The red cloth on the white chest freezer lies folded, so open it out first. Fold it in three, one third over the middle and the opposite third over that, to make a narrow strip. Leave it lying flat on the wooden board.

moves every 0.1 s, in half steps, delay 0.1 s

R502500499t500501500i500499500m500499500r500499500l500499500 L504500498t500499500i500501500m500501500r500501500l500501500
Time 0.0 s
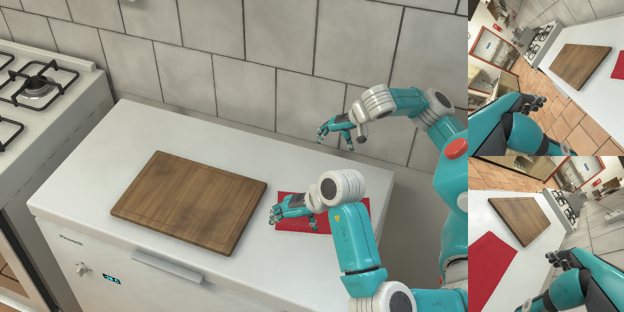C545 R550714470500600500408500540063t510492581i514569582m503570583r492570580l481569568e608704486 L521697401500600500592500460064t510508581i514431582m503430583r492430580l481431568e554691352

R503508496500504500500t500505501i500495501m500495500r500495500l500497502 L500508500t500488501i500512501m500512500r500512500l500509504
R504520494500512500500t500506501i500494501 L496520500500502500500t500487501i500513501
R504538489500522500500t500506500i500494500m500495500r500495500 L491536500500506500500t500487500i500512500m500512500r500511500l500508503
R504554485500532500500t500505500i500496500m500495500r500495500l500497501 L487552500500506500500t500490500i500510500m500512500r500512500l501516501
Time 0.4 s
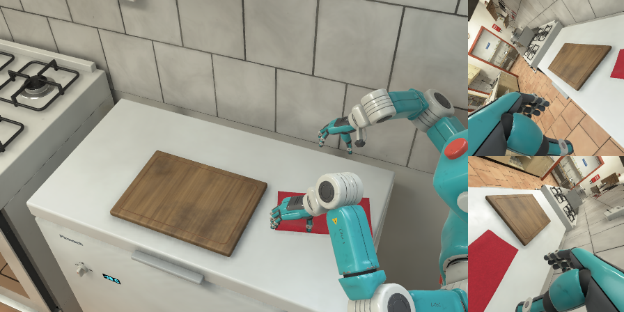C545 R550717470500600500411500545058t510497582i514564583m503565583r492566580l481566569e608704486 L520700401500600500591499459046t510497582i514442583m503441583r492440580l481439571e553692352

R505562482500536500500t500504500i500497500m500495500r500495500l500496502 L485562501501506502500t500489500i500510500m500512500r500512500
R506564481501538502500t500507500i500497500m500497500l500496502 L483564502501508502500t500493500i500511500m500512500r500512500l500512500
R507566483501538502500t501519499i500490500m500495500 L483562502500508500500t500495500i500507500m500505500r500505500
R505566484500538500500t500508500i500497500m500498500 L485562501500508500500t500495500i500504500m500504500r500504500l500502500
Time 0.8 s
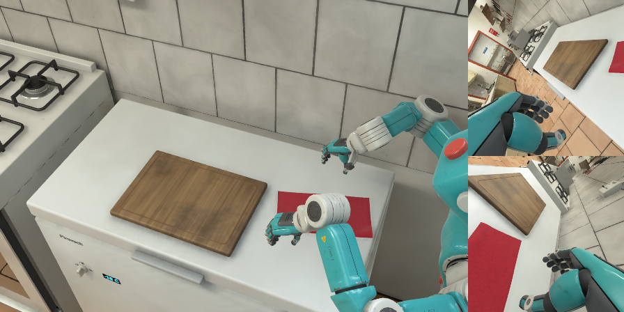C545 R550730466500600500425500567046t510504582i514559583m503561583r492560580l481562571e605709486 L516713402500600500589500455022t510486582i514454583m503454583r492454580l482454572e551699348

R505564484500538500500t500495500i500502500m500499500e474516488 L485562501500508500500
R505562482500538500500m500502500e472504485 L483564502500508500500t500494499i500504499m500503499
R504556485500536500500e475500486 L483564502500506500500t501485495i500509497m500505498
R504548489498536501500m500501500e473500482 L483562502501506502500t500499500i500500499m500500499
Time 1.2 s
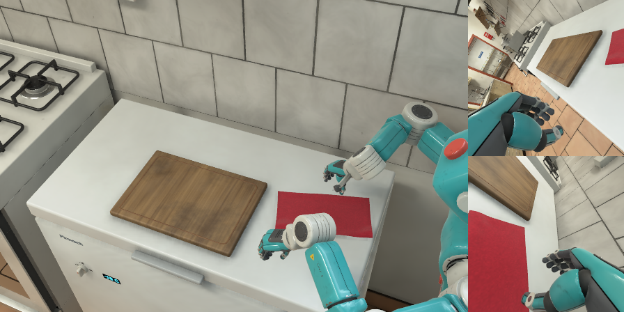C545 R551745462500600500449500586046t510503582i514559583m503560583r492560580l481561571e599712483 L512729402500600500586499449009t510478581i514460582m503458582r492456580l482456572e550707346

R505548491498530501500e477504485 L485556501501506502500i500497501m500499501
R505558491500516500500e483516488 L489548501500506500500
R504556494e488522493 L492538502500506500500i500498501m500499501
R504546498 L495526503
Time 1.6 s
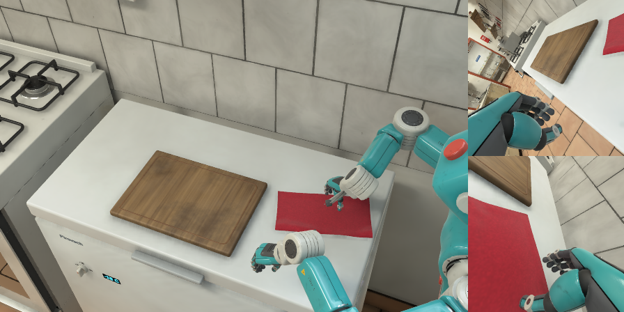C545 R551756461500600500462500592048t510502582i514560583m503560583r492560580l481561571e596713481 L509738402500600500584500446013t510480582i514457583m503457583r492456580l482455572e549711345

R504528498 L498516501t500501500
hold
hold
hold
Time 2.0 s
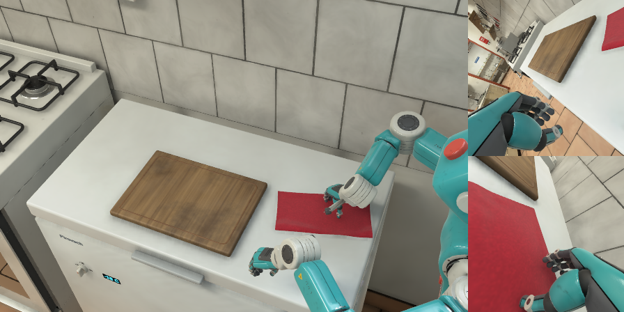C545 R551761460500600500461500592048t510502582i514560583m503560583r492560580l481561571e595716481 L508741403500600500584500445014t510481582i514457583m503457583r492456580l482455572e549713346

R503500501
hold
L505496502
hold
L504498500
hold
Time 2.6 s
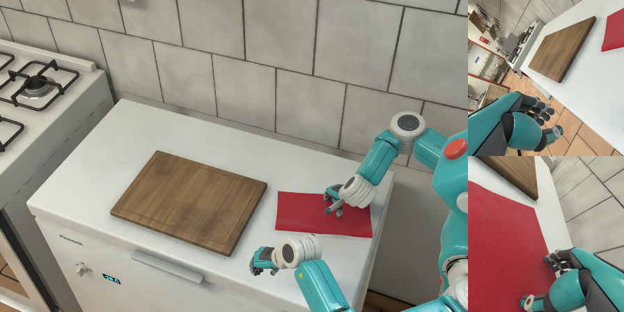C545 R551761461500600500461500592048t510502582i514560583m503560583r492560580l481561571e595716481 L508741403500600500584500445014t510481582i514457583m503457583r492456580l482455572e549713346

hold
R503500501
R503512501504500503500
R501520502
R500512500504502503500
R502504499
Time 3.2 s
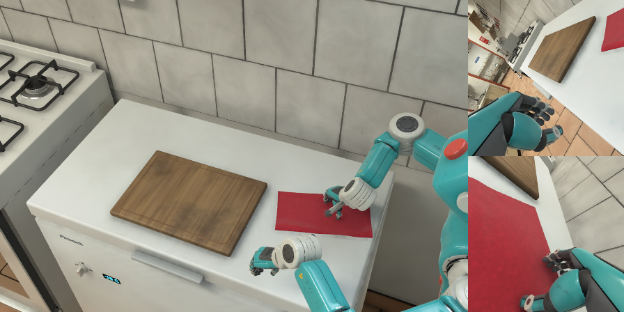C545 R551763461499600502461498592048t510502582i514560583m503560583r492560580l481561571e595718481 L508741403500600500584500445014t510481582i514457583m503457583r492456580l482455572e549713346

R502502499500500500500
R503502501
hold
hold
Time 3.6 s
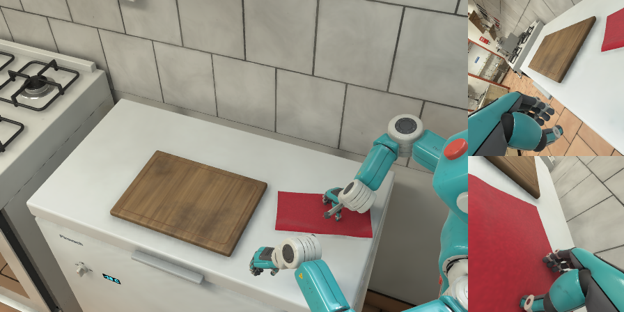C545 R551764461499600502462498592048t510502582i514560583m503560583r492560580l481561571e594718480 L508741403500600500584500445014t510481582i514457583m503457583r492456580l482455572e549713346

hold
hold
R502502499
hold
hold
R504502500
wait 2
Rt500498500i500502500m500501500r500501500l500501499
R502502499500496500500t499497500i500503500m500502500r500502500l500502499
R498502496500488500500t499496500m500502500
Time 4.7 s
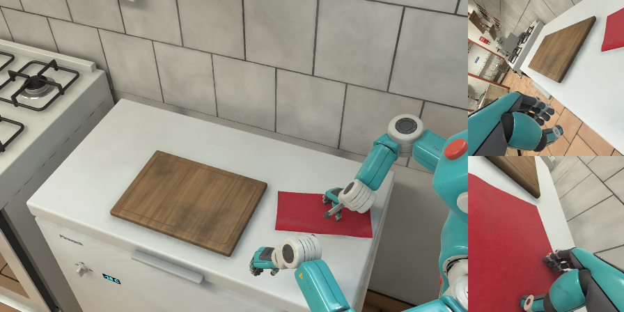C545 R551764461499600502462498592048t510502582i514560583m503560583r492560580l481561571e594718480 L508741403500600500584500445014t510481582i514457583m503457583r492456580l482455572e549713346

R494502492503478501500r500502500
R489502487503470501500t500497500
R487502486500464500500t501497500
R487502486500464500500t502498500
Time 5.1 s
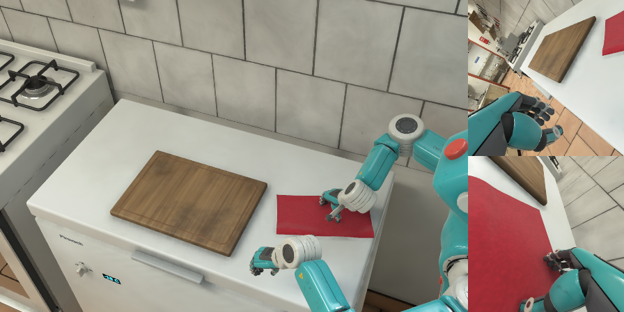C545 R549764459499600502449497586053t508499582i514562583m503562583r492563580l482561571e595718480 L508741403500600500584500445014t510481582i514457583m503457583r492456580l482455572e549713346

R487502486501464502500t502502500m500499500r500495500l500498501
R486502485501462502500t502513501i500495500m500497500r500494500l500497501
R486502485500462500500t503523500i500490501m500494500
R487502486500464500500t503527498i500488500m500493499r500497500l500498500
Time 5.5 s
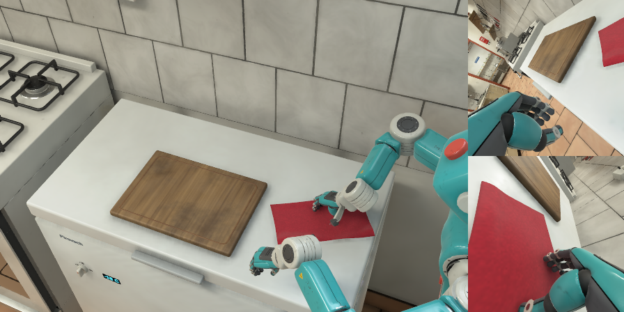C545 R546764456498600502428497570053t508498582i514562583m503561583r492559580l482560572e596718481 L508741403500600500584500445014t510481582i514457583m503457583r492456580l482455572e549713346

R487502486501464502500t503516499i500493500r500497500l500497500
R487502486501462502500t502508498i500493498m500492499r500491500l500491500
R487502486500462500500i500493499m500491500r500487500l500488500
R487502486500464500500t500499500i500495499l500490500
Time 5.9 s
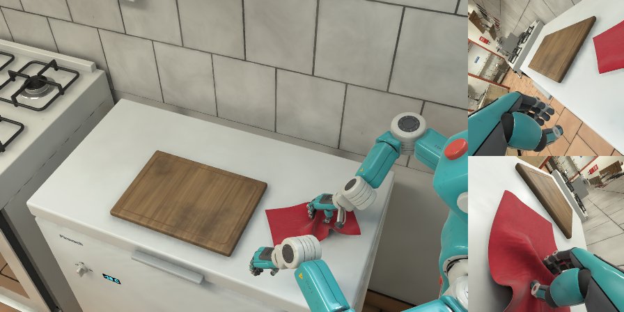C545 R542764453498600501411497545020t510520581i514549582m503552582r492552580l482552572e596718482 L508741403500600500584500445014t510481582i514457583m503457583r492456580l482455572e549713346

R487500486500464500500t500497501i500498500l500494500
R488500484500464500500r500496500l500496500
R486502485500464500500t500497501m500499501
R487502486500462500500r500498500l500498500
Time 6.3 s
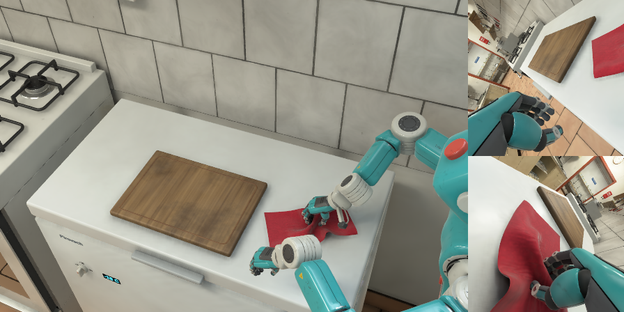C545 R539764451498600501403498524017t510519581i514546582m503546582r492543580l482544572e596718482 L508741403500600500584500445014t510481582i514457583m503457583r492456580l482455572e549713346

R487502486500462500500
R487502486500464500500r500499500l500499500
R488502488501468502500r500499500l500499500
R491502491499476503500
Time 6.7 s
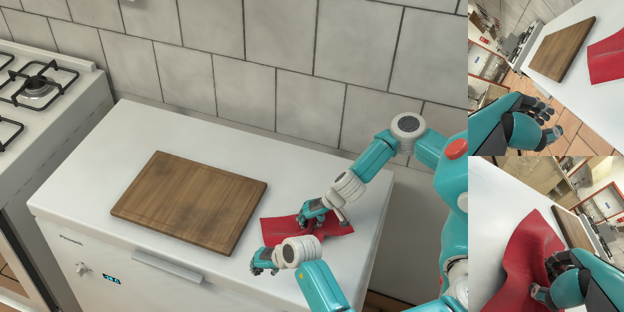C545 R535764448498600500400498494018t509517582i514546582m503545582r492541580l482542572e595718481 L508741403500600500584500445014t510481582i514457583m503457583r492456580l482455572e549713346

R496502493498484501500r500499500
Rt501499500
hold
hold
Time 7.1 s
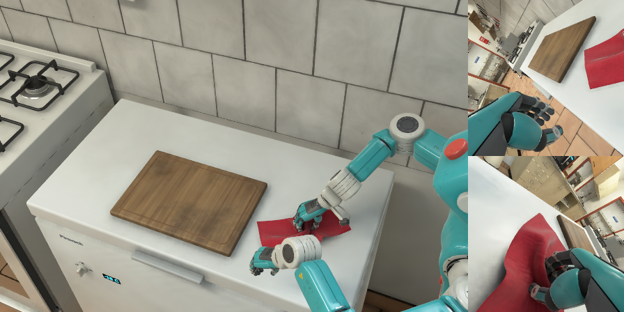C545 R534764447497600500401497485019t509517582i514546582m503545583r492540580l482542572e595718481 L508741403500600500584500445014t510481582i514457583m503457583r492456580l482455572e549713346

R504502498i500501501r500501500
R508502494t500493502i500506502m500507501r500508502l499507501
R512502488t501483502i500514502m500517502r500517502l500516500
R514502484t501478500i500521500m500519501r500525500l500520498
R514504484t502478498i500519498m500519499r500521498l500518496
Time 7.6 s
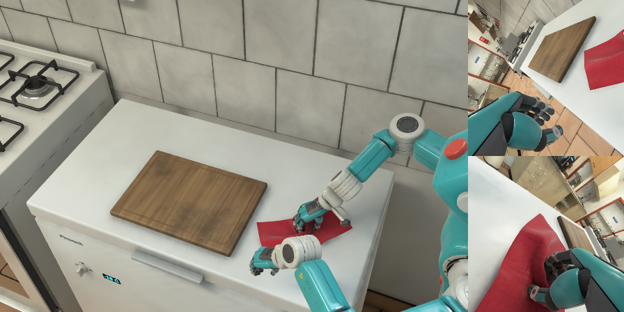C545 R535764445497600500401497485036t508509584i514555585m503555584r492551583l481552573e595718481 L508741403500600500584500445014t510481582i514457583m503457583r492456580l482455572e549713346

R515506486t502483496i500511498m500513498r500514498l501511496
R516504488t503488496i500504499m500509498l501507497
R515502486t502492497 L504498500
R514500487t502495498
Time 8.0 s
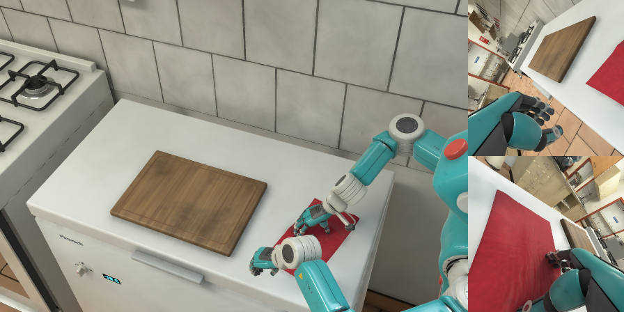C545 R537764442497600500401497485063t510491581i514569582m502570583r492569581l482566569e595718481 L508741403500600500584500445014t510481582i514457583m503457583r492456580l482455572e549713346

R509500491t501498499i500499500
Rt500504501m500499500
Rt499506502m500498500
Rt500506502m500497500
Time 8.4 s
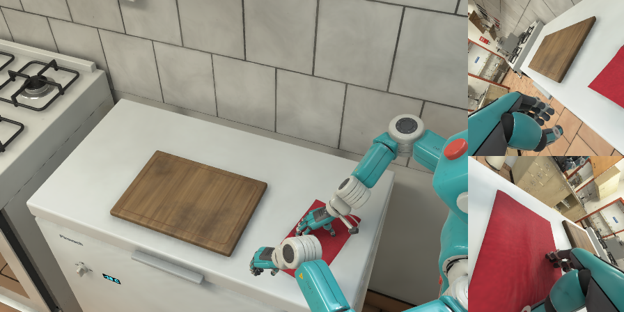C545 R538765441497600500401497485063t511487579i514569582m502572582r492569581l482568568e595719481 L508741403500600500584500445014t510481582i514457583m503457583r492456580l482455572e549713345

Rt501504502m500498501
Rt501504502
hold
R503500501t499507502i500497501m500496500r500497500l500497501
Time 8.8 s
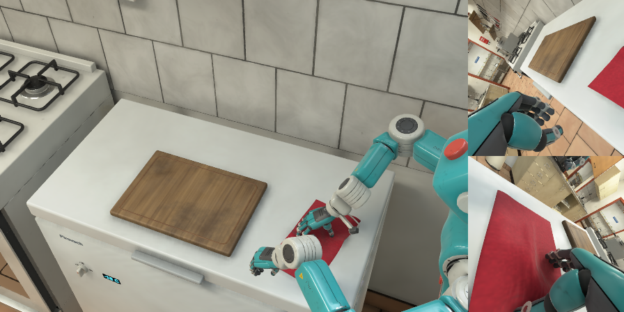C545 R538764441497600500401497485063t511491581i514568582m502570583r492569581l482568568e595719481 L508741403500600500584500445014t510481582i514457583m503457583r492456580l482455572e549713346

R503492501t499513501i500486501m500488500r500489500l500490504
R503480501m500488500r500489500l500492504
R504470509t499511500i500490500m500488500r500489500l500491503 L505504506
R509466518500502500500t500509500i500491500m500488500r500489500l500485501 L509510513501502502500
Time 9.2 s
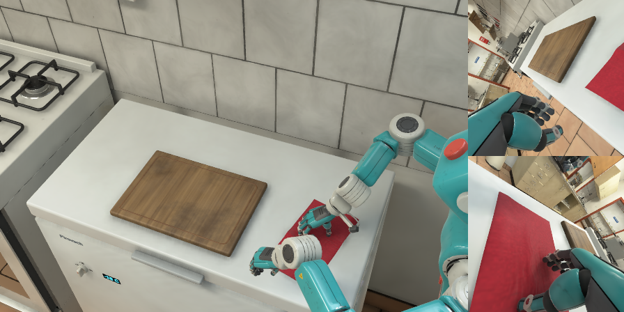C545 R538763441497600500401497485047t510502583i514557583m502560583r492560581l482561571e595718481 L508741403500600500584500445014t510481582i514457583m503457583r492456580l482455572e549713346

R510472524501514502500t500511500i500489500m500488500r500489500l500488500 L512518521502504504500
R510486524501528502500t500512500i500489500m500489500r500489500l500491499 L516524528
R510494529501536502500t500507500m500495500r500494499 L518526531502502504500e490502521
R510498533501538502500t500505500m500497500r500496499l500498500 L516528532504502503500e494506519
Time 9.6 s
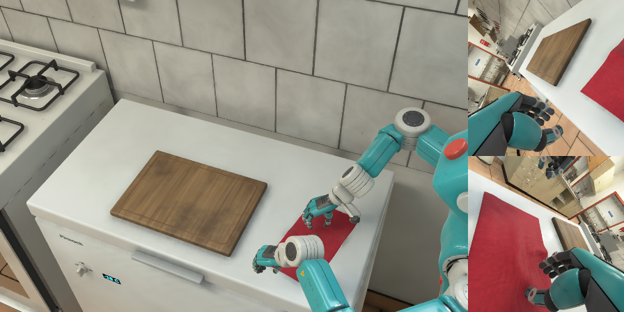C545 R540757446497600500400497498020t510515583i514544583m502545583r492546581l482546572e598715483 L510746408498600501583502444014t510481582i514457583m503457583r492456580l482455572e548714348

R512498539501538502500t501510497i500494498m500497499 L516526532504504503500
R513500540501538502500t500502500i500500499m500499500r500499500 L516526532502504504500
R514500542501538502500i500501500 L515526535502502504500
R514498542501538502500 L511524537
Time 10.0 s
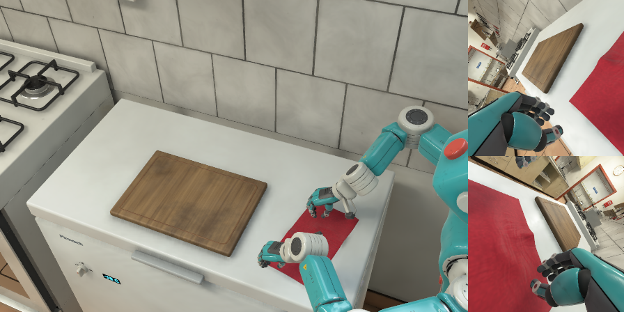C545 R541757453496600502403496523009t510522581i514540582m502542582r492544580l482545572e600715484 L512751414496600503581505442014t510481582i514457583m503457583r492456580l482455572e547716351

R512500539501538502500e506496504 L509524536
R510502533501536502500 L508524534
R509502527500532500500 L506526526
R509506522500524500500 L503526516
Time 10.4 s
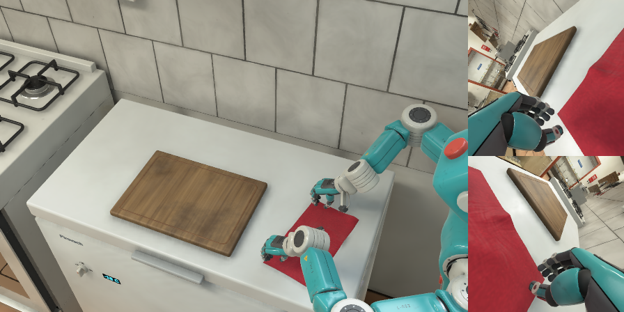C545 R543758461495600503413494548014t510519582i514543583m502543583r492544580l482545572e602715486 L514756422496600503581505442014t510481582i514457583m503457583r492456580l482455572e545718358

R507514519500514500500 L504522507
R507524514 L503516501
R505520506 L504510498
R503508501
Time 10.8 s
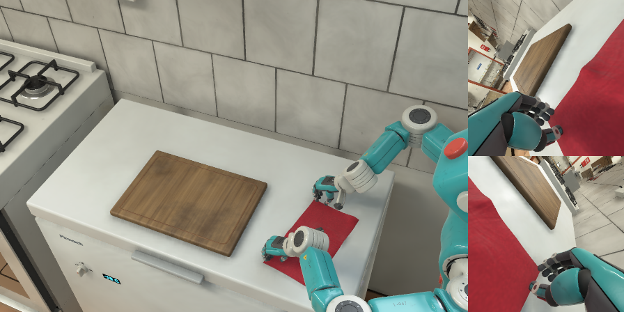C545 R545761466496600504419495558014t510519582i514543583m502543583r492544580l482545572e604717486 L514762424496600503581505442014t510481582i514457583m503457583r492456580l482455572e544721360

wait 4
R504498498
L501498497
R504498498
hold
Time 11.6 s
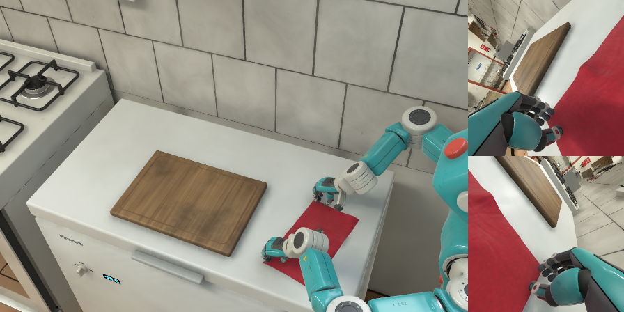C545 R545762466496600504419495558014t510519582i514543583m502543583r492544580l482545572e604717486 L514762424496600503581505442014t510481582i514457583m503457583r492456580l482455572e544721360

hold
Rt500498500i500502500m500502500r500501500l500502500 L504500498t500501500i500498500m500498500r500499500l500498500
R498504496 L501504497
R496510495501500502500l500501500 L500508496
R493514495r500501500 L498510496501500502500t500501500
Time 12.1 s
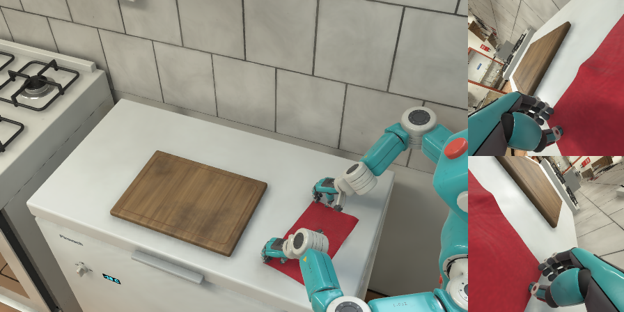C545 R544762466496600504419494558017t510517583i514544583m502545583r492544580l482546572e603718486 L514762424495600503581506442017t510482582i514456583m503455583r492456580l482454572e545721360

R493514495 L498510496
R496510495 L501508497
R499510498498500501500 L502506499
R500506500t503500500 L500506500
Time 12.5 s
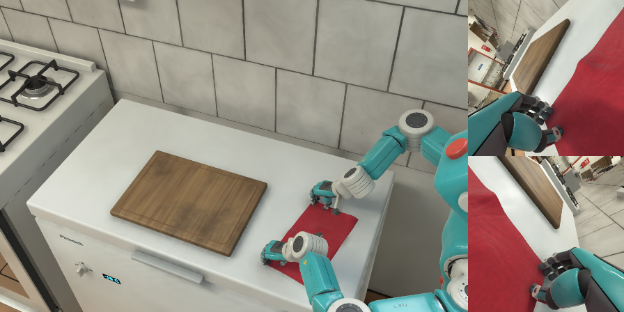C545 R543764465495600504419494558017t507517582i514545583m502545583r492545580l482546572e602719485 L514764423494600504581507442017t510482582i514455583m503455583r492455580l482454572e545723360

hold
Rt504500500
hold
Rt504499501 Lt500501501
hold
Rt504498501
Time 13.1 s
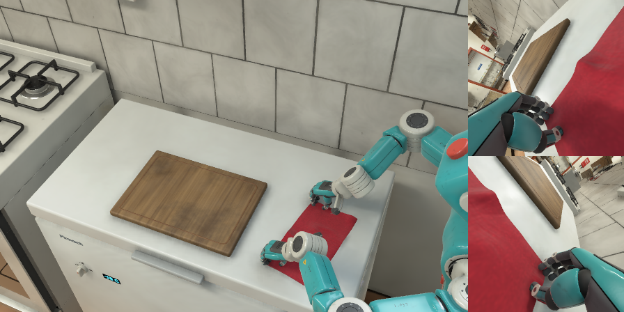C545 R543764465495600503419494558016t509518582i514545583m502545583r492545580l482546572e602719485 L513764423495600503581506442017t510482582i514455583m503455583r492455580l482454572e545723360

Rt502503501i500495500m500495500r500495500l500495500 Lt500495500i500506500m500505500r500506500l500505500
Rt501503500
Rt501504500i500494500m500495500l500495500 Lt500494500i500506500m500506500r500506500l500505500
Rt500504500i500494500m500495500r500495500l500495500 Lt500495500i500507500m500506500r500506500l500505500
Ri500494500m500495500r500495500l500495500 Lt500495500i500507499m500506500r500506500l500505500
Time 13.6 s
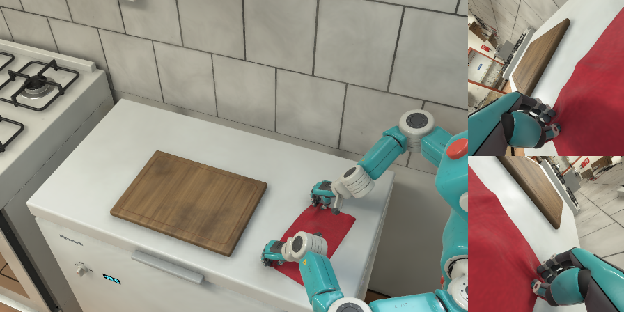C545 R543764465495600503419494558008t510522582i514539583m502540583r492540580l482541572e601719485 L513764423495600503581506442008t509478582i514460583m503460583r492462581l482459572e545723360

Rt500503500i500493499m500495500r500495500l500495500 Lt501494500i500508498m500506499r500506500l500505500
Rt500504501i500493499m500495500r500495500l500495500 Lt501498500i500508498m500504499r500506499l500505500
Rt500504500i500493498m500494500r500495500l500495500 Lm500502499r500506499l500505500
Rt501502500m500494500r500495500l501495500 Ll501505500
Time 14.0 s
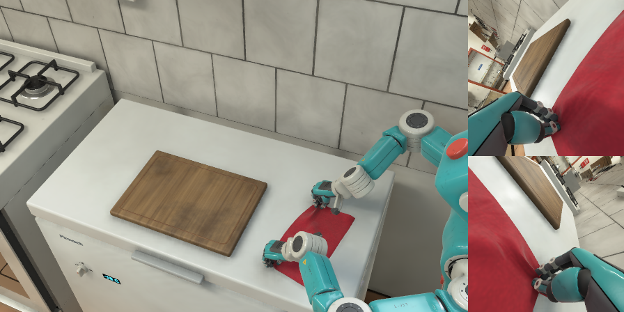C545 R543764465494600503419494558002t509524583i514535583m502536584r492534580l481535572e601719485 L513764423495600504581507442001t509476583i514468582m502463583r492469580l481465572e545722360

Rt501506498i500496498m501497498r500495500l501496500 Lt501493498i499500500m500502499r500502500l501504500
Rt502514495i499492497m501496497 Lt501486495i499503498m500505498
Rt502521492i498489495m501495496 Lt502480492i499507497m501507497
R504502498t503523491i498488495m500493497 L504502498t503479491i499509496
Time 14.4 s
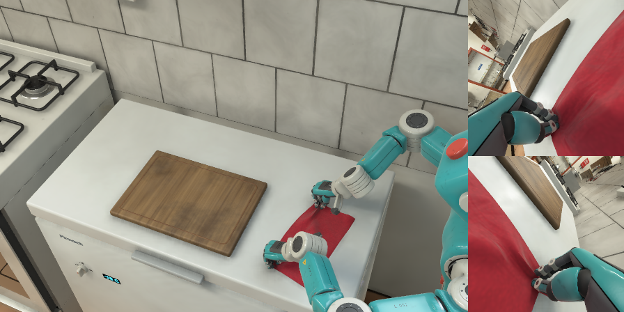C545 R543764465495600503419494558001t510524583i515533583m503535583r491529580l482530572e601719485 L513764423495600504581506442000t509472582i514469582m502464583r491472580l482469572e545723360

R505492497 L506490499i498508496
R506478495t502522490 L508476498m500507497
R507458492 L512458496
R508454489i499487494 L513456496m500508497
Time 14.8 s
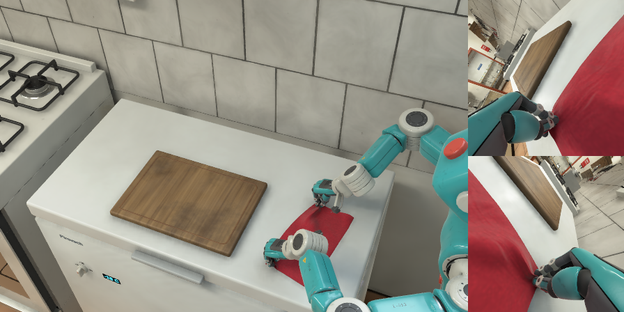C545 R543760464495600503419494558000t509526583i514534583m501533583r492529580l482530572e602717485 L514760423495600503581506442000t509469581i514471581m502463583r491472580l482470572e545720359

R508472494 L510472497t503484493
Li498507497
R502500499m502494497 Lt503484493
Lm501508496
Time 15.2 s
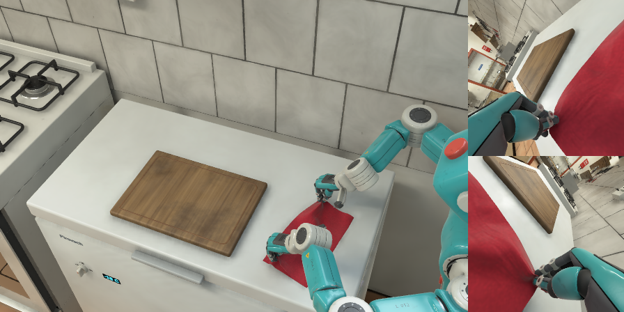C545 R544756464495600503419494558000t509526583i513534583m501533583r492529580l482530572e602715486 L515756423495600503581506442000t509467581i515471581m502464584r491472580l482470572e545719359

hold
hold
hold
R520488486 L522488485
R537478475 L537478475
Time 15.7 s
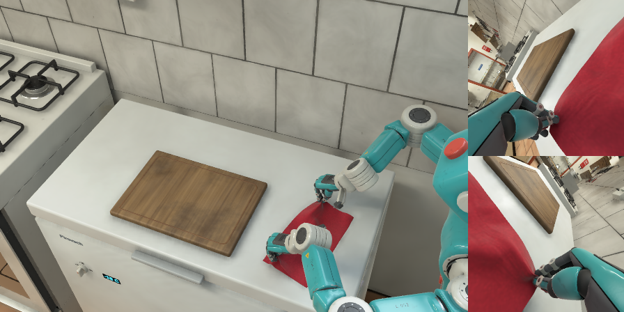C545 R544756463495600503419494558000t509526583i513534583m502534584r492529580l482530572e602716485 L515756423495600503581506442000t509466581i515471581m503464584r491472580l482470572e545719359

R531482481 L530482479
R513492491
L504500498
L502500499
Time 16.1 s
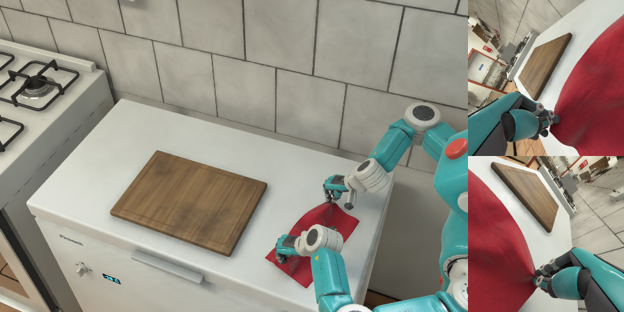C545 R549753460495600503419494558000t509526583i513534583m502534584r492529580l482530572e604714486 L520753420495600504581506442000t509466581i515471581m503464584r491472580l482470572e546718354

hold
hold
hold
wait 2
R491514509 L494508505
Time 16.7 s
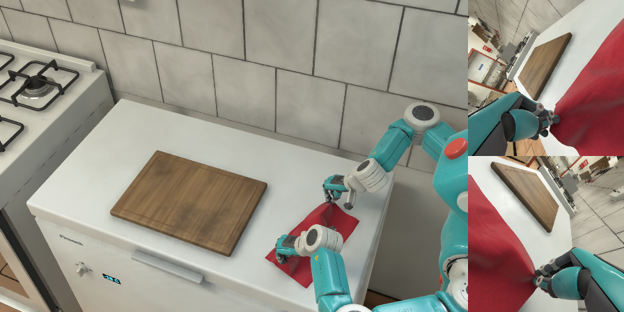C545 R549753460495600503419494558000t509526583i513534583m502534584r492529580l482530572e603714486 L520753419495600503581506442000t509466581i515471581m503464584r491472580l482470572e546718354

R478528520 L486516512
R474536524 L482520513
R478536520 L484520512
R487532511 L487516509
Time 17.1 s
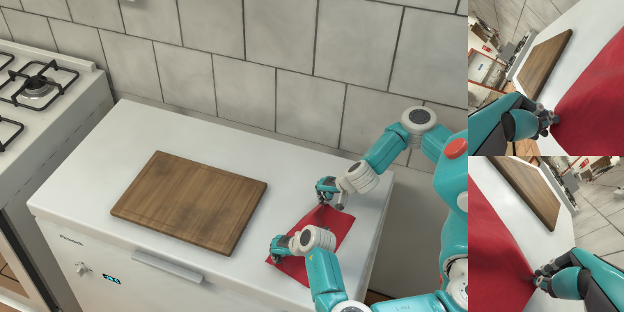C545 R543760465495600503419494558000t509526583i513534583m502534584r492529580l482530572e602718486 L516757422495600503581506442000t509466581i515471581m503464584r491472580l482470572e545720357

R497524504 L490510507
R504514498e494502496
R504504498 L502502499
hold
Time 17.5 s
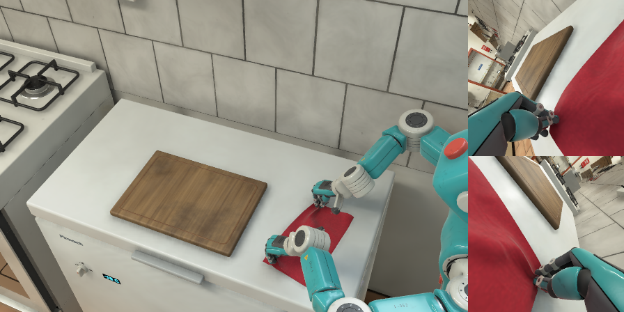C545 R543763465495600503419494558000t509526583i513534583m502534584r492529580l482530572e602719485 L514759423495600503581506442000t509466581i515471581m503464584r491472580l482470572e545721359

L502500499
hold
Rt503518492i500489495m501495497r500502500l499501500
R504504498t502506497i501499499m500503499r499506501l498507501
Rt501492499i501510500m500512500r499517501l499516501
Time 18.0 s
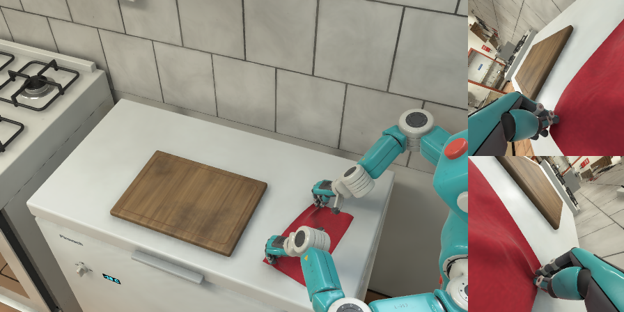C545 R543764465495600503419494558000t509526582i512535583m502534583r492529580l482531572e602719485 L514759423495600503581506442000t509466581i515471581m503464584r491472580l482470572e545721359

Rt501487500i502513500m500514500r500518501l500516500
R503502501t500485500i501514499m500513500r500513499l501512499
Rt500487500m501510499r501506499l501504499
Rt500489500i500503500r501503499l501504499
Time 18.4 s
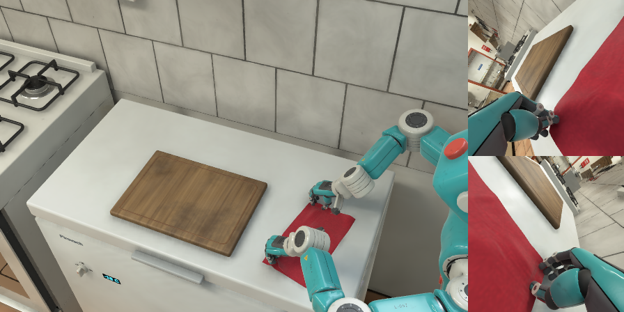C545 R543764465495600503419494558021t510517581i514548583m502548583r491547581l481547573e602719485 L514759423495600503581506442000t509466581i515471581m503464584r491472580l482470572e545721359

Rt500491500m500501500
Rt501499500m500500501r500498500l500499500
Rt501510499i500496499m500498500
R504492498t502518497i500493498m500496499
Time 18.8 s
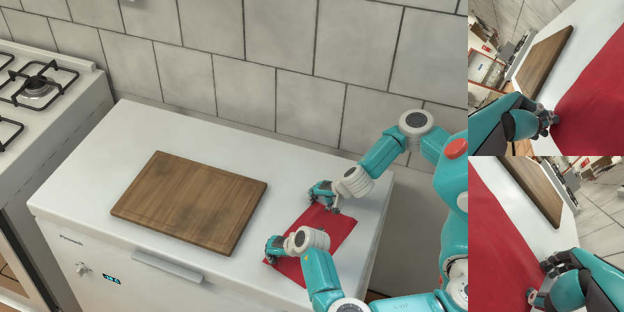C545 R543764465495600503419494558029t510511581i514549583m503551583r492548580l482548572e602719485 L514759423495600503581506442000t509466581i515471581m503464584r491472580l482470572e545721359

R502482499t502520495i500492498m500495499
R502478499t499494502i500502501m500499501r500502500l500503500
hold
hold
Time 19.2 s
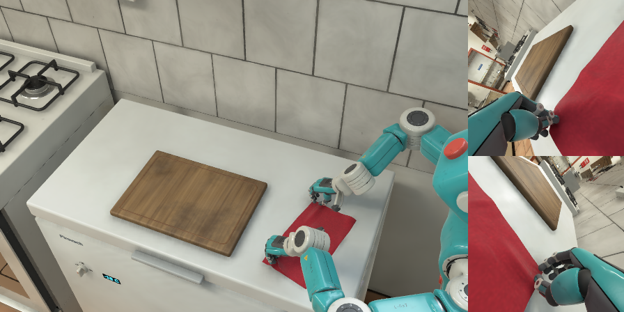C545 R543761465495600503419494558013t511523580i514545582m503548583r491547580l482548572e602718486 L514759423495600503581506442000t509466581i515471581m503464584r491472580l482470572e545721359

hold
R499504494500498500500t500504500i500495500m500494500r500495500l500495500
R497506490l500495500
R498504492i500498499m500499499l500495500
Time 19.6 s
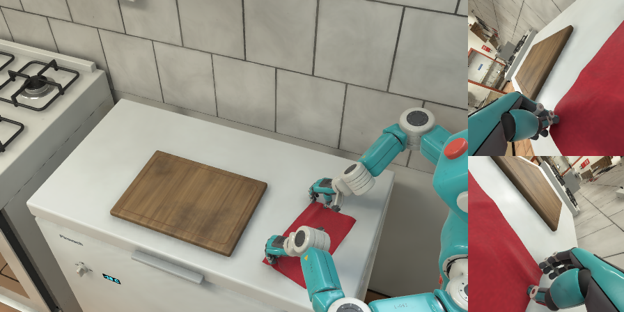C545 R543762465495600503418494558020t510516582i514546583m503546583r491546580l481547572e602718485 L514759423495600503581506442000t509466581i515471581m503464584r491472580l482470572e545721359

R500500496502500499500t501510498i500496499m500498499
Rt500501500i500499500
hold
hold
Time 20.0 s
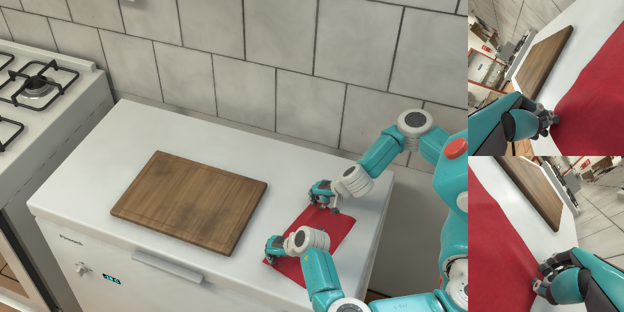C545 R542762464495600504418494558011t510522582i514542583m503543582r491543580l481544572e601718485 L514759423495600503581506442000t509466581i515471581m503464584r491472580l482470572e545721359

hold
R502502499
R503508501
R503512501498500501500
R503512501
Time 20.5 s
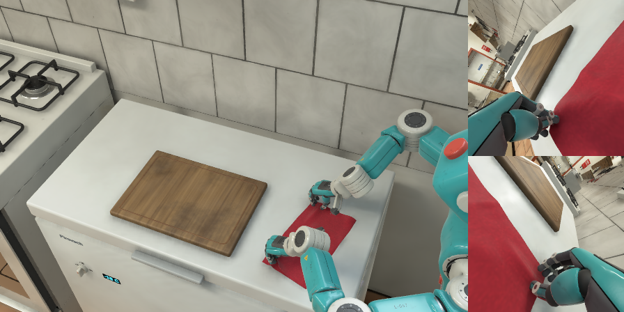C545 R542763464495600504418494557013t510520582i514542583m503543582r491543580l481544572e601719485 L514759423495600503581506442000t509466581i515471581m503464584r491472580l482470572e545721359

R502510499
R502508499
R502506499
R501504502t501499500
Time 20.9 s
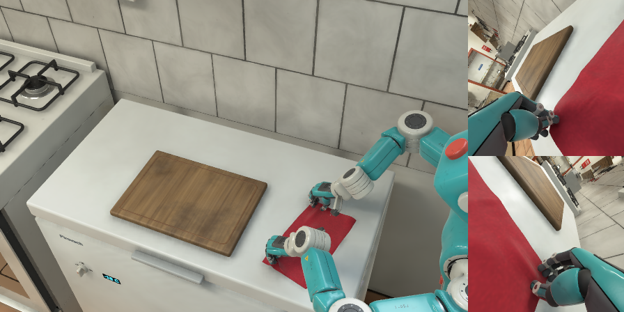C545 R542764464495600503418494558012t509520582i514542583m503543582r491543580l481544572e601719485 L514759423495600504581506442000t509466581i515471581m503464584r491472580l482470572e545721359

hold
Rt501499500
hold
Rt501499501
R504502498t501504499i500497499r500494500l500494500
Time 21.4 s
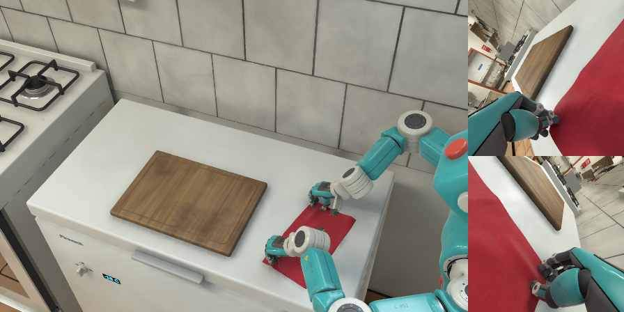C545 R542764464495600503418494558013t510520582i514542583m503542582r491543580l481544572e601719485 L514759423495600503581506442000t509466581i515471581m503464584r491472580l482470572e545721359

Rt501510497i500494498m500498499
Rt502516494i500491497m500496499
R502502499500500500500
R504498498i500494498r500499500
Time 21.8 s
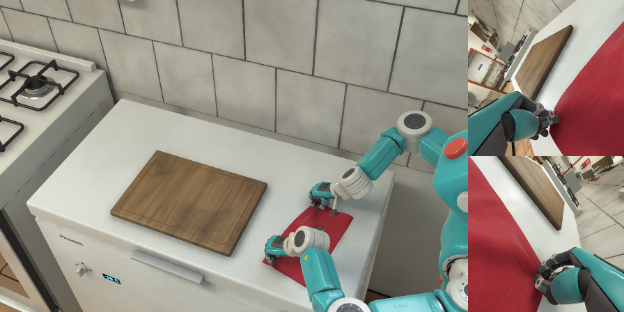C545 R542764464495600503418494558001t511528579i514538581m503540581r491537580l481538572e601720485 L514759423495600503581506442000t509466581i515471581m503464584r491472580l482470572e545721359

R506484495m500497499r500499500l501499500
R510466488t501509496i499493498r500498500
R525452479l500498500
R539448470502500499500t501509496i499492497m500497499
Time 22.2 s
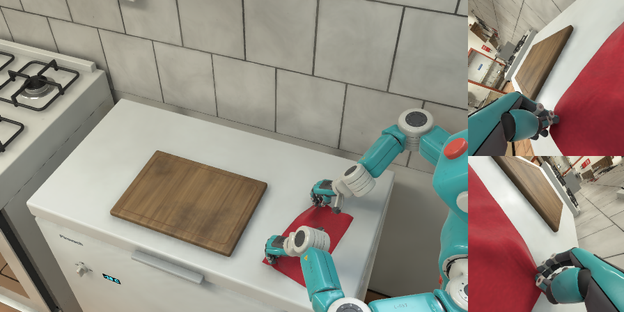C545 R544759462495600503418494558000t510529579i514538582m503539581r491536580l482537572e602717485 L514759423495600503581506442000t509466581i515471581m503464584r491472580l482470572e545721359

R530464479r500499500
R513486491
Rt502510496
R502500499
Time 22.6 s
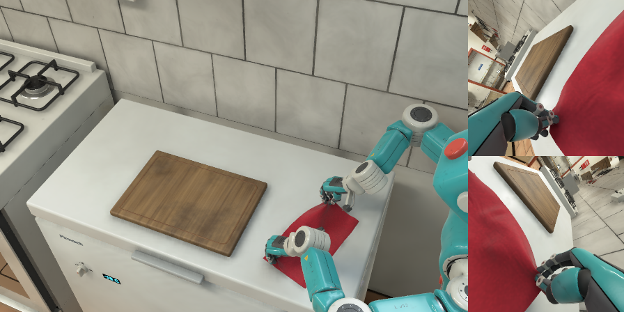C545 R548754459496600504418494558000t510529579i514538582m503538581r491535580l481536572e602715486 L514759423495600503581506442000t509466581i515471581m503464584r491472580l482470572e545721359

Rr500499500
Ri499491497m500497499l500499500
R498502501
R486516512t501510495
R475532521t502511495m500496499r500499500
R475542521
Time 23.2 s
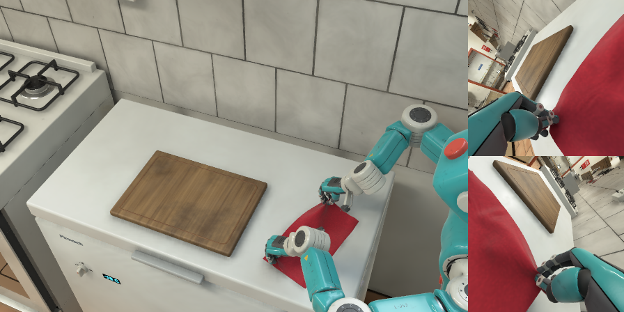C545 R546756460496600504418495558000t510529580i513538582m503538582r491534580l481535572e602716485 L514759423495600503581506442000t509466581i515471581m503464584r491472580l482470572e545721359

R481542516i500490496l500499500
R491528509
Rt502512495
hold
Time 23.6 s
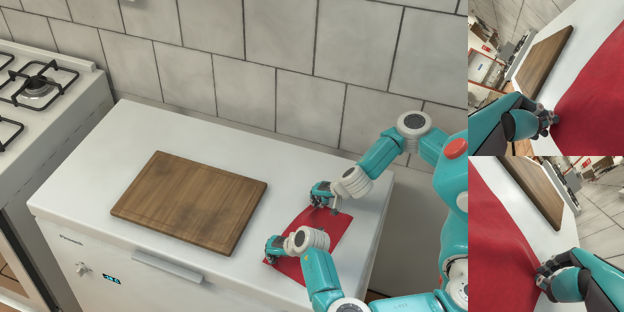C545 R542764464496600504418495558000t510529580i514538583m503538582r491533580l481534572e601720485 L514759423495600503581506442000t509466581i515471581m503464584r491472580l482470572e545721359

hold
Rm500496498r500499500
Rt501509496i499492497m500497499r500501500l500501500
R504500498t500498500i500500499m500503500r500507500l499507501
Rt500488502i500508500m500509501r499515501l500512500
Rt500485502i500510500m500510500r500511500l500512500
Rt500485501i500510500r501507499
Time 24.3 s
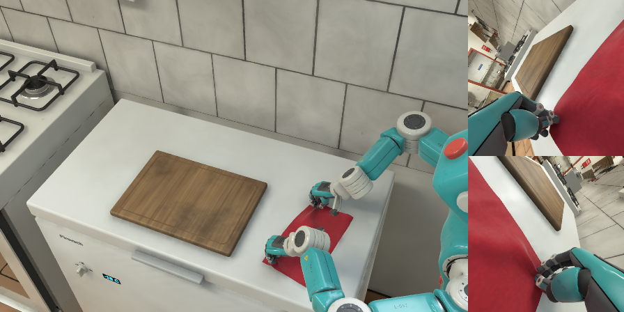C545 R542764464496600504418494558004t510527581i514539582m502541582r491539581l481540573e601720485 L514759423495600503581506442000t509466581i515471581m503464584r491472580l482470572e545721359

Rt500492500i500505500r501505499l501506499
Rt500496500i500501500
Rt500498500
R502498499l500501500
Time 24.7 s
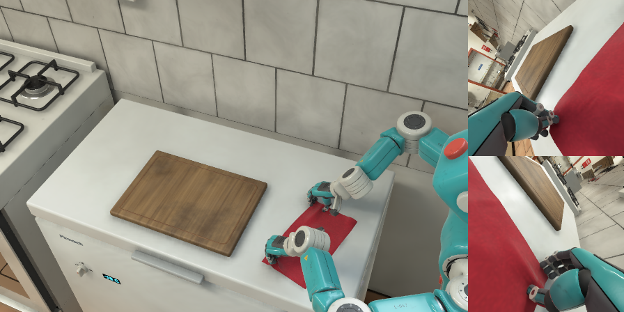C545 R542764464496600504418494558025t510514582i514549582m502548582r492548580l482549572e601720485 L514759423495600503581506442000t509466581i515471581m503464584r491472580l482470572e545721359

R502496499
R502486499
R504478498t500501500e497484499
R504484498
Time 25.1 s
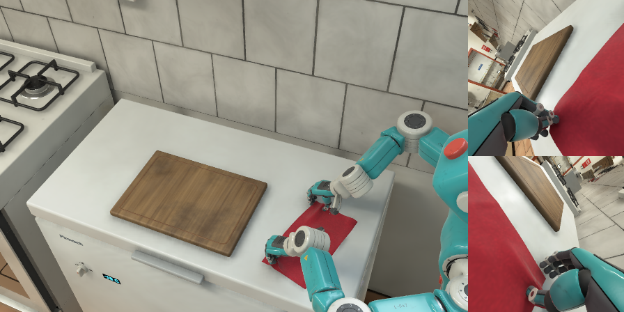C545 R542762464496600503418494558026t510512582i514548583m502548582r492549580l482550572e601720485 L514759423495600503581506442000t509466581i515471581m503464584r491472580l482470572e545721359

hold
hold
R505500497498504501500t500504500i500496500m500496500r500495500l500494500
R509500496499508503500
R510500497t500504500i500496500m500496500r500495500
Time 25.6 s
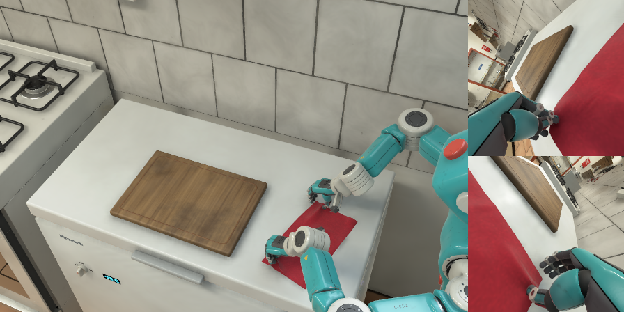C545 R542761464495600503420494559022t510515582i514546583m502547582r492547580l481547572e601718485 L514759423495600503581506442000t509466581i515471581m503464584r491472580l482470572e545721359

Rt500503500i500496500m500495500r500495500l500496500
R502502499t500503500i500496500
R502506499t500503500
Rt500503500
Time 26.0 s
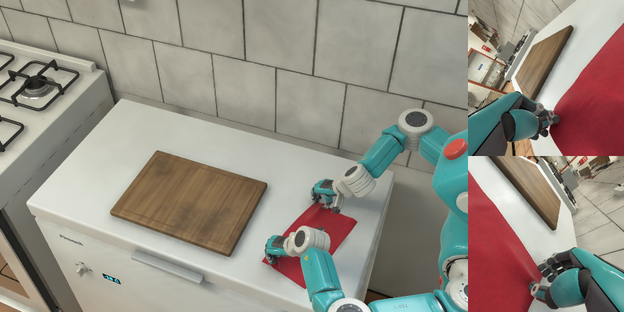C545 R543761464495600503421494560014t510518582i514542583m502542582r492542580l481543572e601718485 L514759423495600503581506442000t509466581i515471581m503464584r491472580l482470572e545721359

Rt500509497i500495498m500498499
Rt500502500i500499500m500499500
Rt500507498i500496499m500498500
Rt500499501i500502501m500500501
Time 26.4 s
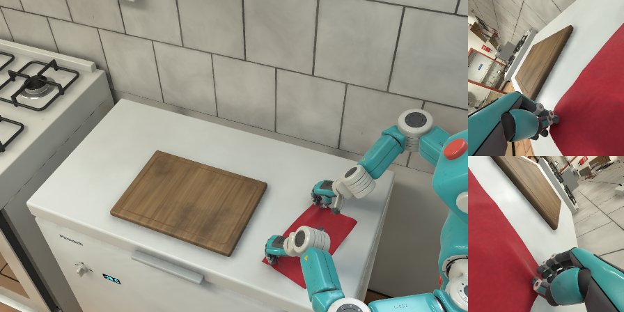C545 R543762464495600503421494560005t510524581i514538582m502540582r492541580l481542572e601718485 L514759423495600503581506442000t509466581i515471581m503464584r491472580l482470572e545721359

R501502497t500497501m500501500
R501508497i500503501
R502512499501500497500
R504512498
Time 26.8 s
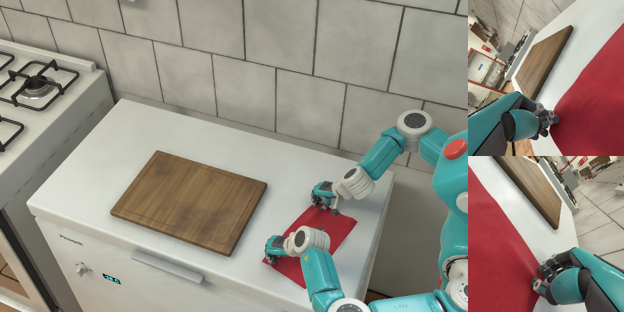C545 R543763464495600503421494560008t510522582i514540583m502540582r492541580l481542572e601719485 L514759423495600503581506442000t509466581i515471581m503464584r491472580l482470572e545721359

R504510498
hold
R502506499t500498501
Rt500497501m500500501
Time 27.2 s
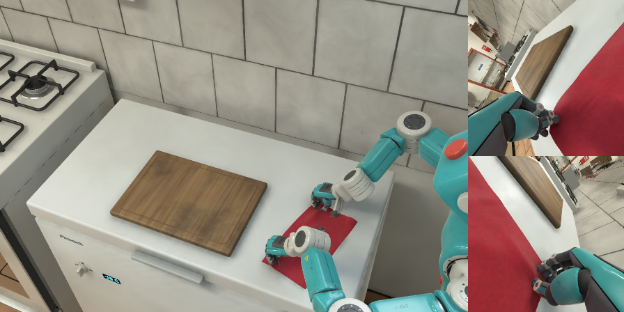C545 R543764463496600504421494560008t510523581i514541583m502541583r492541580l481542572e600720484 L514759423495600504581506442000t509466581i515471581m503464584r491472580l482470572e545721359

R502504499
Rt500496501m501500501
hold
Rt501496501
hold
Rt501502501i500495500m500495500r500495500l500495500
R502504499500498500500
Rt500503501i500495500m499495500r500495500l501495500
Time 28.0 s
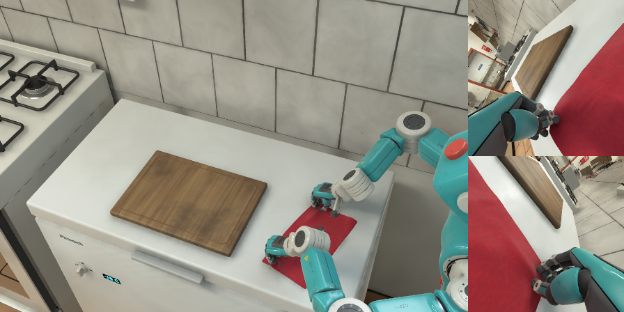C545 R543764463496600504420494560005t509523582i514537583m503538583r492537580l481539572e600720484 L514759423495600503581506442000t509466581i515471581m503464584r491472580l482470572e545721359

Rt501506500i500494499m500494499r500495500l501495500
R504504500498500501500t501507499i500494499m500493499r500495500l500495500
R505492497t501508499i500495499m500494499r500495500l500495500
R510478493t501503499i500496499m500496499r500495500l501496500
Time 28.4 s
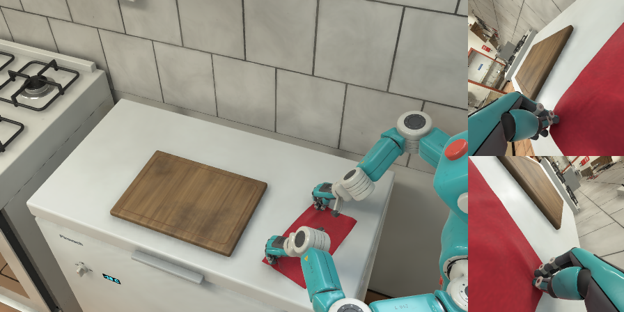C545 R543764463496600503420495560000t509525583i514532583m503535584r492532580l482534572e600720485 L514759423495600504581506442000t509466581i515471581m503464584r491472580l482470572e545721359

R524460481t501507498i500498499l501497500
R533450472t502514495i499494497m500497498
R525464479t503521492i498491496m501495497
R511486490t503521491i498491496
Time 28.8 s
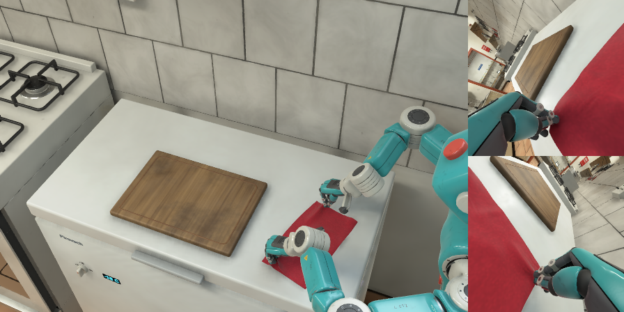C545 R547756459495600503420494560000t508529582i514530582m502532583r492528581l482530572e602716485 L514759423495600503581506442000t509466581i515471581m503464584r491472580l482470572e545721359

Rm501494497
Rt501498501i499503501m499499500r500504500l500504500
hold
Rm499499499
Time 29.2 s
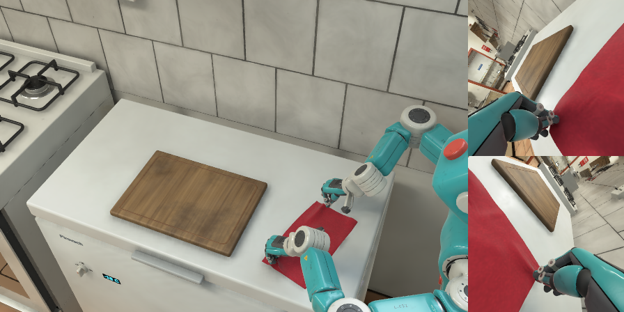C545 R548755459495600503420495560000t509531582i515531582m503533584r492530580l482531572e602716485 L514759423495600503581506442000t509466581i515471581m503464584r491472580l482470572e545721359

hold
hold
Rt501500499
hold
hold
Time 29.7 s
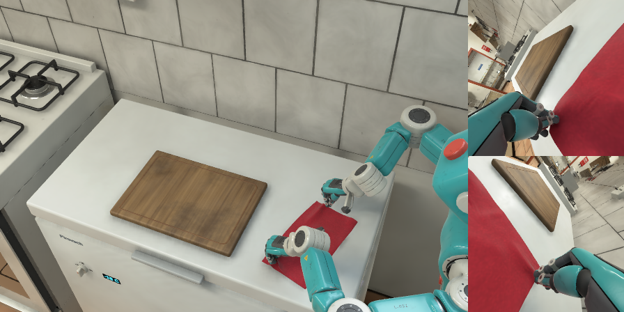C545 R548755459495600503420495560000t508530582i514532582m503533583r492532580l482534572e602716485 L514759423495600503581506442000t509466581i515471581m503464584r491472580l482470572e545721359

Rt501504499i500499500m500498499
Rt501505499
R495508507t501503499m500499499r500501500l499500500
R483522520503500501500t501497500i501504501m500503500r500504500l499504500
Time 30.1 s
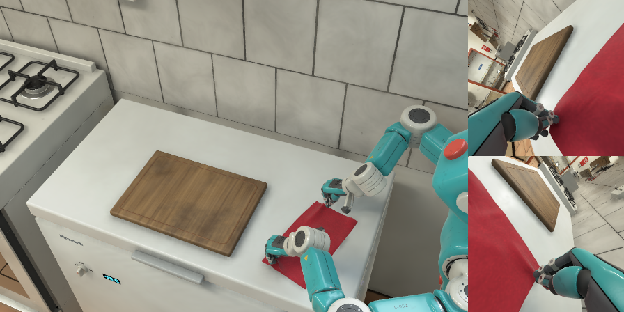C545 R548755459495600503420495560000t508531582i514531582m502534583r492532580l482534572e602716485 L514759423495600503581506442000t509466581i515471581m503464584r491472580l482470572e545721359

R478530524503502501500t501491500i501509501m500507499r500508500l500507500
R482526518t501489501i501510501m500507500r500506500l500507500
R491518509500500500500t501491500i500508500r500506500
R499508503l500504500
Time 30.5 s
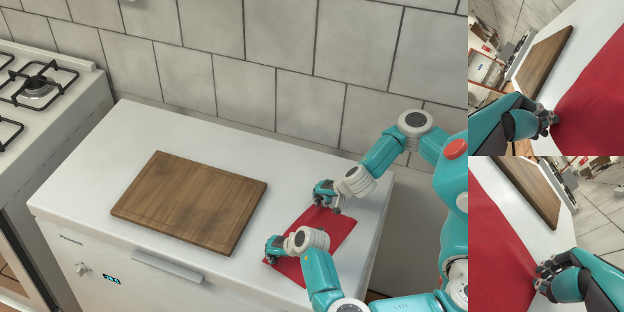C545 R543761463495600504420494560007t509523582i515539583m502540583r492539580l482540572e601719485 L514759423495600503581506442000t509466581i515471581m503464584r491472580l482470572e545721359

R502504499m500501500l500502500
Rt501500501i499500500
hold
hold
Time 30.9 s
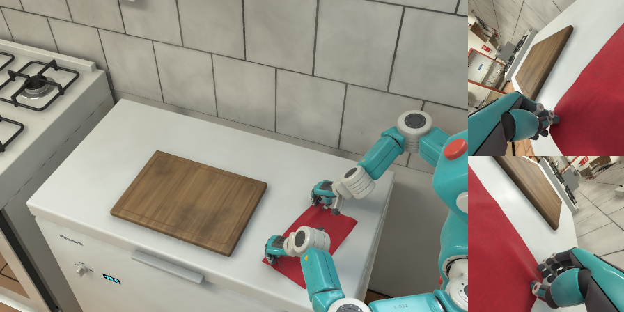C545 R543762464495600504420494560012t509520582i515542583m502542583r492542580l482543572e601719485 L514759423495600503581506442000t509466581i515471581m503464584r491472580l482470572e545721359

hold
hold
R502504499
R502508499
R502510499
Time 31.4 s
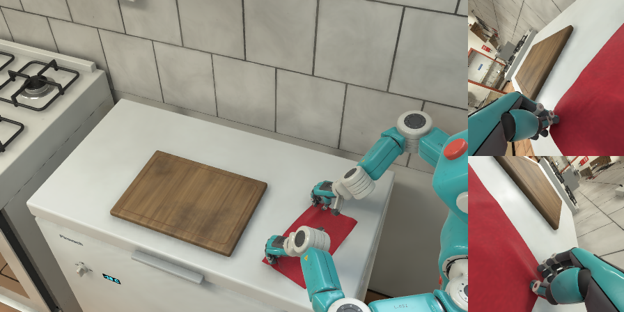C545 R543763464495600504420494560011t510520583i514541583m502542583r492542580l482543572e601720485 L514759423495600503581506442000t509466581i515471581m503464584r491472580l482470572e545721359

R502510499
R504508498
hold
Rt500499500
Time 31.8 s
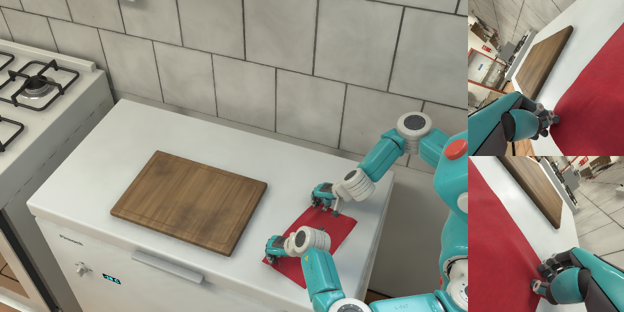C545 R543764463495600504420494560010t510522582i514541583m502542583r492542580l482543572e601720485 L514759423495600504581506442000t509466581i515471581m503464584r491472580l482470572e545721359

R501504502
hold
Rt501498500
hold
Rm501500500
hold
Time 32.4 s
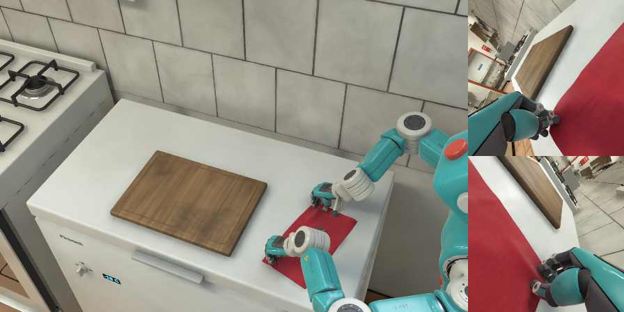C545 R543764464495600504420494560011t510520582i514541583m503541583r492542580l482543572e601720485 L514759423495600503581506442000t509466581i515471581m503464584r491472580l482470572e545721359

Rt500503501i500494500m500495500r500495500l500495500
R504504498497500499500
Rt500504500i500494500m500495500r500494500l500494500
Rt500506500i500493499m500494500r500494500l500494500
R504496498t501506500i500493499m500494500r500494500l500494500
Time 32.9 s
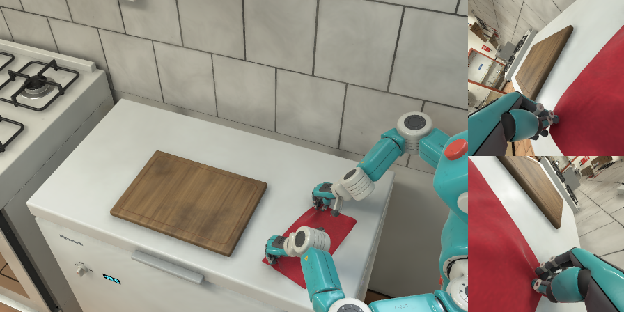C545 R543764464496600503420495560003t509523582i514536584m503537583r492535581l481536572e601720485 L514759423495600503581506442000t509466581i515471581m503464584r491472580l482470572e545721359

R506484495t501506500i500493498m500494500r500494500l501494500
R516468488t501508499m500493499r500495500
R530452474t501508499
R531456473t500509498
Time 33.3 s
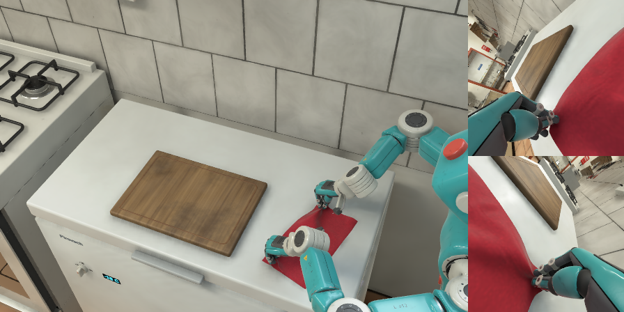C545 R546758461496600503420495560000t509525584i515532583m502532584r491529581l482531572e602718485 L514759423495600503581506442000t509466581i515471581m503464584r491472580l482470572e545721359

R518476487t501512496i498493497m501495497
Rt502519493i497490495m501493496
R502498499t503525489i497487493m501491495
Ri497488494
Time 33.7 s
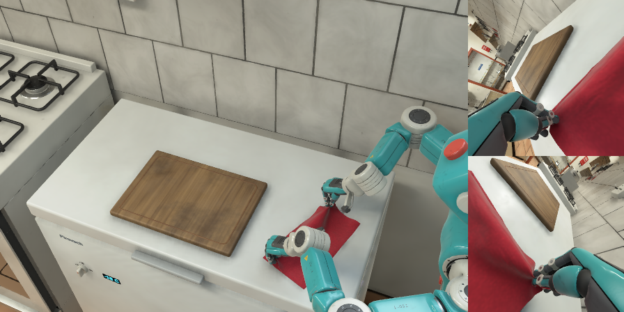C545 R548755459496600503420495560000t509526583i515531582m503532584r492528581l482530572e602717485 L514759423495600503581506442000t509466581i515471581m503464584r491472580l482470572e545721359

hold
hold
Rm500491495 L517502507e499496507
L529508517
L532514520
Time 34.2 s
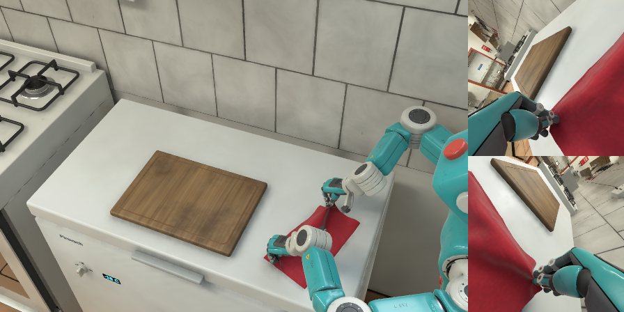C545 R548755459496600503420495560000t509527583i515531582m503532584r492528581l482530572e602716485 L516760424495600504581506442000t509466581i515471581m503464584r491472580l482470572e545721359

L528520515
L518514509
hold
hold
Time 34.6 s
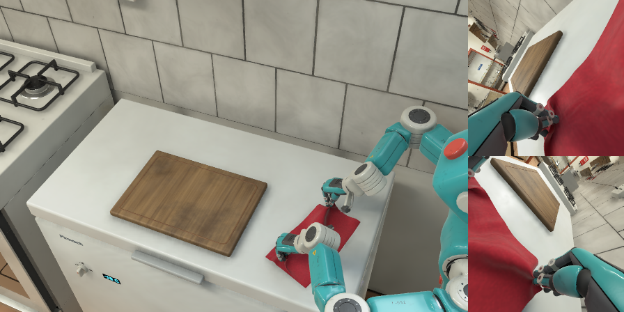C545 R548755459496600503420495560000t509527583i515531582m503531584r492528581l482530572e602716485 L520763427495600503581506442000t509466581i515471581m503464584r491472580l482470572e544722362

hold
L502502499
L502508499
L502510499
L501512497
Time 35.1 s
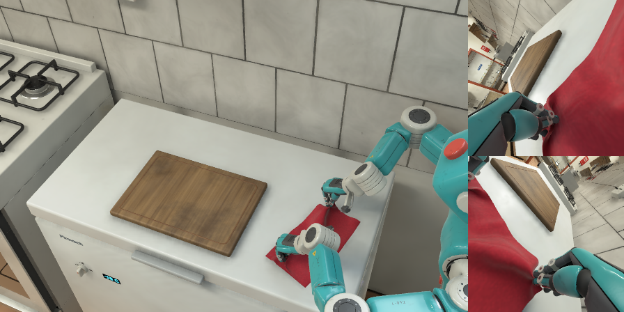C545 R548755459496600503420495560000t509527583i515531582m503531584r492528581l482530572e602716485 L520764428495600503581506442000t509466581i515471581m503464584r491472580l482470572e544723362

hold
hold
hold
L503506496
hold
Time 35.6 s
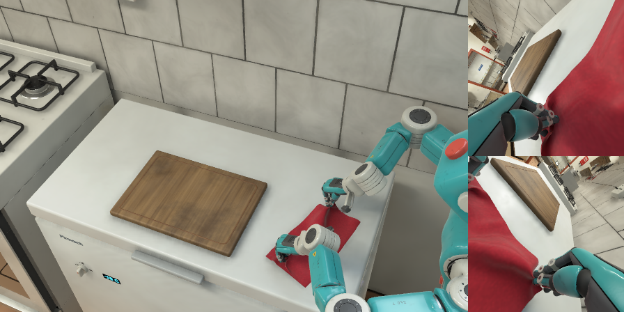C545 R548755459496600503420495560000t509527583i515531582m503531584r492528581l482530572e602716485 L520764427494600504581507442000t509467581i515471581m503465583r491472580l482470572e544723362

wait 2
Rt503520492i498490495m501492496
R502498499t502518493i498491496m501493496
R505488502t502516494i498492496
R508478507t502515495i499493497m502494497
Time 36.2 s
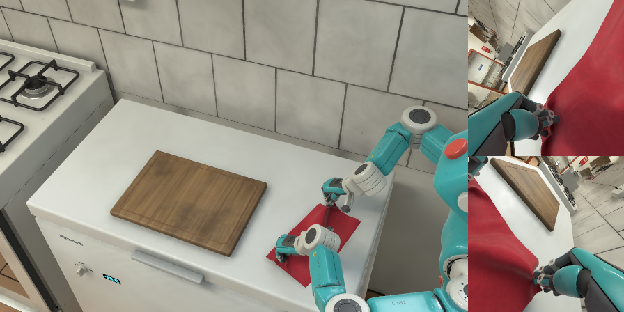C545 R548755459496600503420495560000t508527583i514531582m501531584r492528581l482530572e602716485 L520764427494600504581507442000t509467581i515471581m503465583r491472580l482470572e544723362

R511472508t502514495m502495497
R511472508t502514496i498495498
R511474508t502513496
R511478508
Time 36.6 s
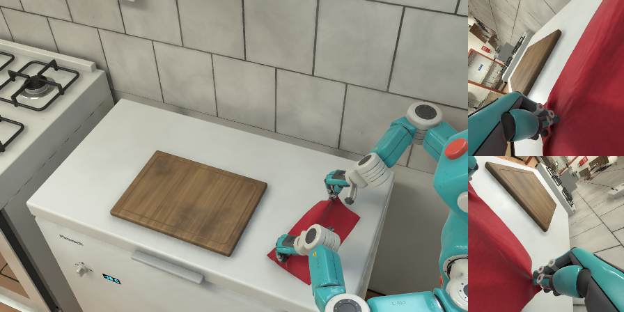C545 R550749461496600503420495560000t509527583i515530582m503531584r492528581l482530572e604714486 L520764427494600504581507442000t509467581i515471581m503465583r491472580l482470572e544723362

R507484505
Rt501511496
hold
hold
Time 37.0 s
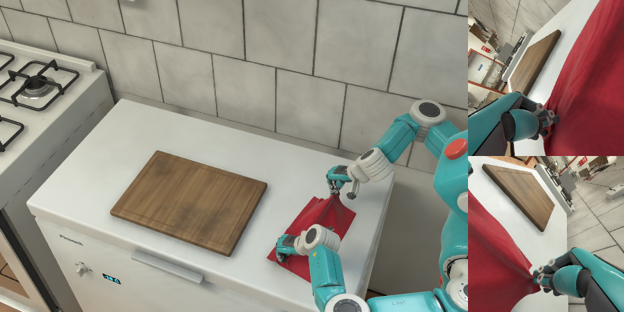C545 R550747462496600503420495560000t509527583i515531582m503532584r492528581l482530572e606713487 L520764428494600504581507442000t509467581i515471581m503465583r491472580l482470572e544723362

R488464504508498512500e498480496 L495462498506498508500
R473428509517494525500 L486420498512496516500
R469412509521492530500i498495498 L484396499515494522500
R468412507521492530500 L484394499516494523500
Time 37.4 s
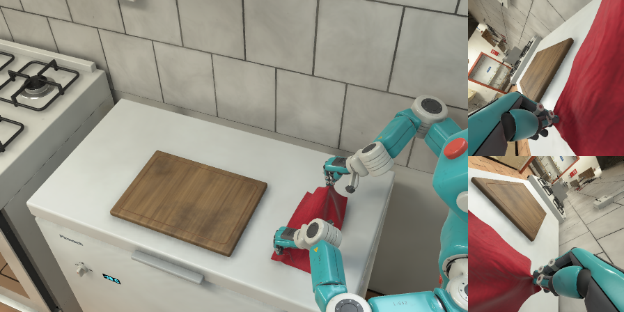C545 R545735464482598512420478556000t509527583i515530582m503532584r492528581l482530572e606708486 L517751428485598510581518445000t509465581i515471581m503467583r491472580l482470572e544718360

R466414508521492530500 L482394500516494523500
R465416511519492529500t502511497e493490495 L482394500516494523500e504460498
R461420512518490527500e493478490 L483396502516494523500t501494498i498502499m500503499r500496500l500497500
R453428514517490525500 L481398503514494524500
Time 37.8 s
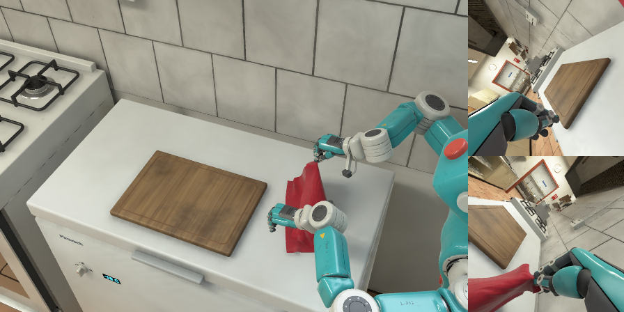C545 R538720467464591522423458548000t508527583i513531582m503532584r492528581l482530572e605705485 L513731428470593519579536450000t509465581i515471582m503467583r491472580l482470572e545712359

R440436518512490521500 L472402503513492522500t501505501i499498501m500502500
R427444523508488516500 L460408504512490521500t501504501
R421452525507484514500 L444418508512486521500
R431464523506484513500 L437436509509484518500t501498499i500501499m500502499
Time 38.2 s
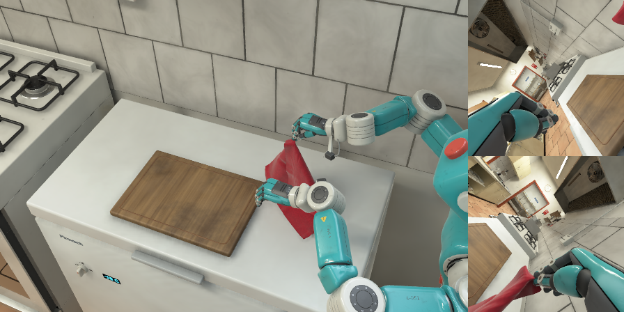C545 R523706471450583525426444537000t508527583i513531582m503532584r492528581l482530572e601701482 L505711430454585525575552460000t509468581i514469582m503467583r491468580l482467572e546705361

R472506507500490500500 L464478500503486505500t501499499i500501500
R519548488495496485500e505508506 L499520489496490493500t501498499
R548564479490500476500 L531548482492496484500t500498499i501501500
R555564475489502472500 L551562477491500478500t500498499e498516474
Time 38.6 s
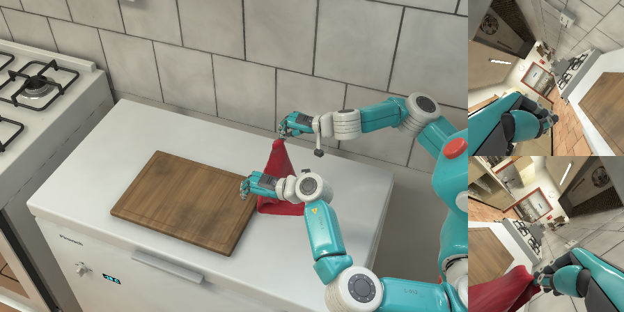C545 R520710472451585521422447533000t508527583i513531582m503532584r492528581l482530572e598702480 L499709429451584521578553467000t509467581i514469582m502467583r491468580l482467572e546704366

R558568474488500470500 L562570472489500474500t500501500i501499501m500501500e499514471
R562572472486500471500 L565574470489500472500e500514473
R565572473486500471500 L568576471488500470500t499501500
R566572472487500469500 L568576471488500470500t499501500
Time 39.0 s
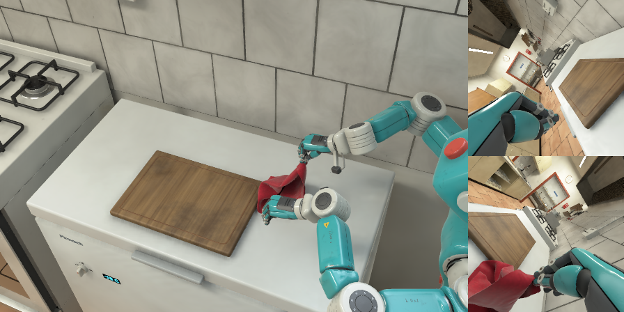C545 R532725466470595513413467538000t508527583i513531582m503532584r492528581l482530572e603705484 L512724423468594515586535463000t509468581i515469582m502468583r491468580l482467572e546707359

R566574472487500469500 L568574471486500471500
R565574473487500469500 L568574471487500473500
R565574473488500470500 L566576472489500472500
R564572471488500470500 L566574472488500470500
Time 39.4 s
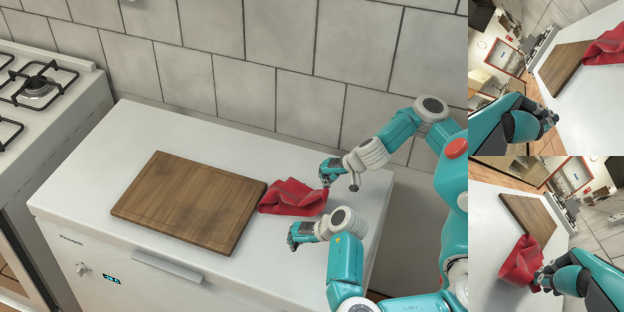C545 R546741460492600504409491540000t508527583i513531582m503532584r492528581l482530572e607709487 L527741417488599505591514461000t509468581i515469582m502468583r491468580l482467572e546712355

R558566474488500470500 L563570474488500470500
R553560476489500472500 L557564476489500472500
R549554478491500478500 L554556478491500478500
R546546480493500486500e505514502 L549548478493500486500e501518493
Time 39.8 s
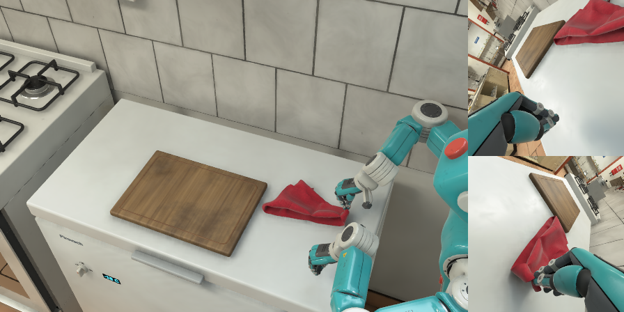C545 R559755455512599495409513539000t508527583i513531582m503532584r492528581l482530572e608714488 L540755412508600497592491461000t509468581i515469582m502468583r491468580l482467572e546718353

R539536483496500491500 L539538483496500491500e501512497
R528524489497500495500 L528526489496500493500
R514514493498500496500 L517512494i501498500
R505504497 L507504496
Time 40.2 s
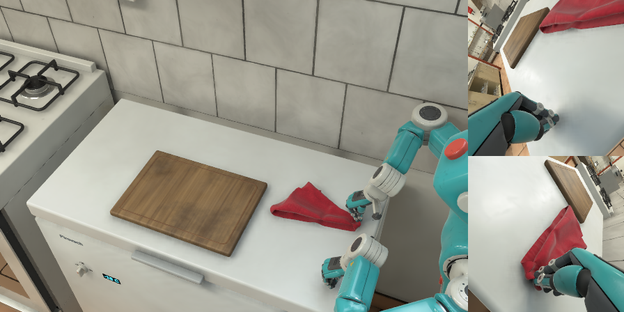C545 R566762452518598492410520539000t509527583i513531582m503531584r492528581l482530572e609717489 L547762409515599494591484461000t509468581i515469582m502468583r491468580l482467572e546721352

Lt499501499
hold
Lt499500499
Lt499497499i501499500m500501499
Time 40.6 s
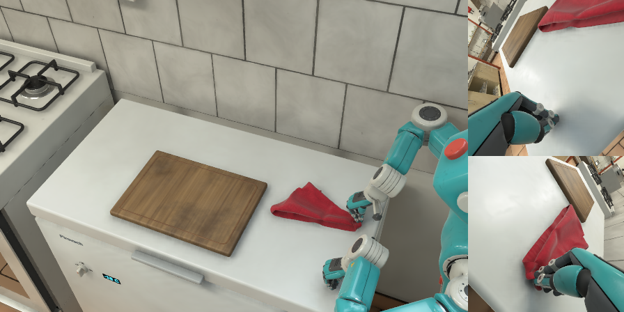C545 R566762452519598492410521539000t509527583i513531582m503531584r492528581l482530572e610718489 L548763409515599494591484461000t509469580i515470582m502468583r491468580l482467572e546721352

R500492500501500502500 L499494498504500500500t499499500i501497501m500499500r500498500l499498500
R494474501503500505500 L492484497511500499500t498510503i502489503m500490502r499489502l497490502
R484452503506500513500 L483470497517498498500t498526502i502476504m499477502r499478502l498478501
R471428505510500520500 L472456498526498498500t498533501i502469502m500474501r500474500l500477499
R466412508510500524500 L464448500533498499500t500525499i500479500m501483499
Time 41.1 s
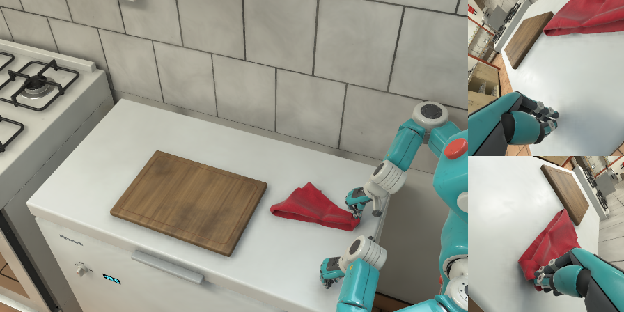C545 R564757452515599494409516539000t509527583i513531582m503531584r492528581l482530572e609715489 L546760409516599501591486461007t507477582i517461584m502459585r491458582l479457574e548720348

R464406509510500524500 L460446504535496498500i499485498m501489498r501490498l501491498
R466406508510500524500 L463450507534496497500t502504499i497495498r501496499l502496499
R465406506511500523500e488458486 L469462509534498492500l501498499
R465406506511500523500e491458487 L476472510533500490500t501500500i498501499l501498499
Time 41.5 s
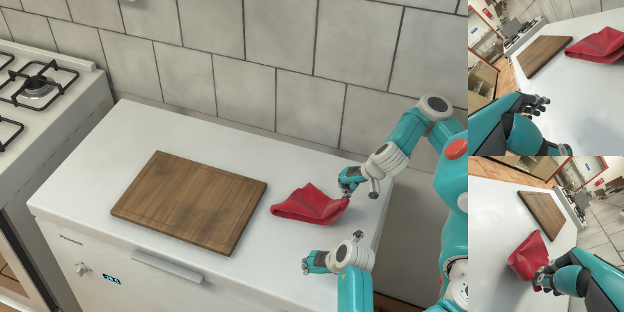C545 R556738454497600501408497540000t508527583i513531582m503531584r492528581l482530572e608708487 L537749410517595525592494460053t508501581i517437584m502439583r491439580l481439572e551718340

R465408506511500526500 L480476510533498490500
R465408506511500528500 L481478512534498488500
R467406505511500528500 L480480514534500488500t501499501i499500500
R466406503511500528500 L479480517532500489500
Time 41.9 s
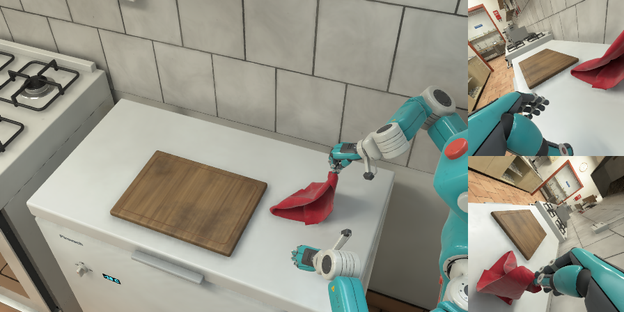C545 R547718456479597509411477539000t508527583i513531582m503531584r492528581l482530572e607700484 L532743413524585547592496460053t509501581i515438583m502438583r492438580l482439571e554719337

R466408503511500528500 L478480520532498489500
R466408503511500528500e488468475 L478480520532498489500
R467408505511500528500 L478480520534500488500
R470412503512500525500 L480480519533500490500
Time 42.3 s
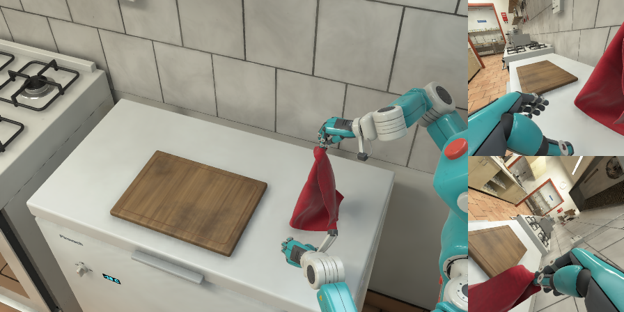C545 R539699457461590517417457536000t508527583i513531582m503531584r492528581l482530572e604693480 L527739417531569566592498460052t510500582i514438583m502438583r492438580l482439571e554721337

R474424502511500522500 L484484517527498491500
R479438502507500519500 L486486513521498492500
R486454503504500513500 L492490511517498494500
R493470504504500509500 L496492506512500496500e496500506
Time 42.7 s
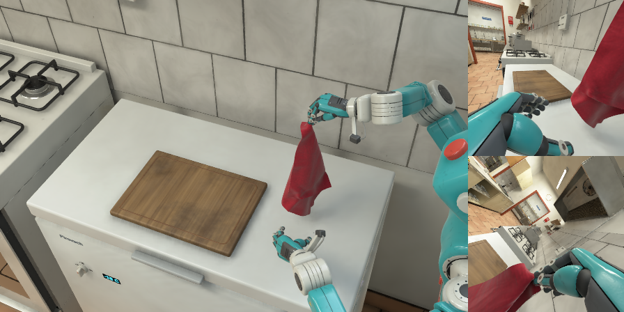C545 R532682458447581523425442532000t508527583i513531582m503531584r492528581l482530572e601689475 L523735421535551579592499460052t510500582i514438583m502438583r492438580l482439571e553724339

R498484501
L504498503
R503500501
hold
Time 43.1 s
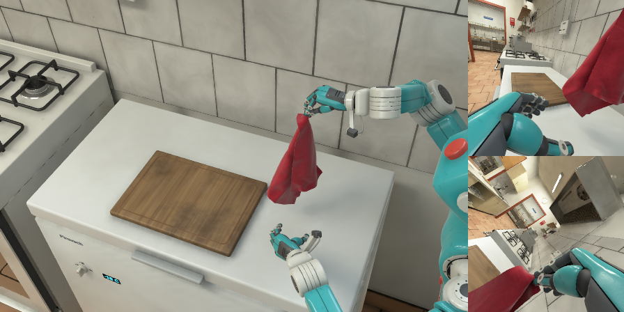C545 R531678458444579525427439531000t508527583i513531582m503531584r492528581l482530572e601687473 L522734422535547581592500460052t510500582i514438583m502438583r492438580l482439571e552723339

hold
hold
hold
R505500502 L505500502
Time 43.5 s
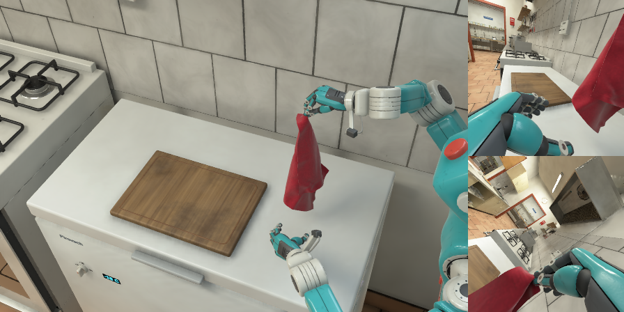C545 R530678458444579525427439531000t508527583i513531582m503531584r492528581l482530572e601687473 L522734422535547581592500460052t510500582i514438583m502438583r492438580l482439571e552723339

hold
L505498502
L505498502
hold
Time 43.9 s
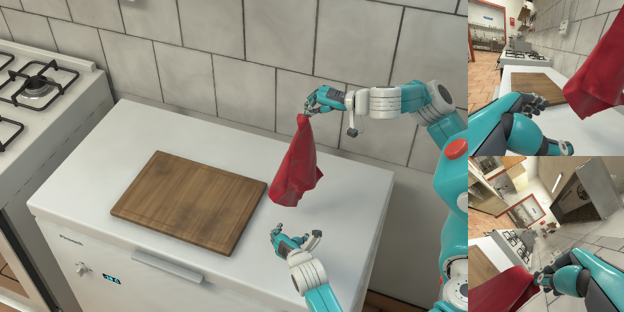C545 R531678458444579525427439531000t508527583i513531582m503531584r492528581l482530572e601688474 L522734422535547581592500460052t510500582i514438583m502438583r492438580l482439571e552723339

hold
hold
hold
hold
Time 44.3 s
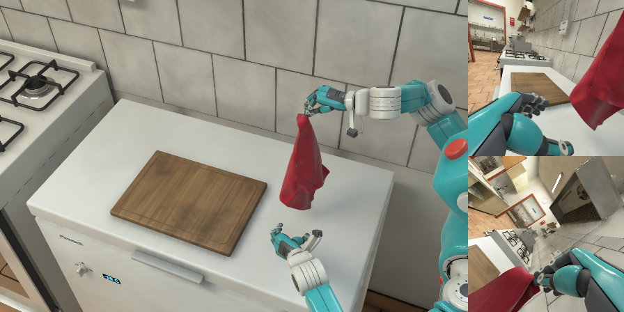C545 R531678458444579525427439531000t508527583i513531582m503531584r492528581l482530572e601688474 L522734422535547581592500460052t510500582i514438583m502438583r492438580l482439571e552723339

hold
hold
hold
hold
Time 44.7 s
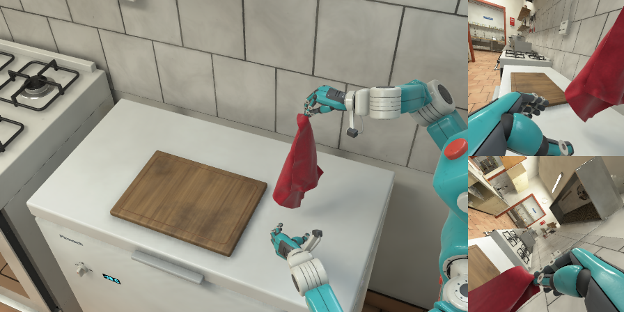C545 R531678458444579525427439531000t508527583i513531582m503531584r492528581l482530572e601688473 L522734422535547581592500460052t510500582i514438583m502438583r492438580l482439571e552723339

hold
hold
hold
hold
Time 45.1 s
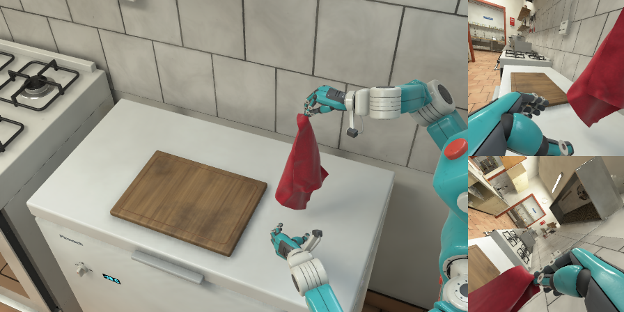C545 R531678458444579525427439531000t508527583i513531582m503531584r492528581l482530572e601688473 L522734422535547581592500460052t510500582i514438583m502438583r492438580l482439571e552723339

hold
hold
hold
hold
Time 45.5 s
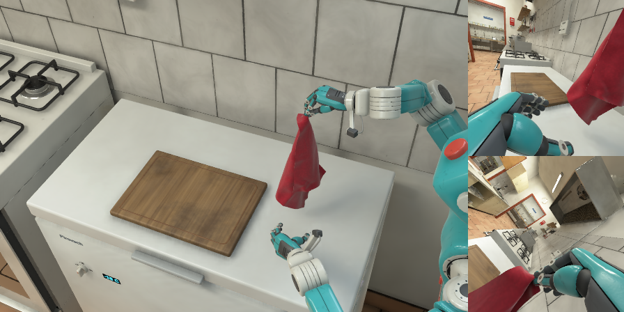C545 R531678458444579525427439531000t508527583i513531582m503531584r492528581l482530572e601688473 L522734422535547581592500460052t510500582i514438583m502438583r492438580l482439571e552723339

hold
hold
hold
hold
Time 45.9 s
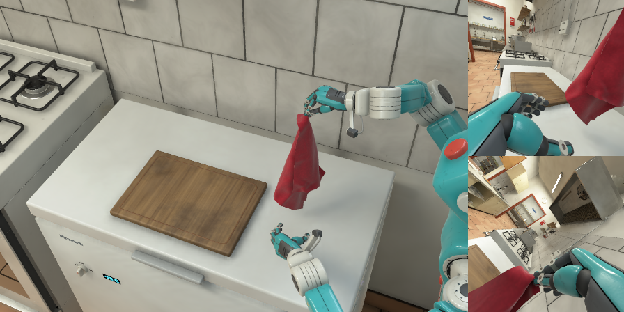C545 R531678458444579525427439531000t508527583i513531582m503531584r492528581l482530572e601688473 L522734422535547581592500460052t510500582i514438583m502438583r492438580l482439571e552723339

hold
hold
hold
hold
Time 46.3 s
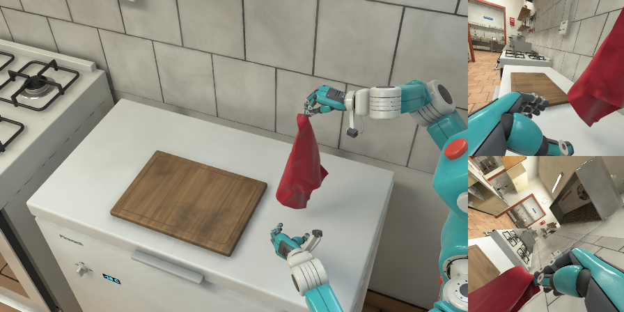C545 R531678458444579525427439531000t508527583i513531582m503531584r492528581l482530572e601688473 L522734422535547581592500460052t510500582i514438583m502438583r492438580l482439571e552723339

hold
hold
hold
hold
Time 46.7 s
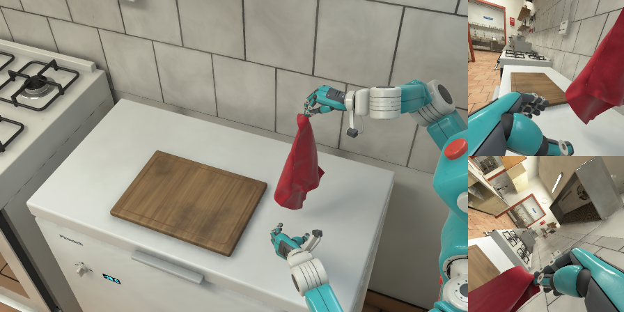C545 R531678458444579525427439531000t508527583i513531582m503531584r492528581l482530572e601688473 L522734422535547581592500460052t510500582i514438583m502438583r492438580l482439571e552723339

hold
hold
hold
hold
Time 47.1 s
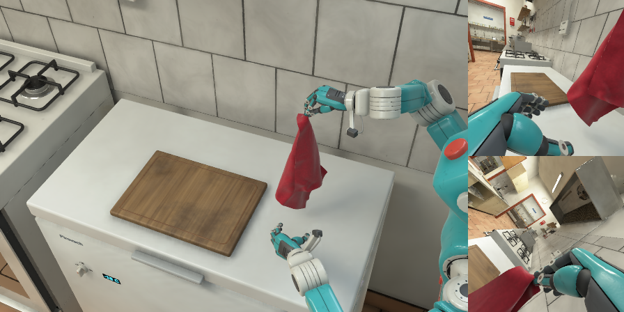C545 R531678458444579525427439531000t508527583i513531582m503531584r492528581l482530572e601688473 L522734422535547581592500460052t510500582i514438583m502438583r492438580l482439571e552723339

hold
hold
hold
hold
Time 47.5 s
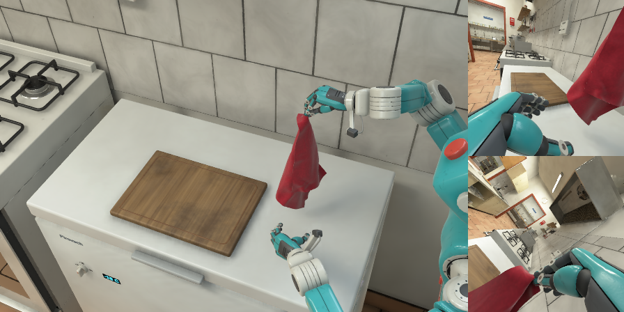C545 R531678458444579525427439531000t508527583i513531582m503531584r492528581l482530572e601688473 L522734422535547581592500460052t510500582i514438583m502438583r492438580l482439571e552723339

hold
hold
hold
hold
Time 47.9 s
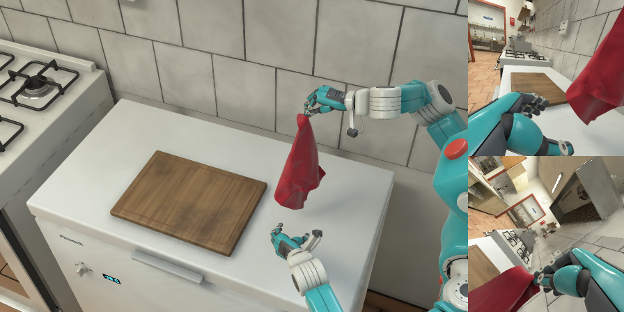C545 R531678458444579525427439531000t508527583i513531582m503531584r492528581l482530572e601688473 L522734422535547581592500460052t510500582i514438583m502438583r492438580l482439571e552723339

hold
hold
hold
L501494511505506497500t500496500i500504500m500504500r500505500l500505501
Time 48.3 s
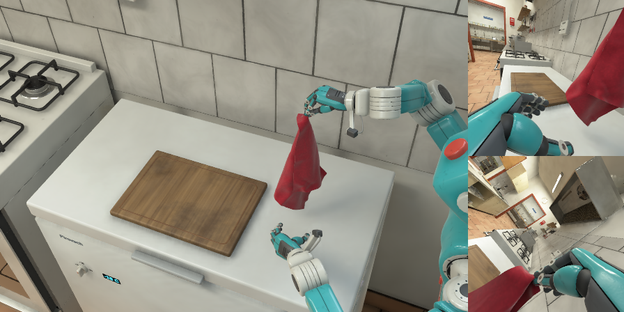C545 R531678458444579525427439531000t508527583i513531582m503531584r492528581l482530572e601688473 L522734422535547581592500460052t510500582i514438583m502438583r492438580l482439571e552723339

L498488523509512496500l500505501
L494482538513520491500m500504500r500505500l500504500
L495478549516526488500t500497500i500504500m500505500r500504500l499501499
L495474554521530488500t500496500i500504500l499499499
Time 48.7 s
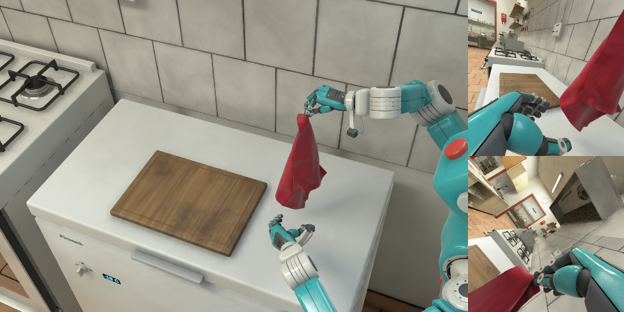C545 R531678458444579525427439531000t508527583i513531582m503531584r492528581l482530572e601688473 L521731429549537579585498448043t510496582i514442583m502443583r492444580l483446573e548727348

L497474553521530488500i500504500l499498499
L504480554517526489500t500496500i500501500l499498499
L516488555513520491500t501490499i500504500m500504499l499498499
L528498548t500497500i500502500m500502500l500498499
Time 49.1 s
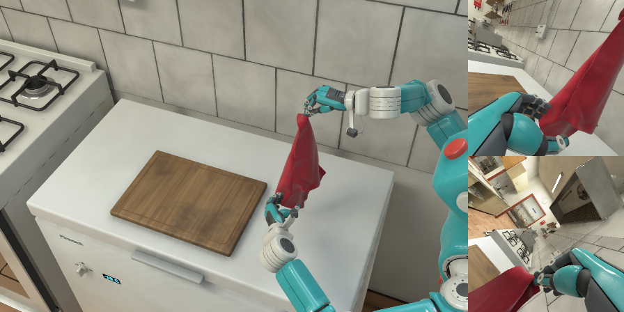C545 R531678458444579525427439531000t508527583i513531582m503531584r492528581l482530572e601688474 L521726439565524573575500434036t510492582i514446583m503446583r492446580l482447573e546730360

L536504540504504498500t500502500i500500499m500500499l500498499
L533506531i500499500m500498500l500498499
L524506522l499497499
L514502511l499497499
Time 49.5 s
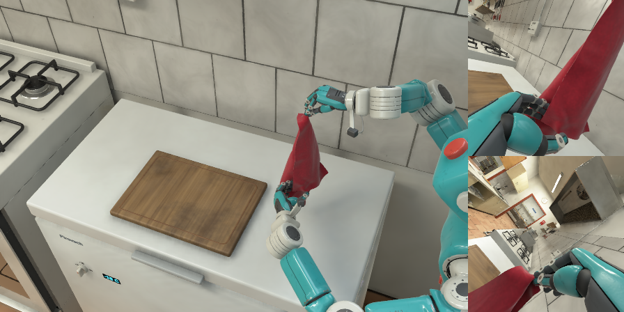C545 R531678458444579525427439531000t508527583i513531582m503531584r492528581l482530572e601687474 L528728448568520571572500431035t510492582i514446583m502446583r492446580l483447574e546732367

Ll499497499
Ll499498499
Ll499498499
Ll500498499
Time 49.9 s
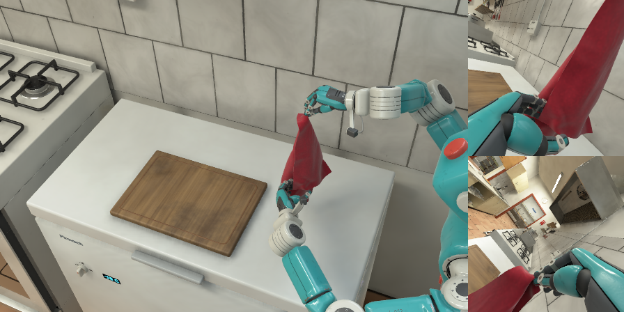C545 R531678458444579525427439531000t508527583i513531582m503531584r492528581l482530572e601688474 L528728449567520571572500431036t510492582i514447583m502446583r492446580l482447574e546732367

Ll500498499
Ll500497499
L503500496l499497499
Ll499497499
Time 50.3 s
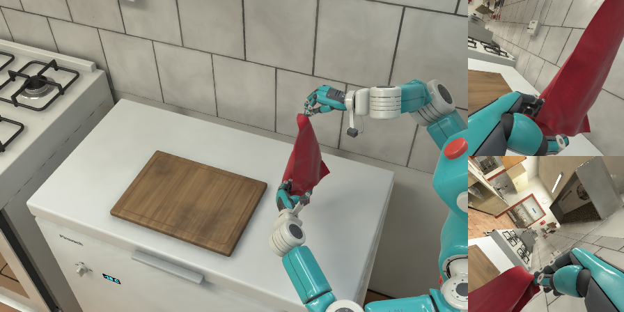C545 R531678458444579525427439531000t508527583i513531582m503531584r492528581l482530572e601688474 L528728449567520571572500431036t510492582i514447583m502446583r492446580l483447573e546732367

L503498496l499498499
Ll499498499
Ll499498499
Ll500498499
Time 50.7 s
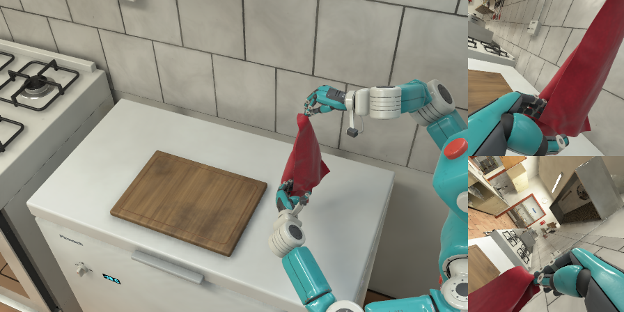C545 R531678458444579525427439531000t508527583i513531582m503531584r492528581l482530572e601688474 L528728448567520571572500431036t510492582i514447583m502446583r492446580l482447574e546732366

Ll500497499
hold
hold
Ll499498499
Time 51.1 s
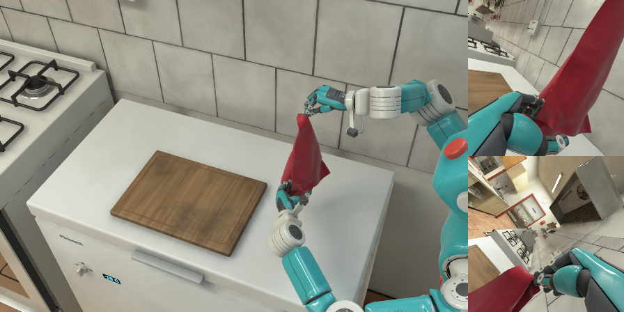C545 R531678458444579525427439531000t508527583i513531582m503531584r492528581l482530572e601688474 L528728448567520571572500431036t510492582i514447583m502446583r492446580l483447573e546732366

Ll499498499
Ll499498499
Lt500497500i500504500m500504500r500504500l499497499
L506500504t500495500i500505500m500505500r500505500l499499499
L510500506498498501500t500495500i500505500m500505500r500505500l500499499
L512500505t500495500i500506500m500505500r500505500l500499499
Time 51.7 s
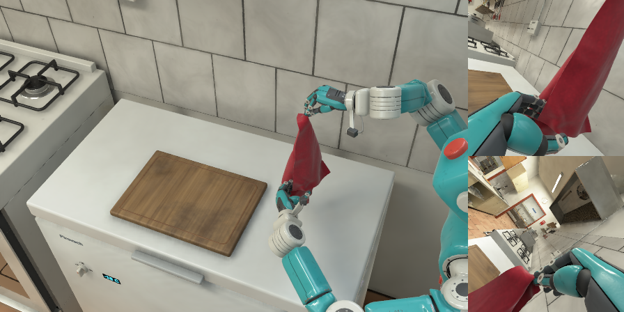C545 R531678458444579525427439531000t508527583i513531582m503531584r492528581l482530572e601688474 L528728449567520571572500431031t510490582i514449583m503449583r492449580l482447574e546732367

Lt500495500i500506500m500505500r500505500l500498498
Lt500495500i500506500m500505500r500505500
Lt500495500i500506500m500505500r500505500l499493498
Lt500495500i500506500m500505500r500505500
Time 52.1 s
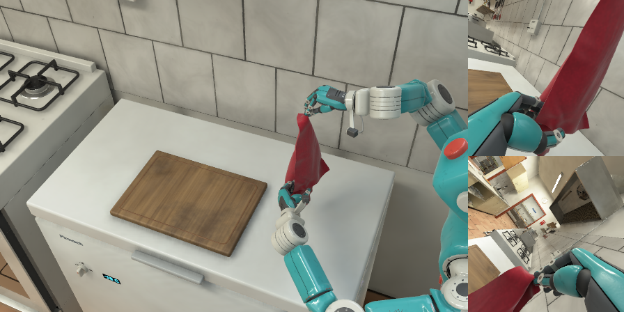C545 R531678458444579525427439531000t508527583i513531582m503531584r492528581l482530572e601688474 L529728449567521571573500432019t510484582i514456583m503455583r492454580l482447573e546732367

Lt500495500i500507500m500505500r500505500
Lt500495500i500507500m500505500r500505500l500499500
Lt500494500i500507499m500505500r500505500
Lt500494500i500507498m500505500r500505500
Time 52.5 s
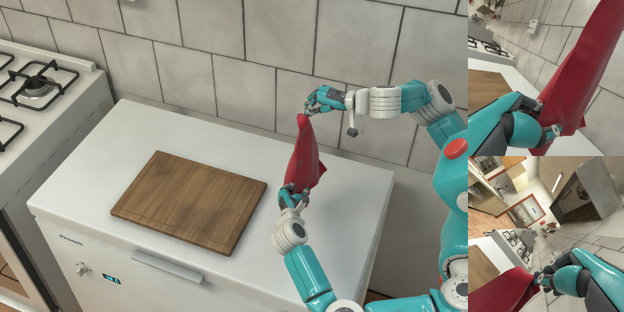C545 R531678458444579525427439531000t508527583i513531582m503531584r492528581l482530572e601688474 L529728449567521571573500432007t510479582i514464584m503461583r492460580l481440572e546732367

Lt500494500i500506498m500505500r500506500
Lt500493500m500505500r500506500
Lt500492499m500506500r500506500
Lt501492498m500506499r500505499
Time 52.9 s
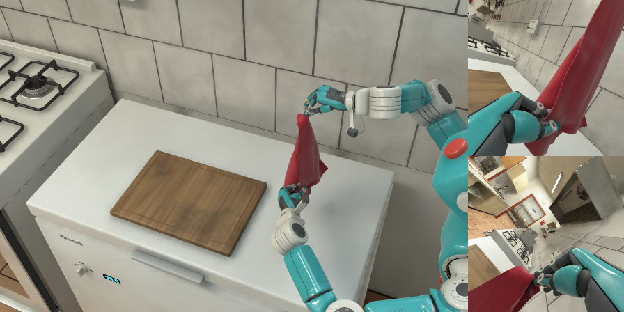C545 R531678458444579525427439531000t508527583i513531582m503531584r492528581l482530572e601688474 L529728449567521571573500432000t509475583i514468583m502466583r492467581l482441572e546732367

Lt501489497m500502498l500501500
Lt502483494i499508497m501503497
Lt503478492i498510496m501505497l500501500
Lt503479491i497510495l500501500
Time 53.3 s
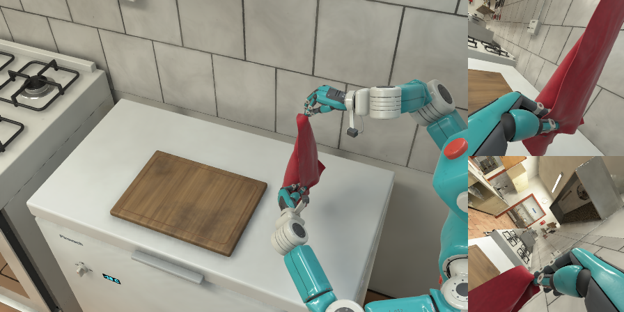C545 R531678458444579525427439531000t508527583i513531582m503531584r492528581l482530572e601688474 L529728449567521571573500432000t509473583i515468583m502467583r492472580l482442572e546732367

hold
R503500501 L498496492498498505500t503479491l500501500
L491490482495496513500l500501500
R501502502 L483482470492494520500i496511495l500501500
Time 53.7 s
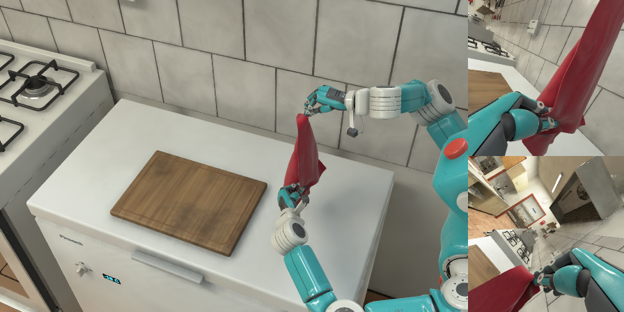C545 R531678458444579525427439531000t508527583i513531582m503531584r492528581l482530572e601688474 L529728449566522572573500432000t509471583i516467583m501468584r492472580l482443572e546732366

R501504502 L476476460488492526500l500501500
R499504503 L473470458486490531500l500501500e497462475
R499502503498500501500 L472468460487490533500l500501500e497460479
R498502505 L473468462486488531500l500501500
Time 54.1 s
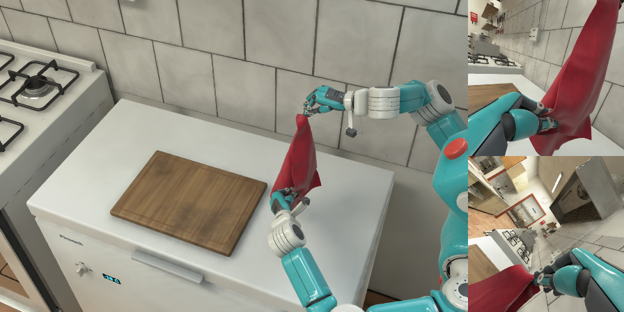C545 R530679459444579525427439531000t508527583i513531582m503531584r492528581l482530572e601688474 L523724442556539573576509436000t509471583i515467583m501468584r492472580l482444572e545726361

R497504508 L474466466485486532500l500501500
R495504509 L477462471484486530500l500501500
R496504511 L479462475484484530500l500501500
R495504512 L480462477484484530500l500501500
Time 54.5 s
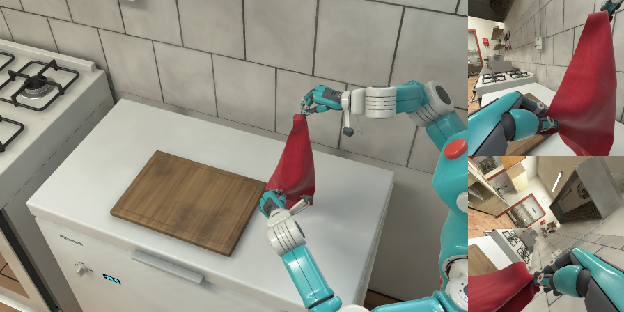C545 R529680461444579524428439532000t508527583i513531582m503531584r492528581l482530572e601689474 L516717435539558572579520442000t509471583i515467583m501468584r492472580l482445572e545718356

R493504512 L481462480484484530500l500501500
R491506513 L482462486485484529500l500501500
R491508513 L483464488485484528500l500501500
R489512514 L485468492483482529500l500501500
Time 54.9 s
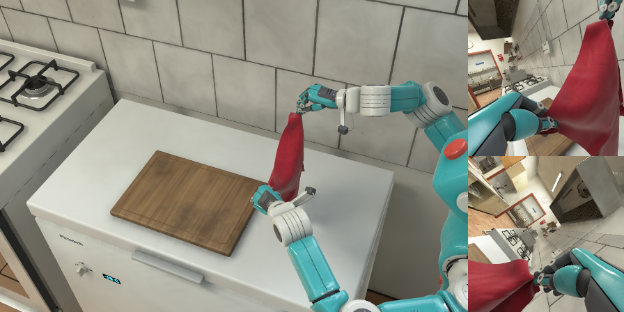C545 R527681463444579524428439532000t508527583i513531582m503531584r492528581l482530572e600690475 L511710430516572567580531448000t509471583i515467583m501468584r492472580l482447572e546711355

R489516514 L484472495483480529500l500501500
R489518514 L486474498484480526500l500501500
R487520515 L486478498484478526500l500501500
R487524515501500502500 L487482500484478526500l500501500
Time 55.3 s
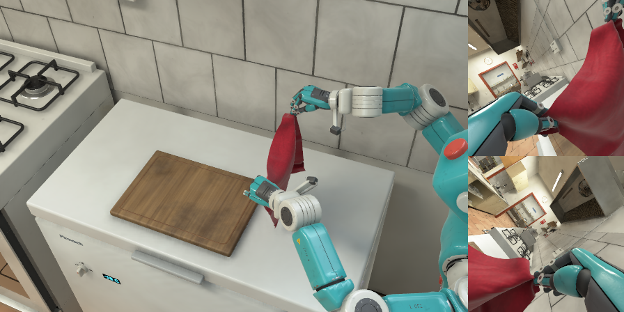C545 R524684466444579524428439532000t508527583i513531582m503531584r492528581l482530572e599693476 L506704429492581558579541455000t509471583i515467583m501468584r492472580l482448572e547705356

R486528513 L487484502484478526500l500501500
R485530514e492512502 L487486504484478526500l500501500
R485532514 L487488506485478523500l500501500
R486532516 L487490506485478523500l500501500
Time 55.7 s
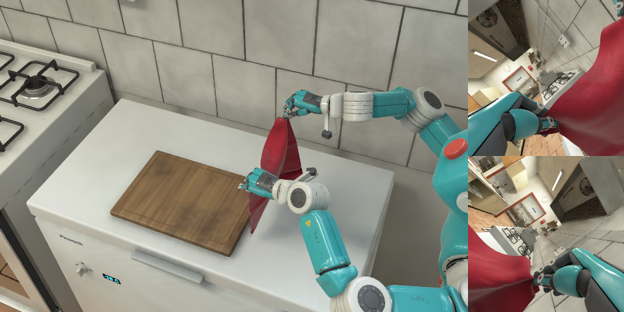C545 R520690470443579524428438531000t509527583i513531582m503531584r492528581l482530572e598695477 L501701429468583545577551462000t509471583i515467583m501468584r492472580l481449572e547701360

R486534516 L487492506484478526500l500501500
R488528512 L489494505486480522500l500501500
R491522509 L493496504490486516500l500501500e503490523
R497512504 L498498501494492510500
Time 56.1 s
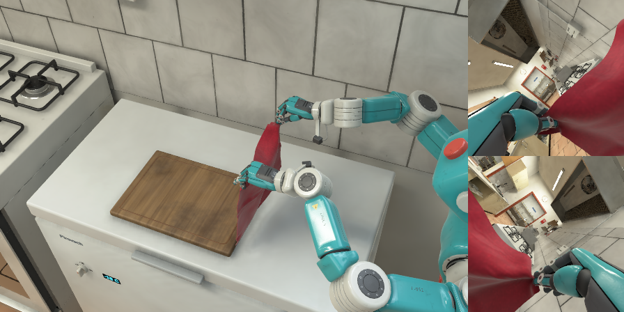C545 R516697473443579524428438532000t509527583i513531582m503531584r492528581l482530572e597699478 L498699430448580529574560468000t509471583i515467583m501468584r492472580l481450572e548699365

R502504499 L502498499l501501500
hold
Ll500501500
hold
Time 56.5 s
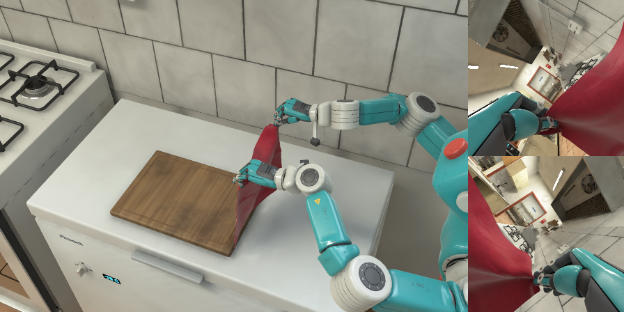C545 R516699474443579524428438532000t509527583i513531582m503531584r492528581l482530572e597700478 L497699430443579525572562469000t509471583i515467583m501468584r492472580l482451572e548697367

hold
Ll500501500
R503498496
hold
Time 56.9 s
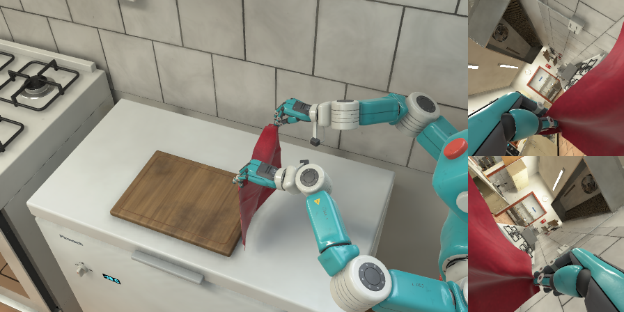C545 R515699474443579524428438532000t509527583i513531582m503531584r492528581l482530572e597700478 L497699430443579525572562469000t509471583i515467583m501468584r492472580l482452572e548697367

Ll500501500
hold
hold
Ll500501500
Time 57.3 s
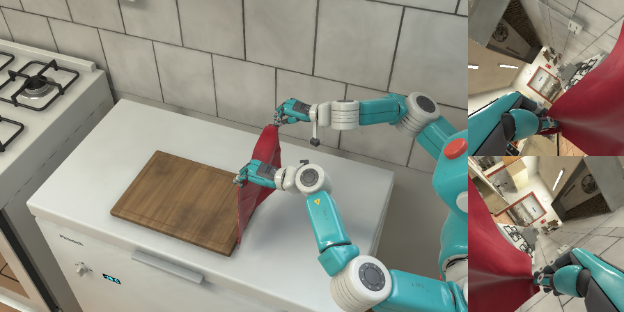C545 R515699473443579524428438532000t509527583i513531582m503531584r492528581l482530572e597700478 L497699430443579525572562469000t509471583i515467583m501468584r492472580l482453572e548697367

hold
hold
R504502498499500498500 L505502497l500501500
R512520496497500495500 L513520494497500495500
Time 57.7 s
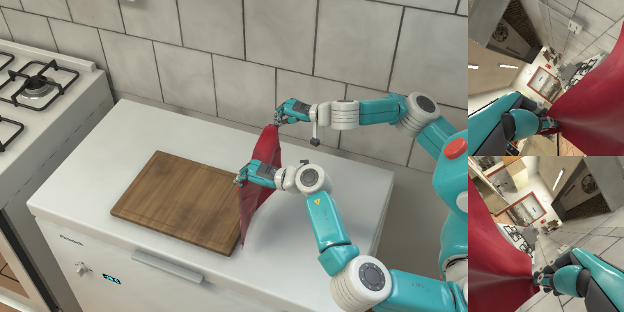C545 R515699473443579524428438532000t509527583i513531582m503531584r492528581l482530572e597700478 L497699430443579525572562469000t509471583i515467583m501468584r492472580l481454572e548697367

R522540491496500488500 L522540489494500487500
R536558487493500481500 L533558486491500482500l500501500
R547570482491500478500 L546570480489498478500
R557576476489500472500 L557576474489498472500
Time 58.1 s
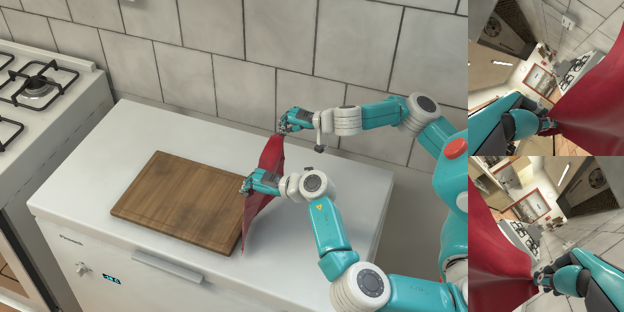C545 R521709471452585521422447534000t509527583i513531582m503531584r492528581l482530572e600703482 L502709428451585521578553466000t509471583i515467583m501468584r492472580l481455572e547701362

R565578473487500469500e521514516 L562576472487500469500e499512476
R568578471486500467500e521514516 L566578472486500467500l501501500
R568578471486500467500e518514514 L570578470486500467500
R568580471486500467500 L570580470486500467500
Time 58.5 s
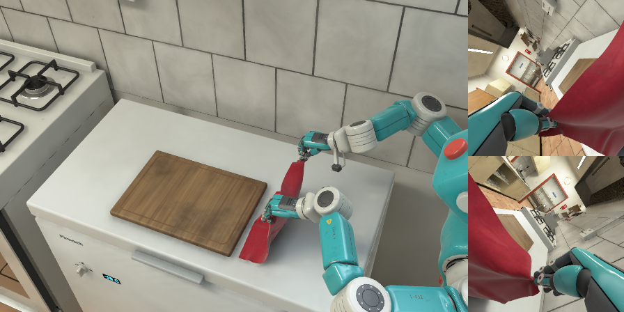C545 R533723467469594514414466537000t509527583i513531582m503531584r492528581l482530572e604706485 L513723423469594513586534463000t509471583i515467583m501468584r492472580l482455572e547702358

R569580468486500467500 L570580470486500467500
R569580468486500467500 L568580471486500467500
R568580471486500467500 L568580471486500467500
R563574474484500468500 L564574471486500467500
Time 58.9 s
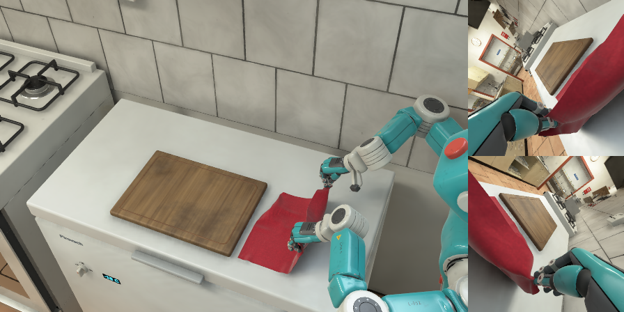C545 R547741460492600504409492540000t509527583i513531582m503531584r492528581l482530572e607710487 L529741417492600503592508461000t509471583i515467583m501468584r492472580l482456572e547707354

R558566474485500469500 L557566474487500469500
R553558476490500476500 L553560476490500476500
R549552478495500485500 L549552478493500486500
R540540482496500491500 L540540482496500491500
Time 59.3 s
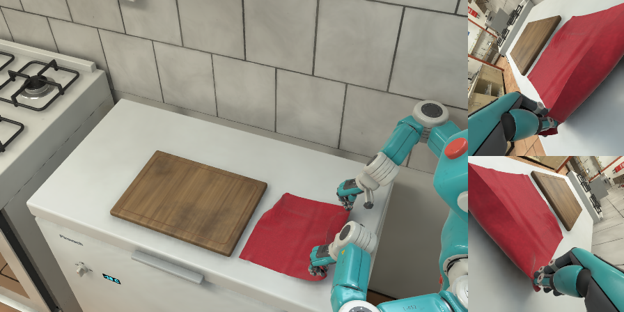C545 R560755455514599494409515539000t509527583i513531582m503531584r492528581l482530572e609716489 L541756411514599494591485461000t509471583i515467583m501468584r492472580l482456572e546713353

R531528487496500493500 L530528488496500493500
R517514494 L517514494
R505504497499500498500 Le499498503
hold
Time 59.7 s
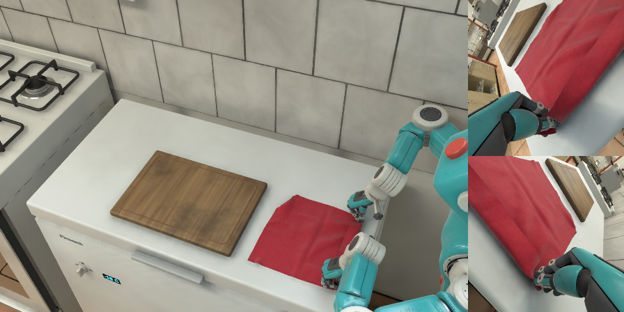C545 R567762452519598492410521539000t509527583i513531582m503531584r492528581l482530572e610719489 L548762408519598491590479462000t509471583i515467583m501468584r492472580l482456572e546716352

hold
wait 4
L504500498
hold
hold
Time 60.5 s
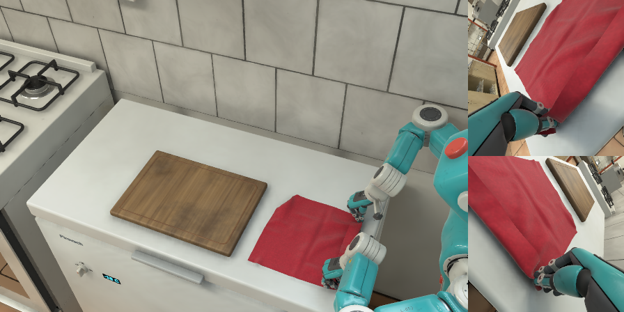C545 R567762452519598492410521539000t509527583i513531582m503531584r492528581l482530572e610719489 L548762408519598491590479462000t509471583i515467583m501468584r492472580l482456572e546716352

hold
R495484503502500504500 L494484501504502503500
R487470506504502507500 L485470505505504506500
R471462514505502511500e491478495 L469462513504504509500
R455464522506502513500 L452462519505502511500
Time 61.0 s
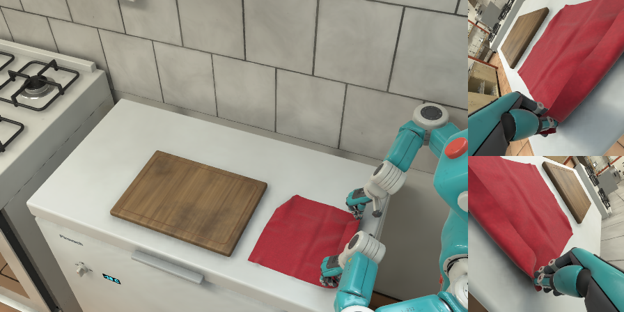C545 R565759453517598493410518540000t509527583i513531582m503531584r492528581l482530572e610717489 L546759409517598493590482460000t509471583i515467583m501468584r492472580l482456572e547715351

R443478528506502513500 L439476526506500513500
R439496530506500513500 L434496528506500513500e493498521
R443520528506500513500 L439522526504500513500
R452538524506500513500 L448538521505500515500
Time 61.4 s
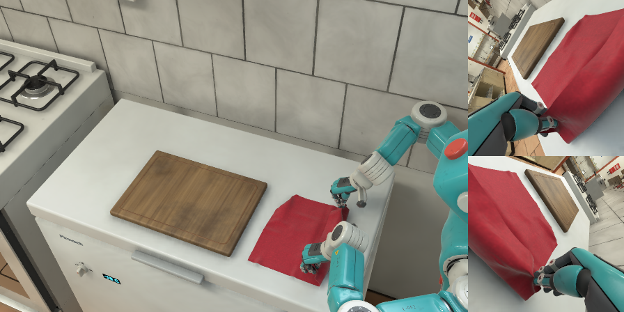C545 R553755458508600497409509541000t509527583i513531582m503531584r492528581l482530572e607715488 L533755414509600497591491459000t509471583i515467583m501468584r492472580l482456572e546713354

R466542517505500511500 L464542513505500511500
R480534510504500507500 L478534506504500507500
R493520504 L492518502
R500506500499500503500 L500506500
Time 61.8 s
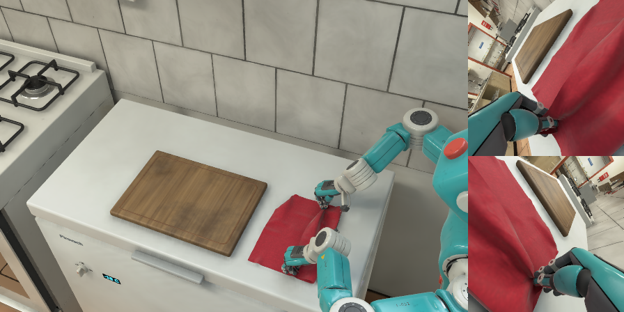C545 R545763463501600500409501541000t509527583i513531582m503531584r492528581l482530572e605720487 L524763418501600500591499459000t509471583i515467583m501468584r492472580l482456572e545718357

Rm500495498
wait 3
Lt503481492
R502500499t502505499i501500500m499501499r499505500l499503501 L500498500t502489496i498505498m501501498r499495501l500499500
R500500500t501494500i501510502m499510500r499514501l498512501 L498498501t501505499i500493500m501491499r499485502l500495500
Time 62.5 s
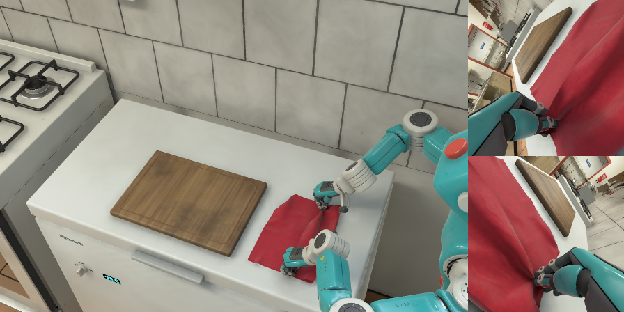C545 R544763463500600500409500541000t508527583i513531582m503531584r492528581l482530572e605720487 L524764418500600500591500459000t509471583i515467583m501468584r492472580l482456572e545718357

R498500501t502488499i500518501m499515499r499520501l499519500 L496498502t501515500i500486500m501486500r500481501l500493500
R496498502t502485499i500517501m500516499r501516500l500515499 L496498502t501518499i499485500m501485499r500485500l500495500
R496498502t501485498i499513499m500511499r501507499l501510499 L496498502i499488499r501491499
R496498502t500491498i500505498r501504499l501505499 L495498503i499495500r500495499
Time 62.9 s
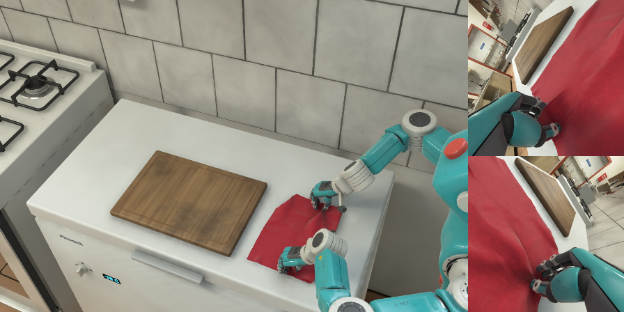C545 R543763463500600500409500541016t510518583i514544584m502544583r491546582l481546573e604720487 L523764418500600500591500459016t510481582i515456583m502455583r491455581l482450572e545718358

R495498503t500498499i500502499 L495498503t500502500
R494498501 L495500503
R492496502t500502501 L495498503
R482484504 L485486505
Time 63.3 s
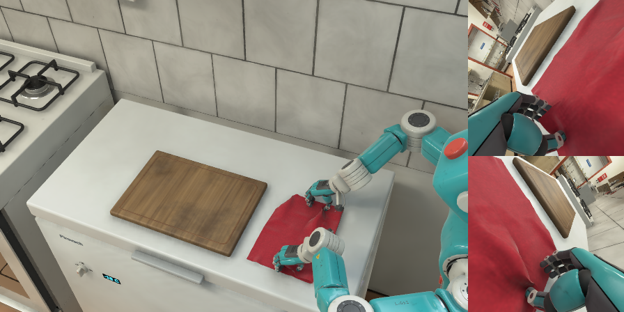C545 R542763464500600500409500541029t510511581i514550583m502550583r492550581l482551572e603720486 L521763419500600500591500459028t510488582i514451583m502450582r491450580l482449572e545718359

R465472506 L470474512
R437474498501500502500 L447472519501500502500
R414482489502500504500e428492449 L427478525502500504500
R414492484 L427490523503500505500
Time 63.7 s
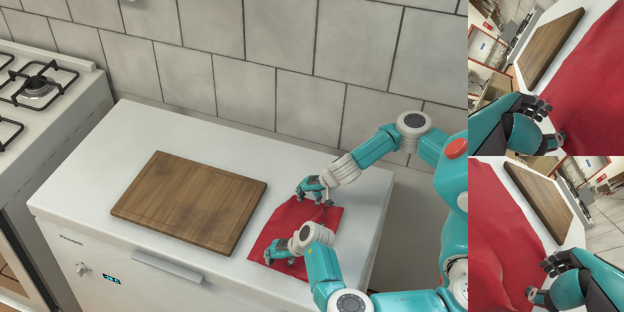C545 R531759464500600500409500541028t510512582i514550583m502550583r492550581l482551572e594718480 L512759423500600500591500459028t510488582i514451583m502450582r491450580l482449572e544717364

R429502486502500504500 L441500520
R457516490 L466512512
R482524495 L487520504
R499518498 L499516498
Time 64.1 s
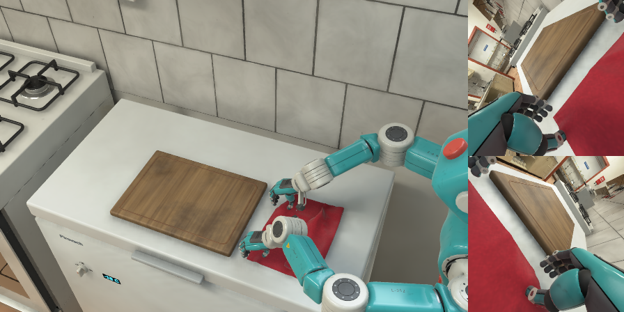C545 R518760462498600501409498541028t510512582i514550583m502550583r492550581l482551572e587719473 L501760426498600501591502459028t510488582i514451583m502450582r491450580l482449572e544718370

L504506498
hold
hold
hold
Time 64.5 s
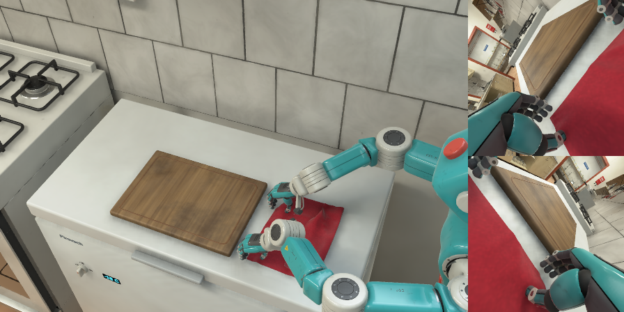C545 R517762462498600501409498541028t510512582i514550583m502550583r492550581l482551572e586721472 L501762427498600501591503459028t510488582i514451583m502450582r491450580l482449572e544720371

hold
hold
hold
R506498499
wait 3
R502500499500502500500 L502502499
R501506497 L501506502500502500500
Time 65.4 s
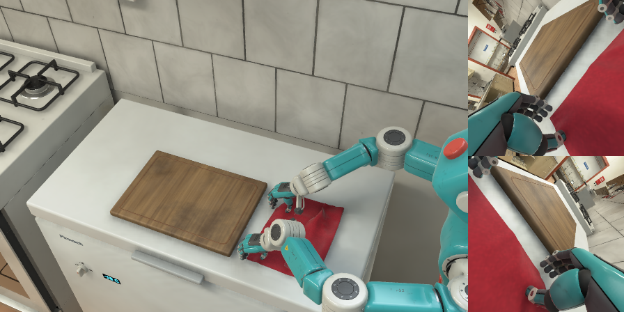C545 R517762462498600501409498541028t510512582i514550583m502550583r492550581l482551572e586721472 L501762427498600501591503459028t510488582i514451583m502450582r491450580l482449572e544720371

R503510496500502500500 L502508504
R503510496500504500500 L502510504501502502500
R503508496 L503510501
R503506496 L504504498500502500500
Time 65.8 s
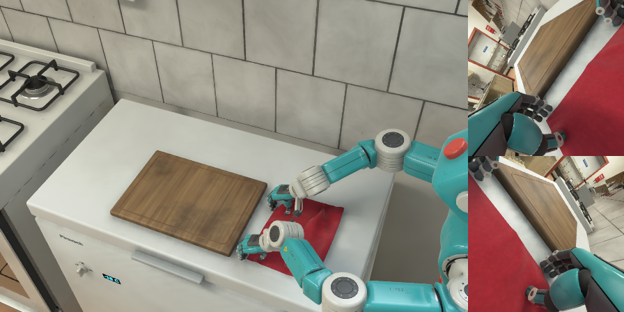C545 R517764462498600501410498543028t510512582i514550583m502550583r492550581l482551572e586722471 L500764428497600502590503457028t510488582i514451583m502450582r491450580l482449572e544721372

L504498498
L502500499
R503504501
hold
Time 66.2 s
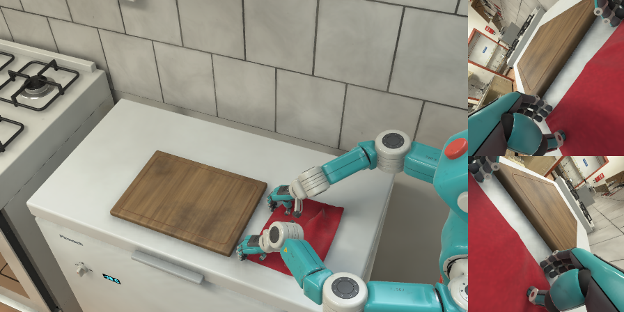C545 R517764461498600501410498543027t509513582i514550583m502550583r492550581l482551572e585722471 L500764427498600501590503457027t510488582i514451583m502450582r491450580l482449572e544721372

hold
L502502499
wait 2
L504504498
Rt502500501
Lt500499501
hold
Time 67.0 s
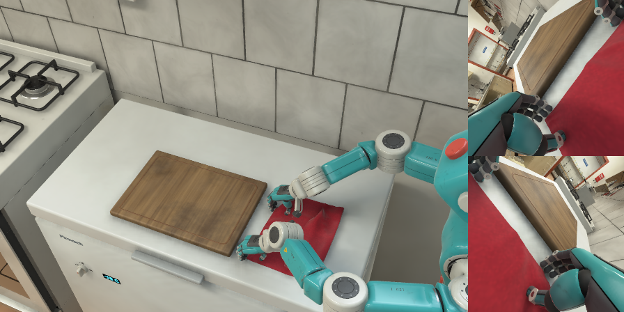C545 R517764462498600501410498543027t510513582i514550583m502550583r492550581l482551572e585722471 L500764427498600502590503457027t510488582i514451583m502450582r491450580l482449572e544721373

Rt502499500
L502504499
Rt501505500i500495500m500495500r500494500l500495500 Lt500494500i500506500m500504501r500505500l500505500
Rt500505500
Rm500495500r500494500l500495500 Lt501493499i500507499m500505500l500505500
Rt500505500i500495500m500495500r500494500l500495500 Lt501493500i500507500m500506500r500505500l500505500
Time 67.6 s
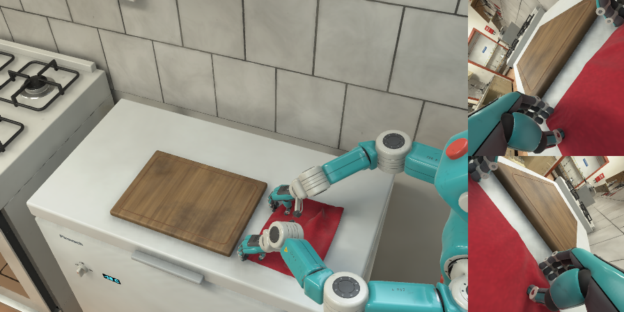C545 R517764461498600501410498543021t510515582i514546583m502546583r492545581l481547572e585722471 L500764427498600501590503457020t509484583i514456583m502453583r491454580l482453572e544721373

Rt500505500m500495500r500494500l500495500 Li500506500m500506500r500505500l500505500
Ri500495500m500494500r500494500l500495500 Lt500496500i500505500m500506500r500505500l500505500
Rt501505500i500495500m500494500r500494499l500495500 Lt500494500i500507500m500506500r500505500l500505500
Rt501505500i500495500m500494500r500494499l500495500 Lt500494499i500507499m500506499r500505500l500505500
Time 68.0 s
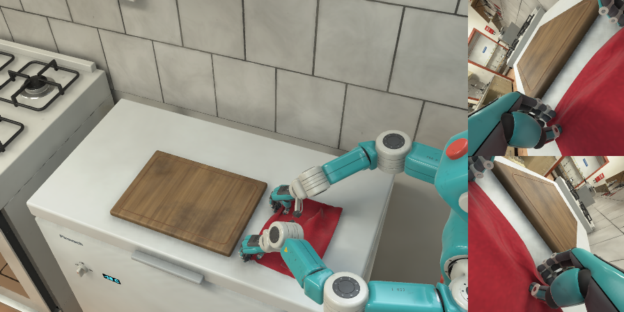C545 R517764461498600501410498543012t509518582i514541583m502540583r491538581l481541572e585722471 L500764427498600502590503457008t510479582i514462583m502460583r491460580l482459572e544721373

Rt501506500i500495500m500494500r500494500l501494500 Lt500494500i500507499m500506500r500505500l500505500
Rt501506500i500495500m500494500r500495500l501494500 Lt500494500i500507498m500506500r500505500l500505500
Rt500506500i500495500m500494500r500495500l501494500 Lm501506500r500505500l500505500
Rt500507500i500494499m500494499l501495500 Lt500492499m501507499r500505500l501505500
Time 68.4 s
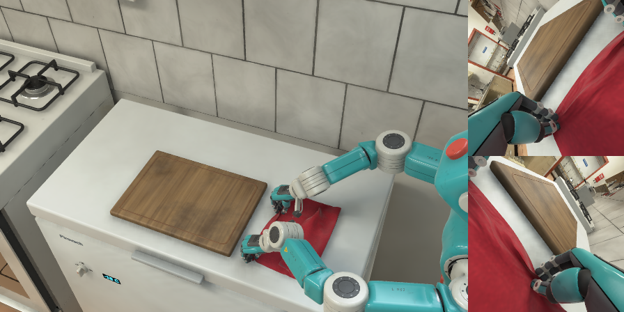C545 R517764461498600501410498543003t510522583i514536583m502533584r491531580l482534572e585722471 L500764428498600502590503457000t509475583i515468583m502466584r491466580l481465572e544721373

Rt500506500i500493498 Lt501489497i498506498m501504498r501505500l501504500
Rt501510497i499496498m501496498 Lt501481493i498508496m501507496
Rt502517494i499493497m502494497 Lt502476489i497511494m501509495
Rt503524490i498490495m502492496
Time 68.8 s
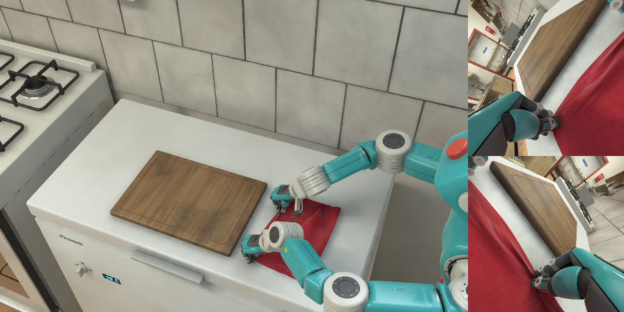C545 R517764461498600501410498543000t510523584i514532582m502531584r491529580l483530572e585722471 L500764428497600502590503457000t510473583i513469582m503467584r492471580l482470572e544721373

R503504501t503525490i499490495 L504504498t502477490
R505496497502500504500 L505494497501500502500m501509496
R508484494 L509484496502498504500
R512468492504500505500 L513468496503498505500
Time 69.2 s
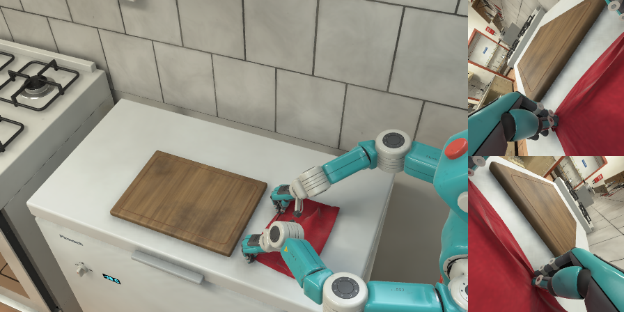C545 R517764461497600502410497543000t510525583i513533583m502531584r491529580l483530572e585722471 L500764428497600502590504457000t510470583i515470582m504466585r492471580l482470572e544721372

R514458488504500507500 L518456496501500506500
R512470492 L514468497
R507488496 L508488498501500502500
R504498498501500502500
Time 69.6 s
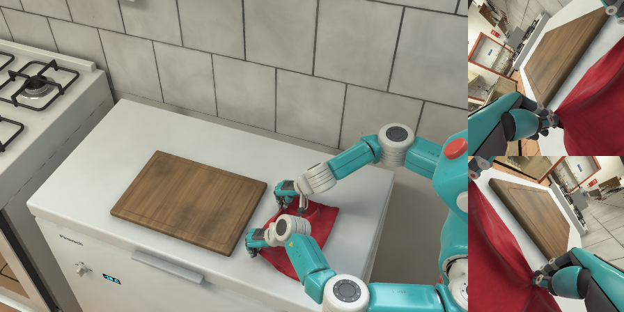C545 R519757460494600503410493543000t510525583i513533583m502531584r491529580l483530572e587719473 L502757427494600503590507457000t510470583i515470582m506465585r492471580l482470572e544718369

hold
hold
R504498500
R508494498501500502500 L507494496501500502500
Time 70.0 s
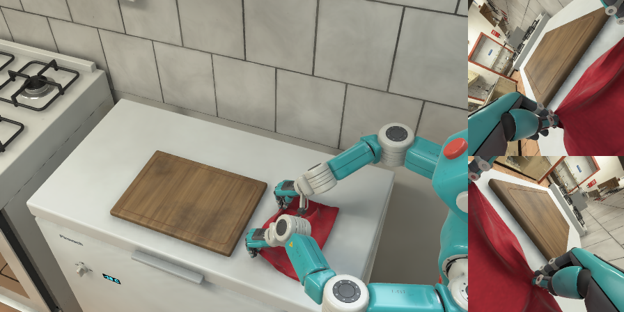C545 R519757460493600504410492543000t510525583i513533583m502531584r491529580l483530572e587719473 L502757427494600503590507457000t510470583i515470582m506465585r492471580l482470572e544718369

R517484494503500505500 L516482492504500507500
R531474487505500511500 L531474485506500513500
R547466477509500518500 L547468477510502520500
R557474472511502523500 L558474469512502525500
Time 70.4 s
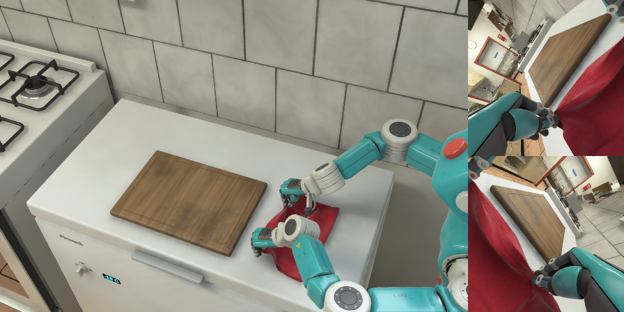C545 R524753457485599508411483543000t510525583i513533583m502531584r491529580l483530572e591717477 L507753425485599507589517457000t510470583i515470582m506465586r492471580l482470572e544716362

R565492470513502527500 L564492466513502527500
R565514470513502527500e515512513 L562514467513504527500
R560532473512502525500 L557534472513504527500e511532463
R550540475511502523500 L550540475511502523500e510534475
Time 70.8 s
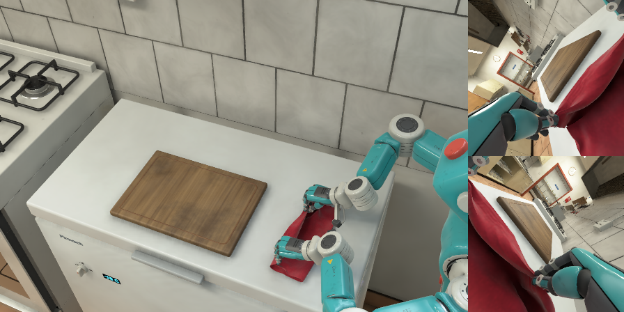C545 R535753452469594516416465542000t510525583i513533583m502531584r491529580l483530572e594718480 L518753419468593516583536458000t509470582i515470582m506465586r492471580l482470572e546719353

R539536481509502518500 L538536481508502516500e508530485
R525524488505500511500 L524526490505502511500
R513512494 L512512496
hold
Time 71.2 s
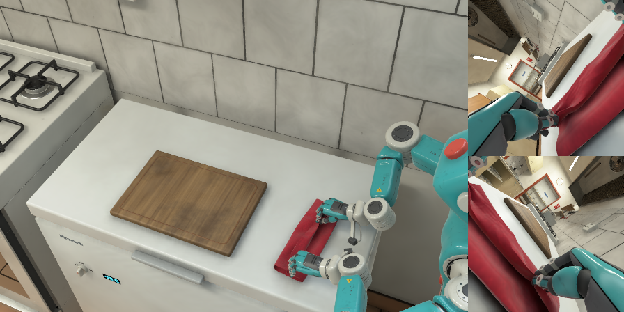C545 R541760449459589521421453540000t510526583i513533583m502531584r491529580l483530572e594724480 L524760416458588521578547459000t509470582i515470582m506465586r492471580l482470572e548725349

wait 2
L502498499
hold
R501500502
R499500503
hold
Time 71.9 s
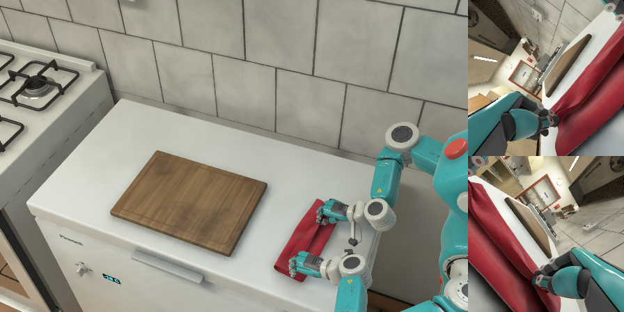C545 R541760449459589521421454540000t510526583i513533583m502531584r491529580l483530572e594724480 L524760416458588521578547459000t509470582i515470582m506465586r492471580l482470572e548725349

hold
hold
Rt502519492i500490496m501494497r500502501l499501500 Lt502483492i498508496m497510494r499498500l499498500
Rt501505497i501502500m500506500r499509502l497509502 Lt501498498i500497500m497501497r499492501l497491502
Rt500487499i501514501m500517500r499522502l497522501 Lt501516500i501482502m498485498r497476502l497479502
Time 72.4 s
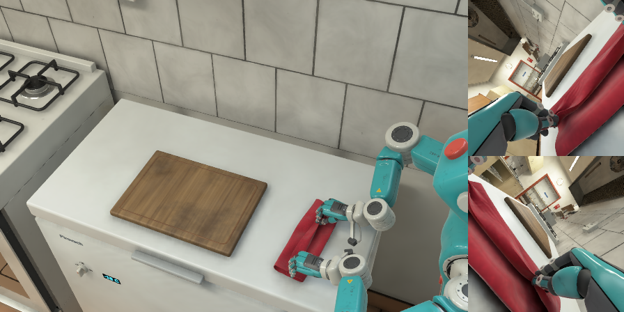C545 R541760449459589521421454540000t510525583i512533583m502531584r491530581l482531572e595724480 L524760416458588521578547459000t508469582i514470582m502465585r492471580l482469572e548725349

Rt500480499i501522501m500525499r499525500l500526499 Lt502526500i500475501m501477499r500476500l500475500
Rt500478499i501521499m501520499r501520499l502519498 Lt502526500i500481501m501482499r501481499l502483499
Rt500487499r502509498 Lt501515499i499487499m501489498r502492498l503491498
Rm500505499r501504499l501503499 Lt500506500m500496499r501495499l502496499
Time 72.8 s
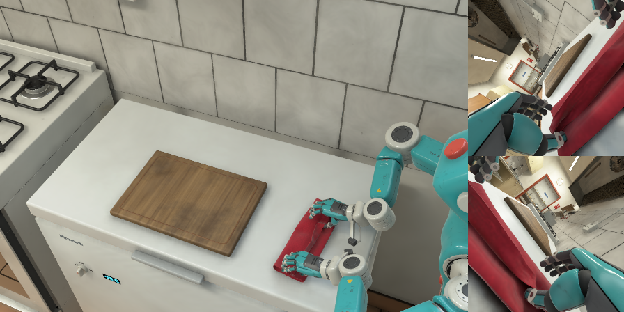C545 R541760449459589521421454540037t510507582i513554584m502554583r491555581l481557572e595724480 L524760416458588521578547459035t510492582i515448583m502446583r491446581l481445573e548725349

Rt500499500 Lm500498500l501497499
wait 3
R504498498
R502496499 L503496501
R500494500 L503494501
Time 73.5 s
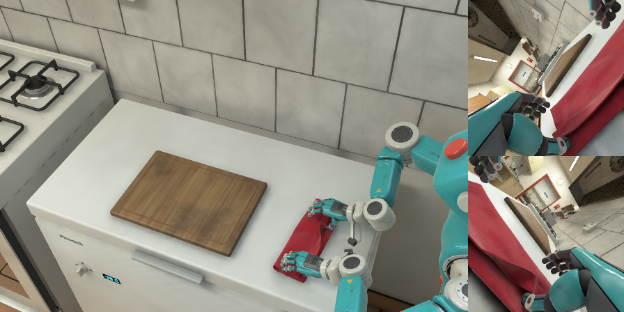C545 R541760449459589521421454540043t510505582i514557583m502557583r491557581l482558572e594724480 L524760416458588521578547459042t510495582i514443583m503443583r492442580l482443572e548725349

R501494502 L500494500
R501494502 L500494500
L500494500
R502496499
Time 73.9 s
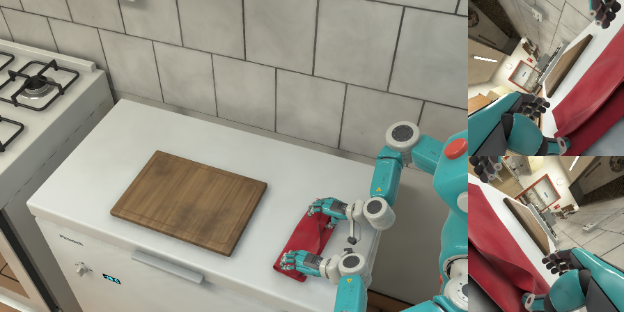C545 R541759450459589521421454540043t510505582i514557583m502557583r491557581l482558572e595724480 L524759416458588521578547459042t510495582i514443583m503443583r492442580l482443572e548725349

L502496499
R504496498 L504496500
R505492497499500498500 L508494498499500498500
R512488496497500495500 L511488495499500494500
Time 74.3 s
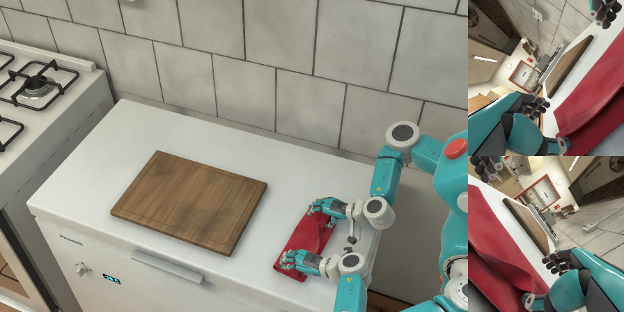C545 R541759449459589521421454540043t510505582i514557583m502557583r491557581l482558572e595724480 L524758416458588521578547459042t510495582i514443583m503443583r492442580l482443572e548725349

R515480495495502489500 L514480493496500488500
R516468492490502485500 L514470493492500484500
R514460493488500481500 L513462494488500479500
R512458496489500478500 L511458495487498478500
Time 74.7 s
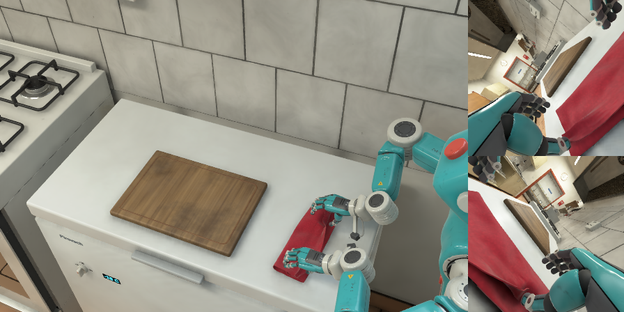C545 R544753448467593517418463543043t510505582i514557583m502557583r491557581l482558572e595719481 L527754414467593518582537457042t510495582i514443583m503443583r492442580l482443572e548720347

R505466497491500482500 L508464498491500482500
R504480498 L504480500
hold
hold
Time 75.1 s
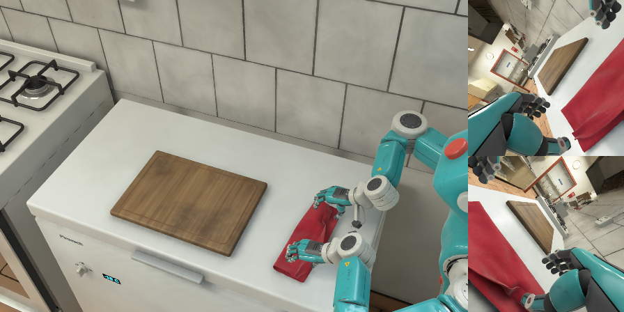C545 R545748447477596512414474545043t510505582i514557583m502557583r491557581l482558572e596716481 L528748414477596513586526456042t510495582i514443583m503443583r492442580l482443572e548716348

hold
R499486516497500495500t500506500i500495500m500495500r500495500l500494500 L490486507496500493500t500495500i500506500m500505500r500505500l500503500
R495470536494500487500 L477468516491500487500l500503500
R491452558490502480500i500495500m500495500l500495500 L460450527488500481500m500505500r500505500l500502499
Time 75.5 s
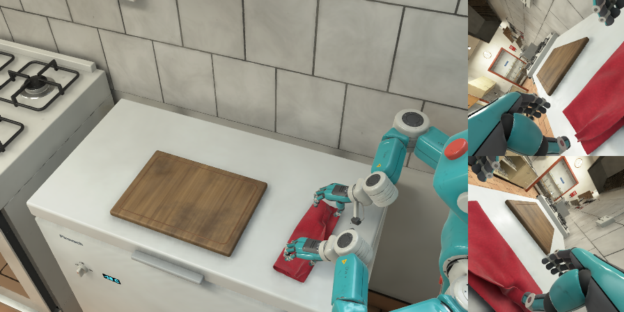C545 R544746450479597511414477545038t510507582i514555583m502555583r491555581l482555572e596715482 L526746415480597511587523455038t510493582i514446583m503445583r492445580l482445573e548715348

R488442571486502476500i500499500m501500500r500496500 L451440533486502476500t500499500i500501500m500502500r500504500l499500499
R488446562487502478500t500508499i500496500m500498500 L457446530489502478500t500494499i500503500m500502499l499501499e493460555
R493460544490500485500t500503500i500498500m500499500 L470460521492502484500t500497500i500501500m500502500l499498498e496472546
R500478522496500491500t500509499i500494500m500496500 L485478510t500494499i500503500m500503500l499500498
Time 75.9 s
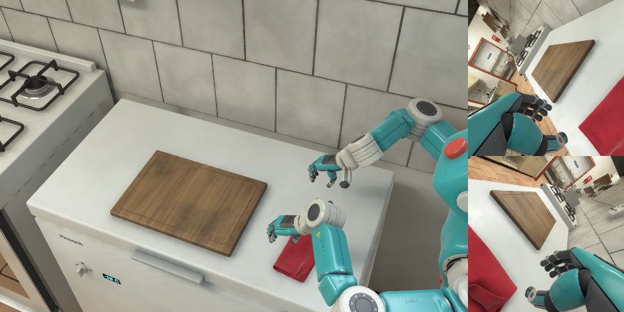C545 R542736462495600502412495547028t510513582i514551583m503552583r491550581l482552572e602710485 L517736421495600502588505453029t510488582i514450583m503449582r492449580l482449574e546708357

R502490508t500498501i500499500m500498500 L496492502498500496500t500501500i499500500m500501500l500500499
Ri500501500 Lt500501500l500500499
Li500499500
R503500496
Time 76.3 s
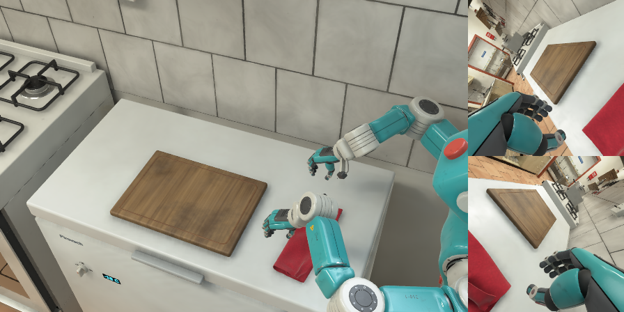C545 R542734464498600501412498547027t510513582i514550583m502550583r491550581l482552572e603709485 L516734422498600501588502453027t510488582i513451583m503450582r492450580l482449572e546706361

R503504496 L502504499e497514504
R502516499e491534500 L502516499e493538508
R500534500e485564501 L502532499e489566510
R500548500e482582500 L502546499e487586511
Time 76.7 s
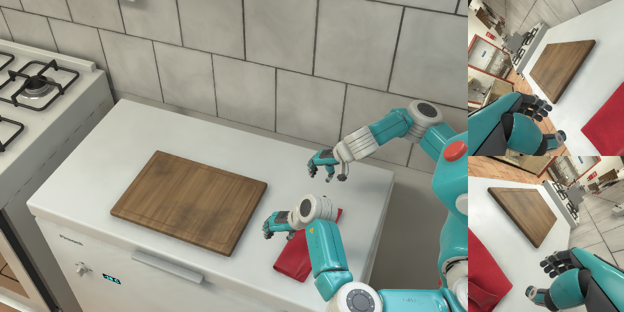C545 R542738464498600501412498547027t510513582i514550583m502550583r491550581l482552572e602716485 L516738422498600501588502453028t510488582i514450583m503450582r492450580l482448572e545713361

R502554499e484588499 L502554499e487590511
R504558498e486588498 L503560496e491590509
R504544498e487566497 L504544498e493568508
R504538498e487558497 L504538498e494560510
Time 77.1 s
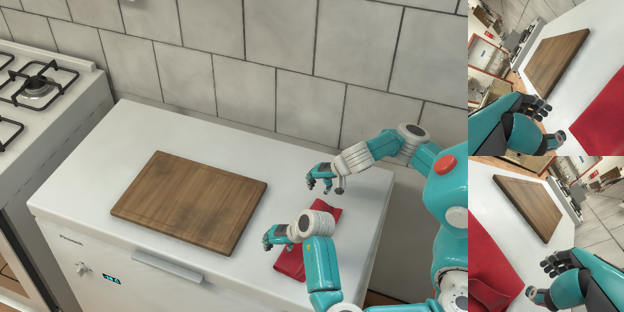C545 R541748464498600501412498547027t510513582i514550583m502550583r491550581l482552572e600729485 L515748422498600501588502453028t510488582i514450583m503450582r492450580l482448572e543728362

R504538498e487562497 L504538498e493562512
R502540499e484566495 L502538499e494568514
R502530499e481562494 L504528498e495562516
R504514498e483546493 L504514498e496546515
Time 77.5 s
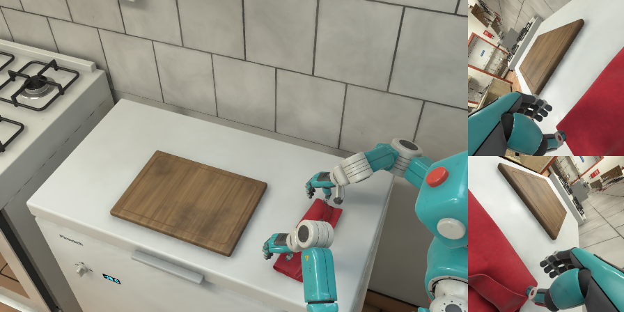C545 R541757464498600501412498547027t510513582i514550583m502550583r491550581l482552572e597746485 L516757422498600501588502453028t510488582i514450583m503450582r492450580l482448572e541744364

Re488522493 Le499524512
hold
hold
hold
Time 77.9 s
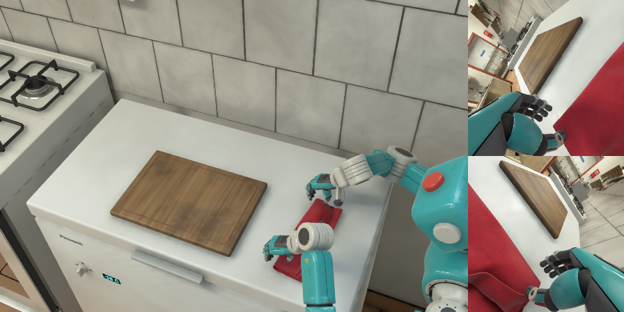C545 R542757464498600501412497547027t510513582i514550583m502550583r491550581l482552572e595748484 L516757422498600501588502453028t510488582i514450583m503450582r492450580l482448572e541747366

hold
Re504488505
Re512466510
Re514456511
Re512454507
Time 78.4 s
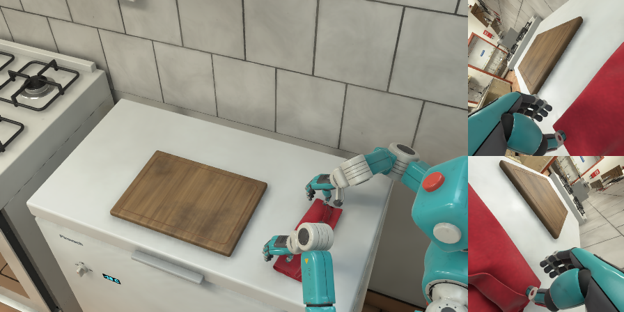C545 R542757464498600501412497547027t510513582i514550583m502550583r491550581l482552572e597745485 L516757422498600501588502453028t510488582i514450583m503450582r492450580l482448572e541747366

Re514452506
Re513454503 Le500504504
Re513456500
Re509456496
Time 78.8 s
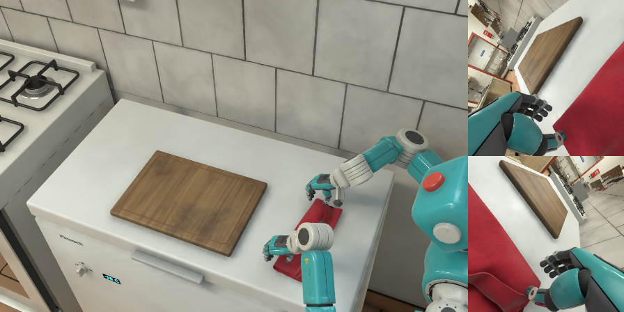C545 R542757464498600501412497547027t510513582i514550583m502550583r491550581l482552572e601735487 L516757422498600501588502453028t510488582i514450583m503450582r492450580l482448572e541747366

Re506466495
hold
hold
hold
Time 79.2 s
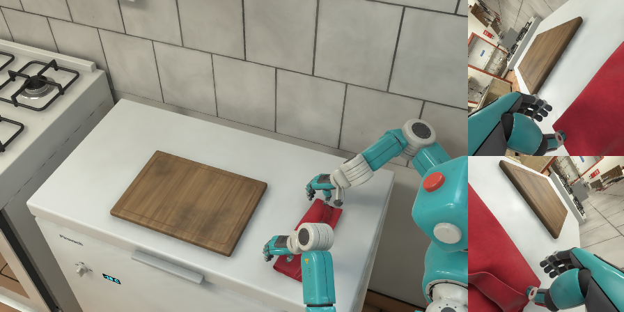C545 R542757464498600501412497547027t510513582i514550583m502550583r491550581l482552572e603728486 L516757422498600501588502453028t510488582i514450583m503450582r492450580l482448572e541747366

Le500490496
Le499474489
Le501460479
Le502456486
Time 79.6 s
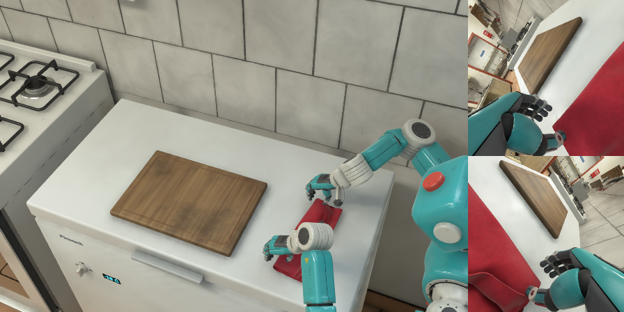C545 R542758464498600501412498547027t510513582i514550583m502550583r491550581l482552572e603728486 L516757422498600501588502453028t510488582i514450583m503450582r492450580l482448572e541742363

Le504456485
Re495504498 Le506454490
Le508452494
Le510456493
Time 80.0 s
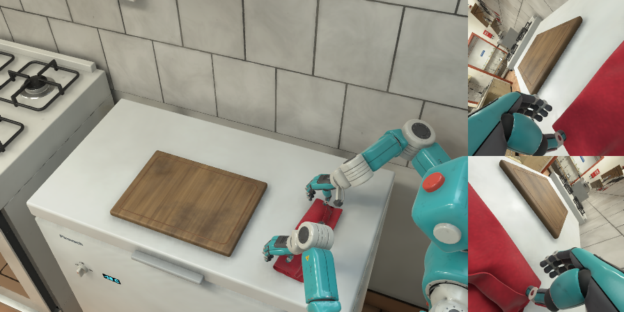C545 R542758464498600501412498547027t510513582i514550583m502550583r491550581l482552572e603728486 L516757422498600501588502453028t510488582i514450583m503450582r492450580l482448572e542735361

hold
hold
hold
R510492479495502489500t500502500i500497500m500498500r500495500l500494500 L503512501497504495500t500498500i500503500m500502500r500505500l500505500
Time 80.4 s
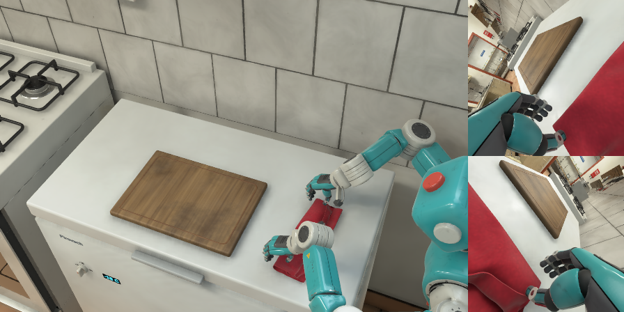C545 R542758464498600501412498547027t510513582i514550583m502550583r491550581l482552572e603728486 L516757422498600501588502453028t510488582i514450583m503450582r492450580l482448572e543729360

R518490460488504479500t500508499r500494500 L502524504496506491500t500494499m500501500
R517500463488504479500t500504500i500496500m500496500r500497499l500496500 L502528504496504493500t500496500i500504500m500504500
R515516477493502486500t500507499m500498500r500496499l500496500 L503524501t500495499m500501500r500501500
R513522489496500493500t500499500i500499500m500499500r500499500l500499500 L504516498t500500501m500503500e499502503
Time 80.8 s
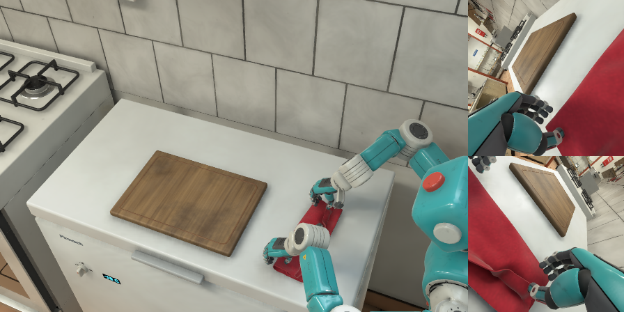C545 R544757459508599495413510549020t510517582i514547583m503547583r491545581l482546572e600726484 L516761422503600499587497451021t510484582i514453583m503452582r492454580l482453572e543730361

R512520492i500499500m500499500r500501500l500501500 L504510498t500495499i500503499r500504500l500504500
R521512488 L502504499t500502500i499500500m500499500r500501500l500501500
R531506482 L502502499t500501500i500499500m500501500r500499500l500499500
R537504480 Li500499501
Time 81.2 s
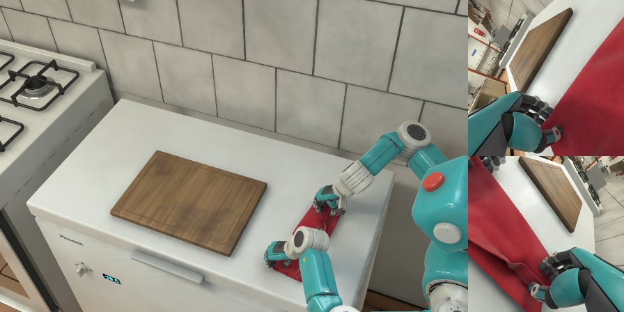C545 R548761456512599493414514549019t510517582i514545583m503545583r491545580l481547572e600728485 L516764422503600499587497451017t510482581i514456582m503454582r492456580l482455572e543731361

R539504479 Lm500501500
R539506479 Lt500501501
R537506480
R526504485
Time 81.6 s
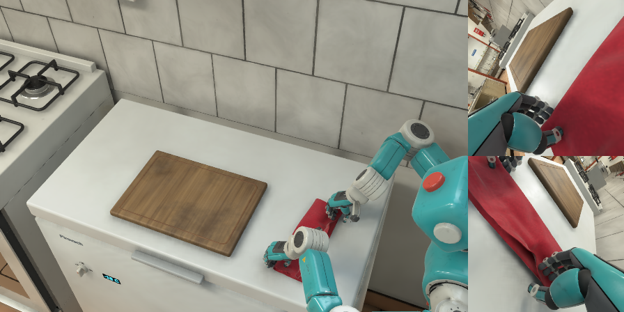C545 R556762452511599493414513549019t510517582i514545583m503545583r491546580l481547572e602728486 L516764422503600499587497451018t510483582i514455583m503455582r492454580l482453572e543731361

R516500492 Lt500501500
R505480497 Lt500502500
R495462504e501480493
R470462526503500505500e503486496
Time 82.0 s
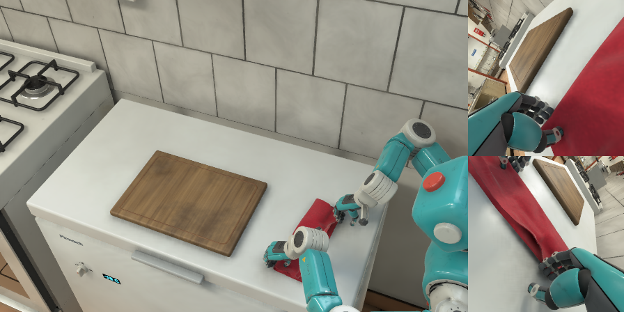C545 R558761450512599493414514549019t510517582i514545583m503545583r491546580l481547572e602727486 L516764422503600499587497451019t510483582i514455583m503455582r492454580l482453572e543731361

R444472550505500511500
R432490565506500513500
R434506561508500512500
R457518539
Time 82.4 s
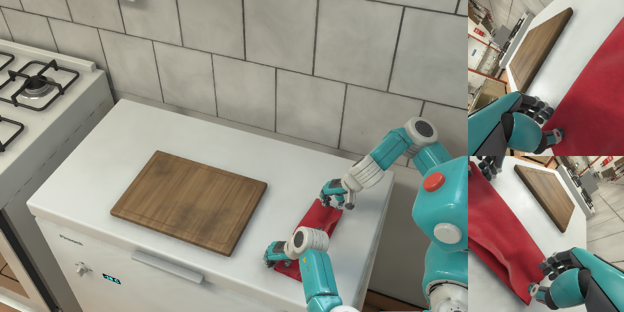C545 R548756459506600496413507549019t510517582i514545583m503545583r491546580l481547572e603726486 L516764422503600499587497451020t510484582i514455583m503455582r492454580l482453572e543731361

R481524516 Lt501500500
R495516503
hold
hold
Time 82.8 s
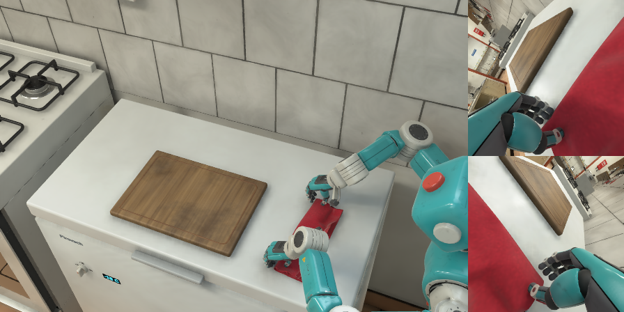C545 R541760465503600498413504549019t510517582i514545583m503545583r491546580l481547572e601729486 L516764422503600499587497451020t510484582i514455583m503455582r492454580l482453572e543731361

R504500498
hold
R504504498
R502514499 L502500499
R502520499 L502502499
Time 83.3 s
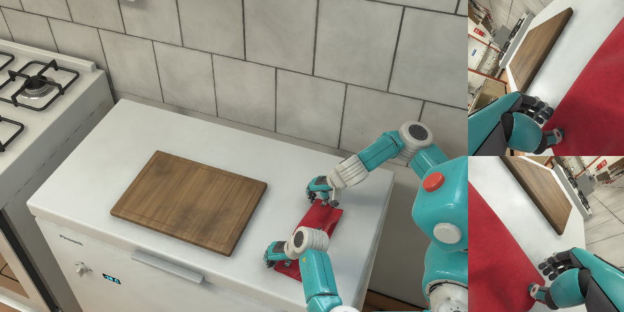C545 R541761465503600498413504549019t510517582i514545583m503545583r491546580l481547572e601729486 L516764422503600499587497451020t510484582i514455583m503455582r492454580l482453572e543731361

R502522499 L502502499498498501500t500499500
R502516499
L502502499500500500500
hold
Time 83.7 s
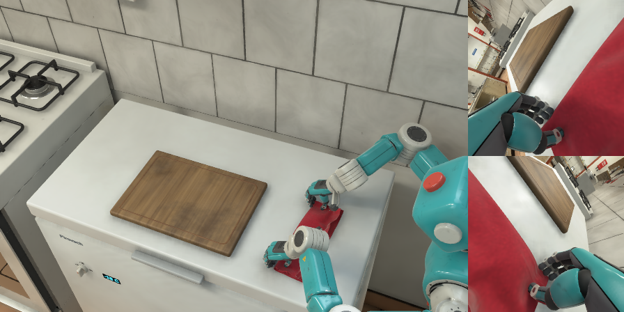C545 R541764465503600498413503549019t510517582i514545583m503545583r491546580l481547572e601731487 L516764422503600498587497451019t510484582i514455583m503455582r492454580l482453572e543731361

L502504499
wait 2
Rt500504500i500495500m500495500r500495500l500495500 Lt500495500i500506500m500505500r500505500l500505500
hold
Ri500495500m500495500l500495500 Li500507499m500505500r500505500l500505500
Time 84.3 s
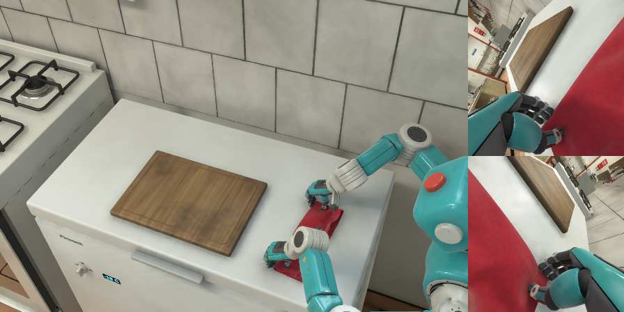C545 R541764465503600498413504549018t510517582i514544583m503544583r491545580l481546572e601731487 L516764422503600498587497451018t510483582i514455583m503455583r492455580l482454572e543731361

Rt500505500i500494500m500495500r500495500l501495500 Lt500495500i500507499m500505500r500505500l500505500
Ri500495500m500495500r500495500l501495500 Lt500495500i500506500m500505500r500505500l500505500
Rt500505500i500494500m500495500r500495500l500495500 Lt500494500i500506500m500505500r500505500l500505500
Rt500506500i500494499m500494500r500495500l500495500 Lt500493500i500508499m500506500r500505500l500505500
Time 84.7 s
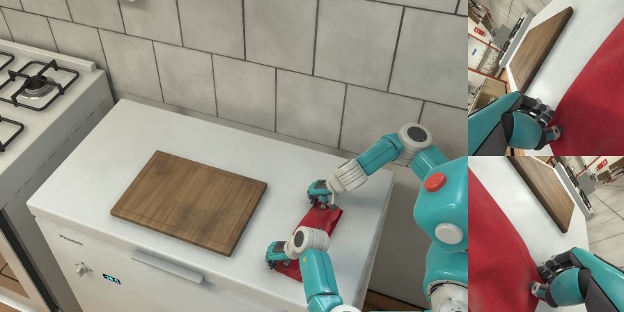C545 R541764465503600498413504549009t510519582i514538583m502538583r491538580l482539572e601731487 L516764422503600498587497451009t509480583i514462584m503461583r492462580l482461572e543731361

Rt500506500i500493499m500494500r500495500l500495500 Lt501497499i500509497m500506499r500505500l500505500
Rt500502500i500493498m500494500r500495500l500495500 Lm500506500r500505500l500505500
Rt500505499i500496499m500496499r501494500l501495500 Lm500506500r500506500l501505500
Rt501514496i499496498m500497498 Lt501490498i499501500m500501499
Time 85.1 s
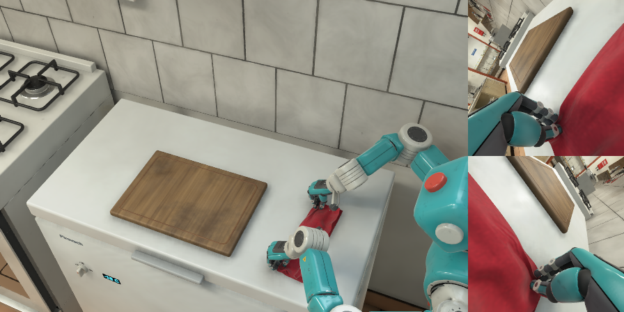C545 R541764465503600498413504549001t509521583i514531582m502532583r491532580l482533572e601731486 L516764422503600498587497451003t509480583i515468582m503467583r492467581l481467572e543731361

Rt502521493i499494497m501496498 Lt502482495i498504498m500502497
Rt503524490i498491495m501495497 Lt502476491i498508496m501503496
Lt502477491
R498502501501500502500i497492496 L497500499
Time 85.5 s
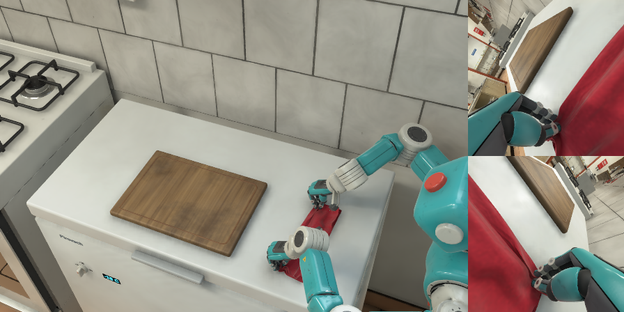C545 R541764465503600498413504549000t510524583i516530582m503531583r492528580l482530572e601731486 L516764422503600498587497451000t510477583i514467583m502467583r492471581l482470572e543731361

R495494503503500505500i497491496 L496494500502498504500
R492484506504498509500 L491484504504498509500
R490472507508496512500 L490470507506498513500i498511495
R494472505507498510500 L492472506505498511500
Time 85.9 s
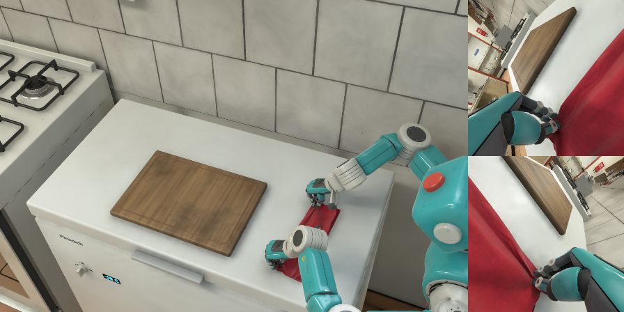C545 R540763466500600500413500549000t509524582i515530582m503531583r492528580l483530572e601731486 L514763423501600500588499452000t511475582i515466583m503466583r492471581l482470572e543731362

R498484501 L498484501
R500494500501500502500
R502498499 L501500497
hold
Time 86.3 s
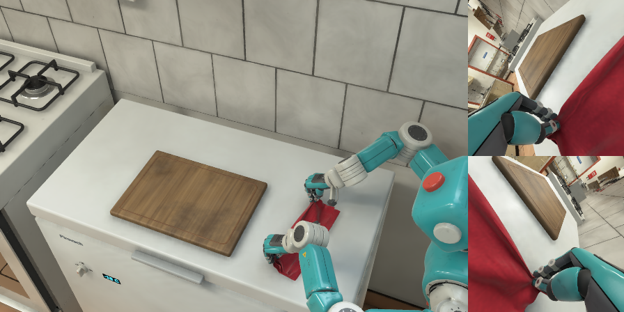C545 R538759467496600503412495548000t509524582i515530582m503531583r492528580l483530572e601730486 L513759424496600502588504453000t510475582i514466583m503466583r492472581l482470572e543729362

R502500499501500502500 L500498500501500502500
R490496503503498505500 L495494503503500505500
R479490508505498511500 L483490506505498511500
R465484515508498516500 L470486511511498517500
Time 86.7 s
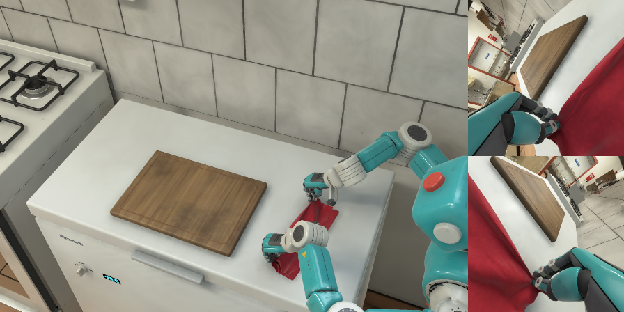C545 R536758467493600504412492547000t509524582i515530582m503531583r492528580l483530572e601730486 L511759425493600503588507453000t510475582i514466583m503466583r492472581l482470572e543729362

R453482518511496522500 L461482512512496521500
R450482520511496523500 L459480516511496523500
R450482520511496523500 L457482517512496525500
R450484520512496525500 L457486517512496525500
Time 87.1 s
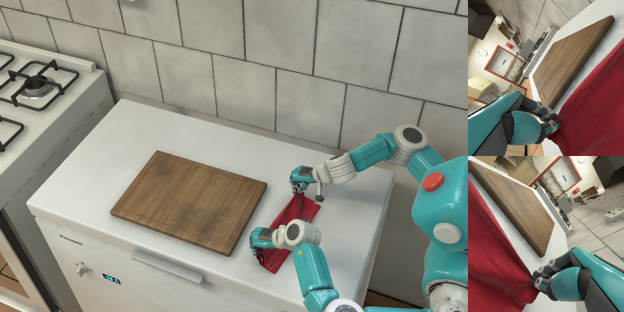C545 R525754472476596512414473543000t509524582i515530582m503531583r492528580l483530572e597731484 L501754429476596512586527457000t510475582i514466583m503466583r492472581l482470572e542730365

R448488521512496525500 L457488517512496525500
R448494521512496525500e478510486 L457492517512496525500
R450498520512496525500 L457496517512498525500
R450500520512496525500 L458502514512496525500
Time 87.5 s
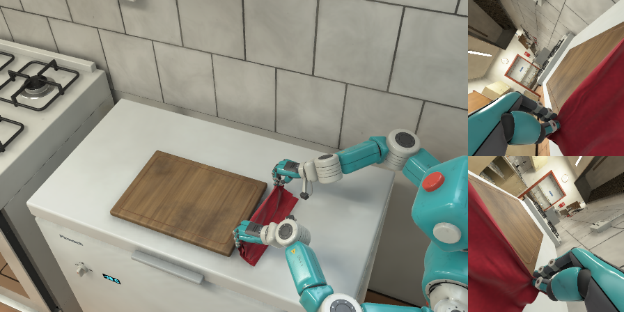C545 R514753476461590518418457538000t509524582i515530582m503531583r492528580l483530572e594733483 L492753432461590518582544462000t510475582i514466583m503466583r492472581l482470572e542732368

R450504520511496526500 L456504515512496525500
R450508520510496524500 L457508517511496523500e501520538
R448512521510496524500 L457512517510496524500
R448516521510496524500 L457518517510496524500
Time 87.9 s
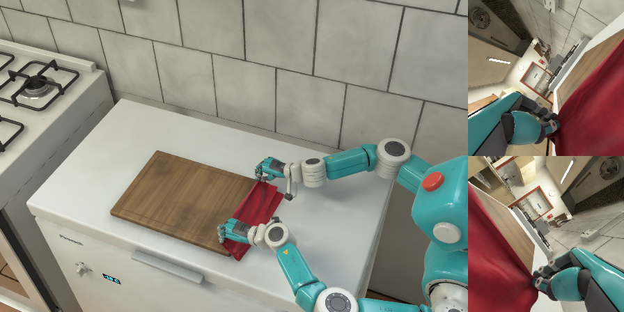C545 R502754481445580523427440532000t509524582i515530582m503531583r492528580l483530572e589737479 L481754436445580524573560468000t510475582i514466583m503466583r492472581l482470572e541736373

R452520519509496522500 L459520516511496522500
R462518514509498518500 L468518511509496518500
R474514511506498513500 L480514505504498513500
R491508504 L494508501
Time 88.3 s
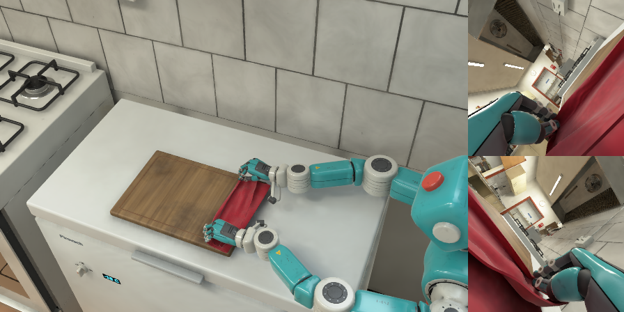C545 R491758485433570527435428526000t509524582i515530582m503531583r492528580l483530572e582744471 L472758440433569527565572474000t510474582i514466583m503466583r492472581l482470572e543743383

R502502499502500504500
L505498497
hold
hold
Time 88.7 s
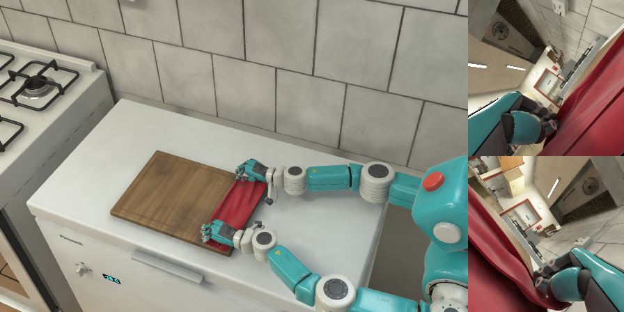C545 R490758486432568527437427525000t509525582i515530582m503531583r492528580l483530572e579746467 L471758440432568527563573475000t510474582i514466583m503466583r492472581l482470572e544745386

R508498498
hold
hold
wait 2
L508498494
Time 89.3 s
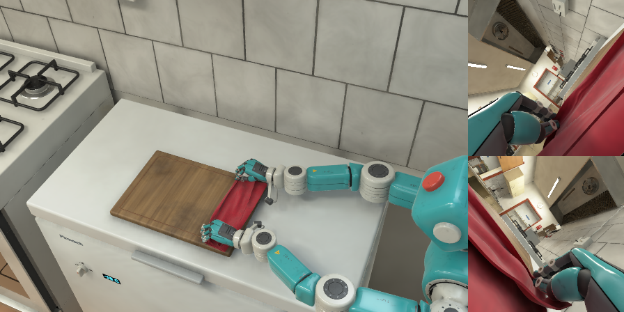C545 R490758486432568527437427525000t509524582i515530582m503531583r492528580l483530572e579746468 L471758440432568527563573475000t510474582i514466583m503466583r492472581l482470572e544745386

L510498493
hold
hold
hold
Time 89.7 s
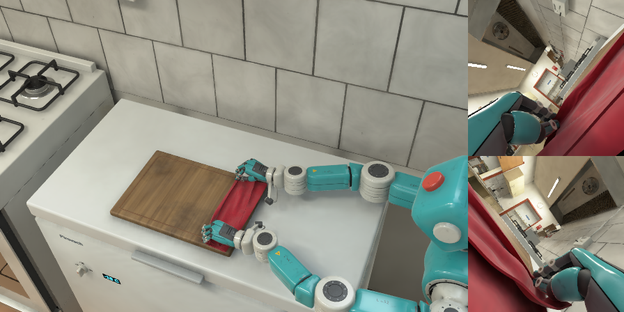C545 R490758486432568527437427525000t509524582i515530582m503531583r492528580l483530572e579746468 L472758440432568527563573475000t510474582i514466583m503466583r492472581l482470572e543745385

Rt503518493i498493497m500496498r499502500l499502500 Lt502484493i499509496m499504498r500498500l499498500
Rt501506497i499504500m499506500r498510501l498507501 L505496497t500496497i500499499m499496499r499491501l498493501
Rt501492500i500516502m499514501r498517501l498517501 Lt500510500i500488500m499488500r499481500l498482501
Rt501486500i500518501m500521501r500518500l500520500 Lt500515500i500485500m500485500r500483500l500480500
R507496496t501484500i499519499m500515499r501514499 Lt500516500i500485499m500487500r501485500l501486499
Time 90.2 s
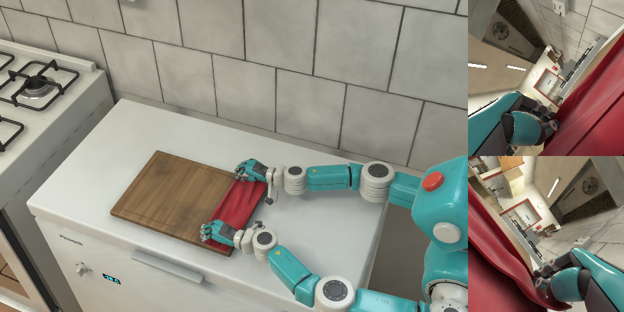C545 R490758486432568527437427525000t509525582i514534583m502536583r490536581l481537573e579746468 L472758440432568527563573475003t510475581i514463583m502462582r491464581l480463573e543744385

Ri499510498r501509499l501507499 Li500492499r501493499
Rt500487500m500502499l501503499 Lt499511501i500497500r500496499l501497499
Rt500487500i500501500 Lt499512501
Rt500486500 Lt499512501r500499500
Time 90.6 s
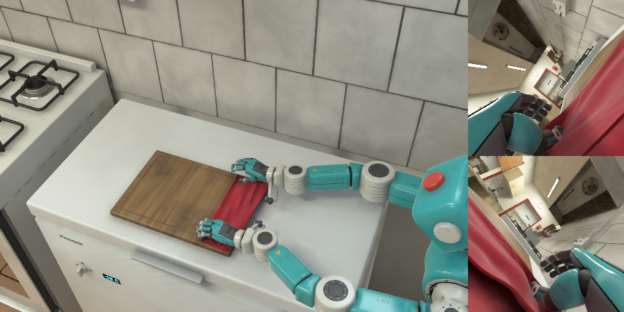C545 R490758486432568527437426525024t510517581i514551583m502551582r491551580l482551572e579745468 L472758440432568527563573475024t511483581i514449582m502449582r492450580l481449572e543744385

Rt500486501 Lt499514501
Rt499485501 Lt499515501
R505498497t499484501 L505498497t499515501
R505496497 L505496497t499516501
R505496497t500484501 L505496497t499516501
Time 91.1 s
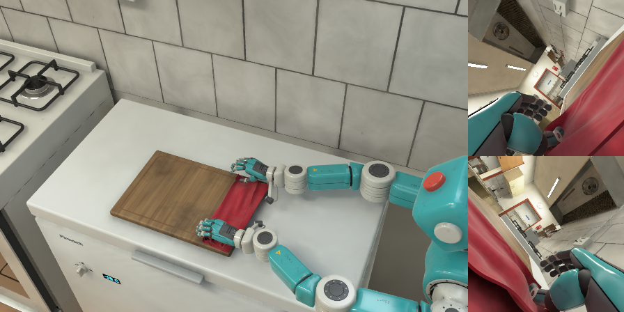C545 R490757486432568527437427525026t510515581i514551583m502551583r491552580l482552572e579745468 L472757440432568527563573475026t510485581i514449583m502449582r492449580l482448572e543744385

R505494497t500484500 L505494497t499516500
R505492497 L505494497
R505492497t500486500 L505494497t499514499
R505494497 L505494496
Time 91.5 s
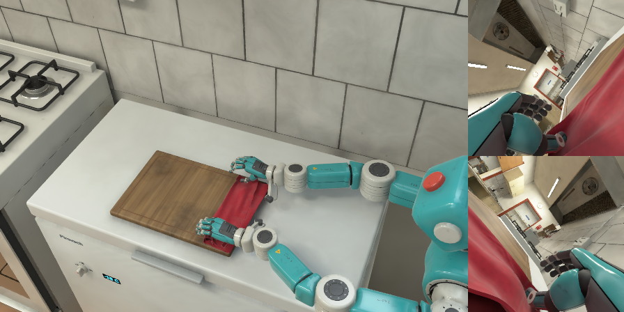C545 R490756486432568527437427525033t510508582i514551583m502551583r491552580l482552572e579744468 L472756440432568527563573475032t510491582i514449583m502449582r492449580l482448572e543743385

R508490498 L505490496
R510484497t499492499 L507484496t499508500
R514476493499500498500t499496499 L514476493499500498500t500504500
R523468489496500493500t499503500 L523468489497500495500t500497501
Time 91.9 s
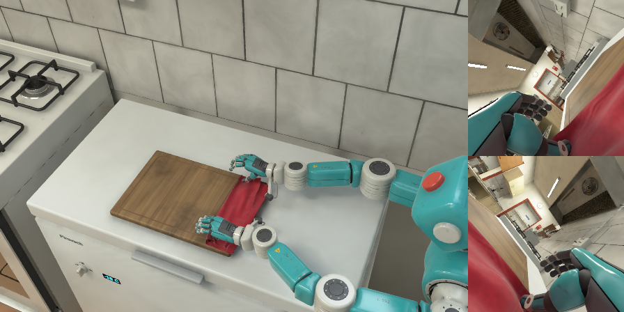C545 R490754486432568527437427525040t510501582i514551583m502551583r491552580l482552572e580743468 L472754440432568527563573475041t509499582i514449583m502449582r492449580l482448572e543742385

R533470486495500489500t500510500 L533470486496500491500t501490500
R539482483495500489500t501510500e524474526 L539482483497500490500t501490500
R533494486496500491500 L531492487498500492500t501492500
Rt500504500 L516496492t500496500
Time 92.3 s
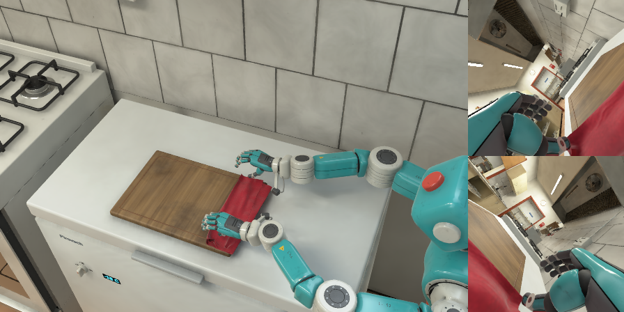C545 R495749484436573525432432527034t510507582i514551583m502551583r491552580l482552572e584738474 L477749437436573526567569473034t510493582i514449583m502449582r492449580l482448572e542738378

R507500496 L507500496499500498500
L504500498
hold
hold
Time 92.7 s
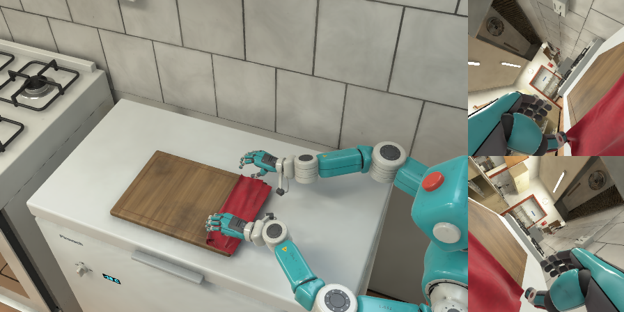C545 R497749483438575524431433528030t510511582i514551583m502551583r491552580l482552572e586737476 L479749437438574525569567473031t510489582i514449583m502449582r492449580l482448572e541737376

hold
R505498497 L504500498
R507498496 L502500499
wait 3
R507506492503500501500t500505500i500495500m500495500r500495500l500494500 L508506498t500495500i500505500m500505500r500505500l500506500
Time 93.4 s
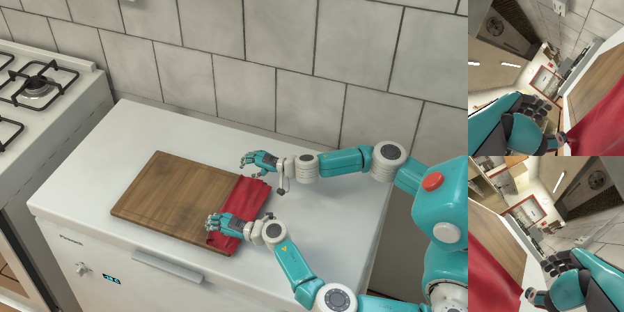C545 R497749483438574524431433528030t510511582i514551583m502551583r491552580l482552572e586737476 L479749437438574525569567473031t510489582i514449583m502449582r492449580l482448572e541737376

R511512486504500503500 L515512499502500504500
R515520481504500507500i500495500m500495500r500495500 L520520499503500505500t500495500i500505500r500505500e497512499
R518526478504500507500t500504500m500499500 L522524500502500508500t500496499m500501500e500512496
R514526482503500505500t501510498i500495499m500498499 L518526500t501490498i500505499m500502500
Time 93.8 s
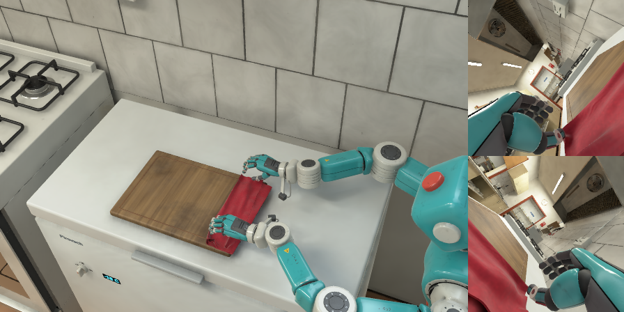C545 R499751481436573526433431527021t510515582i514546583m502547583r491547580l482547572e587739478 L480751437436572526567569473022t510485582i514454583m502453582r492453580l482453572e541739375

R510524488t500503500i500498500m500499500 L513524498t500496499i500503499m500501500
R505522493t500499500i500501500r500499500 L508520498t500501500i500499500m500501500
R505514496 L504514498i500498500
R504506498i500501500
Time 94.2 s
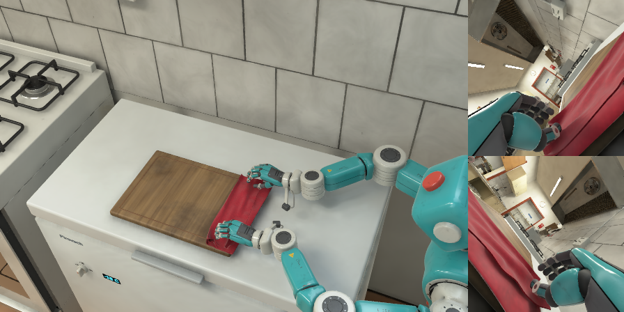C545 R500757478434571526434429526014t510520582i514543583m502545582r491546580l482546572e588743478 L483757437434571526566571473014t510479581i514457582m502455582r492455580l482454572e541742374

L504500498
Rt500498500
hold
Rt500497501
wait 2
R504500498 L504500498
R502502499t499496500
R498502501 L498500501
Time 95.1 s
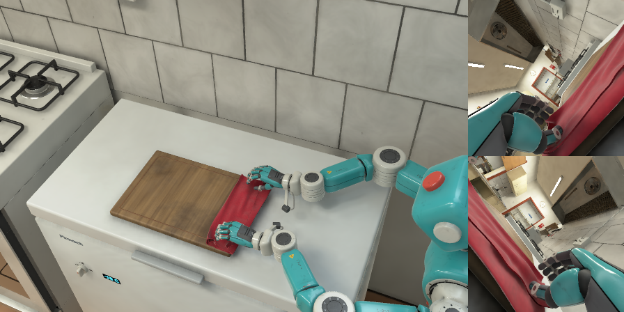C545 R500758478434571527434429526017t510518582i514545583m502545583r491545580l482546572e588743478 L483758437434571526566571473017t510482582i514455582m502455582r492455580l482454572e541742374

R494500505 L493500504t500502501
R487500509t499495501 L487500506
R480500510 L485500510
R478502511 L481500512
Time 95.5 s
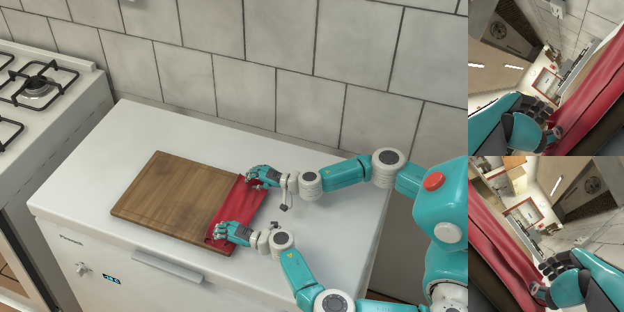C545 R498758479434571526434429526017t510518582i514545583m502545583r491545580l482546572e586743477 L481758438434571526566571473017t510482582i514455582m502455582r492455580l482454572e541742377

R479502512t500495501 L481500512
R481500512 L482500509t500503500
R482500509t500494501 L486500507t500504500
R487500506t500493501 L491500504t499504501
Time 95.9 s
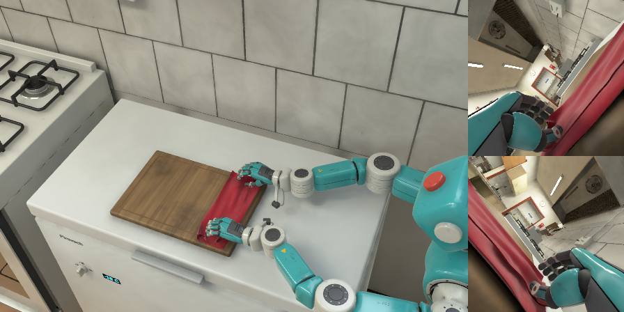C545 R493758482435571526434429526017t510518582i514545583m502545583r491545580l482546572e581743471 L476758441435571526566570473016t510481582i514455582m502455582r492455580l482454572e543743384

R493500504 L496498502t499505501
L500498500
hold
Rt500493501 L504500498t500505501
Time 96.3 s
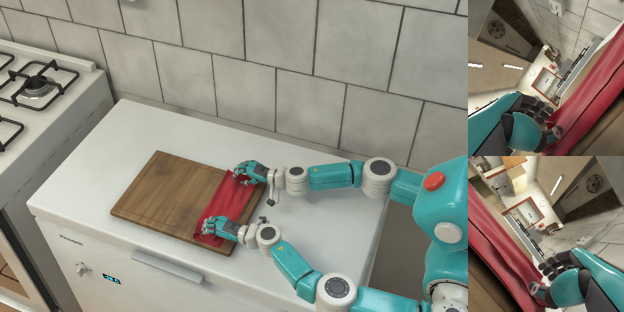C545 R491758483435571526434429526017t510518582i514545583m502545583r491545580l482546572e580743469 L474758442435571526566570473017t510482582i514455582m502455582r492455580l482454572e544743386

hold
hold
R505490497t499493501 L505490497t500506501
R505478497 L507476496
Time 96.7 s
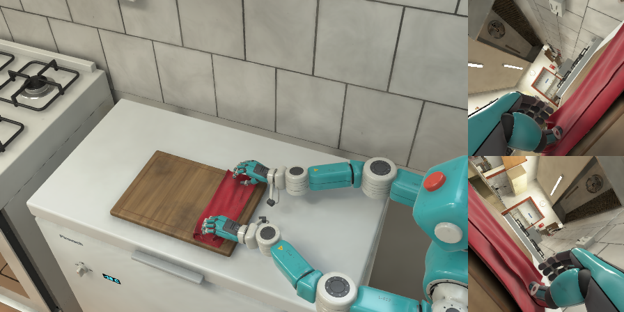C545 R491757483435571526434429526019t510516582i514545583m502545583r491545580l482546572e580743469 L474757442435571526566570473019t509483582i514455582m502455582r492455580l482454572e544743386

R512462496498502496500 L512460492500500496500t501505500
R521450492496502491500t500501500 L519450488497500490500t501498499
R522454489495500489500t501505499 L522454489497498490500t500496499
R518468491497500490500 L519468493497500490500
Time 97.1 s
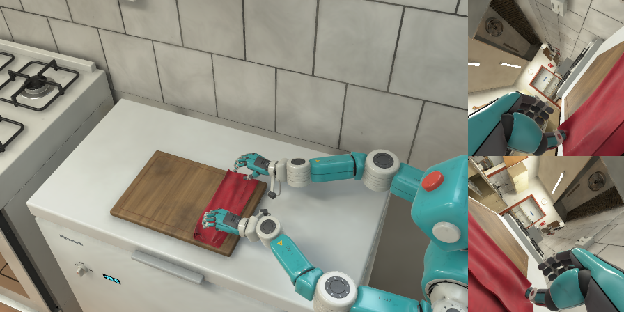C545 R493749482438575525431434528022t510513583i514545583m502545583r491545580l482546572e582737471 L476748441438575525569567473021t510485582i514455582m502455582r492455580l482454572e543737383

R513486494 L511484495
L505494496499500498500t500499500
Rt500501500 L505500496
R505498497
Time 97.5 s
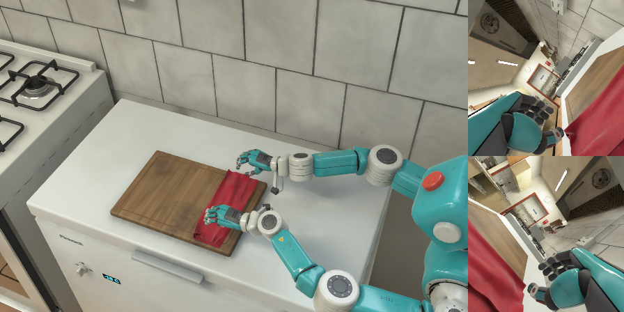C545 R494747482440576525429435528019t510516582i514545583m502545583r491545580l482546572e582735472 L477747441440577524571564472019t510484582i514455582m502455582r492455580l482454572e543735383

hold
Lt503499500i500497501
Lt519490498i501486501m500493502r500497501l500499500
Lt531477490i502469495m500471502r499484501l498493500
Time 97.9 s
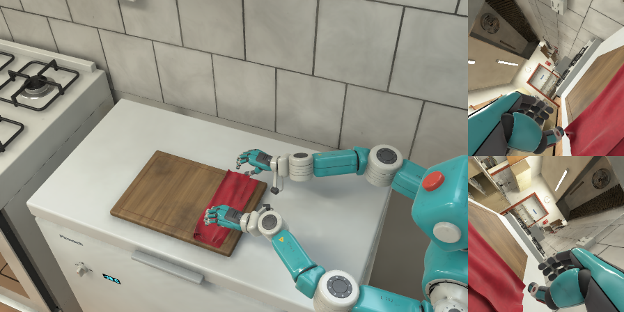C545 R494747482440576525429435529018t510517582i514545583m502545583r491545580l482546572e582735472 L477747441440577524571564472019t511483582i514454583m502454582r492455580l482454572e543735383

Lt531466479i503457484m500459495r498465495l495481497
Lt515460472i503466483m501454484r497457485l493474491
Lt499467475i502482488r498469486l495476488
Lt490479484l497484488
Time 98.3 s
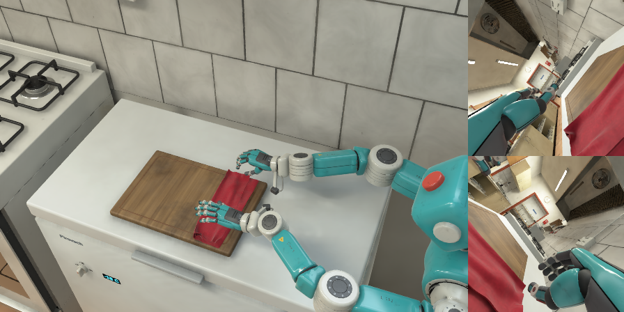C545 R494747482440576525429435529018t510517582i514545583m502545583r491545580l482546572e582735472 L477747441440577524571564472027t547445559i517410569m503408576r489416574l476432567e543735383

Lt492492495i500496496m500495495r500494495l499491492
Lt495497499r500496496l499496495
R510494497 L507502496499500498500
R518486496499500498500e505488506 L510508493496500493500i500499499
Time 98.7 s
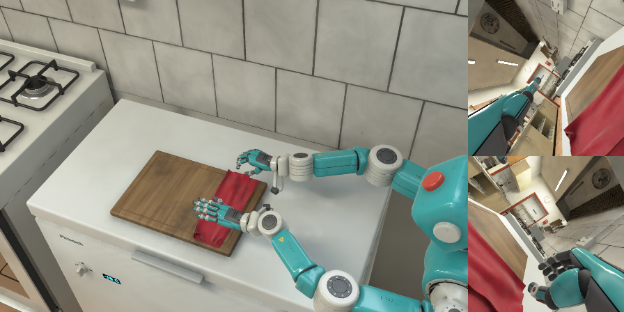C545 R494747482440576525429435529018t510517582i514545583m502545583r491545580l482546572e582735472 L477747441440577524571564472020t538432549i517405564m503399568r489405565l474420557e543735383

R529476495496498497500e514480511 L513516489493502486500i500499499
R539466492496498495500e520476519 L516522488490502480500
R545462491496500493500e528476520 L518526487490502476500
R550464493496500491500e528476520 L517528485490502476500e501496502
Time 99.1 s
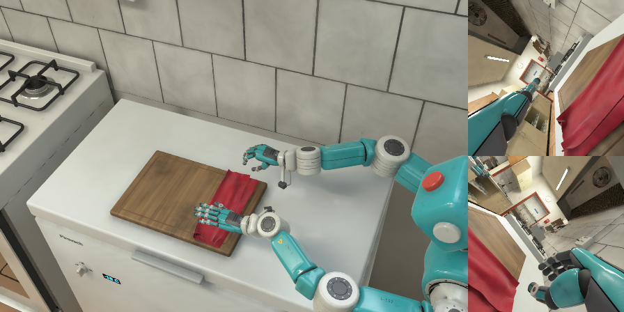C545 R500741481442578523427438529018t510517582i514545583m502545583r491545580l482546572e586731475 L479751439450584520578554468020t537431549i517405563m503399568r489405564l474419556e543735382

R554468496496500491500e530478521 L517528485490502476500
R555474499496502491500 L515526486490502476500
R556478501497502490500 L511530490490502480500
R556478501498502492500 L504540494
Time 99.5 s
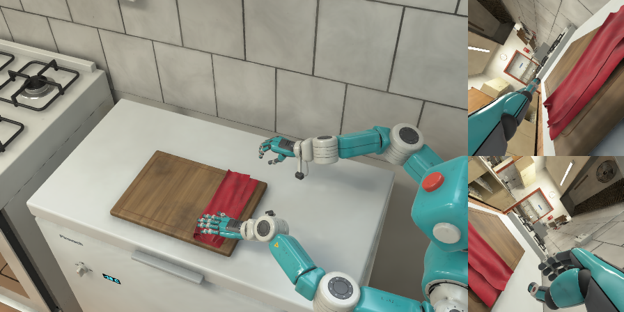C545 R511735481448583521424444532018t510517582i514544583m502545583r491545580l482546572e594726481 L482757437466593515585537463020t537431549i517404563m503399568r489405564l474419556e543734381

R552480501496502493500 L500542496
R545484500496502493500 L496536497
R535486498497500495500 L496528500
R527488500498500496500 L498520501
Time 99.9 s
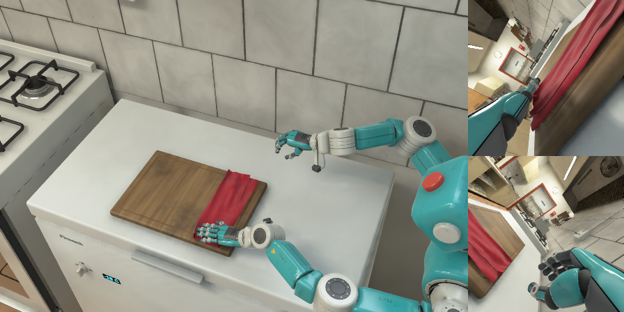C545 R521732482452586520421449534018t510517582i514544583m502545583r491545580l482546572e601724484 L481765437468594513586534463020t537431549i517404563m503399568r489405564l474419556e543738383

R518492500 L499512498
R510496497
hold
hold
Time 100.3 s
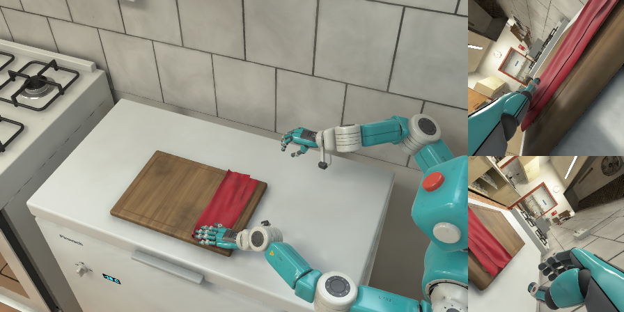C545 R523730482453586519421450534018t510517582i514544583m502545583r491545580l482546572e604723486 L480768437468594513586534463020t537431549i517404563m503399568r489405564l474419556e543740385

hold
hold
R501498497 L506498495
R498498496
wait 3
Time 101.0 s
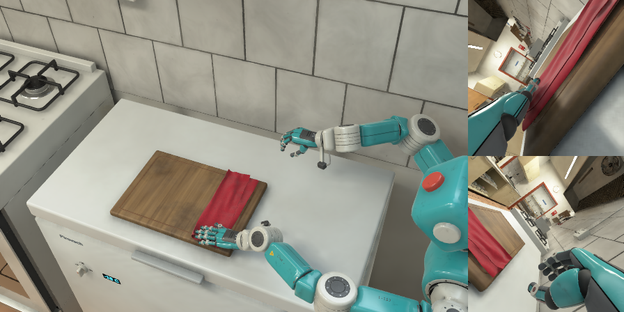C545 R523730482453586519421450534018t510517582i514544583m502545583r491545580l482546572e604723485 L480768437468594513586535463020t537431549i517404563m503399568r489405564l474419556e543740384

L507502496
L507506496
L505506496
L505502496
hold
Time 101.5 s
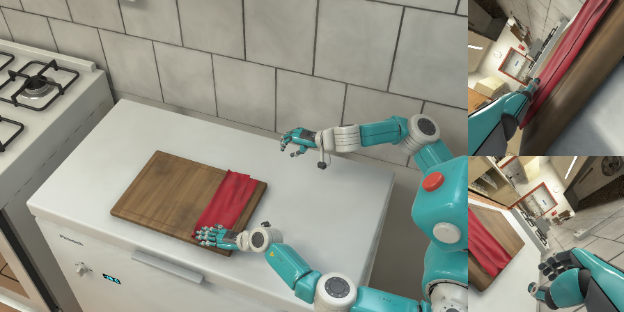C545 R523730482453586519421450534018t510517582i514544583m502545583r491545580l482546572e604723485 L480769437468594513586535463020t537431549i517404563m503399568r489405564l474419556e543741384

hold
L506488495
L506474495
L511458495504500503500
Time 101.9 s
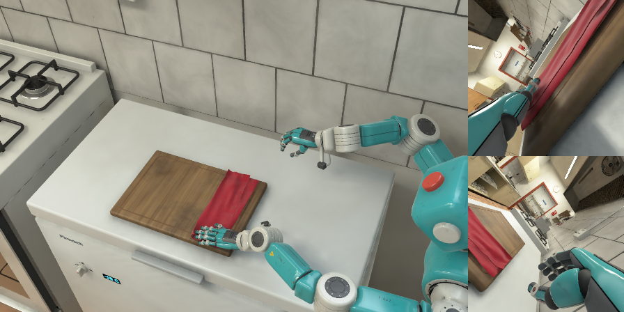C545 R523730482453586519421450534018t510517582i514544583m502545583r491545580l482546572e604723485 L480767437468594513586534463020t537431549i517404563m503399567r489405564l474419556e543740384

L513448494505500506500
L515444490505500511500
L515446490507500514500
L516456492507500514500
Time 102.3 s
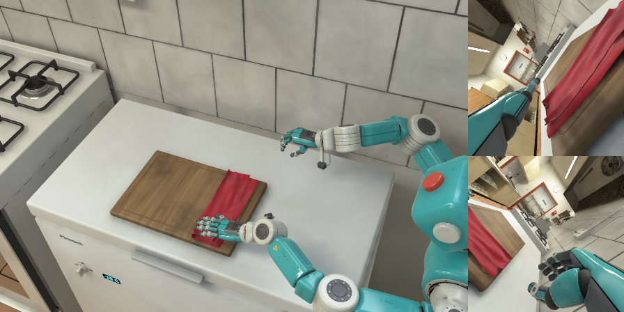C545 R523730482453586519421450534018t510517582i514544583m502545583r491545580l482546572e604723485 L482757436463591516584541464020t537431549i517404563m503399567r489405564l474419556e542736381

L514468493505500511500
R504500498
L505494496
hold
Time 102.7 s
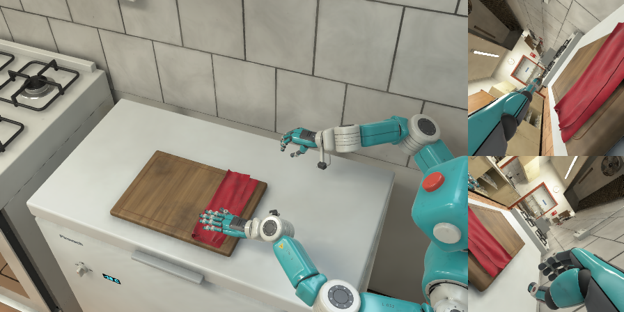C545 R523730482453586519421450534018t510517582i514544583m502545583r491545580l482546572e604723485 L483751435457588519581547465020t537431549i517404563m503399567r489405564l474419556e542734376

hold
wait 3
L502500499
hold
hold
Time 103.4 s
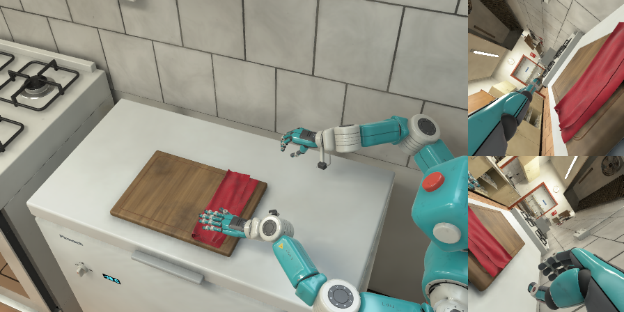C545 R523730482453586519421450534018t510517582i514544583m502545583r491545580l482546572e604723485 L483751436457588519581547465020t537431549i517404563m503399567r489405564l474419556e542734376

hold
Rt500488500i500513500m500512500r500512500l500512500 L509486491e502490499
Rt500479500i500521500m500518501r500519500l499518498 L516472483e502484486
Rr501518500 L525456470e500478473
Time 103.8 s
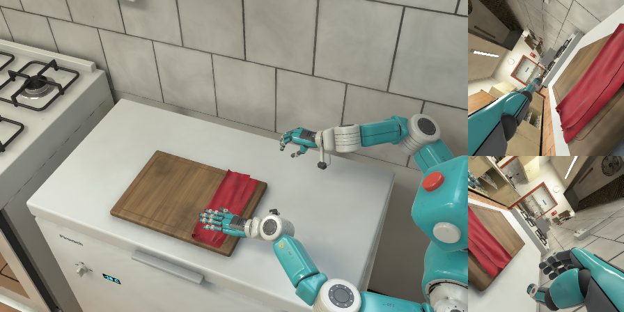C545 R523730482453586519421450534037t510508583i514555583m502555583r491555581l482557572e604723485 L484749434457588519581547465020t537431549i517404563m503399567r489405564l474419556e542732375

Rm500511499r501512500l500508498 L531448463e504474462
Rl501504498 L534448452
Ri500501500 L537458444
Rl500501499 L537464439
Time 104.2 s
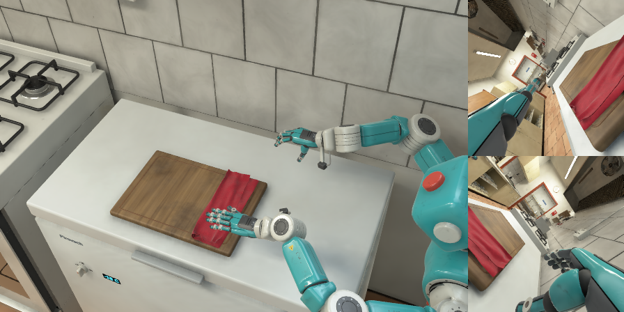C545 R523730482453586519421450534059t510496582i514565583m502565582r492566581l482564570e604723485 L490739425457588519581547465020t537431549i517404563m503399567r489405564l474419556e543727363

L535468440498500501500
L529476450
L522482463
L513490480
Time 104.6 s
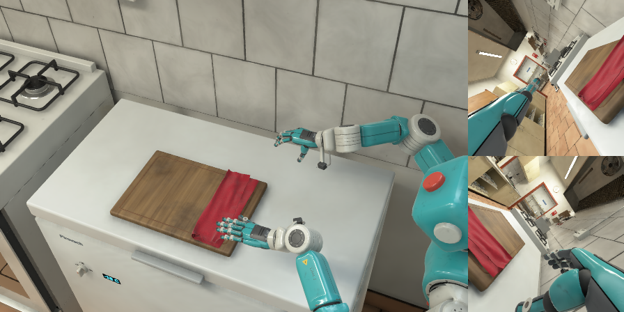C545 R523730481453586519421450534060t510496582i514566583m502566582r492567581l482564570e604723485 L496734415457588519581547465020t537431549i517404563m503399567r489405564l474419556e545725355

L507496492
hold
hold
hold
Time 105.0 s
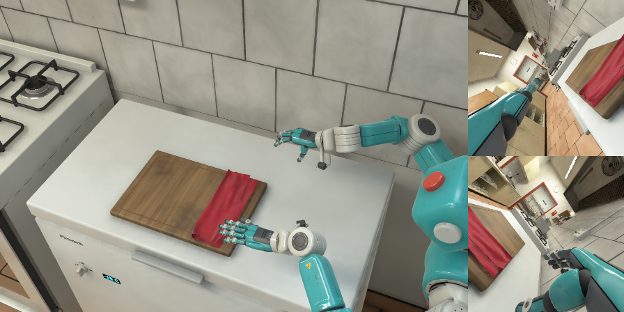C545 R523730481453586519421450534060t510496582i514566583m502566582r492567581l482564570e604723485 L497733414457588518581547465020t537431549i517404563m503399567r489405564l474419556e546725352

hold
hold
L501498502
hold
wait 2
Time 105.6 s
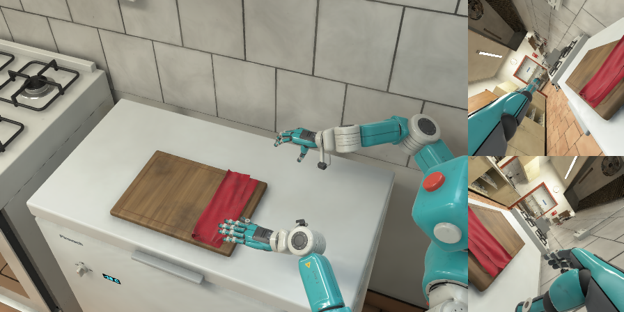C545 R523730481453586519421450534060t510496582i514566583m502566582r492567581l482564570e604723485 L497733414457588518581547465020t537431549i517404563m503399567r489405564l474419556e546725353

hold
hold
hold
hold
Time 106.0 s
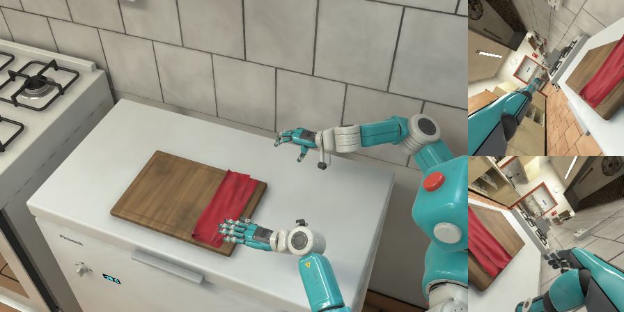C545 R523730481453586519421450534060t510496582i514566583m502566582r492567581l482564570e604723485 L497733414457588518581547465020t537431549i517404563m503399567r489405564l474419556e546725353

hold
hold
hold
hold
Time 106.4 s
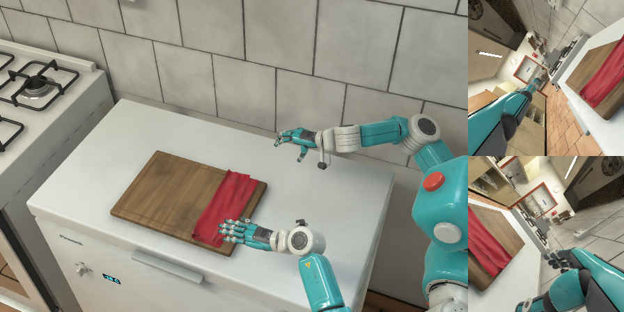C545 R523730481453586519421450534060t510496582i514566583m502566582r492567581l482564570e604723485 L497733414457588518581547465020t537431549i517404563m503399567r489405564l474419556e546725353

done
